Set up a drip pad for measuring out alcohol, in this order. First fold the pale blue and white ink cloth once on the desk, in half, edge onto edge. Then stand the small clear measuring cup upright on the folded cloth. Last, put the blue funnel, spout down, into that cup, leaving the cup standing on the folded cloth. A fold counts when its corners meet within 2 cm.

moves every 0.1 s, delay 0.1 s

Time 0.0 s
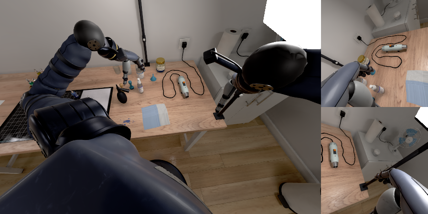C556 R560577310500600500562500579096t515488623i521606624m504606625r487607622l472604602e613525247 L471585351500600500438500421096t515512623i521394624m504394625r487393622l472396602e393580308

hold
Lm500502500
Li498500500m500519499r500511501l500502501
Li496500500m500544485r500542494l502524507
Li495500500m501554462r502563467l506554496
Lm502539457r503549448l507560468
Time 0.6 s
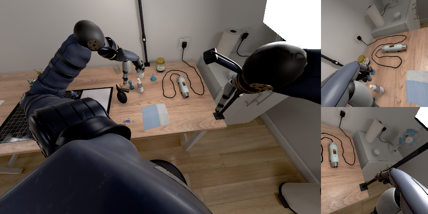C556 R560577310500600500562500579096t515488623i521606624m504606625r487607622l472604602e613525247 L471585351500600500438500421085t515512623i518395624m504429616r487425619l473412608e393580308

Li498500500m502516470l505537455
Lm501504488l501510466
Lm500501494
Lm500500496r500500498l500498495
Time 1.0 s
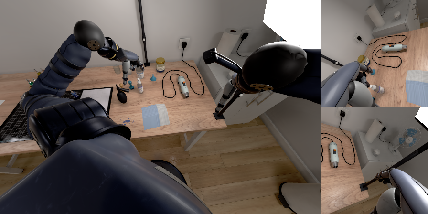C556 R560577310500600500562500579096t515488623i521606624m504606625r487607622l472604602e613525247 L471585351500600500438500421072t515512623i515395624m506456577r490460570l478462563e393580308

Rm500498500 Lm500500497r500499496l501499497
Ri498500500m500481499r500489501l500498501
Ri496500500m500456485r500458494l502476507 Lr500500498
Ri495500500m502446462r502437467l506446496 Lr500500499
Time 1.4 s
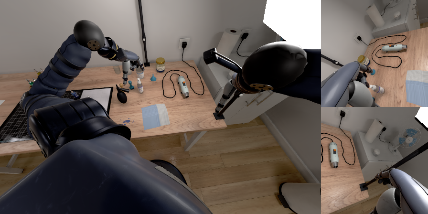C556 R560577310500600500562500579096t515488623i520606624m504593625r487598622l472602604e613525247 L471585351500600500438500421072t515512623i515394624m506456575r490459567l479461560e393580308

Rm502460457r503451448l507440468
Ri498500500m502484470l505463455
Rl501490466
Rm500499494
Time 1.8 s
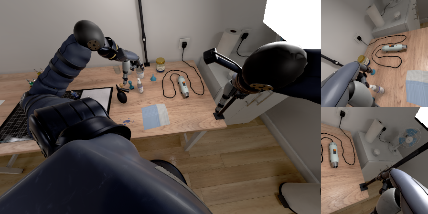C556 R560577310500600500562500579072t515488623i515605624m506544579r490540571l479538566e613525247 L471585351500600500438500421072t515512623i515394624m506456575r490460566l479461560e393580308

Rt500501500i500499500m500500496r500501495l500501494 Lt500499500i500501500
R499501500500499500500t500509501i500491501 Lt500491502i500509502
R497502500500497499500t500514501i500488501 L501501500500501500500t500488501i500512501
R494504500501493498500t500515501i500485501r500500499 L502503499500502500500t500486501i500515501
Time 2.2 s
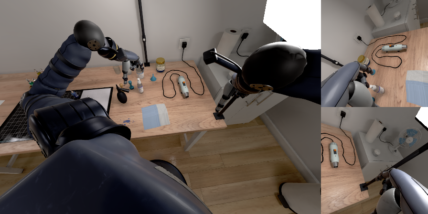C556 R559578310501600500560500580059t515497624i515596625m506544575r490540566l479539560e612525247 L471585352500600500438500422060t515504625i515403625m506456575r490460566l479461560e393580308

R491507500502489498500t500513500i500486500 L502505499500502500500t500489500i500512500
R488509500503486497500t500513500i500487500 L502506499500503500500t500489500i500512500
R486510500503483496500t500513500i500488500 L503507500500504500500t500489500i500512500
R485511501503482496500i500492500m500500499r500500499l500500499 L504508500500505500500t500489500i500505500
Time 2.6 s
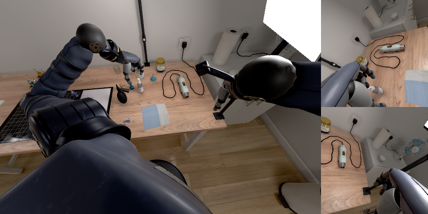C556 R555581311504600503546495589036t515511624i515581625m506544575r490540566l479539560e613526247 L472587351500600500435500424040t515491625i515418625m506456575r490460566l479461560e393581308

R485512501503482496500t500501500i500497500r499500500l501500500 L505510499500505500500t500497500i500505500
R484512500503482496500t500502500i500499500r500500501 L506512499500506500500t500498500
R485511500503482496500t500508499i500490499m500500499r500500499l500500499 L507514499500507500500t500498500
R485511500503481496500t501520496i502479495m500500497r500500497l500500498 L507515499500508500500t500497500
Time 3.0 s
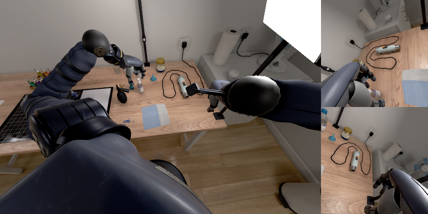C556 R548586311509599510517488598025t515519624i515573625m506544573r490540566l479539559e613530249 L475593351500600500428500431029t515484625i515424626m506456574r490460566l479461560e393582306

R485511501503481496500t500499500i500502500m500500501r500499500l500501500 L507515499500508500500t500494499i500507499m500500499r500500499l500500499
R485512500503481496500r500500501l500500501 L507515499500507499500t500499500i500501500m500500499
R485512500503482496500m500500502 L507515499500507499500i500499500m500500501
R485511500503482496500 L507516499500508500500t500501500m500500501
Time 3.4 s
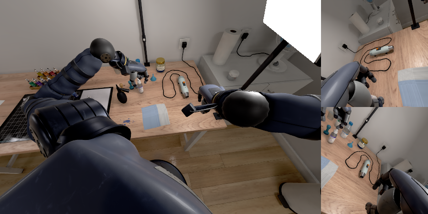C556 R542591312512598517488484598025t515519624i516574625m506544574r490540566l478539559e613533250 L478599351500600500420500439025t515482624i516426625m506456574r490460566l479461559e393583305

R485511500503482496500t500499500 L508517498500508500500r500500501l500500501
R485512500503482496500 L508518498500508500500
R485512500503482496500 L507519499500507500500
R485511500503482496500 L507519500500507500500
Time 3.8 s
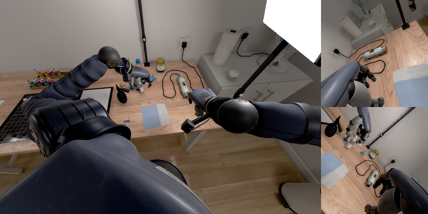C556 R536595312513596524465482592026t515518624i516575625m506544574r490540566l478539559e613535251 L481606350500600500414500448026t515482624i516425625m506456575r490460566l479461560e393584305

R486512501503482496500 L507519499501507499500e499498499
R485513501503482496500 L507520499501507499500
R484514500502481496500 L508521498500507500500
R483515500502481496500 L508521499500506500500
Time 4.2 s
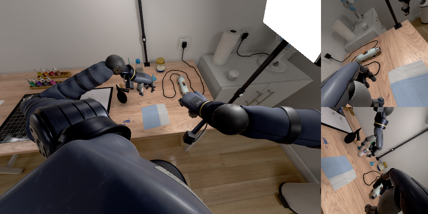C556 R528602313511594532437482576026t515518624i516575625m506544574r490540566l478539559e612538253 L484616350500600500409500459026t515482624i516425625m506456575r490460567l479461560e393583305

R483517501503482496500 L507521499500506500500
R482519501503482496500 L507520499500506500500
R481520501503481496500 L506519499500505500500
R481520501503481496500 L506519499500505499500
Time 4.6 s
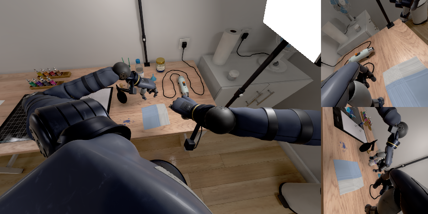C556 R520609314508592539418484555026t515518624i516575625m506544574r490540566l478539559e608540258 L487625349499600500406499466026t515482624i516425625m506456575r490460567l479461560e393582308

R481520501503482496500 L506520499500505499500
R481519501503482496500 L505519499500504500500
R482519501503482496500 L503516500500503500500
R482519501503482496500 L503514500500503499500
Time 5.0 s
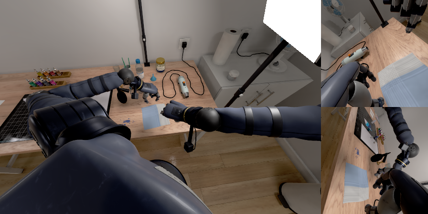C556 R512618314502590544405488530026t515518624i516575625m506544574r490540566l478539559e602541264 L489633349500600500404500472026t515482624i516425625m506456575r490460567l479461560e395583309

R481519501503482496500 L502513499
R481520501502482496500 L501512499501501500500
R482520501502482496500 L501512499500501500500
R483520501503483496500 L501511500500501500500
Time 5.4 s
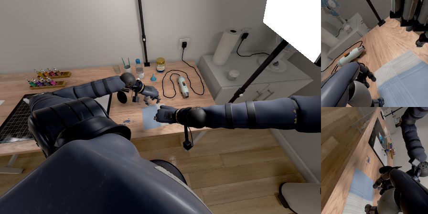C556 R504626315495588547400493503026t515518624i516575625m506544574r490540566l478539559e591539271 L490638349500600500403500475026t515482624i516425625m506456575r490460567l479461560e396585309

R485520501503484496500 L501510500
R488522500502486497500 L500508500500501500500
R492523500501489498500 L500506500
R496523500501493498500 L500505500
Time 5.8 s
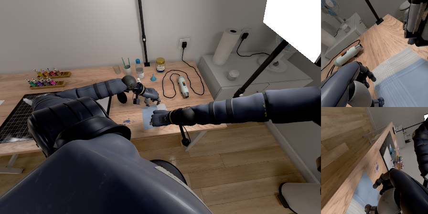C556 R498636315490587548402498482026t515518624i516575625m506544574r490540566l478539559e582540276 L490642349500600500403500476026t515482624i516425625m506456575r490460567l479461560e397586309

R499521501501495499500 L500504500
R500517500501496500500 L500503500
R500511500 L500502499
R500505499500499499500
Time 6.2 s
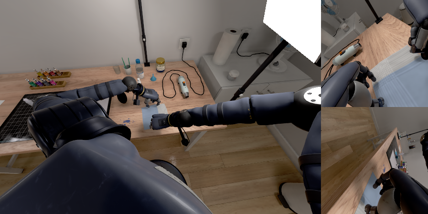C556 R498643316488586549403499476026t515518624i516575625m506544574r490540566l478539559e580546277 L490643349500600500403500476026t515482624i516425625m506456575r490460567l479461560e396587308

hold
R500500500 L500500500
hold
hold
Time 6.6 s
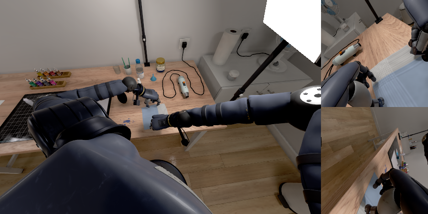C556 R498644316488587549403500476026t515518624i516575625m506544574r490540566l478539559e579546278 L490643349500600500403500476026t515482624i516425625m506456575r490460567l479461560e397587308

R499501500500500501500 L501502500
R498504502499500503500 L501505500
R498505503 L500506500500500499500
R499505503 L500505500
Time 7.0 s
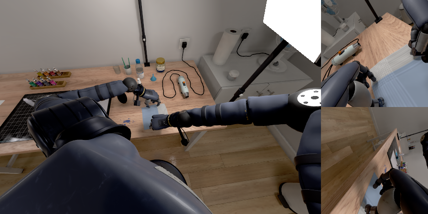C556 R497645316486587548403498476026t515518624i516575625m506544574r490540566l478539559e579548278 L490645349501600500403501476026t515482624i516425625m506456575r490460567l479461560e397588308

R499504501
R499503501
R500502501 L500501500
R500502501
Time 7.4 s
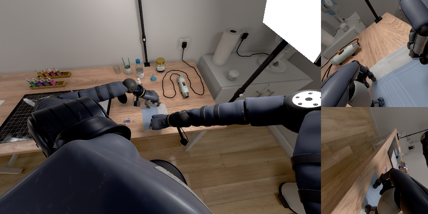C556 R497646317486587548403498476027t514518624i516575625m506544574r490540566l478539559e579549278 L490646349501600500403501476026t515482624i516425625m506456575r490460567l479461560e397588308

hold
hold
R500502501 L500502501
R500502501500500499500 L500502501500500501500
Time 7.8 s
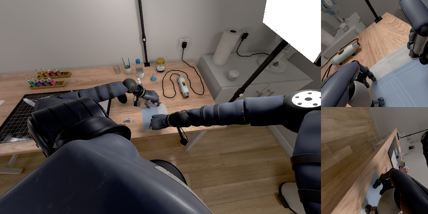C556 R497646317486587548403498476026t514518624i516575625m506544574r490540566l478539559e579549278 L490646349501600500403501476026t515482624i516425625m506456575r490460567l479461560e397588308

R500502501501500498500t502501501 L500502500500500502500
L500503500i499499500
R500503501
Ri499501500
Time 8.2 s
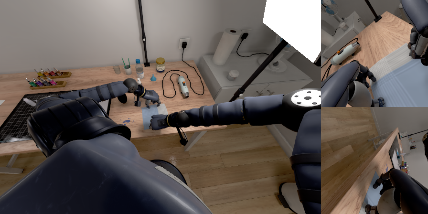C556 R497646317488586549403500476026t514518625i515575625m506544574r490540566l478539559e578548279 L491646349500600500403500476026t515482624i515426625m506456575r490460567l479461560e397588309

Rt502500500
L499503501499500501500
R500502502t503500500i500501501
hold
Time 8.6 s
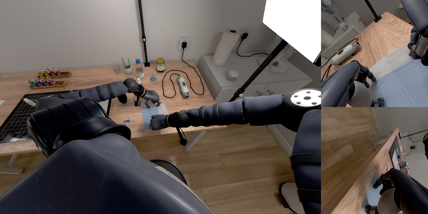C556 R497646317488586549403500476027t514518625i515575625m506544574r490540566l478539559e578548279 L491646349499600500403499476026t515482624i515426625m506456575r490460567l479461560e397588309

Rt503501500 Li500498501
hold
L499504500500500500500
Li499497500
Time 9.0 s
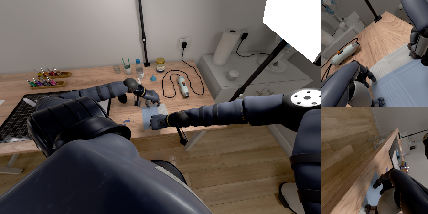C556 R497646317488586549403500476027t515518625i515576626m506544574r490540566l478539559e578548279 L491646349500600500403500476026t515482624i515426626m506456575r490460567l479461560e397588309

L499504500500500500500
hold
Rt503501499i501500499
hold
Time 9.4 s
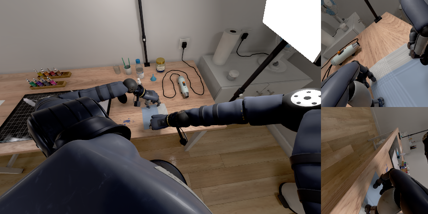C556 R497646317488586549403500476027t515518625i515576626m506544574r490540566l478539559e578548279 L490646349500600501403500476026t515481624i515425625m506456575r490460567l479461560e397588308

hold
Rt501502500i500498500 Li499497500
Rt501509499i501492499m500500499r500500499l501500499 Lt500496500i500503500
R500503501t501519497i502481497m500500497r500500497l501501498 Li500504500
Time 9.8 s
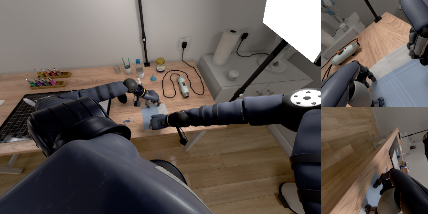C556 R497646317488586549403500476027t515518624i515576625m506544574r490540566l478539559e578548279 L490646349500600501403500476026t515481624i515425625m506456575r490460567l479461560e397588308

Rt502529492i503472492l501500497 Lt500496500
Rt503526492i504474491m500500497r500500497l501500497 Lt500496500i500505500
Rt502518494i503482494m500500497r500500497 Li500505500
R500501500t501513496m500500497r500500497l500500498 Lt500496500i500505500
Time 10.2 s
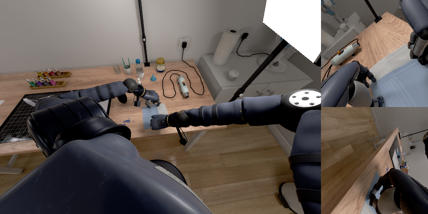C556 R496647317488586549403500476000t517542619i519552620m506544570r490540562l479539556e578549279 L491646349500600501403501476020t515477624i515428626m506457575r490460567l479461560e397588308

Rt498489505i496512505m500500505r500500504l500500504 Lt500496500i500506500
Rt499492505i496510505 Lt500496500i500506500
R500500501t499496503i497509504l500500504 L500500501500500500500t500496500i501507499
Rt500501502i499504503m500500501 Lt500496500i501508499
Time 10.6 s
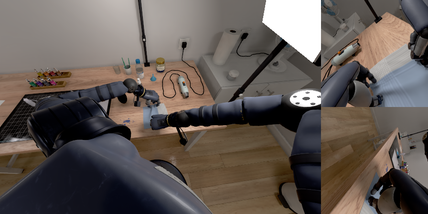C556 R497646317488586549403500476000t515536624i516558624m506544574r490540565l479539559e577548279 L491646350501600501403501476013t515473624i515432626m506457575r490460567l479461560e397588308

Rt501504500i500499501 Lt499496500i500506500
Rt501505500 Lt500496500i500504500
Rt500505500i500497501 Li500505500
Rt500504500 L500501500t500496500i501505500
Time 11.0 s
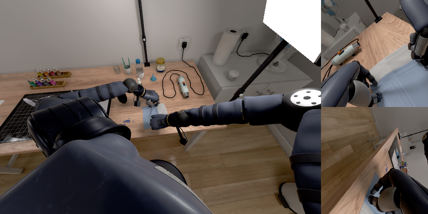C556 R496646317487586549403500476000t515541624i516556625m506543574r490540566l479539560e578548279 L491646350501600501403501476006t515468624i515439625m506457575r490460567l479461560e397588308

Ri500496500 Lt500496500i501505500
Rt501509497i501491497m500500499l500500499 Lt500496500i501505500
Rt503521492i504480491m500500497r500500498l500500498 Lt500496500i501505500
Rt504530485i506470484r500500497l501500497 Lt499496500i500505500
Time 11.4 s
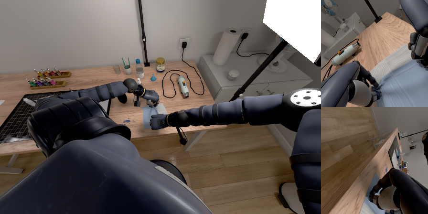C556 R496646317487586549403499476000t515544624i516553626m506544573r490540565l479539559e578548279 L491646349501600501403501476000t515464624i517445626m506457575r490460567l479461560e397588308

Rt504530484i506470483m500500497r500500497 Lt499495500i500506499
Rt504529485m500500497r500500497l501501497 Lt500495500i501507498
Rt505527485i506472484m500500497r500500497 Lt500495500
Rt504518491i504480490m500500497r500500497l500500498 Lt500493500
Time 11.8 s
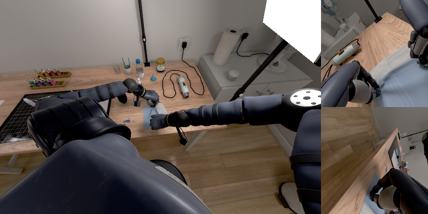C556 R496646317487586549403499476000t513546623i517553626m506544569r490540561l479540555e578548279 L491646349501600501403501476000t515460625i517449625m506456575r490460567l479461560e397588308

Rt503510495i503488495m500500497l500500498
R501501501t502504497i502492497m500500499l500500499 Lt500493499
R501498501t501488500i500508501m500500502r500500502l500500502
R501497500t500475501i498522501m500500506r500500504l500500502
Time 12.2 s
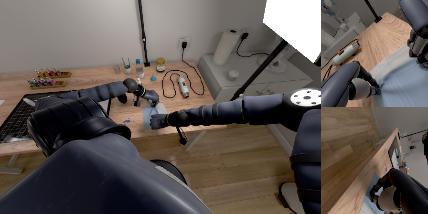C556 R496645317488586549403500476000t515542623i518554625m506544567r491540560l479540554e578548279 L491645349501600501403501476000t515459626i517448626m506456574r490460567l479461560e397588308

R501496501t500470501i498527501m500500506l500499505 Lt501486496i501508497m500500499r500500499l500500499
R501497502i499520500m500500505 Lt502475491i503519492m500500497r500500497l500500497
Rr500500502 Lt505465483i506529484
R500500502t500497500i499502500m500500501 Lt505464483i506531483m500500497r500500497l501500497
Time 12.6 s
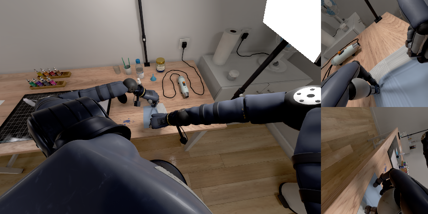C556 R497644318488586549403500476034t514513624i516581626m506543574r491540564l479539559e577546279 L491646349501600501403501476000t513455625i517447626m506456572r490460564l479461558e397588308

R500500501r500500502 Lt506466483m500500497r500500497
Ri500499499 Lm500500497r500500497l501499498
Rt500501500i500499499 Lm500500497r500500497l500500498
Lm500500497r500500497l500500498
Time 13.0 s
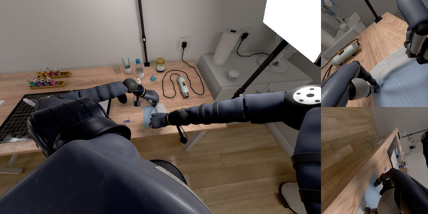C556 R497644318488586549403500476035t514513624i515581626m506543574r491540566l479539559e577546279 L491646349501600501403501476000t510453624i517448626m506455570r490460561l479460555e397588308

Ri500499500 Lm500500497l500500498
Lm500500497r500499497l500499498
Rt501501501 Lm500500497l500499498
hold
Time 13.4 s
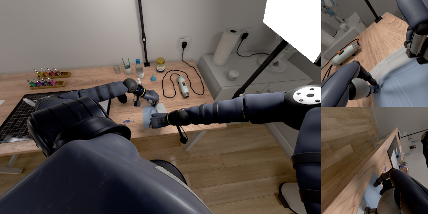C556 R497644318488586549403500476033t515513624i515580626m506543574r491540566l479539559e577546279 L491646349501600501403501476000t510453624i517448626m506454568r491459557l479459552e397588308

Lm500500497r499499499l500499499
hold
Lr499499499
Lm500501498r500498499
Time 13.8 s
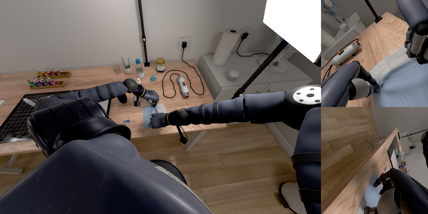C556 R497644318488586549403500476033t515514625i515580626m506543574r491540566l479539559e577546279 L491646349501600501403501476000t510453624i517448626m506453566r490458556l478458551e397588308

L500497500
L500492500
L500489500
L500488500i506531483m501501498
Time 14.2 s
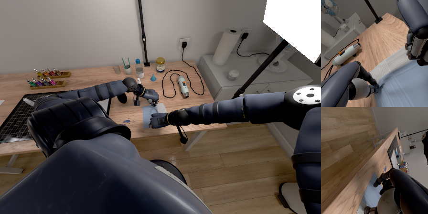C556 R497644318488587549403500476033t515514625i515580626m506543574r491540566l479539559e577546279 L491643349501600501403501476000t510453624i517448626m506454565r490457556l478458551e397587308

L501491499
hold
Lt505504500i500501500m500502500r500501502l500501501
Lm500502504r500502505l501502504
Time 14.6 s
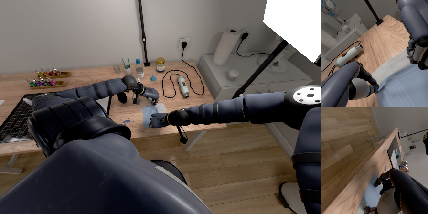C556 R497644318488586549403500476033t515514625i515580626m506543574r491540566l479539559e577546279 L491641349501600501403501476000t511453624i517447626m507454565r490457556l478458551e396586309

Lm500502506r500502507l501502506
Lt504477490i504523489m500501503r500501503l501500503
Lt504474489i504524488m500500497r500499497l500499498
Rt500499500i500501500 Lt504480492i503518492m500500497r500500498l500500498
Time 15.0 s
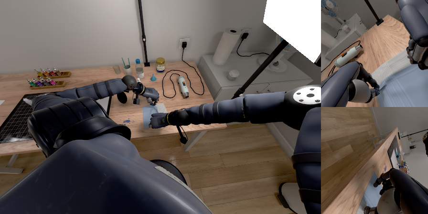C556 R497644318488586549403500476033t515514625i515580626m506543574r491540566l479539559e577546279 L491641349501600501403501476000t511457624i517450625m507457568r490459561l479460555e396586309

Rt500491500i500509500 Lt505488495i502510495m500500499
Rt500482500i500517500 L500500501t504512501i499487502m500500504r500501503l501501502
Rt500478499i500521499 Lt501537501i498465502m500500506r500502503l501502503
L499501500t501541500i498462501m500500506r500502504l500500505
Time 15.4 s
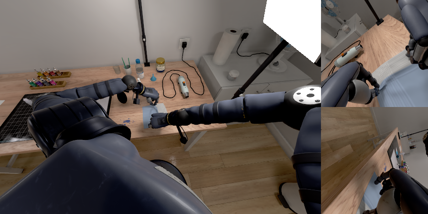C556 R497644318488586549403500476059t515497625i515597626m506543574r491540566l479539559e577546279 L491641349501600501403501476008t514469625i517435627m507457570r490460562l479461556e396586309

L499501500t501531499i499471499r500500502
L499501501i500487498r500500502
Ri500501500 L500502501t501504500i500496499
L500502501t500501500r500500502
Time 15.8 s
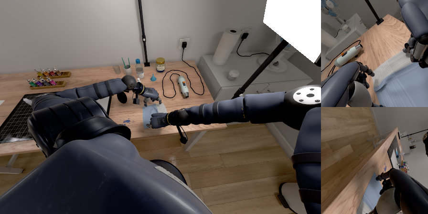C556 R497644318488586549403500476068t515490624i515603624m506543574r491540566l479539559e577546279 L490642350501600501403501476053t515500624i516407626m507457574r490461565l479461560e396586309

R500500500499500500500 L499502501499500501500r500499501
L499502501t500499500i499501499
L499503501
L499503501
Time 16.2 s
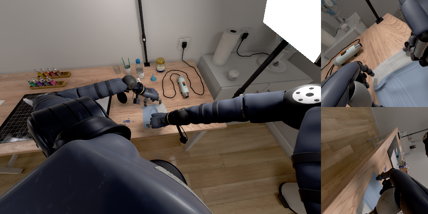C556 R497644318488587548403500476069t515490624i515604624m506543574r491540566l479539559e576546279 L490643350500600500403500476052t515499624i515408625m507457574r490460566l479461560e397586309

R500500499 L500503500
L500503500
L500502500
L500502500
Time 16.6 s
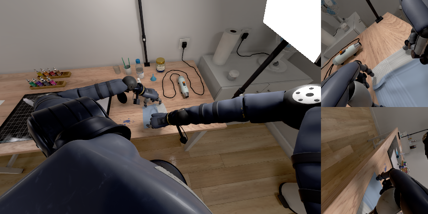C556 R497644318488587548403500476069t515490624i515604624m506543574r491540566l479539559e577546279 L490644350500600500403500476052t515499624i515408625m507457574r490460566l479461560e397586309

R500500500499500500500
L500501500
hold
L500501500
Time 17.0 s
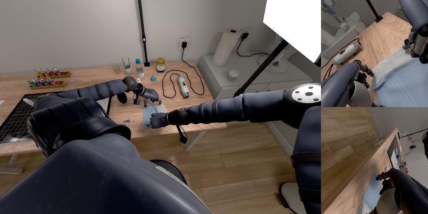C556 R497644318488587547403499476069t515490624i515604624m506543574r491540566l479539559e576545279 L490644350500600500403500476052t515499624i515408625m507457574r490460566l479461560e397587309

hold
hold
hold
R500502500 L500501500
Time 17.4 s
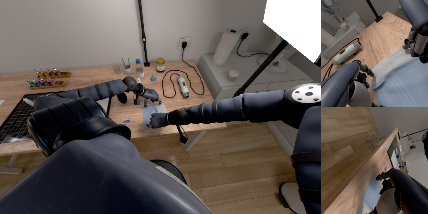C556 R497644318488587547403499476069t515490624i515604624m506543574r491540566l479539559e576545279 L490645351500600500403500476052t515499624i515408625m507457574r490460566l479461560e397587309

R500504502 L500504500
R499505503
R499505503 L500502499
R500504501 L500501499
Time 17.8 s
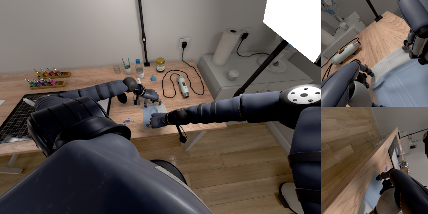C556 R496646319488587547403499476069t515490624i515604624m506543574r491540566l479539559e575547279 L490646351500600500403500476052t515499624i515408625m507457574r490460566l479461560e397587309

R500502500 L500502499
Rt501500500 L500502500
R500502501 L500502500
L500503500i500499501
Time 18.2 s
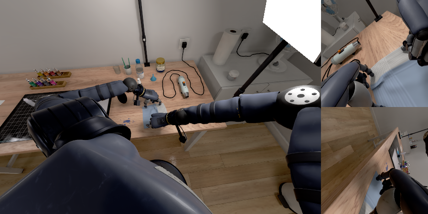C556 R496647319488587547403500476070t514489623i515604624m506543574r491540566l479539559e575547280 L490646351500600500403500476052t515499624i515408625m507457574r490460566l479461560e397588309

R501502501
Rt502501500 L500504500t501499500
Ri501499500
Lt501497500
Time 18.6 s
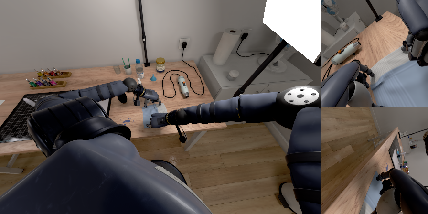C556 R496647319488587547403500476070t514489623i515604624m506543574r491540566l479539559e575548280 L490646351501600500403501476052t515500624i515408626m507457574r490460566l479461560e397588309

L499504500t501492501i501505501m500500499r500500499l500500499
Rt503501501 Lt501487501i501510501m500500497r500500497l500500497
R500502501t502514502i501486502 Lt501479500i501519500l501500497
Rt501517502i500482502 Lt501470497i502529497m500500497r500500497
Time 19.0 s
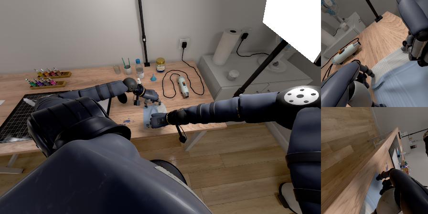C556 R496647319488587547403500476067t514490624i515602624m506543574r491540566l479539559e575548280 L490646351500600500403501476039t515489625i515415627m507457571r491460563l479461557e397588309

R500503502t501515501i500484501 L499505500t502471495i503529495m500500497r500500497l501499498
Rt502511500i501488501 Lt502469490i503531489m500500497l500500498
R501503501t503510500i502494500 Lt501484495i502516495m500500497r500500497l500500498
Rt503506500i502493500 Lt500498501i500501501m500500497l500500498
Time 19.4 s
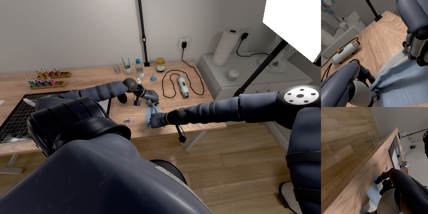C556 R496646319487587547403499476048t512504624i513590625m506543574r491540566l479539559e575547280 L490647350500600500403500476000t517459620i517445621m507457568r491460560l479460555e397588309

Rt503507500 L500502501t500502502i500498502m500500497r499499497l500499498
Rt503509501i501491501m500500499 Lt499503502i499497502m500500497l500499498
R501504501t504521499i503479499m500500497r499501498l500501498 L500504500t499504502i499496502m500499498
Rt505532496i504468496r500500497l501500497 Lt499505502i499495502m500499500r500498500
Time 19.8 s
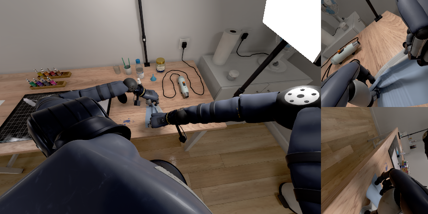C556 R496646320487587547403499476041t512508624i514586625m506543574r491540566l479539559e575548280 L490646351500600500403500476000t517460621i517445622m507456564r490459557l478459552e397588309

Rt505530494i504470494m500500497r500500497l501501497 Lm500500502r500499501l500500501
Rt503517496i502482496m500500497r500500497l501501498 Lt499506502i499494502m500500503r500500503l500501502
Rt501503500i500496500m500500497r500500497l500500498 Li499493502m500500504r500501503l501501503
Rt500496503i499503503m500500497r500500497l500500498 Lt498507502m500500504r500501503l501501503
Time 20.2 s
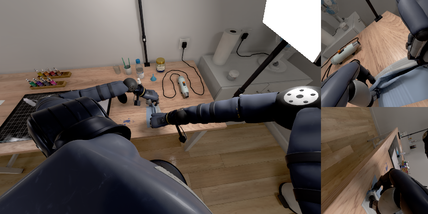C556 R496647320487587547403499475000t515539620i517556621m506543569r490540561l479540555e575548280 L490646351500600500403500476000t516461622i517444623m507456567r490459560l478460554e398588309

Rt500494503i499505503m500500497r500500497l500500498 Lm500500504r500500503
R501503502t500492503i499507503m500500499r500501499 Lt499508502i499492502r500500502l500500502
R500502502t501484503i499516504m500500502r500500502l500500502 L498504501t499516503i498486503m499500502r500500502l500500502
R498502501t501475503i498526504m500501504r500500504l500499504 L497504500t499524503i498478503m499500502r500500502
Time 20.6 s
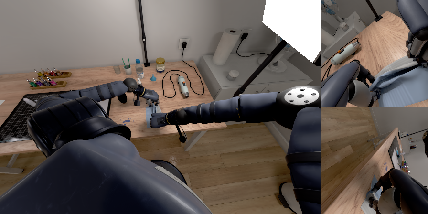C556 R496646320487587547403499476005t514532623i516559623m507543567r491540560l479540554e575547280 L490646351500600500403500476002t516465623i516439624m507456571r490459563l479460557e397588309

R497502500t501475502i499527503m500500504r500499504l500499503 L497504500t499524502i498478502m500500502r500500502l500500502
R497503500t501480500i499524500 L497505500t499520500i499481500m500500502r500500502
R497503500t502486499i501516499m500500504r500500502l500500502 L497505500t500515499i500485499
R497502500t502491499i501511499 L497505500t500511499i500488499m500500501
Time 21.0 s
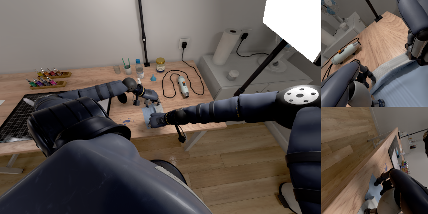C556 R495646319488587547403499476045t513507624i515589625m507543572r491539564l478539557e574547280 L489646351500600500403500476037t514489624i515418625m506456573r490459565l478460559e397587309

R498502500t503493499 Li500492500
Rt503500500i501500500r499501502l501500501 Lt501505500
Rt502516501i501483501m500500498r499501500l501500500 Lt501493501i501508501
Rt503529499i502471499m500500497r500500498l501500498 L499504500t501479499i501520499m500500497r500500498l501500498
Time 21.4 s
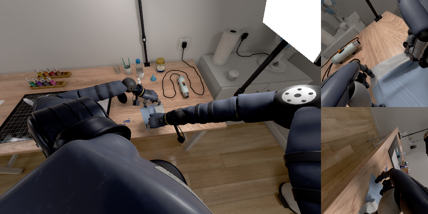C556 R494646319488587547403500476048t514504624i515591625m507544574r490540565l479539559e574547280 L489646351500600500403500476045t515494624i515413625m506456574r490459566l478460559e397587309

R500502501t503536495i503465496m500500497r500500497 Lt502468496i502531496r500500497
Rt503526495i503474495m500500497r500500497l501500497 Lt503469494i503530494m500500497l501500497
Rt501512497i501488497m500500497r500500497 Lt502483497i502515497m500500497r500500497
Rt500497502i499502502m500500497r500500497l500500498 Lt500496500i500502500m500500497r500500497l500500498
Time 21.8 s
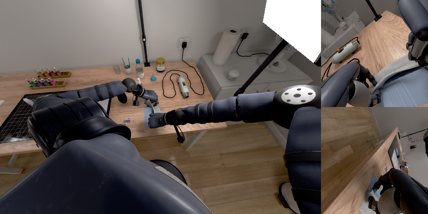C556 R494646319488587547403499476000t516539620i517557621m507544569r490540562l479539556e574548280 L489647350500600500403500476000t517462620i518445621m506456570r490459562l479460556e397587308

Rt499488504i498511504m500500497r500500497l500500498 Lt499503502i499496502m500500497l500500498
R501501500r500501498l500501499 Lt499505503i499495503m500500497r500500497l500500498
Rt499494502i498508502m500500501r500501501l500501501 Lt499506503i499495503m500500497l500499498
Rt500498501m500500504r500501503l500500503 Li499495502r500499498
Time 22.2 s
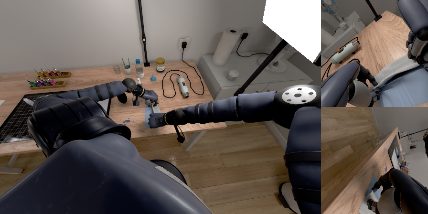C556 R494646319488587547403499476010t515529623i516564624m507544567r490540560l479540554e573547280 L489646350500600500403500476000t516463622i517443623m506456566r490460559l479460553e396587309

Rm500500505r500500504 Li499496502m500500501r500499500l500499500
Lr500499501l500500501
Rm499500502r500500502l500500502 Lt499504502i499496502m500500503r500500502l500501502
Lm500500503r500500503l500501502
Lm500500503r500501503l501501502
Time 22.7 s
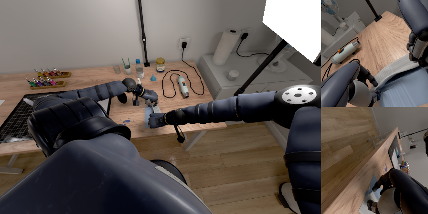C556 R494646319488587547403500476011t514529624i515566625m506544572r490540564l478539558e573547280 L489646351500600500403500476000t516464623i516442624m507456568r490459560l478460555e397587309

R500502501 Lm500500503r500501503l501500502
Li499497501l500500502
R500501501 L499503500m500500502l500500502
Lr500500501
Rm500500501r500500501 L499503501
Lm500500501
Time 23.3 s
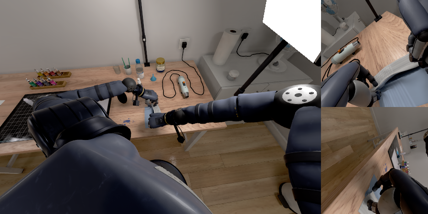C556 R494646319488587547403500476011t514529624i515566625m506543573r490541565l478540558e573547280 L489646350500600500403500476001t516465623i516441624m507456572r490460564l479461558e396587309

R500500501 L499502501r500500501
Ll500500501
Rt501494501i500504501m500500502r500500501l500500501
R500499500t500484500i500512500 L499501500
Rt501474499i500518500m500500501 L499500500
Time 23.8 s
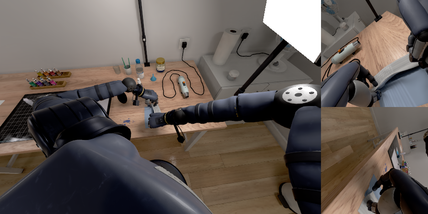C556 R494646319488587547403500476020t515523624i515572625m506543574r490540566l478539559e573547280 L489646350500600500403500476003t515466624i516440625m507456573r490460565l479461559e396587308

R500498500t501480499i500515500 L500499500
R500497500t500492500 L500498500
R500497500t499501501 L500497500
hold
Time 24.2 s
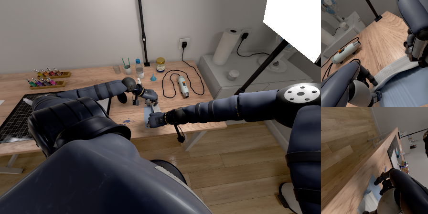C556 R494645319488587547403500476045t515505624i515586625m506543574r490541566l478540559e573546280 L489645350500600500403500476005t515468624i516439625m507456573r490460565l479461559e396586308

Rt500502500 Lt500509500i500491500m500500502r500500501l500500501
Lt500517500i500483500
Lt500519500i499481500
hold
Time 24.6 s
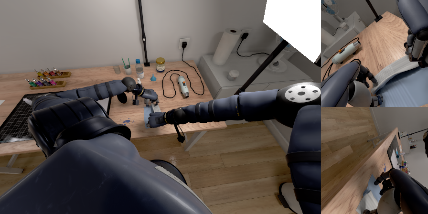C556 R494645319488587547403499476043t515507624i515586625m506543574r490541566l478540559e573546280 L489645350500600500403500476028t515482624i515423625m507456574r490460566l478461560e396586308

Li500494500
hold
Lt500499500i500501500
R500499499500500502500 L499500500500499501500t500506500i500494500
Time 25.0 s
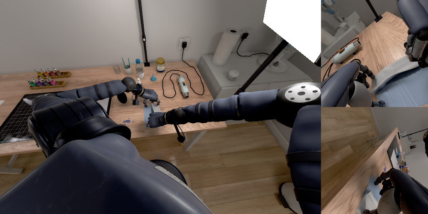C556 R494645319488587547403500476043t515507624i515586625m506543574r490541566l478540559e573546280 L489645350500600500403500476036t515488624i515418625m507456575r490460566l478461560e396586308

R500498499499500504500 L498499499499499503500
R499498499498500506500 L498497498499500506500t500506500
R499499499498501507500 L497496497498500508500
R499501499499500506500 L497498498498500507500
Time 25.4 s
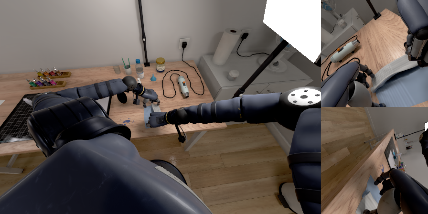C556 R493644318482587545403493476043t515507624i515586625m506543574r490541566l478540559e576548279 L487644350494600499403494476045t515494624i515412625m507456575r490460566l478461560e397585310

R500503499499500504500 L497502499499500504500
R500503500e505509498 L498503500500500502500e500500501
R500503500 L499503499e501502500
L500502500
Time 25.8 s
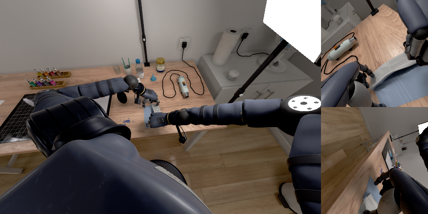C556 R493645318478587545404488476043t514507624i515586625m506543574r490541566l478540559e580553278 L486645349488599498404488476046t515495624i515412625m507456575r490460566l478461560e397584312

hold
R500502501
Rt502500501 L500502500
hold
R502502502t503501500 L502502500i500499501
R505502503 L504502501
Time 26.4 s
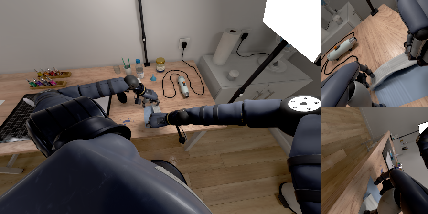C556 R493645318479587545404488477043t514507625i515586625m506543574r490541566l478540559e580553278 L487645349489599498404488476045t515495624i515413625m507456575r490460566l478461560e398585313

R509502503 L507502502
R511501504t503498500 L510503503
R513501504 L512503503i501497500
R514502504t503496500 L512503503
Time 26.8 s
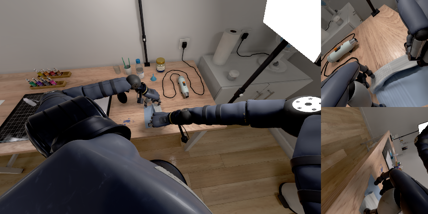C556 R497645319478587545404488476040t515510624i515586625m506543574r490541566l478540559e582552277 L491644350489599498404489476045t515495624i515414626m507456575r490460566l478461560e401588314

R513502504 L511503503i501495499
R511502504t503496500 L510503502i500495499
R508502502t503495501e506503497 L507503502e505506502
R504502501
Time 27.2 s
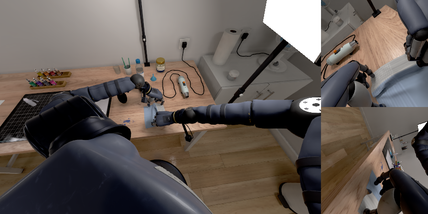C556 R501645320478587545404488476041t515509624i515586625m506543574r490541566l478540559e584552276 L494644351489599498404489476046t515495624i515412625m507456575r490460566l478461560e404591315

Rt503495500 Li500497500
hold
hold
R504502501 L502502500
R506502502t504495500 L505502501i499497500
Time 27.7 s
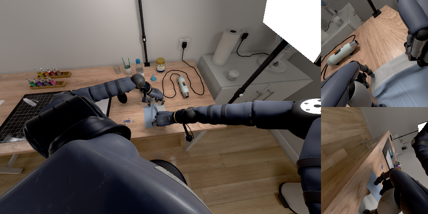C556 R501645320478587545404488476042t515508624i515586625m506543574r490541566l478540559e585552276 L495645352489599498404489476047t515495624i515411625m507456575r490460566l478461560e405592316

R508502503 L507503502i499498500
R509502503 L507503502
R507501502 L505502501
R503500501t503497500 L503500501
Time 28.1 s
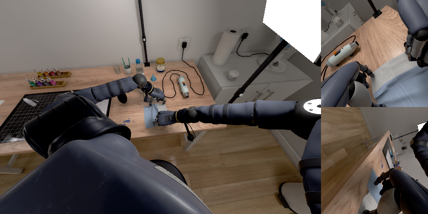C556 R503645321478587545404488476043t515507624i515586625m506543574r490541566l478540559e586552275 L497645352489599498404489476047t515495624i514411625m507456575r490460566l478461560e407593317

R501497500 L501497500
R501494500 L500494500i501500499
R500493500t499501500 L500493500i501502500
Rt497503500
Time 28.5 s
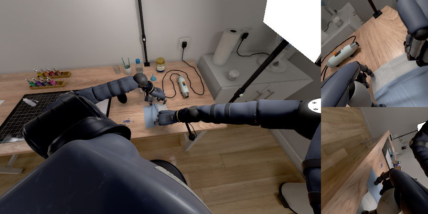C556 R504643321478587544404488477046t518504624i515586625m506543574r490541566l478540559e586550275 L498643352488599497404488476047t515495624i515410625m507456575r490460566l478461560e407593317

hold
hold
R499502504 L500501498
R497503508 L500502495
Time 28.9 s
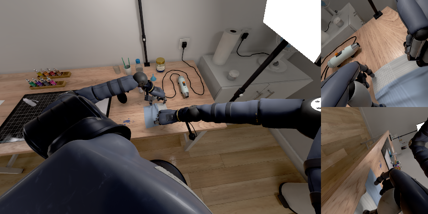C556 R504642321478587544404488476043t515507624i515586625m506543574r490541566l478540559e586550275 L498642352488599497404488476046t515495624i515411625m507456575r490460566l478461560e407593317

R495504511 L500504495
R496505512 L500506496
R497505508 L500506497499500500500
R499505503 L500504499
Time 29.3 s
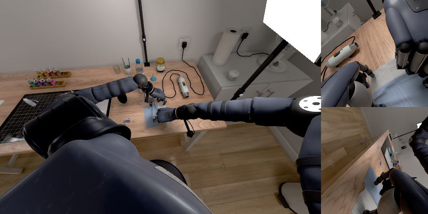C556 R502644326478587544404488476043t515507624i515586625m506543574r490541566l478540559e582552277 L498644350488599497404488476046t515495624i515411625m507456575r490460566l478461560e407594316

hold
Rt501501500
R500502501
Rt502501500
Rt502501500 L501502500
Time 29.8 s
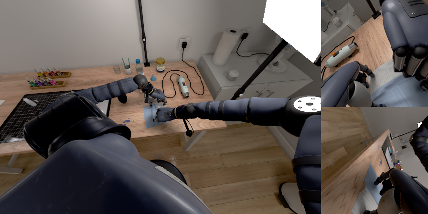C556 R502645326479587545403488477043t514507624i515586625m506543574r490541566l478540559e582552277 L498645350489599497404488476046t515495624i515412625m507456575r490460566l478461560e407594317

R504502502t503501501 L504502501500501501500
R508502503 L509502502
R514502502500501500500 L514502500500501501500i500499500
R518502499500502500500t503496500 L518502498500502501500
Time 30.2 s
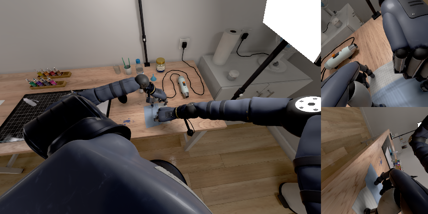C556 R504645327479587545403488477039t514511625i515586625m506543574r490541566l478540559e583552277 L500645351489599497404488476046t515495624i515413625m507456575r490460566l478461560e409595317

R521502494500502501500 L521502493499503500500
R523502489500502501500t504495500 L524502490i500498500
R524502486500503500500t504495500 L525502486500502501500
R524502484499503500500t505495500 L526502483500503501500i500497500
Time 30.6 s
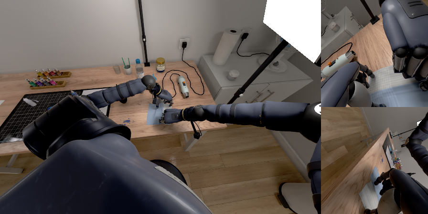C556 R514645323480587546403489480041t513509624i515586625m506543574r490541566l478540559e592551272 L511645347489599498403488480046t515495624i515413625m507456575r490460566l478461560e418602319

R524501482499503501500 L526502482500504501500
R524502481500503501500t506496500 L525502481499503501500i501497500
R522502480500503500500 L524502480499503501500
R520502481499503500500 L523502481500503500500
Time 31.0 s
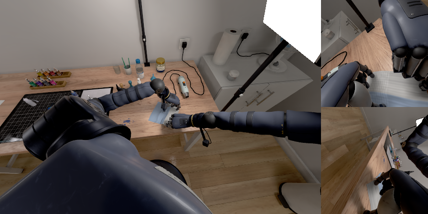C556 R523645315482586547402489484043t514507624i515586625m506543574r490541566l478540559e602551264 L521644339488599498402488484046t515495624i515411625m507456575r490460566l478461560e427608320

R518502483t506498500 L519502484
R515502486499502501500 L516502487500502501500
R512502490 L512502490
R509502493499502500500 L508502493
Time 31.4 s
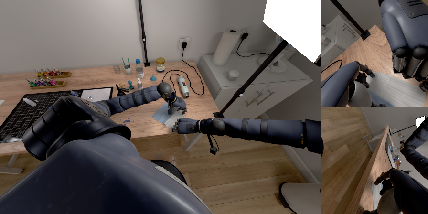C556 R529645310483586547402488486043t514507624i515586625m506543574r490541566l478540559e608551259 L528645334488599499402488487047t515495624i515411625m507456575r490460566l478461560e434612320

Rt506498500 L504502496499501501500
R502502498 Li501499500
Rt506499500
Li501500500
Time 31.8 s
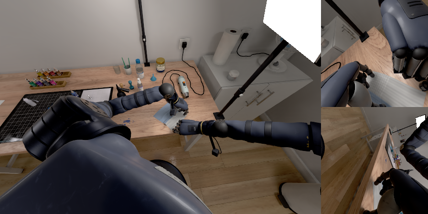C556 R531645309484587547401489487043t515507624i515586625m506543574r490541566l478540559e609551258 L529644333488599498401488487047t515495624i515411625m507456575r490460566l478461560e435612320

Rt503503500i500496500 Lt500504500i500495500
R501498499499501502500t501505500 L499501499500500499500t500506500i500493500
R502494499499503504500i500495500 L497499500500500498500t500505500i500492500
R503487500499505506500t500505500i500495500 L494498502500500497500
R505482500498507507500t499504500i500495500 L491498503501500496500i500499500
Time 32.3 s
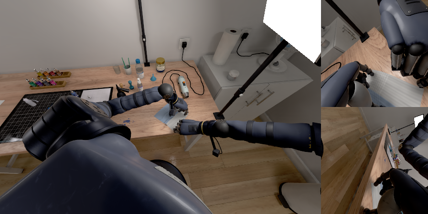C556 R531643308483587547402485490037t516511624i515582626m506543574r490541566l478540559e612551255 L528644333491600498401490487056t515500624i515403625m507456575r490460566l478461560e432611319

R508483500497509509500t499504500 L486500504501500495500i500502500
R510487499496510511500t500502500i500497500 L484502506500500495500i500503500
R511491498496511512500t501511499i501488498m500500498r500500498l501500499 L486504505500500496500
R513493498496512513500t500502500i500497500m500500499r499500500l501500500 L490505504
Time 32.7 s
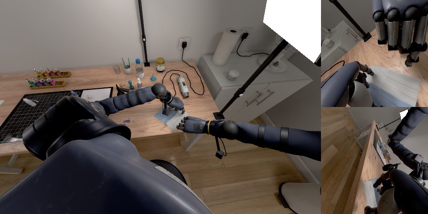C556 R534637308477586546404474502031t515515624i515577626m506543574r490541566l478540559e617552249 L524644335497600499401497487055t515501624i515405625m507456575r490460566l478461560e425609317

R515493498496513513500t500499500i500503500m500500501r500500501 L494505502501500499500
R514493498496513513500m500500501r500500501 L498505501e497502495
R510495498497510510500 L499504500
R507497499498506506500 L499505500
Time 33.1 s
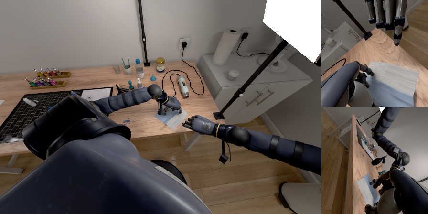C556 R540633307469584545414455524028t515517624i515576625m506543574r490540566l479539559e624562234 L521646336500600500401500487055t515501624i515406625m507456575r490460566l478461560e420608315

R504499501499503503500
hold
hold
hold
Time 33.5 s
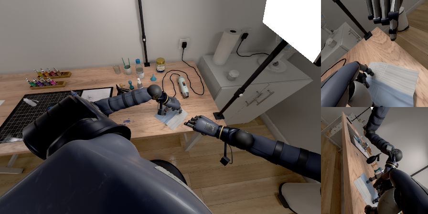C556 R541633307467583545417452528029t515516624i515577625m506543574r490540566l479539559e625563232 L521646336500600500401500487055t515501624i515405625m507456575r490460566l478461560e421608315

hold
R501501499499502502500 L500504499499502501500t501500500
R502501498498504505500 L500504497499504501500
R504502497498507508500 L501504493500507501500i500501501
R505503496497510510500 L501504489500509501500
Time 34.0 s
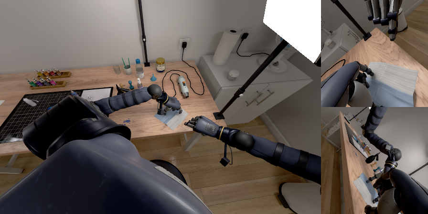C556 R541633307466582545419450531029t515516624i515577625m506543574r490540566l479539559e625565230 L521646335500600500400500490055t515501624i514405625m507456575r490460566l478461560e421607316

R506504494496512512500 L502504485499512501500i501502501
R507503493496513513500 L503504484499514501500
R507504493496513513500 L503504483499516501500i502503500
R507504494496513513500 L503504481500517501500
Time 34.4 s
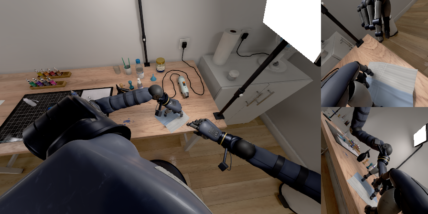C556 R544634304459578547438438548029t515516624i515577625m506543574r490540566l479539559e625580214 L522646330500600500400500509056t515501624i514405625m507456575r490460566l478461560e422606318

R507504494496514514500 L503504481500517501500i502503500
R506504493495514514500 L503504481499517501500i502502501
R506504493495513513500 L503504482499517501500t501498501
R507504494496513513500 L502504483499516501500i502501501
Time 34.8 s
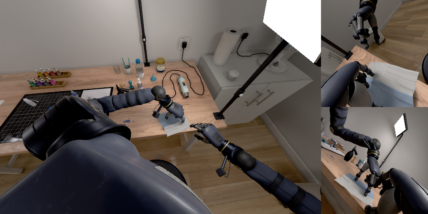C556 R546636301454573551462432563029t515516624i515577625m506543574r490540566l479539559e620593199 L524646322501600501406500533056t515502624i515406625m507456575r490460566l478461560e425607320

R506504495497512512500 L502504485499514502500
R506504494497511511500 L502504486500512502500
R504503496497509509500 L501504489500509501500t500493501i500506501m500500499r500500499l500500499
R503502497498506506500 L500504493500507501500t500486501i500513501m500500497r500500497l501500497
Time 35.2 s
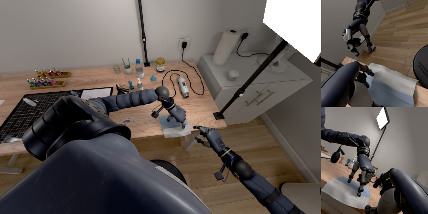C556 R549637299451568555485431571029t515516624i515577625m506543574r490540566l479539559e613602188 L525646316500600501413500550055t515501625i515407626m507456575r490460566l478461560e428607322

R501501499499503503500 L500504496t501481500i501518500
Li502516500m500500497r500500497l501500497
Lt501490499i501510499m500500497r500500497
R500500501 Lt500491498i501510498m500500497l500500498
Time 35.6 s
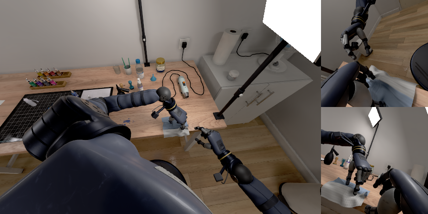C556 R549637299450566556491432573029t515516624i515577625m506543574r490540566l479539559e611604186 L525646315500600501416500554032t515485625i515420626m507456571r491460562l479461556e429607322

Lm500500497r499500497l500500498
Li500506499m500500497l500500498
Lt500498500m500500497r500499498l500499498
Lt500500501i500501501m500500499r500498500l500499500
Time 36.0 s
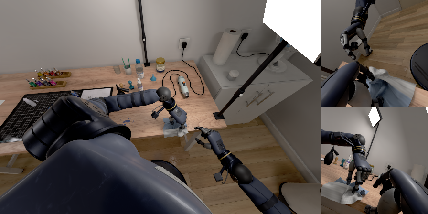C556 R549637299450566556491432573029t515516624i515577625m506543574r490540566l479539559e611604186 L525646315500600500416500554022t515479623i515427624m507456567r490460559l479460554e429607322

Lt500501501m500500502r500499501l500500501
Lm500500503r500500503l500500502
Lt500500501i500501500m500500503l501501503
Lm500500503r500500503
hold
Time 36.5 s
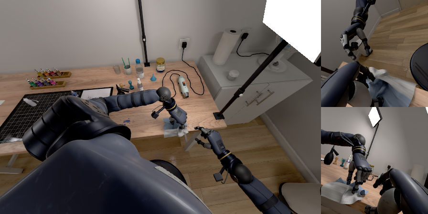C556 R549637299450566556491432573029t515516624i515577625m506543574r490540566l479539559e611604186 L525646315500600500416500554021t515478625i515427625m507456570r490459562l479461557e429607322

Li500502500m500500502r500500502l500500501
L499504501l500500501
Lm500500502l500500501
Lr500500501l500500501
Lt500500499
hold
L499503500
L499502501
L499501501
L499498501
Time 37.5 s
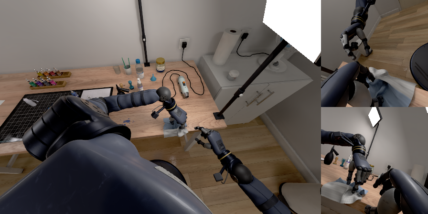C556 R549637299450566556491432573029t515516624i515577625m506543574r490540566l479539559e611604186 L525646315500600500416500554021t515478624i515428625m507456573r490459564l479461558e429607322

L499495500
L500491500
L500489500
L500491500
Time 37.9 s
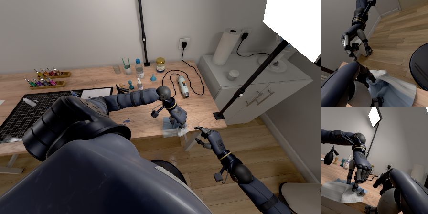C556 R549637299450566556491432573029t515516624i515577625m506543574r490540566l479539559e611604186 L525643315499600500416499554020t515478624i515429625m507456573r490459564l479461558e429606323

Lt500502500i500498500m499500501r500501502l500500501
Lt500510500i500490500
Lt500518500i500482500m500500501
Lt500520500i500480500
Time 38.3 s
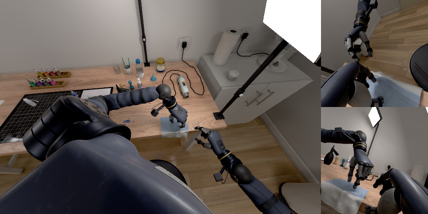C556 R549637299450566556491432573029t515516624i515577625m506543574r490540566l479539559e611604186 L525641315499600501416499554030t515484624i515422625m506456574r490460566l478461559e429606323

Li500487500
Lt500506500
hold
L499500501
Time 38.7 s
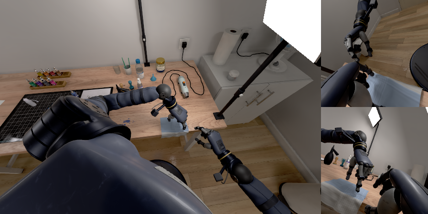C556 R549637299450566556491432573029t515516624i515577625m506543574r490540566l479539559e611604186 L525641315499600501416499554055t515500624i515406626m506456574r490460566l478461559e429606323

L496501505501500501500
L490501510501500503500
L484502516502500504500
L481503520503500505500
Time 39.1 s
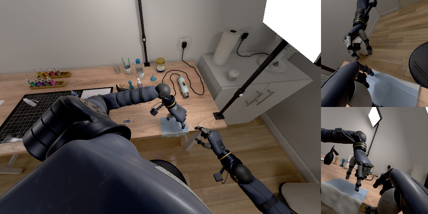C556 R549637299450566556491432573029t515516624i515577625m506543574r490540566l479539559e611604186 L522642318497600502416496554055t515500624i515406626m506456574r490460566l478461559e427604324

L482504519503500505500
L487505515503500504500
L493506508
L497506503
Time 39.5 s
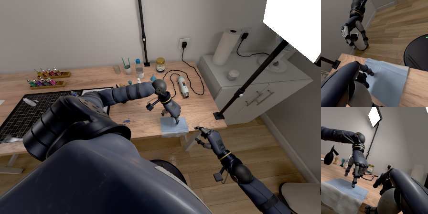C556 R549637299450566556491432573029t515516624i515577625m506543574r490540566l479539559e611604186 L515644325491599506416489553055t515500624i515406626m506456574r490460566l478461559e424600325

L499504503
L499502506
L499502511
L498502513
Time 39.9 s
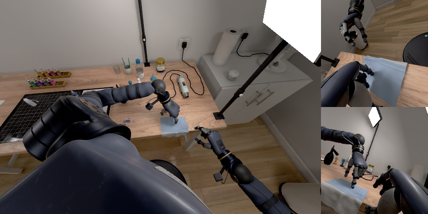C556 R549637299450566556491432573029t515516624i515577625m506543574r490540566l479539559e611604186 L515645327491599506416489554055t515500624i515404625m506456574r490460566l478461559e424600326

L498502511i499502500
L498502509i499503500
L499502505
Li500504500
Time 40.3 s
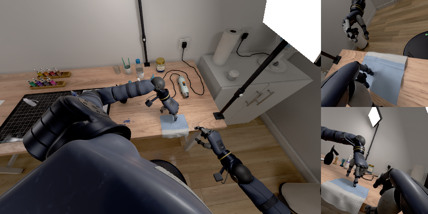C556 R549637299450566556491432573029t515516624i515577625m506543574r490540566l479539559e611604186 L514645331491599506416489554055t515500624i515404625m506456574r490460566l478461559e424599326

hold
Li500503501
hold
hold
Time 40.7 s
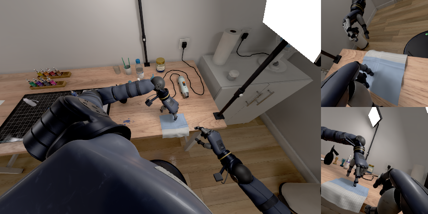C556 R549637299450566556491432573029t515516624i515577625m506543574r490540566l479539559e611604186 L514645332491599506416489553055t515500624i514406625m506456574r490460566l478461559e424599326

Li501503501
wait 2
L499502503
L499502505
L499502506i500502500
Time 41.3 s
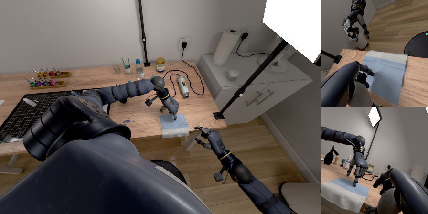C556 R549637299450566556491432573029t515516624i515577625m506543574r490540566l479539559e611604186 L514645332491599506416490553054t515500624i515406626m506456574r490460566l478461559e424599327

L499502505
hold
hold
L500502501
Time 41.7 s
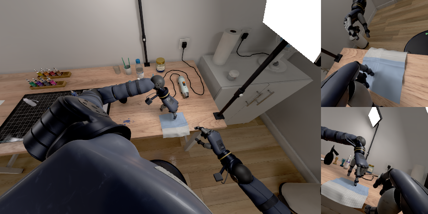C556 R549637299450566556491432573029t515516624i515577625m506543574r490540566l479539559e611604186 L514645334491599506416489554054t515500624i515406625m506456574r490460566l478461559e424599327

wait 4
Rt500498500i500502500 L500497499501501501500t500494500i500505500
L499492497503504502500i500511500
L499488492506508504500t500494500i500504500
Ri500501500 L499487486508511505500t500494500i500504500
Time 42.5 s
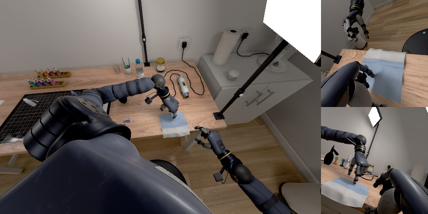C556 R549637299450566556491432573031t515515624i515578625m506543574r490540566l479539559e611604186 L513642332489599511420485558045t515495624i515414626m506456574r490460566l478461559e425598328

L500490481509513505500i500503500r500500499
L499493478509514505500t501486500i501514499m500500498r500499498l501500498
L498494477510515505500t500495500i500504500m499500500r500499500l501500500
L498494478510515505500t500502500i500497500m500500501r500500501
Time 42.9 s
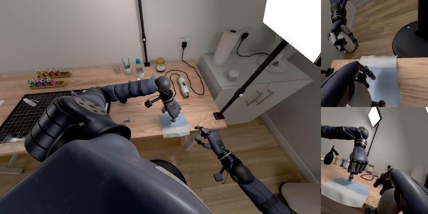C556 R549637299450566556491432573032t515515624i515579625m506543574r490540566l479539559e611604186 L513638324486595527435470570029t516484624i516423625m506456573r490459565l479461558e429598330

L498495477510515506500i499493500l500500501
L498496477510515506500
L498498477510515506500t500501500
L497501476509514506500
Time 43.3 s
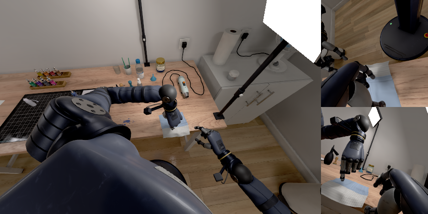C556 R549637299450566556491432573032t515515624i515579625m506543574r490540566l479539559e611604186 L512636316486589543452456576039t515490624i515416625m506456574r490460566l479461559e434600332

L497503475509514505500
L497504475510515505500
L497505475510515505500e525504503
R499501500 L497506476509514505500e527500506
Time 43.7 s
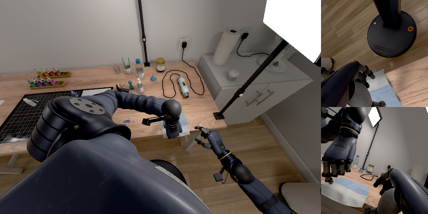C556 R549637299450566556491432573032t515515624i515579625m506543574r490540566l479539559e611604186 L510638305491580560475440576039t515490624i515416625m506456574r490460566l479461559e446604332

R495505501 L497508480508512505500e525498506
R489510502 L497511484507510504500e520498504
R483517504 L498517491504506502500e510496504
R480522506 L499522497501503501500e500498502
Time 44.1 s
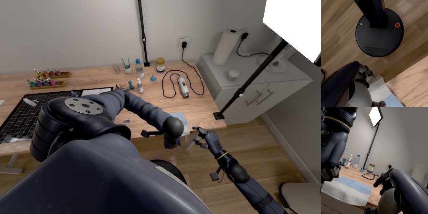C556 R545642300450566556491432573032t515515624i515579625m506543574r490540566l479539559e607608187 L510642299496573569490431572039t515490624i515416625m506456574r490460566l479461559e454604334

R486521508 L499522503
R493517510 L499518505500500500500
R497510511 L499512508
R498504512 L498506511
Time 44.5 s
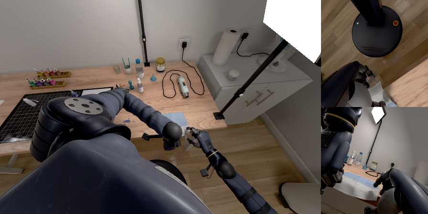C556 R541649304450566556491432573032t515515624i515579625m506543574r490540566l479539559e603613192 L509650301496572569491431572039t515490624i515416625m506456574r490460566l479461559e451603334

R498501513 L498502512
R498500512 L498500511
R499500509 L499500509
R500500506 L500500506
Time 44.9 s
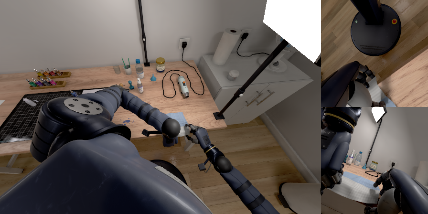C556 R540649308450566556491432573032t515515624i515579625m506543574r490540566l479539559e603614196 L509651305496572569491431572039t515490624i515416625m506456574r490460566l479461559e449601335

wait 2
R500500500
hold
R500499500 L500499500
R500497500 L500495499
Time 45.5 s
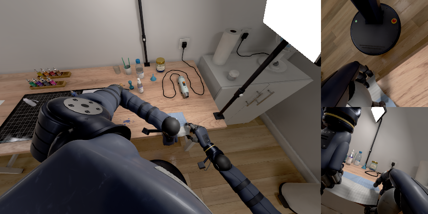C556 R540649309450566556491432573032t515515624i515579625m506543574r490540566l479539559e602614197 L509651306496572569491431572039t515490624i515416625m506456574r490460566l479461559e448600335

R500495500 L500491498
R500491499 L500487497
R500488499 L500485497
R500490499 L500486498
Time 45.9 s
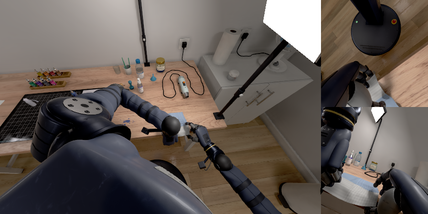C556 R540646309450566556491432573032t515515624i515579625m506543574r490540566l479539559e602614196 L509646305497572569491431572039t515490624i515416625m506456574r490460566l479461559e449600336

R500493500 L500489499
R500496500 L500494500
hold
hold
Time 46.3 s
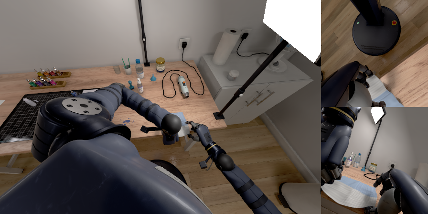C556 R540644309450566556491432573032t515515624i515579625m506543574r490540566l479539559e602614196 L509643305496572569491431572039t515490624i515416625m506456574r490460566l479461559e450599337

hold
R500501499t500505500i500495500 L500501499t500495500i500505500
L500501498
R500502498t500505500i500495500 L500501497t500495500i500505500
R501502498t500504500i500496500 L500501498t500496500i500505500
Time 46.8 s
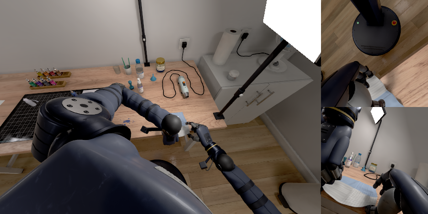C556 R540644309450566556491432573025t515519624i515574625m506543574r490540566l479539559e602614195 L509643304496572569491431572032t515485624i515421625m506456574r490460566l479461559e450599336

R501501497i500496500 L500502498t500497500i500505500
R500501498t500503500i500496500 L500502498t500497500i500505500
R500501498t500503500i500496500 L500502497t500496500i500505500
R500501498t500503500i500496500 Lt500496500i500505500
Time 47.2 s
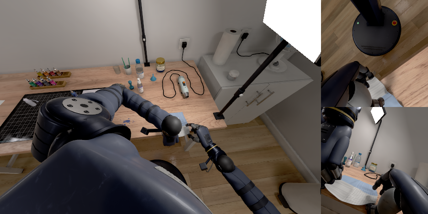C556 R540645308450566556491432573019t515523624i516570625m506543574r490540566l479539559e603614195 L509644303496572569491431572025t515481624i515427625m506456574r490460566l479461559e451600336

R500501498t500504500i500496500 L500501498t500496500i500505500
R500501498i500496500 L501502498t500496500i500505500
R500502498t500504500i500496500 L501502498t500496500i500505500
R500502498t500503500i500496500 L500502498t500496500i500505500
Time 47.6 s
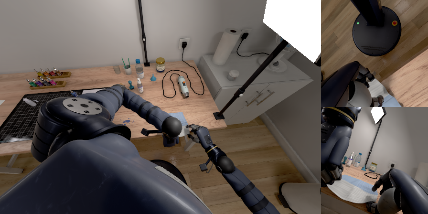C556 R540645307450566556491432573012t515527624i516565625m506543574r490540566l479539559e603613194 L509644303496572569491431572017t515476624i515433625m506456574r490460566l479461559e451601336

R501502498t500504500i500496500 L500501497t499496500i500505500
R501501498t500504500i500495500 L500501497t499496500i500505500
R500501498t500504500i500495500 L500501498t500495500i501505500
R499501498t500504500i500495500 L500502498t500495500i500505500
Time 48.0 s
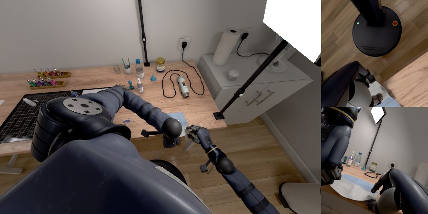C556 R541646306450566556491432573006t515531624i516560626m506543574r490540566l479539559e603613193 L509645302496572569491431572010t515472624i515439626m506456574r490460566l479461559e452601335

Rt500504500i501495500 L501502498t500495500i500505500
Rt500504500i501495500 L501501498t500495500i501505500
Rt500504500i501495500 L500501499t500495500i501506500
Rt499504500i500495499 Lt500495500i501505500
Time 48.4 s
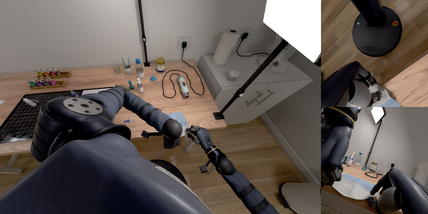C556 R541646306450566556491432573000t515536624i517554626m506543574r490540566l479539559e603613193 L509646301496572569491431572000t515465624i516445626m506456574r490460566l479461559e452602335

Rt499504500i500495499 Lt500495500i501506499
Rt500504500i501495499 Lt500495500i501506498
Rt500505500i501495499 Lt500495500
Rt500506500 Lt500493500
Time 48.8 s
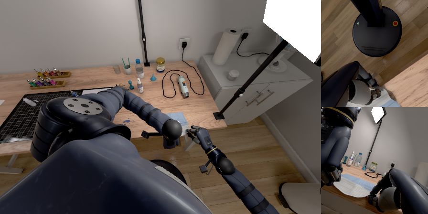C556 R541646306450566556491432573000t515538625i517552626m506543574r490540566l479539559e603613193 L509646301496572569491431572000t515462625i517449626m506456574r490460566l479461559e452602335

Rt500508499 Lt500491499
Rt501510497i501493498 Lt501491497i501506498m500500499r500500499
Rt501512496i501491497m500500498r500500498l500500498 Lt501484493i502515494m500500497r500500497l500500498
Ri501490496m500500497r500500497 Lt503477490i504523490
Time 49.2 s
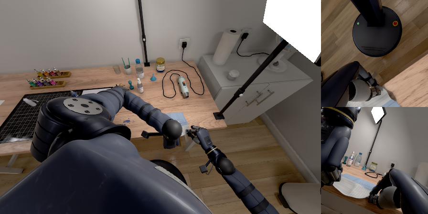C556 R541646306450566556491432573000t515539626i517551626m506543574r490540566l479540559e603613193 L509646301496572569491431572000t514461626i516448626m506456573r491460565l479461559e452602335

Rt501514496i502489496m500500497r500500497l500500497 Lt503476490m500500497r500500497l501500497
Rm500500497r500500497 Lm500500497r500500497
Ri502488496m500500497r500500497l501501498 Lm500500497l501499498
Rt501513495m500500497r500500497l501501498 Lm500500497r499500497l500500498
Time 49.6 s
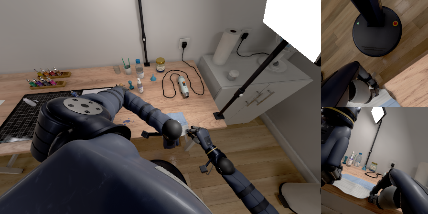C556 R541646306450566556491432573000t515539626i517552626m506543569r490540562l479540556e603613193 L509646301496572569491431572000t510459624i517449625m507456569r491460561l479460556e452602335

Rm500500497r500500497l500501498 Lm500500497l500500498
Rm500500497l500500498 Lm500500497r500500497l500500498
Rm500500497r500501497l500500498 Lm500500497r500499497l500499498
Rm500500497l500501498 Lm500500497l500499498
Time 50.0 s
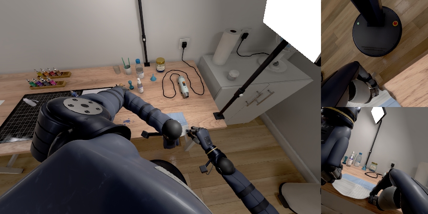C556 R541646306450566556491432573000t514538625i517550625m506543566r490540559l479541553e603613193 L509646301496572569491431572000t510459624i517450625m507456566r490460559l479460553e452602335

Rm500501498l500501498 Lm500499498
Ri502489496r499501499 Lm500499498r500499499l500499499
Rt502515495i502488496m500501499 Ll500499499
Rt501516495r499501499 Lr500498499
Ri502487495r500501499
Rt502517495
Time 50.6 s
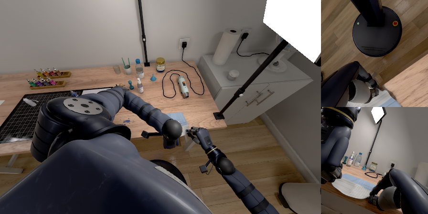C556 R541646306450566556491432573000t514538626i517551625m506545563r490542556l478542551e603613193 L509646301496572569491431572000t510458624i517450625m507455562r490457556l478458551e452602335

Rt502517494
Rt501514495i502489496
Rt501512496i501491497m500500501r500500501l500500501
Rm500500502
Rt502513496i502490496
Rt502514496i502489496m501500500
Rm500500499r500501499l500500499
hold
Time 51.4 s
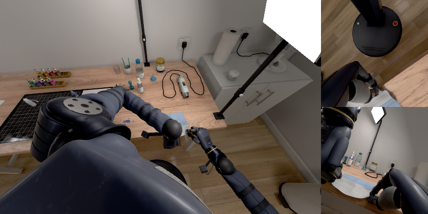C556 R541646306450566556491432573000t515539625i517551626m507545564r490542557l478542552e603613193 L509646301496572569491431572000t510458624i517450625m507455562r490457556l478458551e452602335

Rt501514495m500500499
hold
hold
hold
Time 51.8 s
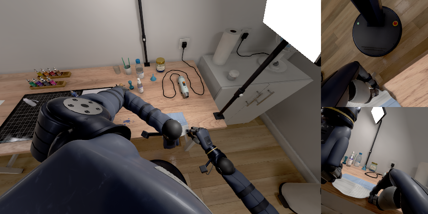C556 R541646306450566556491432573000t515538625i517551626m507545563r490543556l478542551e603613193 L509646301496572569491431572000t510458624i517450625m507455562r490457556l478458551e452602335

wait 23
R500498501499500500500 L500497501498500500500
R500495504497500499500 L499494503496500500500
R499489508494500499500i502488495 L498490507493500499500
R498486511491500499500t502515495 L498487511490500499500
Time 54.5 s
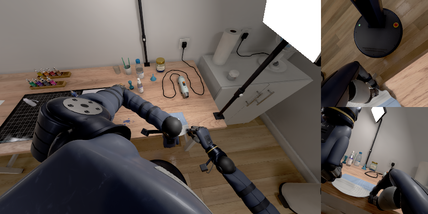C556 R540645307451570552490436576000t515537626i517550625m507545563r490543556l478542551e602614194 L509644302497576565490435576000t510458624i517450625m507455562r490457556l478458551e449600336

R497482516489501499500t501513496i501492497m500500501r500499501l501500501e498503516 L497485514487501498500
R498484518485500498500t501514496i501491497e499501523 L497485517485501498500
R498484518484500497500i502490496e501499530 L497486518484500498500
R497485517483500497500t502515495i502488495r500500499e502497535 L497486518483499498500
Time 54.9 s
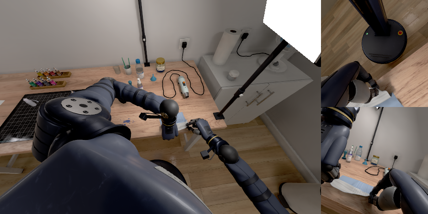C556 R540638313453580538489452587000t514539625i517551625m507545564r490542557l478542552e602614203 L508638308499588547490453588000t510458624i517450625m507455562r490457556l478458551e438590339

R498487517484500498500t502514496i502489496m500500499l500500499 L497487517483500498500
R498488516485500498500t502515495i502487495 L498489516485500498500
R498492512488500498500t502513496i502489496r499501499 L499493511489500499500
R499494508492500499500 L499495506493500499500
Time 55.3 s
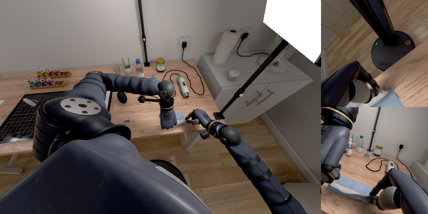C556 R539633319455587520488472595000t514539625i517551625m507545563r490543556l478542551e603611218 L507633313502596527488473596000t510458624i517450625m507455562r490457556l478458551e431584340

L499497502
hold
L500500500
hold
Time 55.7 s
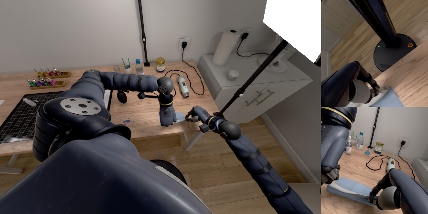C556 R539633320455588517488475596000t514539625i517551625m507545563r489543556l478542551e603610220 L507633314502597525488476596000t510458624i517450625m507455562r490457556l478458551e430583340

hold
hold
R500499500
hold
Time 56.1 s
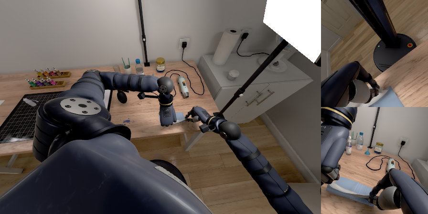C556 R539633320455588517488475596000t514539625i517551625m507545563r489543556l478542551e603610220 L507633314502597525488476596000t510458624i517450625m507455562r490457556l478458551e430583340

hold
hold
hold
hold
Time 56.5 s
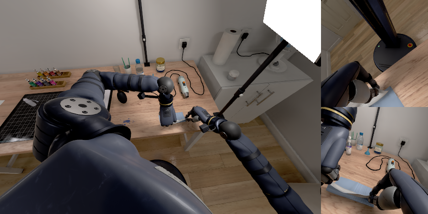C556 R539633320455588517488475596000t514539625i517551625m507545563r489543556l478542551e603610220 L507633314502597525488476596000t510458624i517450625m507455562r490457556l478458551e430583340

hold
hold
hold
hold
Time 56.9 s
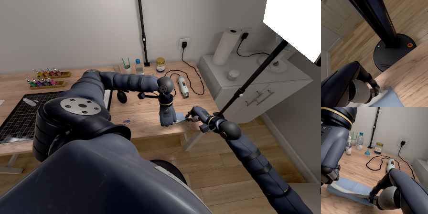C556 R539633320455588517488475596000t514539625i517551625m507545563r489543556l478542551e603610220 L507633314502597525488476596000t510458624i517450625m507455562r490457556l478458551e430583340

hold
hold
hold
hold
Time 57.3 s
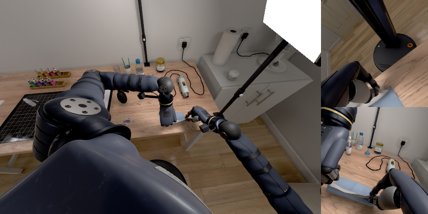C556 R539633320455588517488475596000t514539625i517551625m507545563r489543556l478542551e603610220 L507633314502597525488476596000t510458624i517450625m507455562r490457556l478458551e430583340

hold
hold
hold
hold
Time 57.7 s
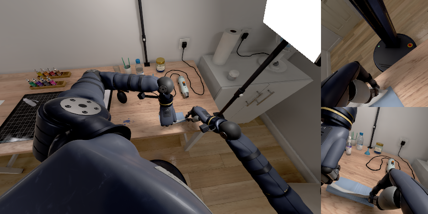C556 R539633320455588517488475596000t514539625i517551625m507545563r489543556l478542551e603610220 L507633314502597525488476596000t510458624i517450625m507455562r490457556l478458551e430583340

hold
hold
hold
hold
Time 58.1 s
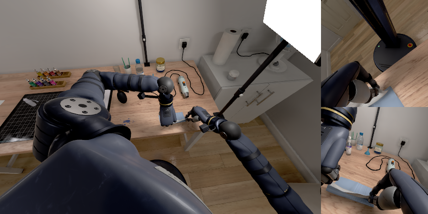C556 R539633320455588517488475596000t514539625i517551625m507545563r489543556l478542551e603610220 L507633314502597525488476596000t510458624i517450625m507455562r490457556l478458551e430583340

R499500503497500499500 L500501502497500500500
R498501506494500499500 L499501506494500499500
R498502511490500499500 L497502512490500499500
R497503516485500498500 L496502516486500499500
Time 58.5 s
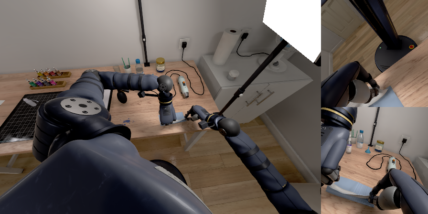C556 R538633322456589510488483598000t514539625i517551625m507545563r489543556l478542551e603609226 L506633316503599517488484598000t510458624i517450625m507455562r490457556l478458551e428582340

R496503519482500497500t502514495i502488495 L495503519482500498500
R496503519481500497500 L495504520481499497500
R496505518481500497500t502516494i502486494 L495507519481499498500
R496508517482500497500t503518494i503484494 L496509518482500498500
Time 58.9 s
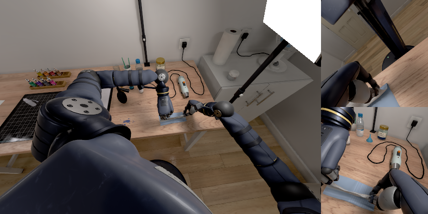C556 R537635329460590485487511599000t513539625i517551625m507545563r489543556l478542551e598602243 L504635323506599489487511599000t510458624i517450625m507455562r490457556l478458551e426583338

R496511516482500498500t503520493i503482493 L497511516482501498500
R497512514483501498500t504522492i504481492 L497512514483500498500
R497512512486500498500t504525490i504479490 L497513512486500498500
R497512510490500498500i504479490 L497513511490500499500
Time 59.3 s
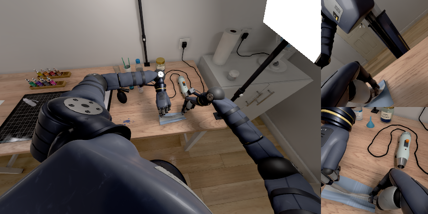C556 R535640334462585463488536593000t514539625i517550625m507545563r489543556l478542551e590596256 L503640329510593465488536593000t510458624i517450625m507455562r490457556l478458551e430588338

R498512508494500499500t503523492i504480491 L498512508494500500500
R499511506t503521493i503482492 L499511505
R499508504t502515495i502488495m500501499e497497504 L500508503
R499505502e501495503 L500505502
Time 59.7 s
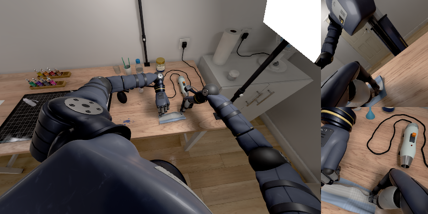C556 R534644337463583458488541590000t514540625i517551626m507545563r489543556l478542551e586595261 L502644331510591460488541590000t510458624i517450625m507455562r490457556l478458551e433591337

Rt502513496
hold
Ri502488496
hold
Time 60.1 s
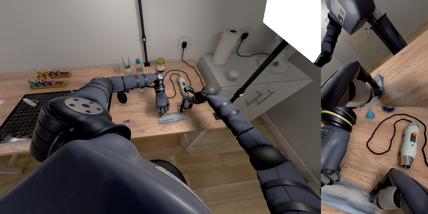C556 R534645337463583458488541591000t513540625i517551625m507546562r489543556l478542551e586594261 L503645332510591460488541591000t510458624i517450625m507455562r490457556l478458551e434591337

hold
R500499498 L500498499
R501497497 L500497498
R501495494 L500495496500500499500
R501494492 L501494494
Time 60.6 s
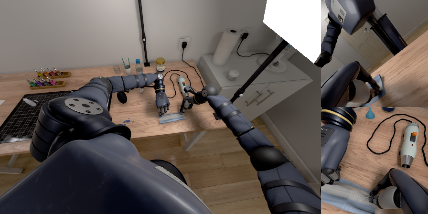C556 R534644337463583458488540591000t513540626i517551625m507546562r489543556l478542551e588594260 L502644331510591460488541591000t510458624i517450625m507455562r490457556l478458551e433590337

R502495491 L501494493
R502497491 L502496493
R501501494499500500500 L501501496
R501505497 L500504498
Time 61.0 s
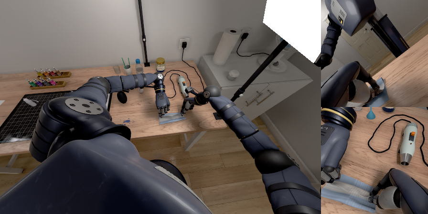C556 R535642333463583458488540591000t513540626i517551625m507546562r489543556l478542551e590595258 L503642329510591460489541591000t510458624i517450625m507455562r490457556l478458551e432590337

R500506499 L500505499
R500504500 L500505500
R500502501
hold
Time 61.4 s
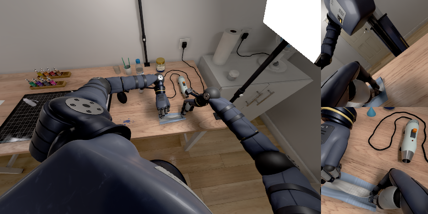C556 R535645333463583458489541590000t513540626i517551625m507546562r489543556l478542551e590595258 L503644328510591460489541591000t510458624i517450625m507455562r490457556l478458551e432591337

hold
hold
hold
hold
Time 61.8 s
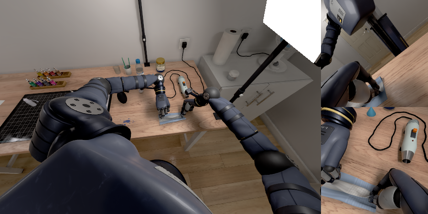C556 R535645333463583458489541590000t513540626i517551625m507546562r489543556l478542551e590595258 L503644328510591460489541591000t510458624i517450625m507455562r490457556l478458551e432591337

hold
hold
hold
hold
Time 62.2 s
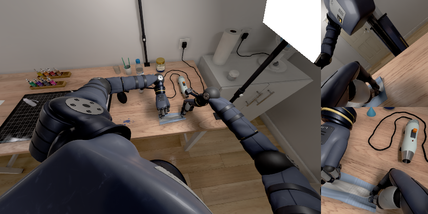C556 R535645333463583458489541590000t513540626i517551625m507546562r489543556l478542551e590595258 L503644328510591460489541591000t510458624i517450625m507455562r490457556l478458551e432591337

hold
hold
hold
hold
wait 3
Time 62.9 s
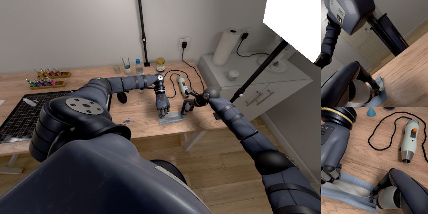C556 R535645333463583458489541590000t513540626i517551625m507546562r489543556l478542551e590595258 L503644328510591460489541591000t510458624i517450625m507455562r490457556l478458551e432591337

hold
hold
hold
hold
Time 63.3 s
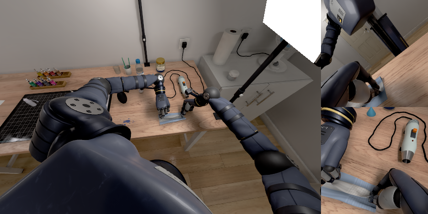C556 R535645333463583458489541590000t513540626i517551625m507546562r489543556l478542551e590595258 L503644328510591460489541591000t510458624i517451625m507455562r490457556l478458551e432591337

hold
hold
hold
hold
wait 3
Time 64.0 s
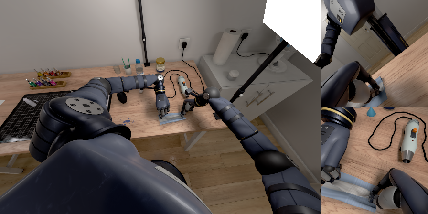C556 R535645333463583458489541590000t513540626i517551625m507546562r489543556l478542551e590595258 L503644328510591460489541591000t510458624i517451625m507455562r490457556l478458551e432591337

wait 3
R500496499502500500500 L501496499502500500500
R500492499505500500500 L501492498505500500500
R502488497509500501500 L501487495509500501500
R502485494512500502500 L502484492512500502500
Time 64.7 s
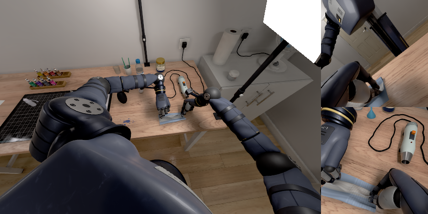C556 R535643333463585462488537592000t513540626i517551625m507546562r489543556l478542551e593596255 L503642328510593465488536592000t510458624i517451625m507455562r490457556l478458551e430589337

R503484488516500502500 L503483487515500502500
R504486482518500502500 L504485483518500502500e490484503
R504489479518500503500t502515495i502487495 L504489480519500503500
R504493478518500503500 L504492479518500502500
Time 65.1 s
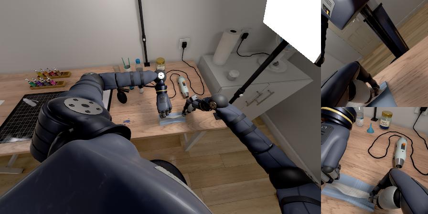C556 R536637329461590480488516598000t513540626i517551625m507546562r489543556l478542551e600598246 L504637324507599484488516598000t510458624i517451625m507455562r490457556l478458551e427584338

R504496479518500503500t503517494i503485494 L504495480517500502500
R504498480517500503500t503519493i503483493 L503497481516500502500
R503500484512500502500t503521492i503481491 L503498485512500501500
R502500489508500501500t502523491i501479490 L502499490508500500500
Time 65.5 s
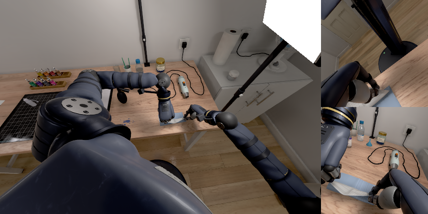C556 R538635320457590506488487598000t514540625i519550626m507546562r489543556l478542551e607605225 L506634316504599513488488598000t510458624i517450625m507455562r490457556l478458551e427582339

R501500495t503521493i502481492 L501500496
Rt503514496i501487495 L500500499501500500500
Rt503513496i501488495
hold
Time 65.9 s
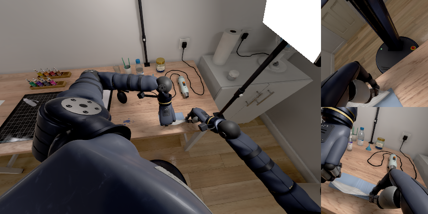C556 R539635318457589511488482598000t512540625i517550625m507546562r489543556l478542551e607606223 L506634314504598518488483598000t510458624i517450625m507455562r490457556l478458551e428583339

hold
Rt504514496
Ri502487495
hold
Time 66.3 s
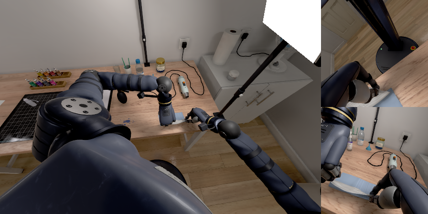C556 R539635318457589511488483598000t512541625i517551626m507546562r489543556l478542551e607606223 L506634314504598518488483598000t510458624i517450625m507455562r490457556l478458551e428583339

hold
hold
hold
hold
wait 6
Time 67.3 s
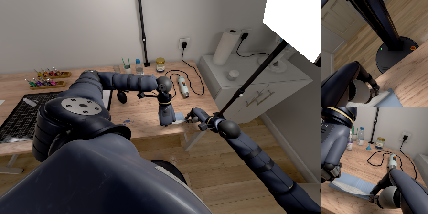C556 R539635318457589511488483598000t512541625i517551626m507546562r489543556l478542551e607606223 L506634314504598518488483598000t510458624i517451625m507455562r490457556l478458551e428583339

hold
hold
hold
hold
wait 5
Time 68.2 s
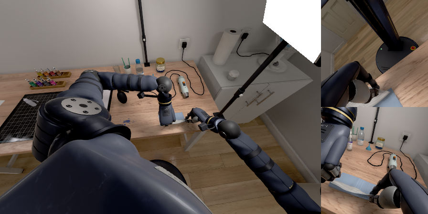C556 R539635318457589511488483598000t512541625i517551626m507546562r489543556l478542551e607606223 L506634314504598518488483598000t510458624i517451625m507455562r490457556l478458551e428583339

hold
R500500502498500500500 L500500502498500500500
R499500504495500500500 L499501505495500500500
R498501508491500499500e495496520 L497502509490500499500
R497502512487500498500 L497502512486500499500
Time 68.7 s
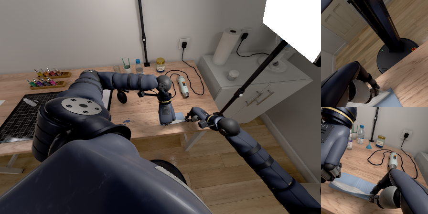C556 R538635319457590506488488599000t512541625i517551626m507546562r489543556l478542551e607605225 L506634315504599513488488598000t510458624i517451625m507455562r490457556l478458551e427583339

R497502515484500498500t504514496i503486495 L497502514484500498500
R497502516482500498500 L497502515483500498500
R497503515481500498500t504513496i502487495 L496503515482500498500
R497503514482500498500t503516495i500486494 L497505515482500498500
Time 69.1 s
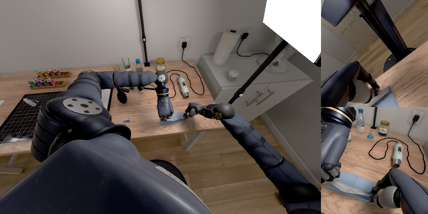C556 R537636325459589481488516598000t514541626i520550626m507546562r489543556l478542551e602599242 L504635321507599485488516598000t510458624i517451625m507455562r490457556l478458551e426583338

R497505513483500498500t502513496i499488495 L497507514482500498500
R497506512483500497500t503513496 L497508513482500498500
R497508511483500497500 L497508512483500498500
R497509511484500498500t505515495i503485494 L497509511484500498500
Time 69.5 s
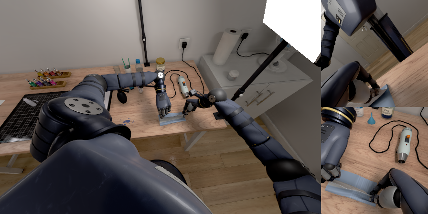C556 R536638329462584461489538592000t511541625i516552626m507546562r489543556l478542551e596595253 L503638325510592462488539591000t510458624i517451625m507455562r490457556l478458551e429587338

R497509510486500498500t504513496i502487495 L497510510487500498500
R498509509489500498500t504515495i502485494 L498511509490500499500
R498510507494499499500t504513496i502487495e486491515 L499510507494501500500
R499509505498500499500i502487495e493492509 L499509505498501500500
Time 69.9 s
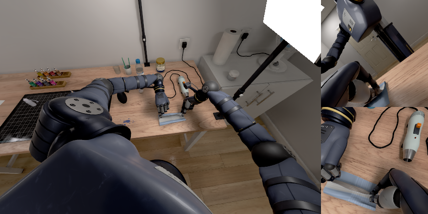C556 R535643333464575445489555583000t511541625i517552626m507546562r489543556l478542551e585589265 L502642329512583445490556582000t510458624i517451625m507455562r490457556l478458551e436593337

R500506504e497494505 L499507503
R500504502500500500500e499496503 L499505502
hold
hold
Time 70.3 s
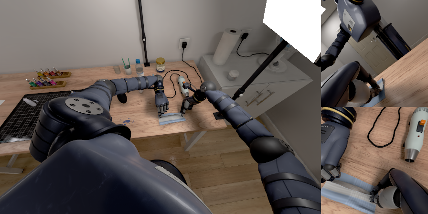C556 R535644334464575444489556582000t511541625i516552626m507546562r489543556l478542551e584587266 L502644330512583445490556582000t510458624i517451625m507455562r490457556l478458551e437594337

hold
hold
R500500500
hold
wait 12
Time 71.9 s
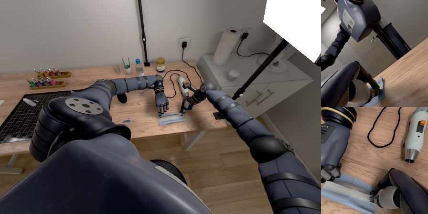C556 R535644334464575444489556582000t511541625i516552626m507546562r489543556l478542551e584587266 L502644330512583445490556583000t510458624i517451625m507455562r490457556l478458551e437594337

hold
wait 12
R500499500501500500500t504512496m500499501 L500499499t507479492i503519492
R500498500502500500500t504507498i501493498m500499503r500499502l500499501e505496499 L500498499501499500500t507487495i502511495m500501503r500501502l500501501
R500497499503500500500t504497499i500503499m500498507r501498506l501498505e509494498 L500497500503499500500t505500499i499497499m500502507r500502506l501502505
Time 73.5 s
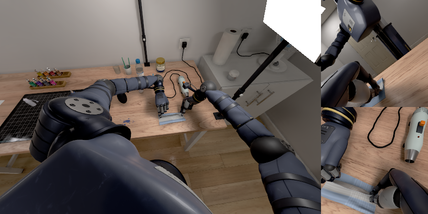C556 R535644334464576446489555583000t511541625i517552626m507545563r490543556l478541551e585587266 L502644330512583446490555583000t510459624i518451625m507456563r490458556l478458551e436593337

R500497499504500500500t504492499i499509500m500499506r501496507l500499505e510494497 L500497500504500500500t505508500i497485502m500501506r500503506l500501505
R501498501504501500500t504491499i499511500m500500506r500499507l501499504e508495498 L500497500503500500500t506509500i498488500m500500506r500501507l500501504
R500498503504500501500m500500503r500500504e506495499 L500498502503500500500t504508501i499491500m500500505
R499499507506500501500t500497500i499503500m500500502r500500502l500500502e505495500 L499498505506500501500t501503500i500498499m500500505l500500502
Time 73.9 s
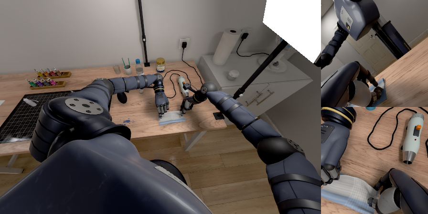C556 R535644335464579450489550586005t515532624i516561625m507544571r490540564l479539557e589584265 L502643331512586450489551585005t515467624i515439625m507457572r490460565l478460557e435592337

R499498511509500501500m499500502r500500502l500500502e505497499 L499498508509500501500t500501500m500500502r500500501
R499496513511500501500m499500502 L499496511511500501500l500500502
R498494512512500502500m500500502 L498494512513500502500l501501502
R499487510514500502500l501500501 L499486510515500502500e489482505
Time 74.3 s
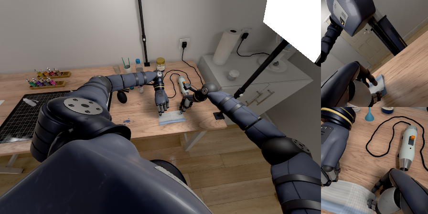C556 R534642340462585462488536593006t515532624i515562625m506544573r490540566l478539559e591584264 L501642336510593464488537592006t516468624i516438625m507457574r490460566l478461559e432588338

R501481507515500502500m500500501 L499480506515500502500e487480504
R501480504513500502500 L499481503512500502500e490484503
R500486502509500501500 L500486502509500501500
R500493501 L500493501
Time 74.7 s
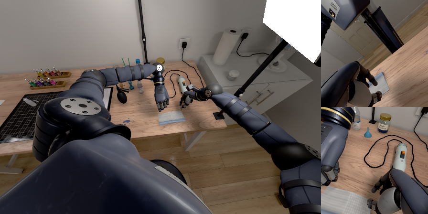C556 R534635344461589478488518598006t515532624i515562625m506544574r490540566l479539559e596583261 L501635339507598482488518598006t516468624i516438625m507457574r490460566l479461560e428581340

R500497501501500501500
hold
hold
hold
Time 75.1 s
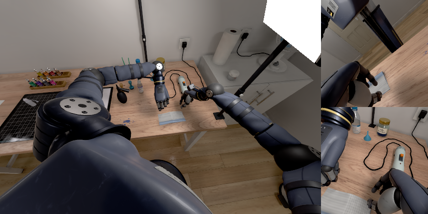C556 R534634344460589479488517598006t515532624i515562625m506544574r490540567l479539559e597583260 L501634338508598483488518598006t516468624i516438625m507457574r490460566l479461560e428581340

hold
Lt499501501i500498501m500500501
Lt499510502i500487503m499501510r499500503l500500501
Lt499526502i501474502m498489532r499498527l501502514
Lt500535500i502467500m496460547r497473551l499491538
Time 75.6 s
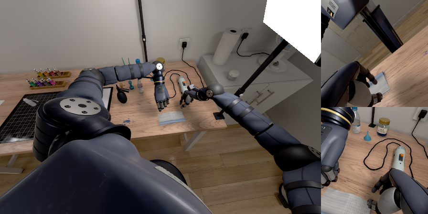C556 R534634344460589479488517598006t515532624i515562625m506544574r490540567l479539559e597583260 L501634338508598483488518598024t514479626i516424628m506457589r490462574l479462564e428581340

Lt501531498i503474498m498440537r497444549l493458546
Lt501520496i505483496m500450516r498444526l491438527
Lm501475502r501465505l495451504
R500500500 Lm501492499r501485498l500478494
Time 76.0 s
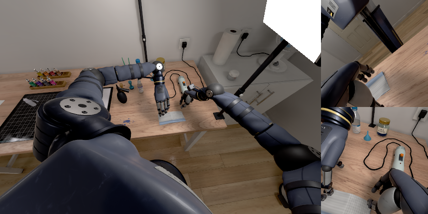C556 R534634344460589479488517598006t515532624i515562625m506544574r490540567l479539559e597583260 L501634338508598483488518598096t515511623i521396624m504396626r487403623l471405607e428581340

Lr500490498l501491495
Rt500499501i500502501m500500501 Li500499500l500494497
Rt500490502i500513502m500499510r500499504l500499501 Ll499494497
Rt499475502i500527502m498512532r499501525l501497514 Ll499495497
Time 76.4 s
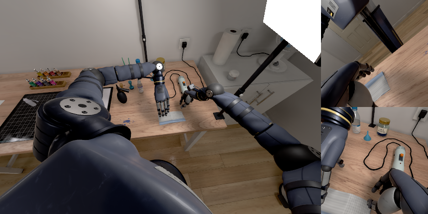C556 R534634344460589479488517598011t515529625i515566627m506543577r490540568l479539560e597583260 L501634338508598483488518598096t515512623i521394624m504394625r487393621l473399604e428581340

Rt500467500i503533500m497542547r496527550l499508537
Rt501469497i505529496m497554537r497558548l495541546
Rt501479496i505517496m500543515r499557526l491562528
Ri503508498m501522501r501539504l494550505
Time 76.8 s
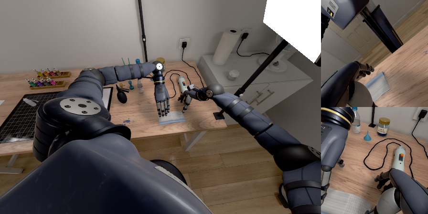C556 R534634344460589479488517598085t515495625i519601625m503589626r487580623l476563607e597583260 L501634338508598483488518598096t515512623i521394624m504394625r487393621l473398604e428581340

Rm501513500r501517498l499524494
Rl500509495
R501498499500501500500t500513501i500488501m500489500r500493499l500496502 L500498501500499500500t500489501i500512501m500508500r500508500l500505503
R503494496501501501500t500515501m500489499r500489500 L498495501500497500500i500515501m500512500r500513500
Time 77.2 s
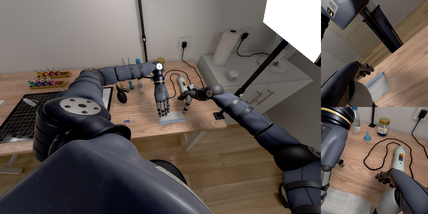C556 R534634343460589479488517598096t516491624i521602625m504602626r488603622l473597606e597583260 L501634339508598483487518598096t515509623i521398625m504396625r487395621l473400605e428581340

R508487491502502504500t499508501i500488500m500489499r500489500 L496489502500495500500t500491501i500507501m500512500r500513500l500505502
R513479485503504507500t499505500i500495500m500495500 L494482504500491501500t499494500i500503500m500505500r500506500l500503501
R519475477504505509500t500506500i500498500m500498500r500496500 L492474506500487502500t500495501i500503500m499500500r500503500
R524473469505506510500t500503500i500499500m500498500 L489467507500484502500t500490501i500507500m499500500l499499500
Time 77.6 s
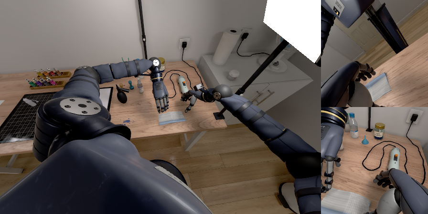C556 R539626338451586486492512599073t515503624i521591625m504591625r488592622l472593608e606583251 L498627340508598484475518595076t515498624i521408625m504407625r488407621l474409609e422577339

R527474463505507512500m500499500 L487464509500483501500t500499500i500501500m500502500
R528476460505507513500 L485463510500482501500t500502500i500498500
R527479460504506512500t500499500 L484465511499481502500
R525483464504505511500 L482467512499481502500i500499500
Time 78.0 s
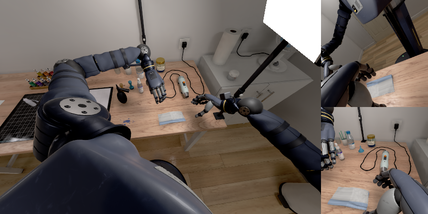C556 R550616322437577498501504600072t515504624i521590625m504590625r488591622l472593608e620585228 L492611345510599486450517585074t515497625i521409625m504408625r488408621l472407608e411566335

R520487472503504509500 L480469515499482502500
R513492481502503506500 L478470516500482502500
R507495490 L477471518500482502500
L476473518499482501500
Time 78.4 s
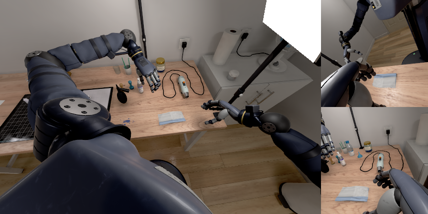C556 R556611313430571504506500600072t515503624i521590625m504590625r488591622l472593608e623584215 L483598352511599489428515568074t515498625i521409625m504408625r488408621l472407608e402555329

R500500500500500501500 L476475519499481501500
L475478520500481502500
L474481522500481502500
L472486524500481502500
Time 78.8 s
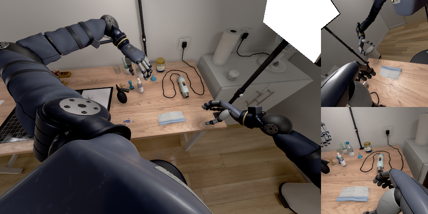C556 R556611313429571504506500600072t515503624i521590625m504590625r488591622l472593608e623585214 L473588361512599491412514545074t515498625i521409625m504408625r488408621l472407608e395546321

L471491526499481502500
R500500500 L471494528499481502500
L470496528500482502500
L471497528500482502500
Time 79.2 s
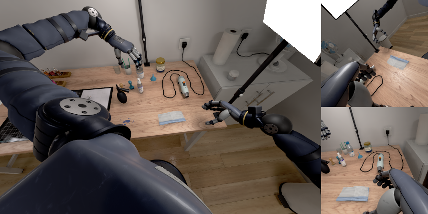C556 R556611313429571504506500600072t515503624i521590625m504590625r488591622l472593608e623585214 L462585371511599493403513522074t515498625i521409625m504408625r488408621l472407608e393542317

L471497528500482502500
L472498529500482502500
L473500530500481502500
L475501531500481502500
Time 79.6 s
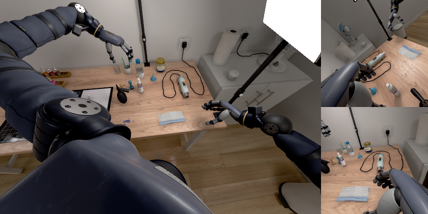C556 R556611313429571504506500600072t515503624i521590625m504590625r488591622l472593608e623585214 L448584385510599496401510491074t515498625i521409625m504408625r488408621l472407608e392539315

L476502531500482502500
L476502532500482502500
L476503533500481502500
L476505533500481502500
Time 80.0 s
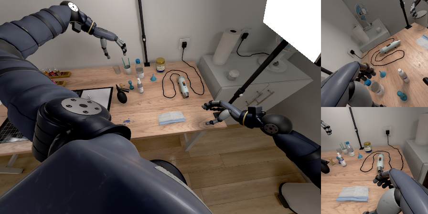C556 R556611313429571504506500600072t515503624i521590625m504590625r488591622l472593608e623585214 L437585399509600497407507464074t515498625i521409625m504408625r488408621l472407608e394542318

L478507533500481503500
L479510532500481503500
L481514531500481502500
L482518530500481502500
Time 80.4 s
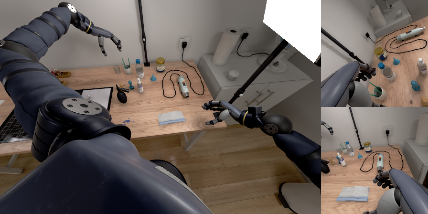C556 R556611313429571504506500600072t515503624i521590625m504590625r488591622l472593608e623585214 L429589411507600498418504442074t515498625i521409625m504408625r488408621l472407608e396546322

L483521529500482502500
L484523529500482502500
L485524528500482503500
L487526527501481503500
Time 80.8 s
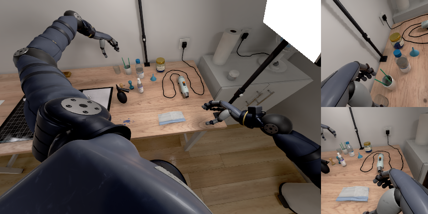C556 R556611313429571504506500600072t515503624i521590625m504590625r488591622l472593608e624585214 L421598423505600499437502422074t515498625i521409625m504408625r488408621l472407608e401554328

L488528525501481502500
L489531522500482502500
L490533520500483503500
L492535518500484503500
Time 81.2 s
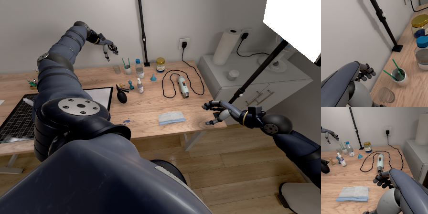C556 R556611313429571504506500600072t515503624i521590625m504590625r488591622l472593608e624585214 L415613435502600499463500407074t515498625i521409625m504408625r488408621l472407608e411563335

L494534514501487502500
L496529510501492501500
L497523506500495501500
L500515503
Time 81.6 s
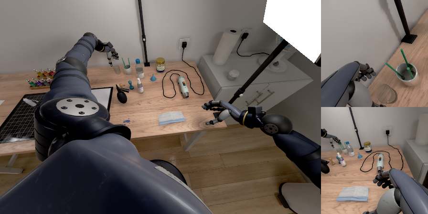C556 R556611313429571504506500600072t515503624i521590625m504590625r488591622l472593608e623585214 L413624439501600499476499403074t515498625i521409625m504408625r488408621l472407608e416568338

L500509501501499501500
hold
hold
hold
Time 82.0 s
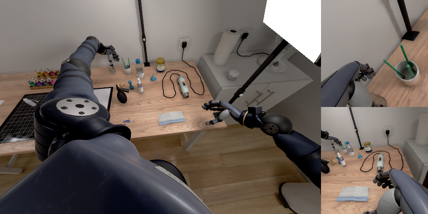C556 R556611313429571504506500600072t515503624i521590625m504590625r488591622l472593608e624585214 L413628439500600500478500402074t515498625i521409625m504408625r488408621l472407608e419569339

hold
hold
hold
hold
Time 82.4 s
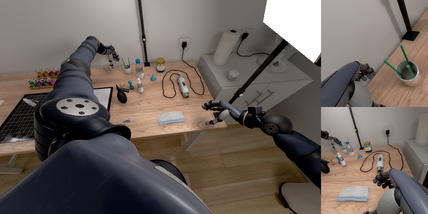C556 R556611313429571504506500600072t515503624i521590625m504590625r488591622l472593608e623585214 L413628439500600500478500403074t515498625i521409625m504408625r488408621l472407608e419569339

L497500500500498500500
L492499500500494500500
L485499499501489500500e489495494
L479499498502486500500
L475499498502483500500
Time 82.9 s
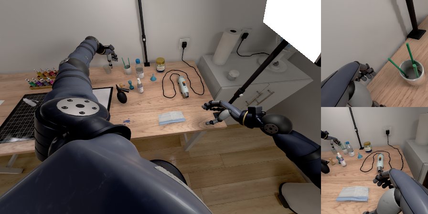C556 R556611313429571504506500600072t515503624i521590625m504590625r488591622l472593608e623585214 L408628439500600501489501401074t515498625i521409625m504408625r488408621l472407608e415568337

L474499499502482500500
L475500499502483500500
L477500499502484500500
L483499499502488500500
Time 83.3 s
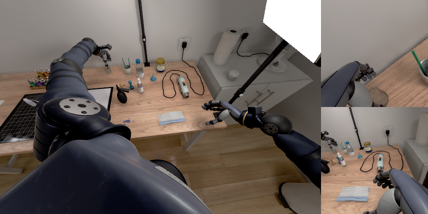C556 R556611313429571504506500600072t515503624i521590625m504590625r488591622l472593608e623585214 L397628439500600504514504401074t515498625i521409625m504408625r488408621l472407608e412567335

L489499499501493501500
L495500499500497501500
hold
hold
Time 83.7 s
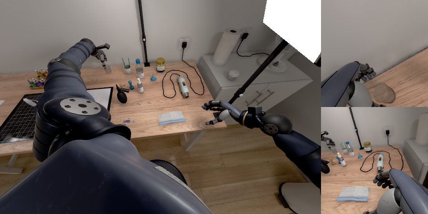C556 R556611313429571504506500600072t515503624i521590625m504590625r488591622l472593608e623585214 L393627439499600505524505403074t515498625i521409625m504408625r488408621l472407608e412567335

L500505500500500500500
L500510499
L501518499
L501522500
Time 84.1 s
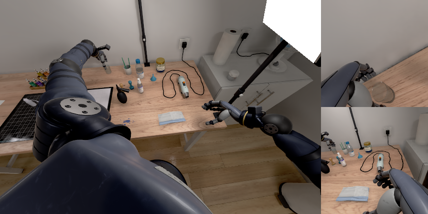C556 R556611313429571504506500600072t515503624i521590625m504590625r488591622l472593608e623585214 L393630438499600505524505403074t515498625i521409625m504408625r488408621l472407608e412568335

L500519500
L500513500
L500506499
hold
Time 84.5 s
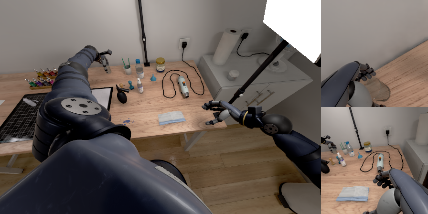C556 R556611313429571504506500600072t515503624i521590625m504590625r488591622l472593608e623585214 L394638438499600505524505403074t515498625i521409625m504408625r488408621l472407608e416572337

L499500500
hold
hold
Lt500497500i500504500m500504500r500505500l500504501
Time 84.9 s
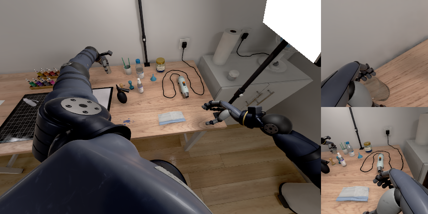C556 R556611313429571504506500600072t515503624i521590625m504590625r488591622l472593608e623585214 L393638438499600505524505403074t515498625i521409625m504408625r488408621l472407608e417572337

Lt500489500i500512500m500512500r500513500l500512501
Li500512500m500512500r500513500l500512501
Lt500490500i500512500m500512500r500512500l500512500
Lt500491500i500510500m500511500r500505500l500505500
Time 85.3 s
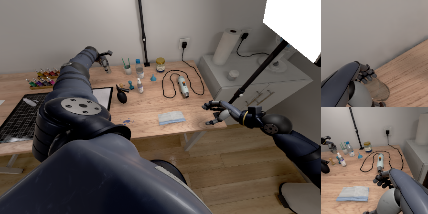C556 R556611313429571504506500600072t515503624i521590625m504590625r488591622l472593608e623585214 L393638438499600505524505403053t515488625i521420625m504420625r488421621l472419609e417572337

Lt500491500i500505500m500505500r500505500l500505500
Lt500500499i500501500m499500500r500506500l500505500
Lt500497499i500502499m500500499
Lt500493499i500505499m500503499
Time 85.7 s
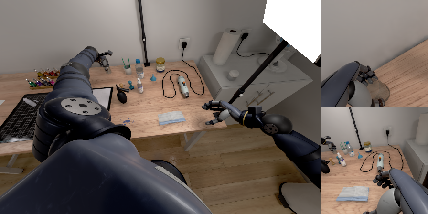C556 R556611313429571504506500600072t515503624i521590625m504590625r488591622l472593608e623585214 L393638438499600505524505403044t515484625i521426626m504425626r488429621l472427609e417572337

Lt500490499i500505499
hold
Lt501489498i499507499m500505499r500503500l500503500
Li499508499m500506499
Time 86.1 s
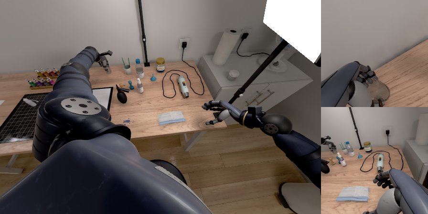C556 R556611313429571504506500600072t515503624i521590625m504590625r488591622l472593608e623585214 L393638438499600505524505403042t515483624i521427625m504425625r488431621l472428609e417572337

hold
hold
L500494500
L501486500
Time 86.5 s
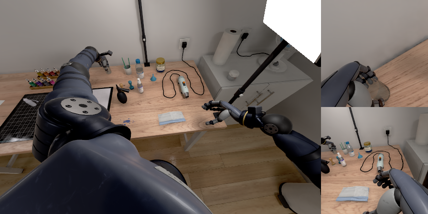C556 R556611313429571504506500600072t515503624i521590625m504590625r488591622l472593608e623585214 L393638438499600505524505403041t515483624i521428625m503427625r488433621l472431609e416572337

L502476498500501500500
L504467497500502500500
L508461494500504500500
L515458491500506500500
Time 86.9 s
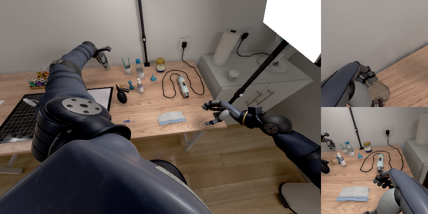C556 R556611313429571504506500600072t515503624i521590625m504590625r488591622l472593608e623585214 L394629438499600505523505403041t515483624i521428625m503427625r488433621l472431609e411567334

L522458486500508500500
L528459483500511499500
L534463479500512499500
L538468477499513499500t500488499m501504499
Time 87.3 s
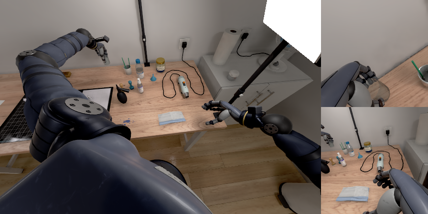C556 R556611313429571504506500600072t515503624i521590625m504590625r488591622l472593608e623585214 L405609432499600506509506401041t515483624i521428625m503427625r488433621l472431609e398551325

L540473475499513499500
L542475475500513499500e489482484
L543478473500513499500
L544481472500513499500
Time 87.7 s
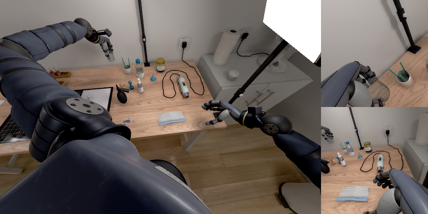C556 R556611313429571504506500600072t515503624i521590625m504590625r488591622l472593608e623585214 L422598421500600506490506401041t515483625i521428625m504427625r488433621l472431609e393542318

L544487471499513500500
L544491469499514500500
L543494469499513499500
L542496469500513499500
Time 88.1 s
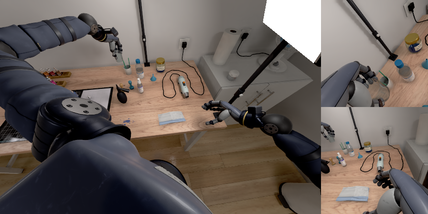C556 R556611313429571504506500600072t515503624i521590625m504590625r488591622l472593608e623585214 L441593408501600505471505404041t515483625i521428625m504427625r488433621l472431609e391538314

L543497468500513499500
L544498467500513499500
L543499465499513500500
L542500464499513500500
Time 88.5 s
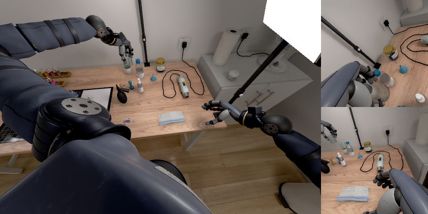C556 R556611313429571504506500600072t515503624i521590625m504590625r488591622l472593608e623585214 L457592396502600505456506410041t515483625i521428625m504427625r488433621l472431609e391536313

L541501463500513500500
L540502462500513499500
L539503462499513499500
L539504462499513500500
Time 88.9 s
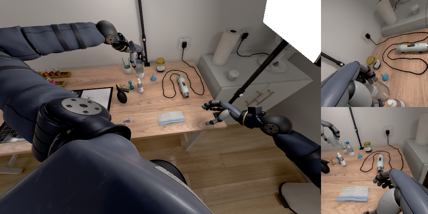C556 R556611313429571504506500600072t515503624i521590625m504590625r488591622l472593608e623585214 L476592378503600504438505422041t515483625i521428625m504427625r488433621l472431609e392538315

L537506462500512500500
L535509463500512499500
L534513463499513499500
L534517462499513500500
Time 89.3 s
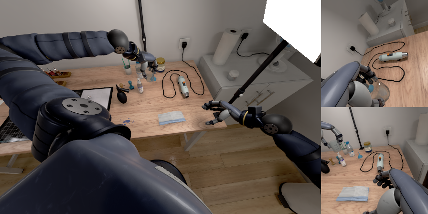C556 R556611313429571504506500600072t515503624i521590625m504590625r488591622l472593608e623585214 L492595362504600504424505435041t515483625i521428625m504427625r488433621l472431609e395545321

L533522462500513500500
L531525463500513500500
L529528465500513500500
L527532467500512500500
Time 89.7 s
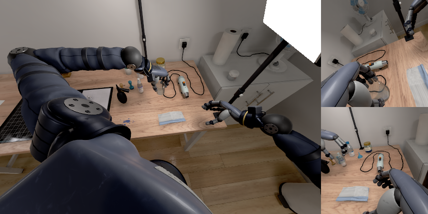C556 R556611313429571504506500600072t515503624i521590625m504590625r488591622l472593608e623585214 L504604347504600503414505449041t515483625i521428625m504427625r488433621l472431609e401555327

L525536470500512499500e520532512
L521538474500511499500
L516538480500509500500
L511538486500506500500
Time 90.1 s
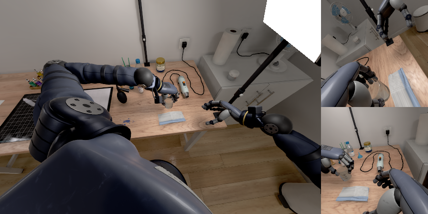C556 R556611313429571504506500600072t515503624i521590625m504590625r488591622l472593608e623585214 L516620333505600502406505466041t515483625i521428625m504427625r488433621l472431609e411572333

L506533492500504500500
L502527496
L501520498
L500514500
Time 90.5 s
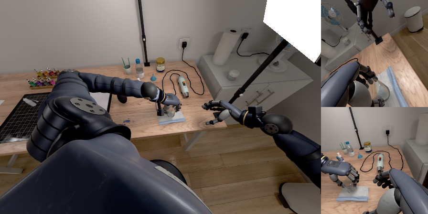C556 R556611313429571504506500600072t515503624i521590625m504590625r488591622l472593608e623585214 L518634330505600502405505471041t515483625i521428625m504427625r488433621l472431609e413579332

L500508500
L500504500
hold
hold
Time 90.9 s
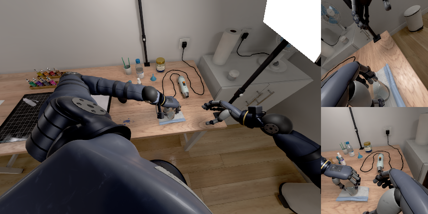C556 R556611313429571504506500600072t515503624i521590625m504590625r488591622l472593608e623585214 L518637330505600502405505471041t515483625i521428625m504427625r488433621l472431609e413580332

hold
Lt499494499i500503499m500502499
Lt499500500i500501500m500501500
Lt500502500i500499500m500499500r500498500l500498500
Lt501502500i500497500m500497500r500497500l500497500
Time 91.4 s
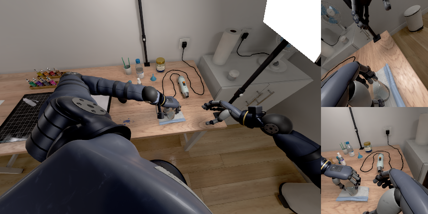C556 R556611313429571504506500600072t515503624i521590625m504590625r488591622l472593608e623585214 L518637330505600502405505471044t514485625i521427625m504426625r488433621l472431609e413580332

Lt501503500i500496500m500496500r500495500l500495500
Lt500506500i500491500m500492500r500489500l500488500
Lt500510500i500487500m500488500r500485501l501483500
Lt500508500r500486500
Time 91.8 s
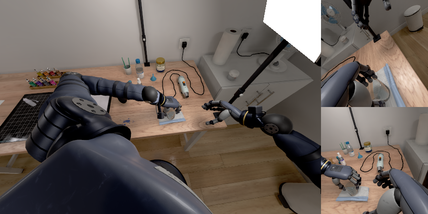C556 R556611313429571504506500600072t515503624i521590625m504590625r488591622l472593608e623585214 L518637330505600502405505471060t515492625i521417625m504417625r488421622l472417610e413580332

Lt500504500i500494500r500490500
Ll500497499
Lr500497500
hold
hold
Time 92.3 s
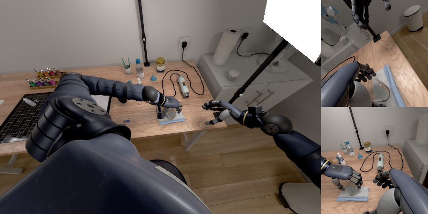C556 R556611313429571504506500600072t515503624i521590625m504590625r488591622l472593608e623585214 L518637330505600502405505471069t515496625i521411625m504412625r487411622l473410609e413580332

L500496500t500492500i500508500m500508500r500508500l500508500
L499490501t500489500i500512500m500512500r500512500l500511500
L498482505500499500500t500489500i500511500m500512500r500512500l500511500
L497478509500498500500t500490500i500512500m500512500r500512500l499511500
L494477518500496500500t500490500i500511500m500507500r500510500l500505500
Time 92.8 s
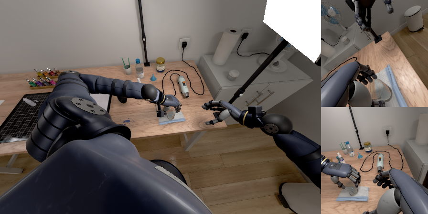C556 R556611313429571504506500600072t515503624i521590625m504590625r488591622l472593608e623585214 L518632332505600502405505470047t515485625i521423626m504424625r487423622l473422609e412576332

L490481528499494500500t500503500i500500499m500505500r500506500l500504500
L486487539499491501500t501496499i500502499m500500499l500503500
L484492547499489501500t501491498i499504499
L483495551500488501500t501486498i499506499m500500499
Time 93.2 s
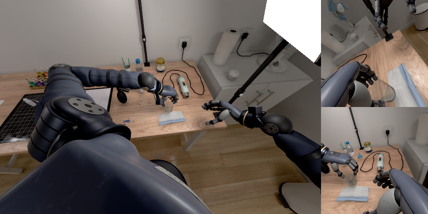C556 R556611313429571504506500600072t515503624i521590625m504590625r488591622l472593608e623585214 L513625345504600501409504460044t515486625i521425625m504428625r488431622l472429609e408569332

L482497551500488501500m500502499
L482498551500488500500i500509499m500505500r500502500l500501500
L482498551500488500500
L481498552500488501500
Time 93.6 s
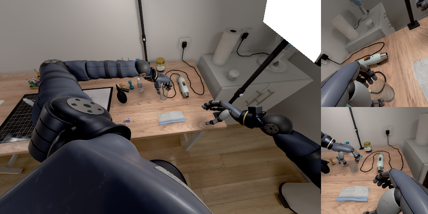C556 R556611313429571504506500600072t515503624i521590625m504590625r488591622l472593608e623585214 L505623367503600501417503444043t515484624i521425626m504427626r488432622l472430609e407566332

L481498553500488501500
L482498553500488501500
L482499552500488501500
L482499551500488501500e513504509
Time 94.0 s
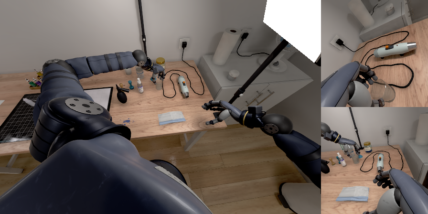C556 R556611313429571504506500600072t515503624i521590625m504590625r488591622l472593608e623585214 L497623390502600501428502430043t515484624i521425626m504428626r488433622l472430609e410568334

L483500550500488501500e516506510
L485503545500490501500
L487507537500491501500
L490511527501493501500
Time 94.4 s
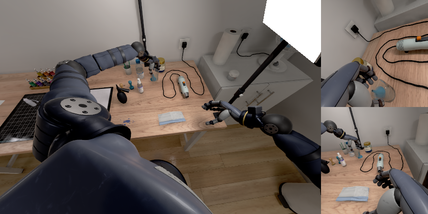C556 R556611313429571504506500600072t515503624i521590625m504590625r488591622l472593608e623585214 L490624410501600499440500420043t515484624i521425626m504428626r488433622l472430609e417572338

L494513518501496500500
L497512509501498500500
L499509503
hold
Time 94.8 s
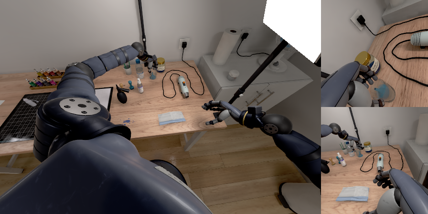C556 R556611313429571504506500600072t515503624i521590625m504590625r488591622l472593608e623585214 L488629417500600500445500416043t515484624i521425626m504428626r488433622l472430609e420574338

L500501500
hold
hold
L501499497
L502497493
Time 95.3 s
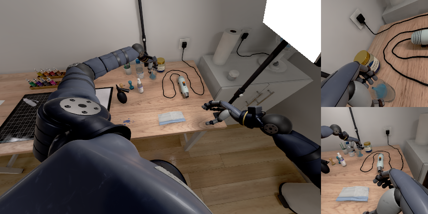C556 R556611313429571504506500600072t515503624i521590625m504590625r488591622l472593608e623585214 L488630417500600500445500416043t515484624i521425626m504428626r488433622l472430609e420574338

L504494487500501500500
L506492481500502500500
L509490474500504500500
L512488467501506500500
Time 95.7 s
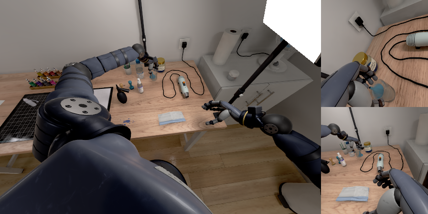C556 R556611313429571504506500600072t515503624i521590625m504590625r488591622l472593608e623585214 L490627411500600501444501417043t515484624i521425626m504428626r488433622l472430609e416572337

L514488462501508500500
L514490459501510500500
L515492458502511499500
L515494456502511499500
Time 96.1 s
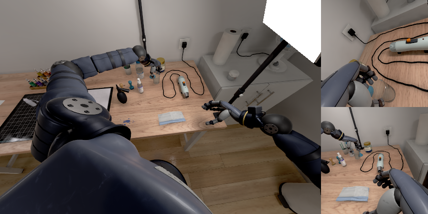C556 R556611313429571504506500600072t515503624i521590625m504590625r488591622l472593608e623585214 L496622395500600503434503425043t515484624i521425626m504428626r488433622l472430609e410568333

L515496456501511499500
L515499456501512500500t500488499m501504498
L515500457501512500500
L515501457501511499500
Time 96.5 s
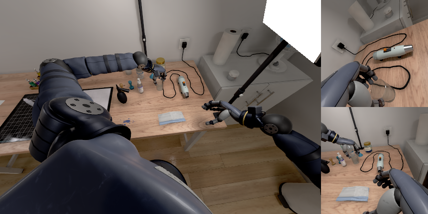C556 R556611313429571504506500600072t515503624i521590625m504590625r488591622l472593608e623585214 L503621376502600506422505438043t515484625i521425626m504428625r488433622l472430609e407565331

L515501458502511499500
L515502457502511500500
L516503456501511500500
L516504456501511499500
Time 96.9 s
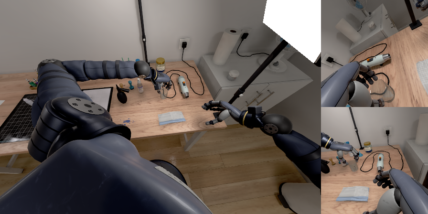C556 R556611313429571504506500600072t515503624i521590625m504590625r488591622l472593608e623585214 L509622357504600508413507451043t514484625i521425626m504428625r488433622l472430609e407567331

L515505457501511499500
L514506460502510500500e508511504
L512508465501508500500
L510510472501506500500
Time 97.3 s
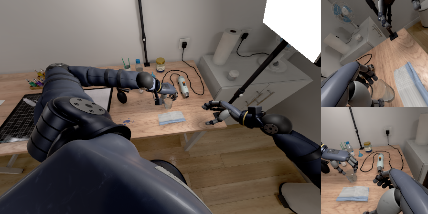C556 R556611313429571504506500600072t515503624i521590625m504590625r488591622l472593608e623585214 L515624340506599510407509465043t514484625i521425626m504428625r488433622l472430609e410572332

L507513480500505500500
L504512487
L502510493500501500500
L502506496
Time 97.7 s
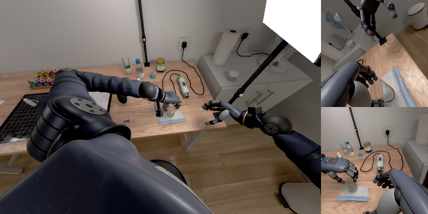C556 R556611313429571504506500600072t515503624i521590625m504590625r488591622l472593608e623585214 L518629332506599510405509471043t514484625i521425626m504428625r488433622l472430609e412577332

Lt502488498m500504499
hold
hold
L499501500
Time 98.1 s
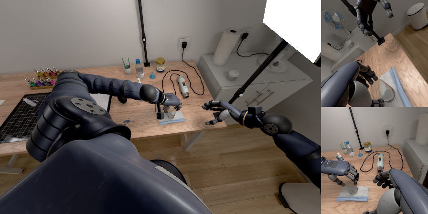C556 R556611313429571504506500600072t515503624i521590625m504590625r488591622l472593608e623585214 L518630331506599510405509471043t515484625i521425626m504428625r488433622l472430609e412578332

L499503501499500500500
L499504501498500499500
L500504501497500499500
L500504501
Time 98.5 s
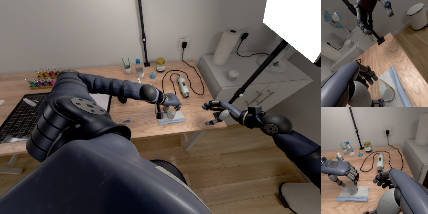C556 R556611313429571504506500600072t515503624i521590625m504590625r488591622l472593608e623585214 L518632332507599508405509471043t515484624i521425626m504428625r488433622l472430609e412577332

L500503501499500500500
L500502500499500500500
hold
hold
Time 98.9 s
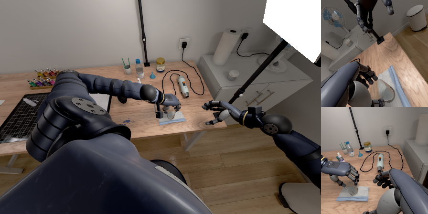C556 R556611313429571504506500600072t515503624i521590625m504590625r488591622l472593608e623585214 L518633332507600506405509471043t515484624i521425626m504428625r488433622l472430609e412577332

Lt501491499i500506499m500503499
Lt500497500i500502500m500501500
Lt500501500i500499500m500499500r500499500l500499500
Lt500502500i500498500m500498500r500497500l500497500
Lt500503500i500497500m500496500r500496500l500496500
Lt500504500i500496500m500496500r500495500l500495500
Lt500508500i500490500m500489500r500488500l500483500
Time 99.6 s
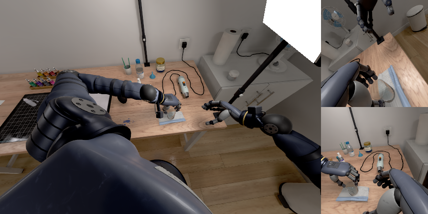C556 R556611313429571504506500600072t515503624i521590625m504590625r488591622l472593608e623585214 L518633332507600506405509471049t515487625i521422626m504424625r487430622l472427609e412577332

Lt500506500i500492500m500490500r500488500
Lt500503500r500488500
hold
hold
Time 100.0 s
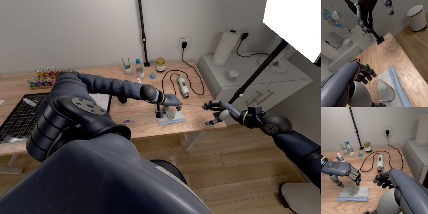C556 R556611313429571504506500600072t515503624i521590625m504590625r488591622l472593608e623585214 L518633332507600506405509471065t515493625i521414626m504414625r487415622l472411609e412577332

hold
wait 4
L500499500
L500498500
L500495500
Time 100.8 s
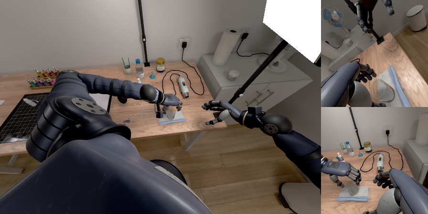C556 R556611313429571504506500600072t515503624i521590625m504590625r488591622l472593608e623585214 L518632332507600506405509471065t515493625i521414626m504414625r487413622l472411609e412577332

L500490500
L500486500
L500482499
L500482500
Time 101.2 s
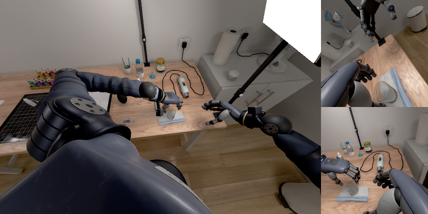C556 R556611313429571504506500600072t515503624i521590625m504590625r488591622l472593608e623585214 L518627332507600506405509471065t515493625i521414626m504414625r487413622l472411609e412575332

L500489500
L500496500
hold
hold
L498500505500499500500t500492500i500507500m500508500r500508500l500507500
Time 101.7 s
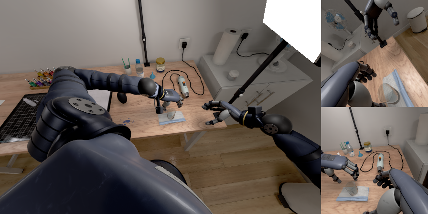C556 R556611313429571504506500600072t515503624i521590625m504590625r488591622l472593608e623585214 L518624332507600506405509471065t515493625i521414626m504414625r487413622l472411609e411574333

L496500511500497500500t500488500i500510500m500512500r500511500l500510500
L493499519499494500500t500489500i500510500m500512500r500512500l500510499
L491499526499491500500t500490500i500512500m500512500r500512500l500510499
L488499535499488501500t500491500i500507500m500505500r500506500l500505500
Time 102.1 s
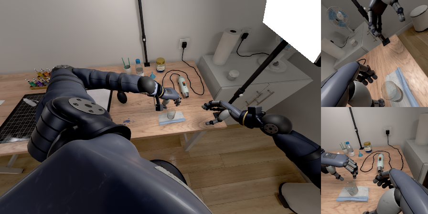C556 R556611313429571504506500600072t515503624i521590625m504590625r488591622l472593608e623585214 L516624338507600506407508465042t515482625i521424626m504426625r487426622l472423609e409571332

L486499541499487501500t500497500i500507500m500505500r500505499l500506500
L484499547499485500500t500496500m500502500
L483499549499484500500t500497499i499504499
L482499551499483501500t500498500i500500499
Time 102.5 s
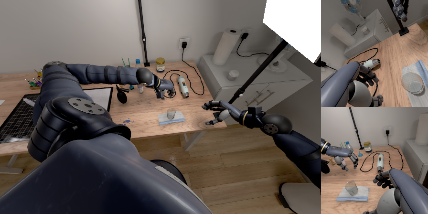C556 R556611313429571504506500600072t515503624i521590625m504590625r488591622l472593608e623585214 L511623353505600505414507449029t515476625i521432626m504432625r487432621l472429609e407568331

L482499551499483501500t500499500
L483499550499484500500i500499500
L483498550499484500500
L482499550499484501500
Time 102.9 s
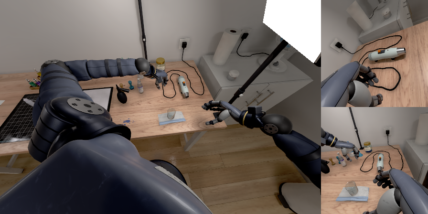C556 R556611313429571504506500600072t515503624i521590625m504590625r488591622l472593608e623585214 L502623378503600504432505427026t515474625i521433625m504432625r487432621l472430609e408567332

L482499550499483501500
L483498549499483501500
L483499549499484501500e516507510
L484500548499485501500
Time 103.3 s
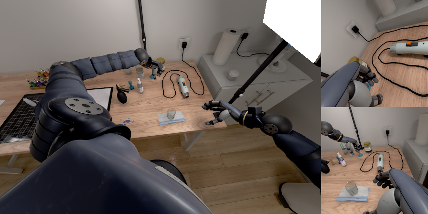C556 R556611313429571504506500600072t515503624i521590625m504590625r488591622l472593608e623585214 L494622399501600502452502413026t515474625i521433625m504433625r487432621l472430609e414571336

L484501547500485501500
L486505541500486501500
L488508533500489500500
L492511523500493500500
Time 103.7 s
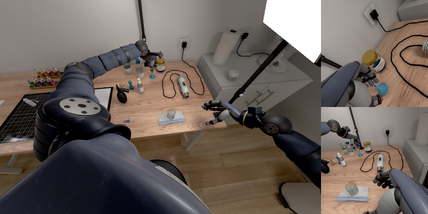C556 R556611313429571504506500600072t515503624i521590625m504590625r488591622l472593608e623585214 L488624418500600500471500404026t515474625i521433625m504433625r487432621l472430609e422575340

L495512515501495501500
L498511508501497501500
L499508503
L499505501
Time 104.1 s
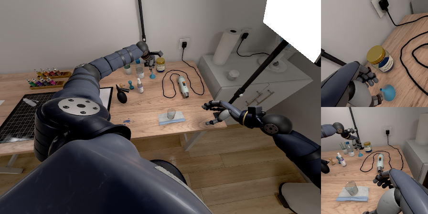C556 R556611313429571504506500600072t515503624i521590625m504590625r488591622l472593608e623585214 L486629424500600500477500403026t515474625i521433625m504433625r487432621l472430609e426577340

hold
hold
hold
L501503500
L501508501
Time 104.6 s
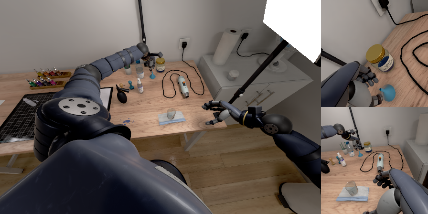C556 R556611313429571504506500600072t515503624i521590625m504590625r488591622l472593608e623585214 L486630424500600500477500403026t515474625i521433625m504433625r487432621l472430609e426577340

L502515501
L501520501
L500517501
L500511500
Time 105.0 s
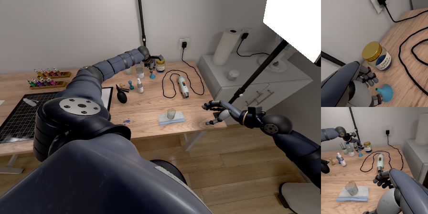C556 R556611313429571504506500600072t515503624i521590625m504590625r488591622l472593608e623585214 L486636424500600500477500403026t515474625i521433625m504433625r487432621l472430609e428580340

hold
L500502499
L500500500
hold
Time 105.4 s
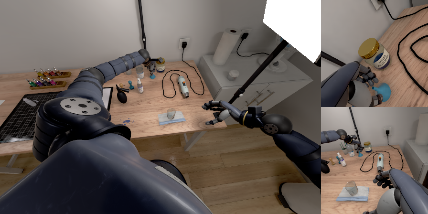C556 R556611313429571504506500600072t515503624i521590625m504590625r488591622l472593608e623585214 L486638424500600500477500403026t515474625i521433625m504433625r487432621l472430609e428581340

Lt500495500i500503500m500505500r500503500l500504500
Li500504500r500504500l500505500
Lt500495500i500504500m500506500r500504500l500505500
Lt500495500i500504500m500506500r500504500l500505500
Lt500495500i500504500m500505500r500504500l500505500
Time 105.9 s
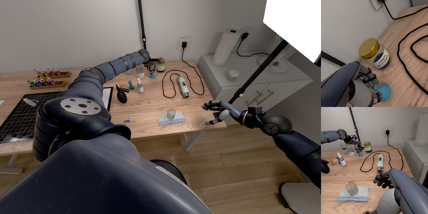C556 R556611313429571504506500600072t515503624i521590625m504590625r488591622l472593608e623585214 L486638424500600500477500403017t515469625i521436625m504438626r487436621l472435609e428581340

Lt500495500i500504500m500506500r500504500l501505500
Lt500495500i500504500m500506500r500504500l501505500
Lt500495500i500505500m500506500r500504500l500505500
Lt500495499i500505500m500505499r500504500l500505500
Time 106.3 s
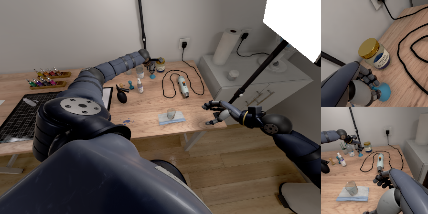C556 R556611313429571504506500600072t515503624i521590625m504590625r488591622l472593608e623585214 L486638424500600500477500403004t515463625i521442625m504446626r487442621l473442609e428581340

Lt500500499i500505500m500501499r500504500l500504500
Lt500496499i500501500m500502499r500508500l500505500
Lt500491498i500502499m500503499
Lt500491498i500500499
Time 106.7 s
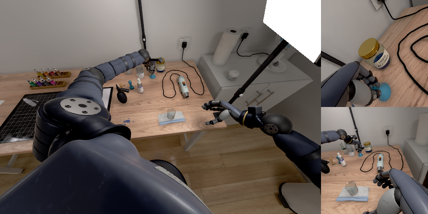C556 R556611313429571504506500600072t515503624i521590625m504590625r488591622l472593608e623585214 L486638424500600500477500403001t515462625i521445626m504447626r487449622l472448609e428581340

Lt500493498i500502499
Lt499495498i499503498
Li499504499
hold
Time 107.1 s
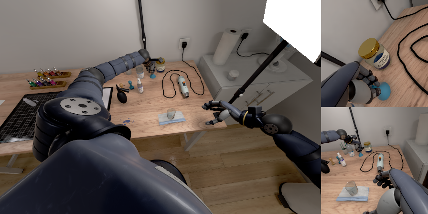C556 R556611313429571504506500600072t515503624i521590625m504590625r488591622l472593608e623585214 L486638424500600500477500403000t516460624i521444625m504448626r487452621l472449609e428581340

L500499500
R500499501 L500494500
R499499503500501501500 L500487499
R499498505501502503500 L501476498499500499500
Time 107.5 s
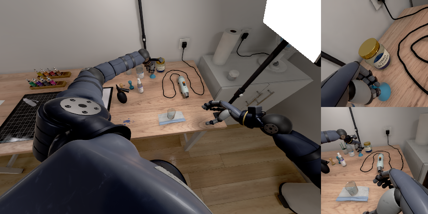C556 R556611313429571504506500600072t515503624i521590625m504590625r488591622l472593608e623585214 L486637424500600500477500403000t515460624i521444626m504448626r487452621l472449609e428580340

R498498507501503504500 L502466497498500497500
R498496510502504505500 L505459492497500495500
R497495513503504507500 L508459486495500492500e489484500
R495495515503505508500 L511462482493500489500e488486498
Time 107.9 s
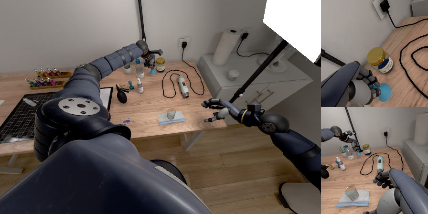C556 R555610317425566509511498599072t515503624i521590625m504590625r488591622l472593608e622587216 L488622422505600497477498403000t515460624i521444626m504448626r487452621l472449609e424574340

R495495516502505508500 L512469479492500486500i500504498e488489497
R495494518502506509500 L512478479491500485500t500493498
R495493519503506509500 L512485479490500484500i500504498
R495494519503506509500 L513491479490501483500
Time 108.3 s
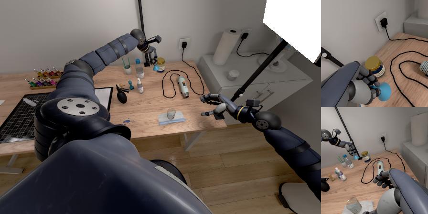C556 R553607325418555517519497598072t515503624i521590625m504590625r488591622l472593608e619591220 L494610413525596485476491403000t516460624i521444625m504448626r487452621l472449609e419571339

R495494518503506510500 L512493479490501484500t499495498
R494494518503506510500 L512494479490500484500t499494498m500503498
R495495518503506509500 L511494480490500484500t499496499i500503499
R495494518503507509500 L511495480490500484500
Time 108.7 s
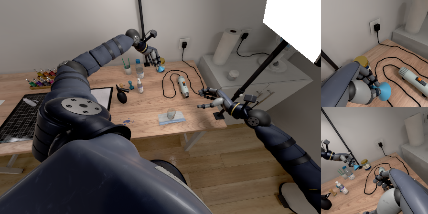C556 R550604333413542526527496596072t515503624i521590625m504590625r488591622l472593608e615596224 L500607403547584472473484405000t515460624i521444625m503448626r487452621l472449609e414571335

R494494518503507509500 L512496480490500484500m501502499
R494494518503506509500 L512496480490500484500t500495498
R494494518503506509500 L512495479491501484500t500493498
R495495518503506509500 L512495480491501484500t500494498
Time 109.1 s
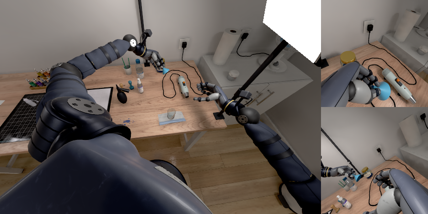C556 R548601342411529536537496593072t515503624i521590625m504590625r488591622l472593608e609601228 L506604394564566461468477408000t515460624i522444625m504448625r487452621l472449609e410571332

R494494518503506509500 L512495479490500484500i499502499
R494495518503506509500 L513496479490500484500
R493495518503506509500 L513496479490500484500e495505494
R493496516503506508500 L513496479490500484500
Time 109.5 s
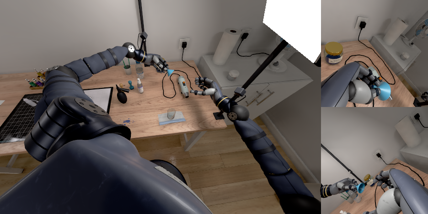C556 R546598349412517544544497590072t515503624i521590625m504590625r488591622l472593608e603606231 L511601386576546454462473411000t516459624i521443625m504448625r487452621l472449609e407572330

R492497514502505507500 L513496479490500484500
R492497512501504505500 L513496478491501484500
R492498510501503504500 L513496479491501484500
R493499507501502503500 L512497481491500486500
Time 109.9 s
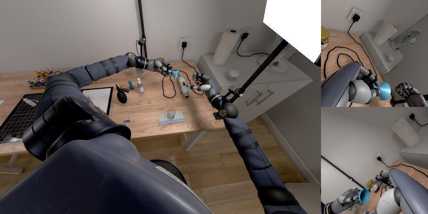C556 R542596356414506551551500586072t515503624i521590625m504590625r488591622l472593608e590613236 L518598375584517448454471416000t516459624i521443625m504448625r487452621l472449609e406580326

R494500505501501502500 L511497484493500488500
R496500503 L507497489495500491500
R497500502 L504499493497500495500
L502500496498500498500
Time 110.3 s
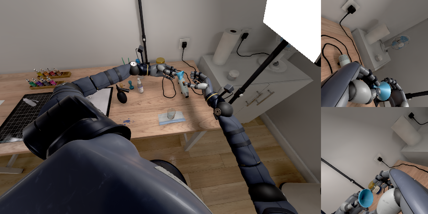C556 R540596358414503552552500586072t515503624i521590625m504590625r488591622l472593608e588614237 L521596370585499448450470419000t516459624i521443625m504448625r487452621l472449609e407586323

hold
hold
hold
R496499502500501500500
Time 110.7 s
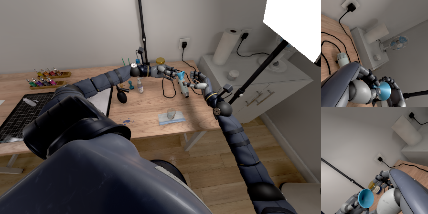C556 R539596358414503552552500586072t515503624i521590625m504590625r488591622l472593608e587615237 L522596369585497448450470419000t516459624i521443625m504448625r487452621l472449609e407588322

R492499504499501499500
R487499507499501498500
R485499509499501498500
R487499508
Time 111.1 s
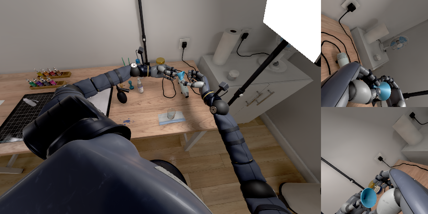C556 R535595361415506553553500585072t515503624i521590625m504590625r488591622l472593608e581616240 L522596369585497448450470419000t516459624i521443625m504448625r487452621l472449609e408588322

R491500505
R496501502
R498500501
hold
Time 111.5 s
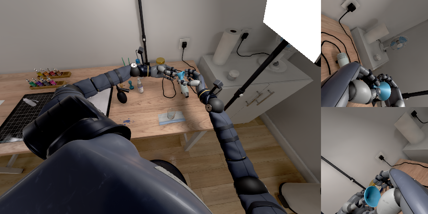C556 R532596363415506553553500585072t515503624i521590625m504590625r488591622l472593608e578617242 L522596369585497448450470419000t516459624i521443625m504448625r487452621l472449609e407588322

hold
Rt500504500i500495500m500496500r499496500l500496501
Rt500512500i500487500m500488500r499488500l500488501
Rt500512500i500488500m500488500r500488500l500488501
Rt500511500i500488500m500488500r500488500l500489500
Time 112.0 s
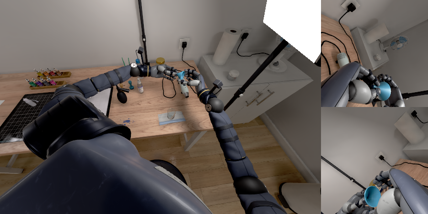C556 R532595363415506553553500585056t515511624i521581625m504582625r487583622l473583609e578617242 L522596369585497448450470419000t516459624i521443625m504448625r487452621l472449609e407588322

Rt500510500i500490500m500489500r500489500l500490500
Rt500498500i501500500m500501500r500494500l500495500
Rt500504499i500500499m500501499
Rt500509498i500498499m500500499 Lt499495498i500504499
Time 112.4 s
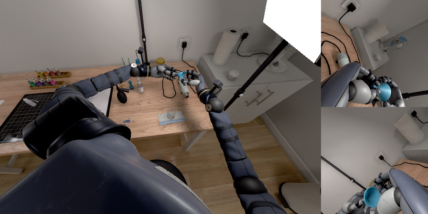C556 R532595363415506553553500585046t515514625i521575626m504576626r487572622l472573609e578617242 L522596369585497448450470419000t516459624i521443625m504448625r487452621l472449609e407588322

Rt501511498i499495499m500498499
Rt501509499m500497499
Rt501510499i500492499m500494499r500498500l500498500
Rt500510499
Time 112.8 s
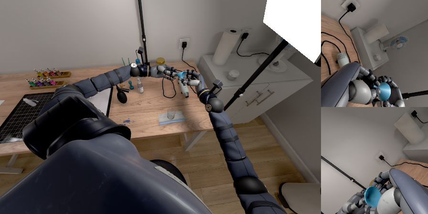C556 R532595363415506553553500585045t515517624i521576625m504577625r487572622l472574609e578617242 L522596369585497448450470419000t516459624i521444625m504448625r487452621l472449609e407588322

hold
Rt500511499 Lt499496499i500503499
L499499499t500499500i500501500m500501500
L499499498t500501500i500499500m500499500r500499500l500499500
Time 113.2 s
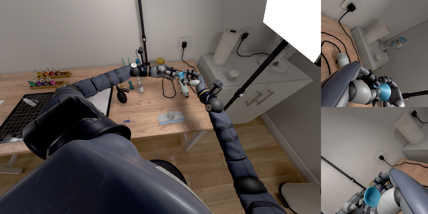C556 R532595363415506553553500585044t515516624i521575625m504576625r487570622l472572609e578617242 L522596369585497448450470419000t515459624i522444625m504448625r487452621l472449609e407587322

L499499497t500502500i500498500m500498500r500497500l500497500
L499499497t500504500i500497500m500496500r500496500l500496500
L498499498t500505500i500496500m500496500r500495500l500495500e499504496
L497500500t500505500i499495500m500492500r500489500l500492500
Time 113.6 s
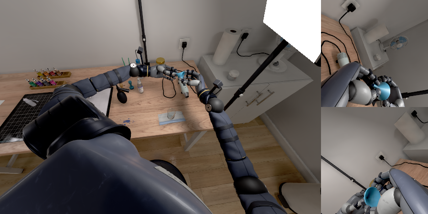C556 R532595363415506553553500585045t515516624i521575625m504576625r487570622l472572609e578617242 L521596368585497448450470419006t516462624i522439626m504444626r487448621l472446609e407588321

L495500502t500504500i499496499m500493499r500492500l500493500
Rt501512498i499493499m500496499 L493500504i499498499m500495499r500494500l500493500
Rt500507499i500495500m500496500 L491500506i500502500m500499500
Rt499497501i500501501m500499501 L490500506i500504500m500502500
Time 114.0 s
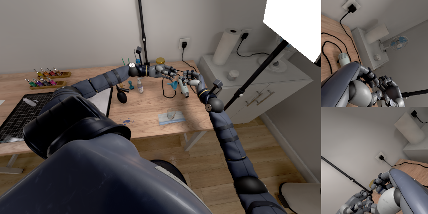C556 R532596363415506553553500585028t516527623i521568624m504572624r487570622l472572609e578617242 L519596369585497448450470419016t515467624i521435625m504437625r487439621l472438609e406588320

Rt499497501m500501501
Rt500495502m500501501 L498500501t499501500
Rt500500501i500500501
Rt501506499i500497500m500498500
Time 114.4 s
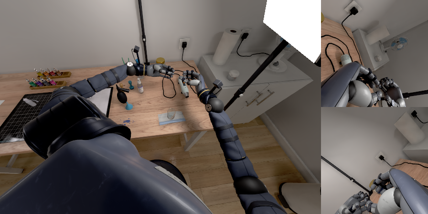C556 R532596363415506553553500585030t515525624i521569625m504571625r487570622l472572609e578617242 L516596371585497448450470419014t515467624i521439625m504439625r487439621l472436609e406588320

Rt500499500i501500500
Ri500501500
R501500499t499492500i500506500m500504500r500504500l500504500 Lt500506500i500494500m500494500r500494500l500494500
R504500496t500486500i500513500m500512500r500511500l500512500 L501498499499499502500
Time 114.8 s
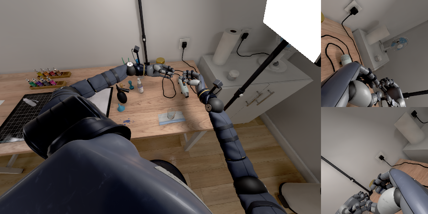C556 R532596363415506553553500585030t515525624i521569625m504570625r487570622l472572609e578617242 L516596371585497448450470419015t515468624i521439625m504438625r487438621l472436609e406588320

R509500492t500480500i500520500m500516501r500516500l500520499 L502497499498498505500
R516500486m500516500r500514500 L503495499496496509500
R521499481r500511500 L505493499495495512500
R523499479 L506491498494494514500
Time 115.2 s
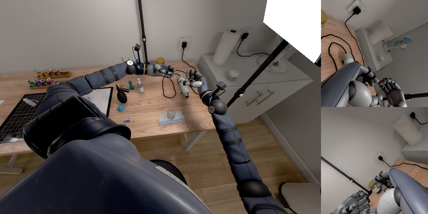C556 R537596358416506553553500585068t515505624i521589626m504588626r487587622l472592608e584617236 L518595370587503451456462419026t515473624i521433625m504433625r487433621l472430609e403576323

R522500480 L506491497493493516500
R516500485 L505491498493493516500
R509500491 L505491499492493516500
R503500497 L505491499492492517500
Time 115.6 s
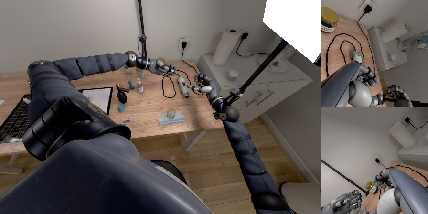C556 R545595351416506553553500585072t515504624i521590625m504590625r487591622l472591609e590616230 L520592370589519459474446420026t515474624i521433625m504433625r487433621l472430609e402562328

R501500500 L505491499492492517500
L505493498493492517500
L504496495493492517500
L499501489492492517500
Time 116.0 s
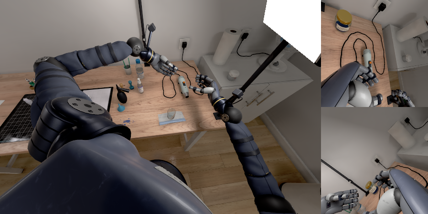C556 R546595351415506553553500585072t515504624i521590625m504590625r487591622l472591609e591616230 L522589369587534465495435424026t515474624i521433625m504433625r487433621l472430609e406564331

L493508482492493517500
L486515474492494516500
L482521468491494516500
L480524466491493517500
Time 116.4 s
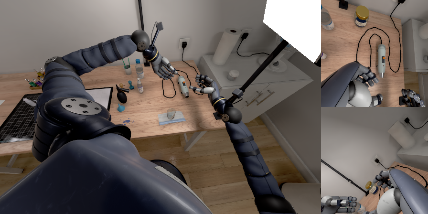C556 R546595351415506553553500585072t515504624i521590625m504590625r487591622l472591609e591616230 L517594361579553470523428435026t515474624i521433625m504433625r487433621l472430609e410565334

L479525465491494517500
L479525465491494516500
L478525466491494516500
L475524468491493517500
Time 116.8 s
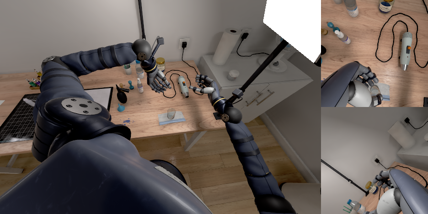C556 R546595351415506553553500585072t515504624i521590625m504590625r487591622l472591609e591616230 L508605346568567470547429447026t515474624i521433625m504433625r487433621l472430609e409565333

L472522472492493517500
L465519479493493517500
L458515486495492517500
L453512492496491517500
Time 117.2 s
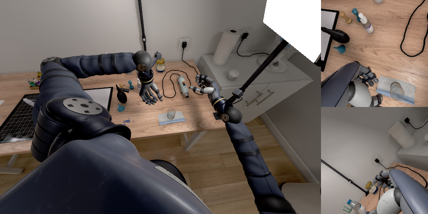C556 R546595351415506553553500585072t515504624i521590625m504590625r487591622l472591609e591616230 L494615336553579469569439461026t515474624i521433625m504433625r487433621l472430609e406562331

L450511495497491517500
L449510497497491517500
L450509497497491517500
L454509498497491516500
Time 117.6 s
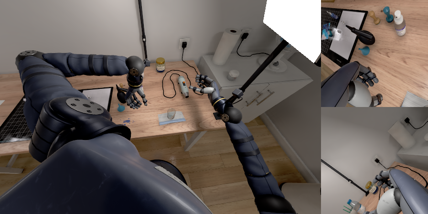C556 R546595351415506553553500585072t515504624i521590625m504590625r487591622l472591609e591616230 L472620334536589472586456474026t515474624i521433625m504433625r487433621l472430609e399553325

L460508498498493513500
L471505500499495509500
L482503500499497506500
hold
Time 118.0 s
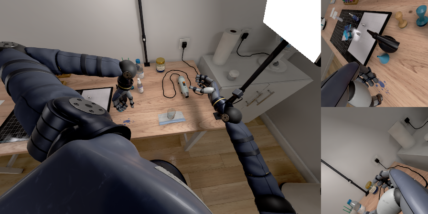C556 R546595351415506553553500585072t515504624i521590625m504590625r487591622l472591609e591616230 L457622334525593472594470483026t515474624i521433625m504433625r487433621l472430609e396547322

hold
L500500499500500501500
hold
hold
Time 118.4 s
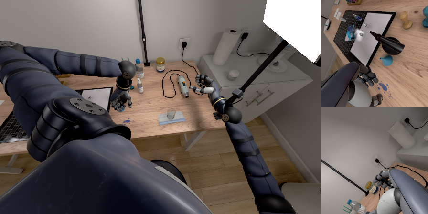C556 R546595351415506553553500585072t515504624i521590625m504590625r487591622l472591609e591616230 L455623333522593472595473485026t515474624i521433625m504433625r487433621l472430609e396547322

L497501502502501501500
L493502505504502502500
L488504510507503504500
L483506513509505506500
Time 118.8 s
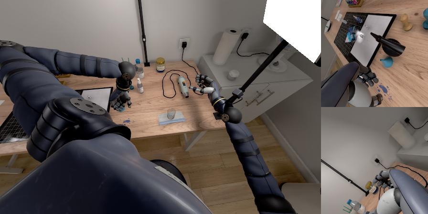C556 R546595351415506553553500585072t515504624i521590625m504590625r487591622l472591609e591616230 L453623334520594474595475483026t515474624i521433625m504433625r487433621l472430609e396546322

L479508515511506508500
L478509516512506508500
L479509515512506507500
L481510513511505507500
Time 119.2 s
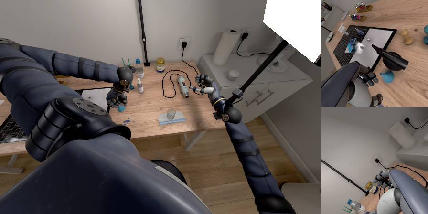C556 R546595351415506553553500585072t515504624i521590625m504590625r487591622l472591609e591616230 L444627342507599490595490471026t515474624i521433625m504433625r487433621l472430609e395543320

L486513510508503505500
L491516507505502503500
L495518503
L498517501501500501500
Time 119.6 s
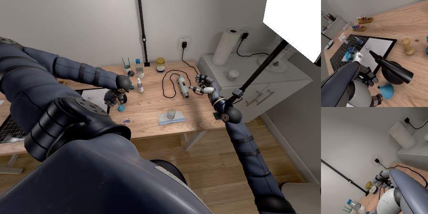C556 R546595351415506553553500585072t515504624i521590625m504590625r487591622l472591609e591616230 L438633347501600499594499466026t515474624i521433625m504433625r487433621l472430609e396545321

L500513500
L500507500
L500503500
hold
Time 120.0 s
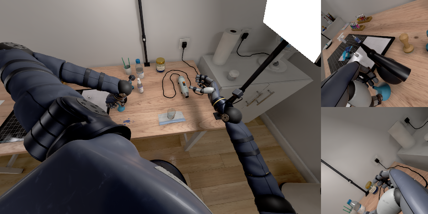C556 R546595351415506553553500585072t515504624i521590625m504590625r487591622l472591609e591616230 L438638347500600500594500466026t515474624i521433625m504433625r487433621l472430609e396548322

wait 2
Lt500495500i500504500m500505500r500504500l500505500
hold
Li500504500m500505500r500504500l501505500
Lt500496500i500504500m500505500r500504500l501505500
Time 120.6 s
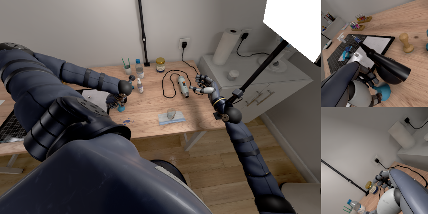C556 R546595351415506553553500585072t515504624i521590625m504590625r487591622l472591609e591616230 L438638347500600500594500466018t515469624i521436625m504437625r487436621l472435609e396548322

Li500504500m500505500r500504500l500505500
Lt500496500i500504500m500505500r500504500l500505500
Lt500496500i500504500m500505500r500504500l500505500
Lt500496500i500504500m500505500r500504500l500505500
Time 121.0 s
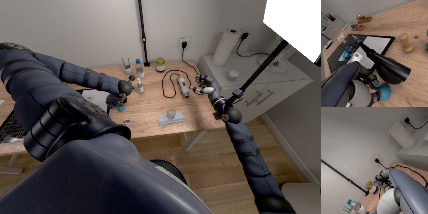C556 R546595351415506553553500585072t515504624i521590625m504590625r487591622l472591609e591616230 L438638347500600500594500466010t515466624i521441625m504442625r487440621l472440609e396548322

Lt500496500i500505500m500505500r500504500l500505500
Lt500496500i500505500m500504500r500504500l500504500
Lt500499500i500502500m500501500r500505500l500503500
Lt500495498i500502499m500501499r500506500l500503500
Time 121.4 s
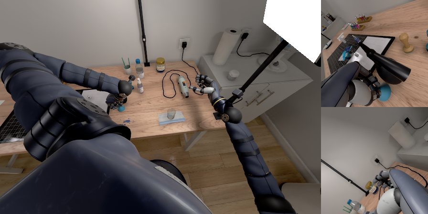C556 R546595351415506553553500585072t515504624i521590625m504590625r487591622l472591609e591616230 L438638347500600500594500466001t515463625i521445626m504448626r487446621l472447609e396548322

Lt501492497i500503498
hold
Li499504499m500503499r500502500l500502500
Lm501504499
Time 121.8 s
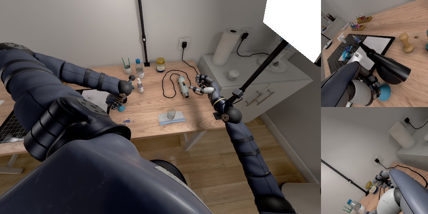C556 R546595351415506553553500585072t515504624i521590625m504590625r487591622l472591609e591616230 L438638347500600500594500466000t515461624i521445625m504447625r487451621l472449609e396548322

hold
hold
L501498498
L502495497
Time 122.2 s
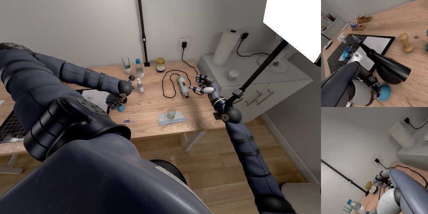C556 R546595351415506553553500585072t515504624i521590625m504590625r487591622l472591609e591616230 L438638347500600500594500466000t516461624i521445626m504448626r487452621l472451609e396548322

R501500500 L505491496499500498500
R501500501 L510487495498501497500
R501500501500499499500 L519485495497501494500
R501500501 L528485495495501490500
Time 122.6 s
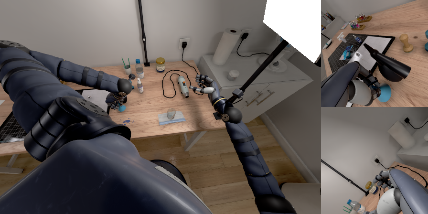C556 R546596351415506553553500585072t515504624i521590625m504590625r487591622l472591609e592616230 L440635345502600499594497465000t516461624i521445626m504448626r487452621l472451609e396546322

L535486498495502487500
R501500501499500500500 L538488501495503484500t499494498i500505498
R501500501 L536490505497504483500
R501500502500499499500 L533491508499505483500
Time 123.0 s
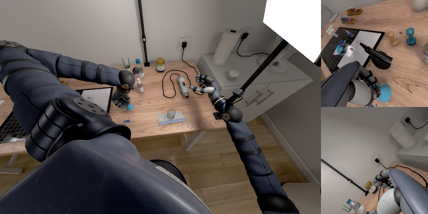C556 R546596351415507552552500585072t515504624i521590625m504590625r487591622l472591609e593615231 L457628344523597491590475463000t516461624i521446625m504448626r487452621l472451609e396547322

R501501502 L532492510501506482500
R502501502499499499500 L531493511502506481500
R502501502 L530493511503506481500
R503500502499499499500 L529493512503506482500
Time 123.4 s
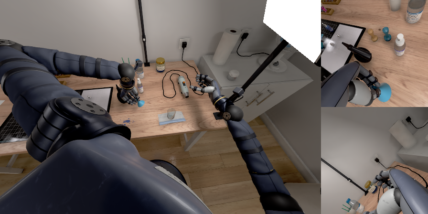C556 R547596352414509551551500586072t515504624i521590625m504590625r487591622l472591609e595612232 L471625348547588489577454455000t515461624i521446625m504448626r487452621l472451609e395545321

R503500503 L528494512503505482500
R503500503500499498500 L529494512502505482500
R502502503 L529494512503506482500
R503501503499499499500 L530494512503506481500
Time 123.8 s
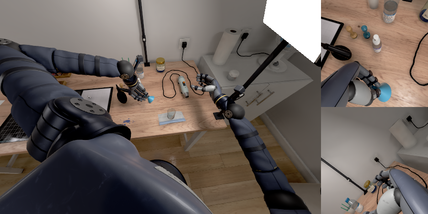C556 R548596353414511550550499587072t515504624i521590625m504590625r487591622l472591609e598610233 L485621353567573487558437448000t515461624i521446625m504448626r487452621l472451609e396545321

R502500502499499499500 L529494512503506482500
R502500502499499498500 L528494512503506482500
R502501503 L526493511503506482500
R503501503499499499500 L524492510503506483500
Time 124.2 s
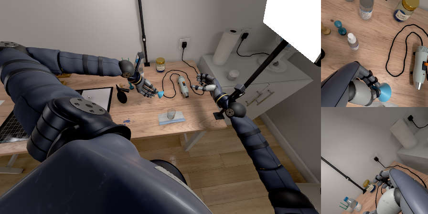C556 R549597355413513548549500587072t515504624i521590625m504590625r487591622l472591609e600607234 L498618358583553483534427440000t515461624i521446625m504448626r487452621l472451609e397549323

R503501503499499499500 L523492509503507483500
R503500503500499499500 L522491509504507483500
R502501502500499499500 L521490510504507482500
R502501502499499499500 L521489510504507482500
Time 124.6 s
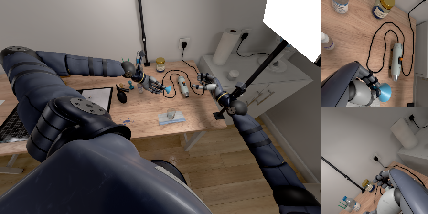C556 R550597356413514547547500588072t515504624i521590625m504590625r487591622l472591609e602604236 L508613362592532476509425435000t515461624i521446625m504448626r487452621l472451609e398553325

R502500502499499499500 L522489510504507483500
R502500502 L522490509504507483500
R501501501500499499500 L521490509504507483500
R501501501 L522490509504506483500t500495499m500504498e512529506
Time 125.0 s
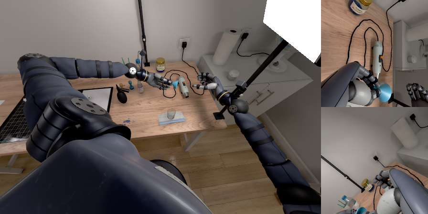C556 R551598357413516546546500589072t515504624i521590625m504590625r487591622l472591609e603602237 L518608366594509467483429431000t515461624i521446625m504448626r487452621l472451609e402563328

R501500501 L523490507503506484500e514535504
L523490504503506485500e516541501
L522493499503505487500e515541497
R500500501 L521494496502504490500e515536496
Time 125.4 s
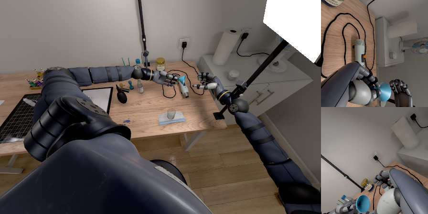C556 R551598357412517545546500589072t515504624i521590625m504590625r487591622l472591609e603602237 L527603368591490459462439431000t515462624i521446625m504449625r487452621l472451609e409579328

R501500501499500499500 L516496495501503493500e512525497
L510498496e507515498
L504499498500500499500
L501499499
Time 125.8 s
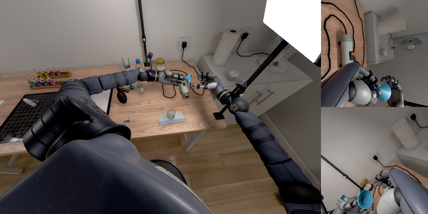C556 R551598357413518545546500589072t515504624i521590625m504590625r487591622l472591609e603601237 L533601366588483455454444431000t515462624i521446625m504449625r487452621l472451609e412586328

hold
hold
R496500502
R491500504500499499500
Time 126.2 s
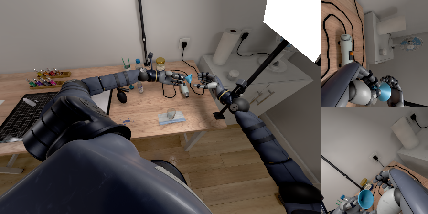C556 R550598358413518545546500589072t515504624i521590625m504590625r487591622l472591609e603601238 L533601366588483456454444431000t515462624i521446625m504449625r487452621l472451609e412586328

R486501506
R483502508499500499500
R485502507
R490502505
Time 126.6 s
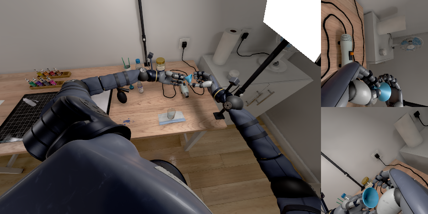C556 R544598360412519544545500589072t515504624i521590625m504590625r487591622l472591609e599603242 L533601366588483456454444431000t515462624i521446625m504449625r487452621l472451609e412586328

R495502502
hold
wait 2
Rt500509500i500492500m500492500r500492500l500491501
Rt500513500i500488500m500488500r500489500l500488501
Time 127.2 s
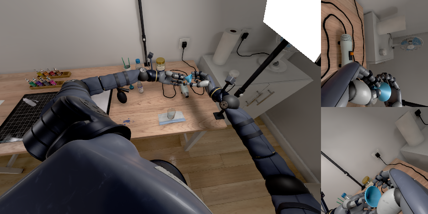C556 R543599361413519544545500589071t515504624i521590625m504590625r487591622l472591609e597604242 L533601366588483456454444431000t515462624i521446625m504449625r487452621l472451609e412586328

Rt500512500i500488500m500488500r500489500l500489500
Rt500511500i500488500m500488500r500488500l500491499
Rt500509500i500495500m500493500r500489500l500497500
Rt500501500i500499500m500500499r500494500l500497500
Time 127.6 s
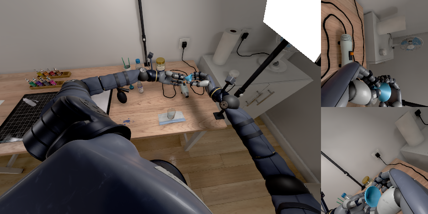C556 R543599361413519545545500589045t515516625i521576626m504576626r487575622l473575609e597604242 L533601366588483456454444431000t515462624i521446625m504449625r487452621l472451609e412586328

Rt501506499i500498499m500500499
Rt501512498i499494499m500498499
Rt501514498i499493499
Rt501515498i499491499m500494499r500499500l500498500
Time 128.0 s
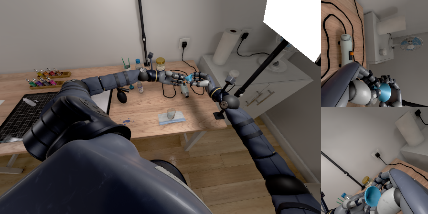C556 R543599361413519544545500589045t515517624i521576625m504577625r487571622l472574609e597604242 L533601366588483456454444431000t515461624i521446625m504449625r487452621l472451609e412586328

Ri500490499m501493499r500498500l500497500
Rt500514498
hold
Lt500497499i500501499m500501499
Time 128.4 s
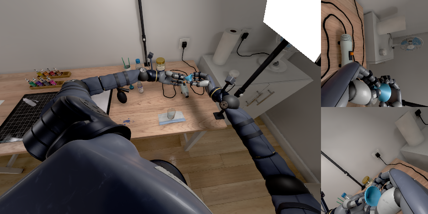C556 R543599361413519544545500589044t515517625i521575626m504576625r487570622l472571609e597604242 L533601366588483456454444431000t515461624i521446625m504449625r487452621l472451609e412586328

Lt501500500i500499500m500501500
Lt500502500i500499500m500499500r500498500l500498500
Lt500503500i500498500m500497500r500497500l500497500
Lt499504500i500497500m500496500r500495500l500496500
Lt500507500i500492500m500490500r500488500l500488500
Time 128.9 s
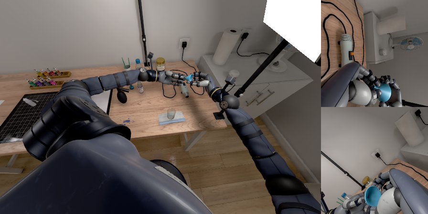C556 R543599361413519544545500589043t515517625i521575626m504576625r487569622l472571609e597604242 L533601366588483456454444431004t516464624i521443625m504446626r487450621l472448609e412586328

Lt500506500i500491500m500489500l500486500
Lt500504500i499493499r500492500l500490500
Li499497500m500497500r500494500l500494500
Rt501515497i500493499m500493499r500496500l500497500
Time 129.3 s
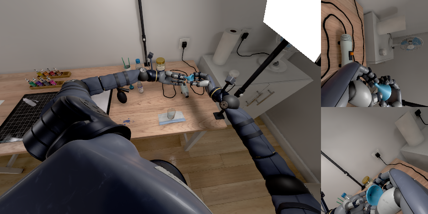C556 R543599361413519544545500589037t515521624i521571625m504574625r487569622l472571609e597604242 L533601366588483456454444431022t515470624i521432625m504435626r487439621l472435609e412586328

Rt501510498i500495499m500494499 Li500503500
hold
Rt500510498r500498499 Li500503499l501500500
Li500503499
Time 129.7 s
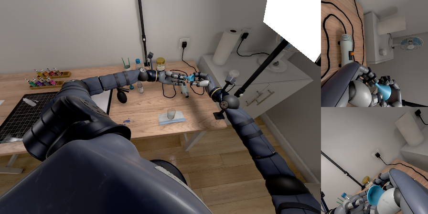C556 R543599361412519544545500589037t516520624i521570625m504573625r487567622l472568609e598604242 L533601366588483456454444431022t515471625i521433625m504435626r487435621l472433609e412586328

Li500503499
Lt500504500i500499500m500496500r500496500l500496500
L499500500i500498500
L498500501
L497501501i499499500
L496501502
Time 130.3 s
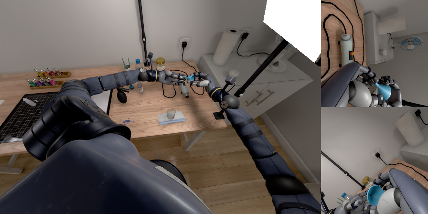C556 R543599361413519544545500589037t516520624i521570625m504573625r487567622l472568609e598604242 L533601367588483455454444431028t515474625i521431625m504432626r487431621l473429609e412586327

L496501502
L495500502
L494501502i501500500
Rt498510499m500495499l500499500 L495501502i501501500
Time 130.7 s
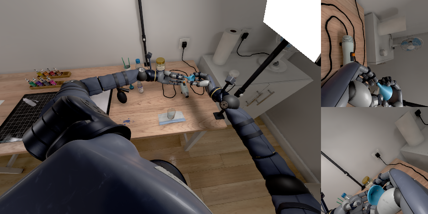C556 R543599361413519544545500589035t516521624i521569625m504573625r487567622l472568609e597604242 L531602368588483456454444431029t515474624i520430625m504431626r487431621l473429609e411586327

L497500502
Li500501500
hold
hold
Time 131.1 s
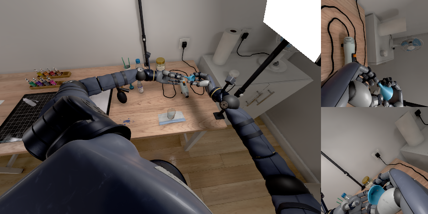C556 R543599361413519545545500589035t515521625i521569625m504573625r487567622l472567609e597604242 L529602368588483456454444431028t515475624i521431625m504431626r487431621l473429609e411586326

R501499499499500498500 L496501501e500505496
R502499497498499496500 L491501504e498507493
R502498495497498493500 L484501508e497506493
R501499494495498490500 L479499512
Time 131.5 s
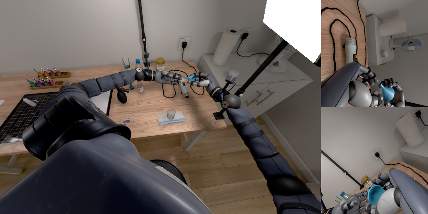C556 R544599360413525543544500590035t515521625i521569625m504573625r487567622l472567609e599602242 L526603370588483456454444431028t515475624i521432625m504431626r487431621l473429609e410588324

R497500493493498487500 L476494516e495501494
R493500492491497485500 L475487519
R491501491491497484500 L476482520
R490501492491497484500 L478478521e497493502
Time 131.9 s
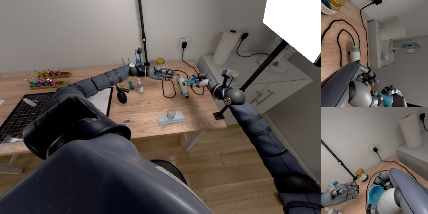C556 R542600356420548535541502591035t515521625i521569625m504573625r487567622l472567609e602597245 L515598378588483456454444431028t515475624i521432625m504431626r487431621l473429609e407586323

R488502493491497484500t500512497i499496499m500494498r501499500 L481479519e500498502
R488502493491497484500t500514497i499495499m500493498 L484482516
R488502492491497484500 L488487511
R488502492491497484500r500498499 L493491507
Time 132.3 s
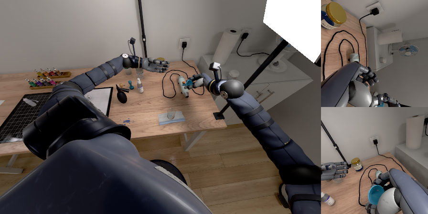C556 R538602353430567526539504592034t515522624i521569625m503573625r488567622l472567609e602591250 L509591384588483456454444431028t515475624i521432625m504431626r487431621l473429609e407585323

R486502492491496484500t499511498i500496500 L497495503
R486503491491497484500t499509498i500497500m501494499r500499500
R484505488491497484500
R482507484491497484500
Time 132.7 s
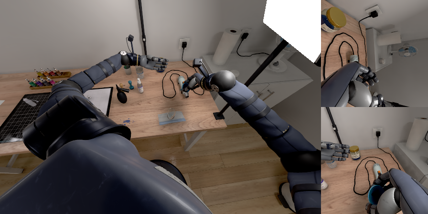C556 R532604348450586511536508593035t515522624i521569625m504573626r487567622l472567609e599581260 L507589386588483455454444431028t515475624i521432625m504431626r487431621l473429609e407584324

R480508481491497484500t499510498
R479509480491497484500t499512497i500496499r500498499e482489518
R478511479491497484500t500513497m500493498e481486518
R478512478491497485500t500514497i500495499e482474520
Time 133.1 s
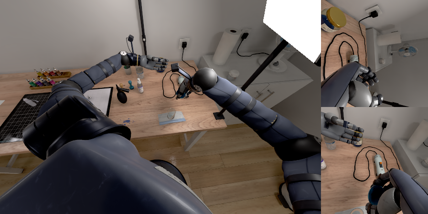C556 R525608340468595500534512593034t515522624i521569625m504573626r487567622l472567609e594576265 L507589386588483456454444431028t515475624i521432625m504431626r487431621l473429609e407584324

R480513480491497486500e480472520
R483515483492497487500e479482516
R488515488494498490500
R493514493496499493500
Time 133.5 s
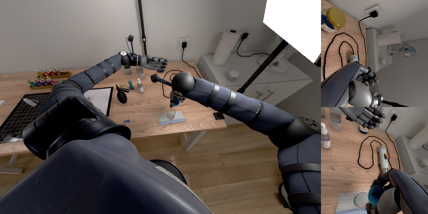C556 R517615332490599486533516593034t515522624i521568625m504573625r487567621l472567609e584567274 L507589386588483456454444431028t515475624i521432625m504431626r487431621l473429609e407584324

R496511496497499496500
R498508498499499498500
hold
R500501500500500500500
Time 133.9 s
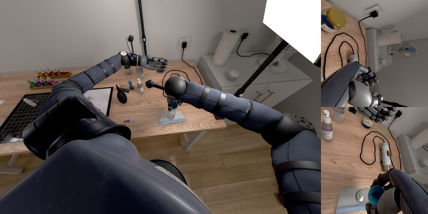C556 R516619330494599484533517593034t515522624i521568625m504573625r487567621l472567609e582567275 L507589386588483456454444431028t515475624i521432625m504431626r487431621l473429609e407584324

hold
hold
R500504499503500499500
R499509498506500497500
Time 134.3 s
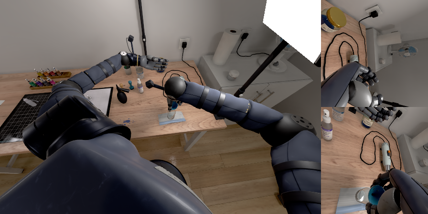C556 R516619331494599484533517593034t515522624i521568625m504573625r487567621l472567609e582567275 L507589386588483456454444431028t515475624i521432625m504431626r487431621l473429609e407584324

R499516496509500496500e501515496
R499520496511500496500e499525494
R500519497509500497500e499525493
R500514499506500498500e498519494
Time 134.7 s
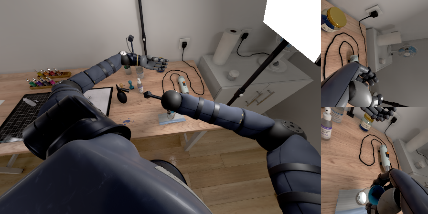C556 R516627330500600499534501594034t515522624i521568625m504573625r487567621l472567609e582575273 L507589386588483456454444431028t515475624i521432625m504431626r487431621l473429609e407584324

R500510499e498515495
R499506499e498511497
R500503500e499506498
L500500500
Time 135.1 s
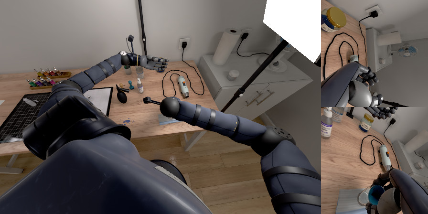C556 R516630330501600501534499594034t515522624i521568625m504573625r487567621l472567609e581580271 L507589386588483456454444431028t515475624i521432625m504431626r487431621l473429609e407584324

R500500500501500500500
R500500499
hold
Rt500510498i499497499m501494498r500499500
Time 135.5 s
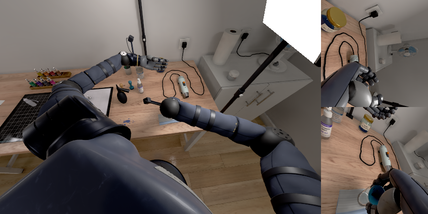C556 R516630330501600502534498594034t515522624i521568625m504573625r487567621l472567609e581581271 L507589386588483456454444431028t515475624i521432625m504431626r487431621l473429609e407584324

Rt500503500i500499500m500498500r500499500
Rt500499500i500501500m500501500r500501500l500501500
Rt500498500i500502500m500502500r500502500l500503500
Rt500497500i500504500m500503500r500504500l500504500
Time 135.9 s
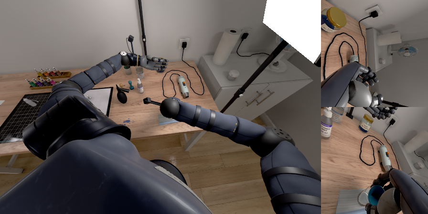C556 R516630330501600502534498594037t515520624i521570625m504574626r487568622l472568609e581581271 L507589386588483456454444431028t515475624i521432625m504431626r487431621l473429609e407584324

R500500501t500496500i500504500m500504500r500505500l500505500
Rt500489500i500514500m500511500r500512500l500518500
Rt500486500i500517500m500513500r500518500l500520499
Rr500514500
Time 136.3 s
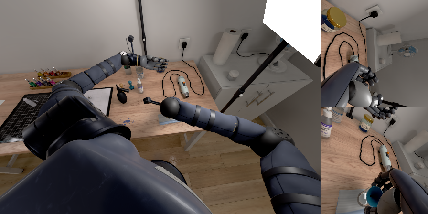C556 R516630330501600502534498594060t515510624i521583626m504585626r487581622l472586610e581580271 L507589386588483456454444431028t515475624i521432625m504431626r487431621l473429609e407584324

Rr500509500
hold
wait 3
R501499500
R501499501
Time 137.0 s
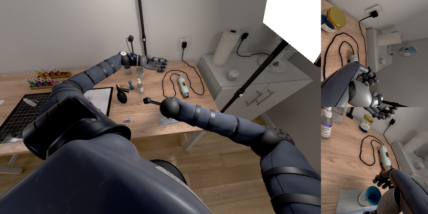C556 R516630330501600502534498594070t515504624i521589625m504589626r487590622l472591608e581580271 L507589386588483456454444431028t515475624i521432625m504431626r487431621l473429609e407584324

R501500502
hold
R500500501
R500500501
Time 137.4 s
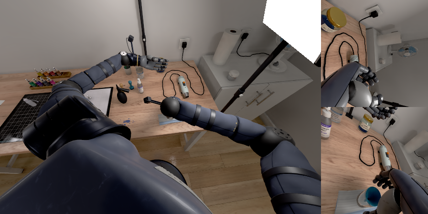C556 R516630331501600502534498594070t515504624i521589625m504589626r487590622l472591608e581580271 L507589386588483456454444431028t515475624i521432625m504431626r487431621l473429609e407584324

R501500502
hold
R501499501
hold
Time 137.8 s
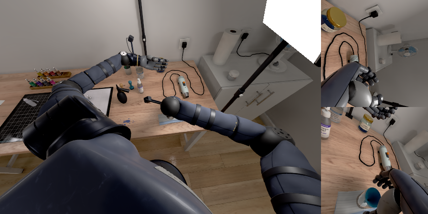C556 R516630331501600502534498594070t515504624i521589625m504589626r487590622l472591608e581580271 L507589386588483456454444431028t515475624i521432625m504431626r487431621l473429609e407584324

hold
R500500500
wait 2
R500494500
R501487499
R505476497
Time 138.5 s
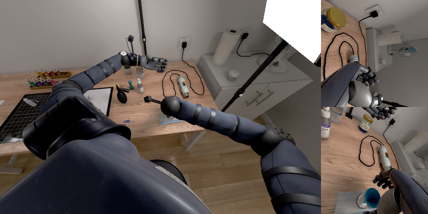C556 R516628331501600502534498594070t515504624i521589625m504589626r487590622l472591608e581579272 L507589386588483456454444431028t515475624i521432625m504431626r487431621l473429609e407584324

R511467495
R521463490
R531463485e532470491
R537466483
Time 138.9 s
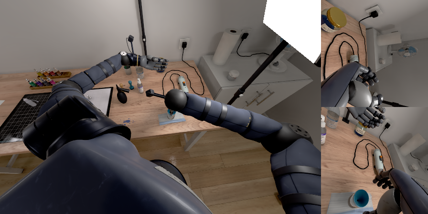C556 R523615328501600502534498594070t515504624i521589625m504589626r487590622l472591608e591569270 L507590386588483456454444431028t515475624i521432625m504431626r487431621l473429609e407584324

R537470483
R527478487
R516486492
R507494496
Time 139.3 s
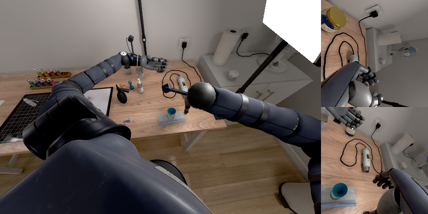C556 R535604323500600502534498594070t515504624i521589625m504589626r487590622l472591608e600563265 L507589386588483455454444431028t515475624i521432625m504431626r487431621l473429609e407584324

hold
hold
hold
hold
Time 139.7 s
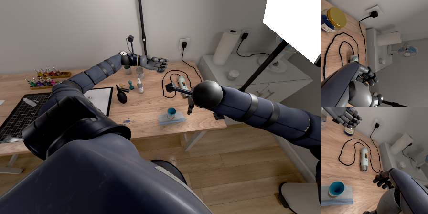C556 R537603321501600502534498594070t515504624i521589625m504589626r487590622l472591608e602562263 L507590386588483456454444431028t515475624i521432625m504431626r487431621l473429609e407584324

hold
hold
hold
hold
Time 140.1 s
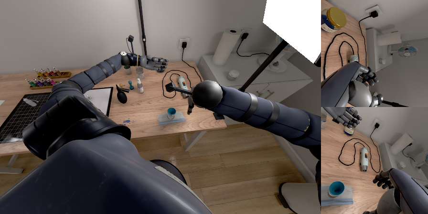C556 R537603321501600502534498594070t515504624i521589625m504589626r487590622l472591608e602562263 L507590386588483456454444431028t515475624i521432625m504431626r487431621l473429609e407584324

hold
hold
hold
hold
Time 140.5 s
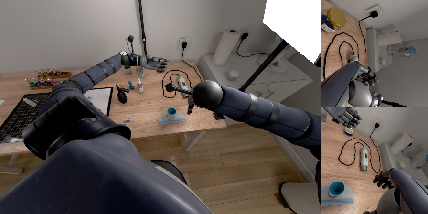C556 R537603321501600502534498594070t515504624i521589625m504589626r487590622l472591608e602562263 L507590386588483456454444431028t515475624i521432625m504431626r487431621l473429609e407584324

done
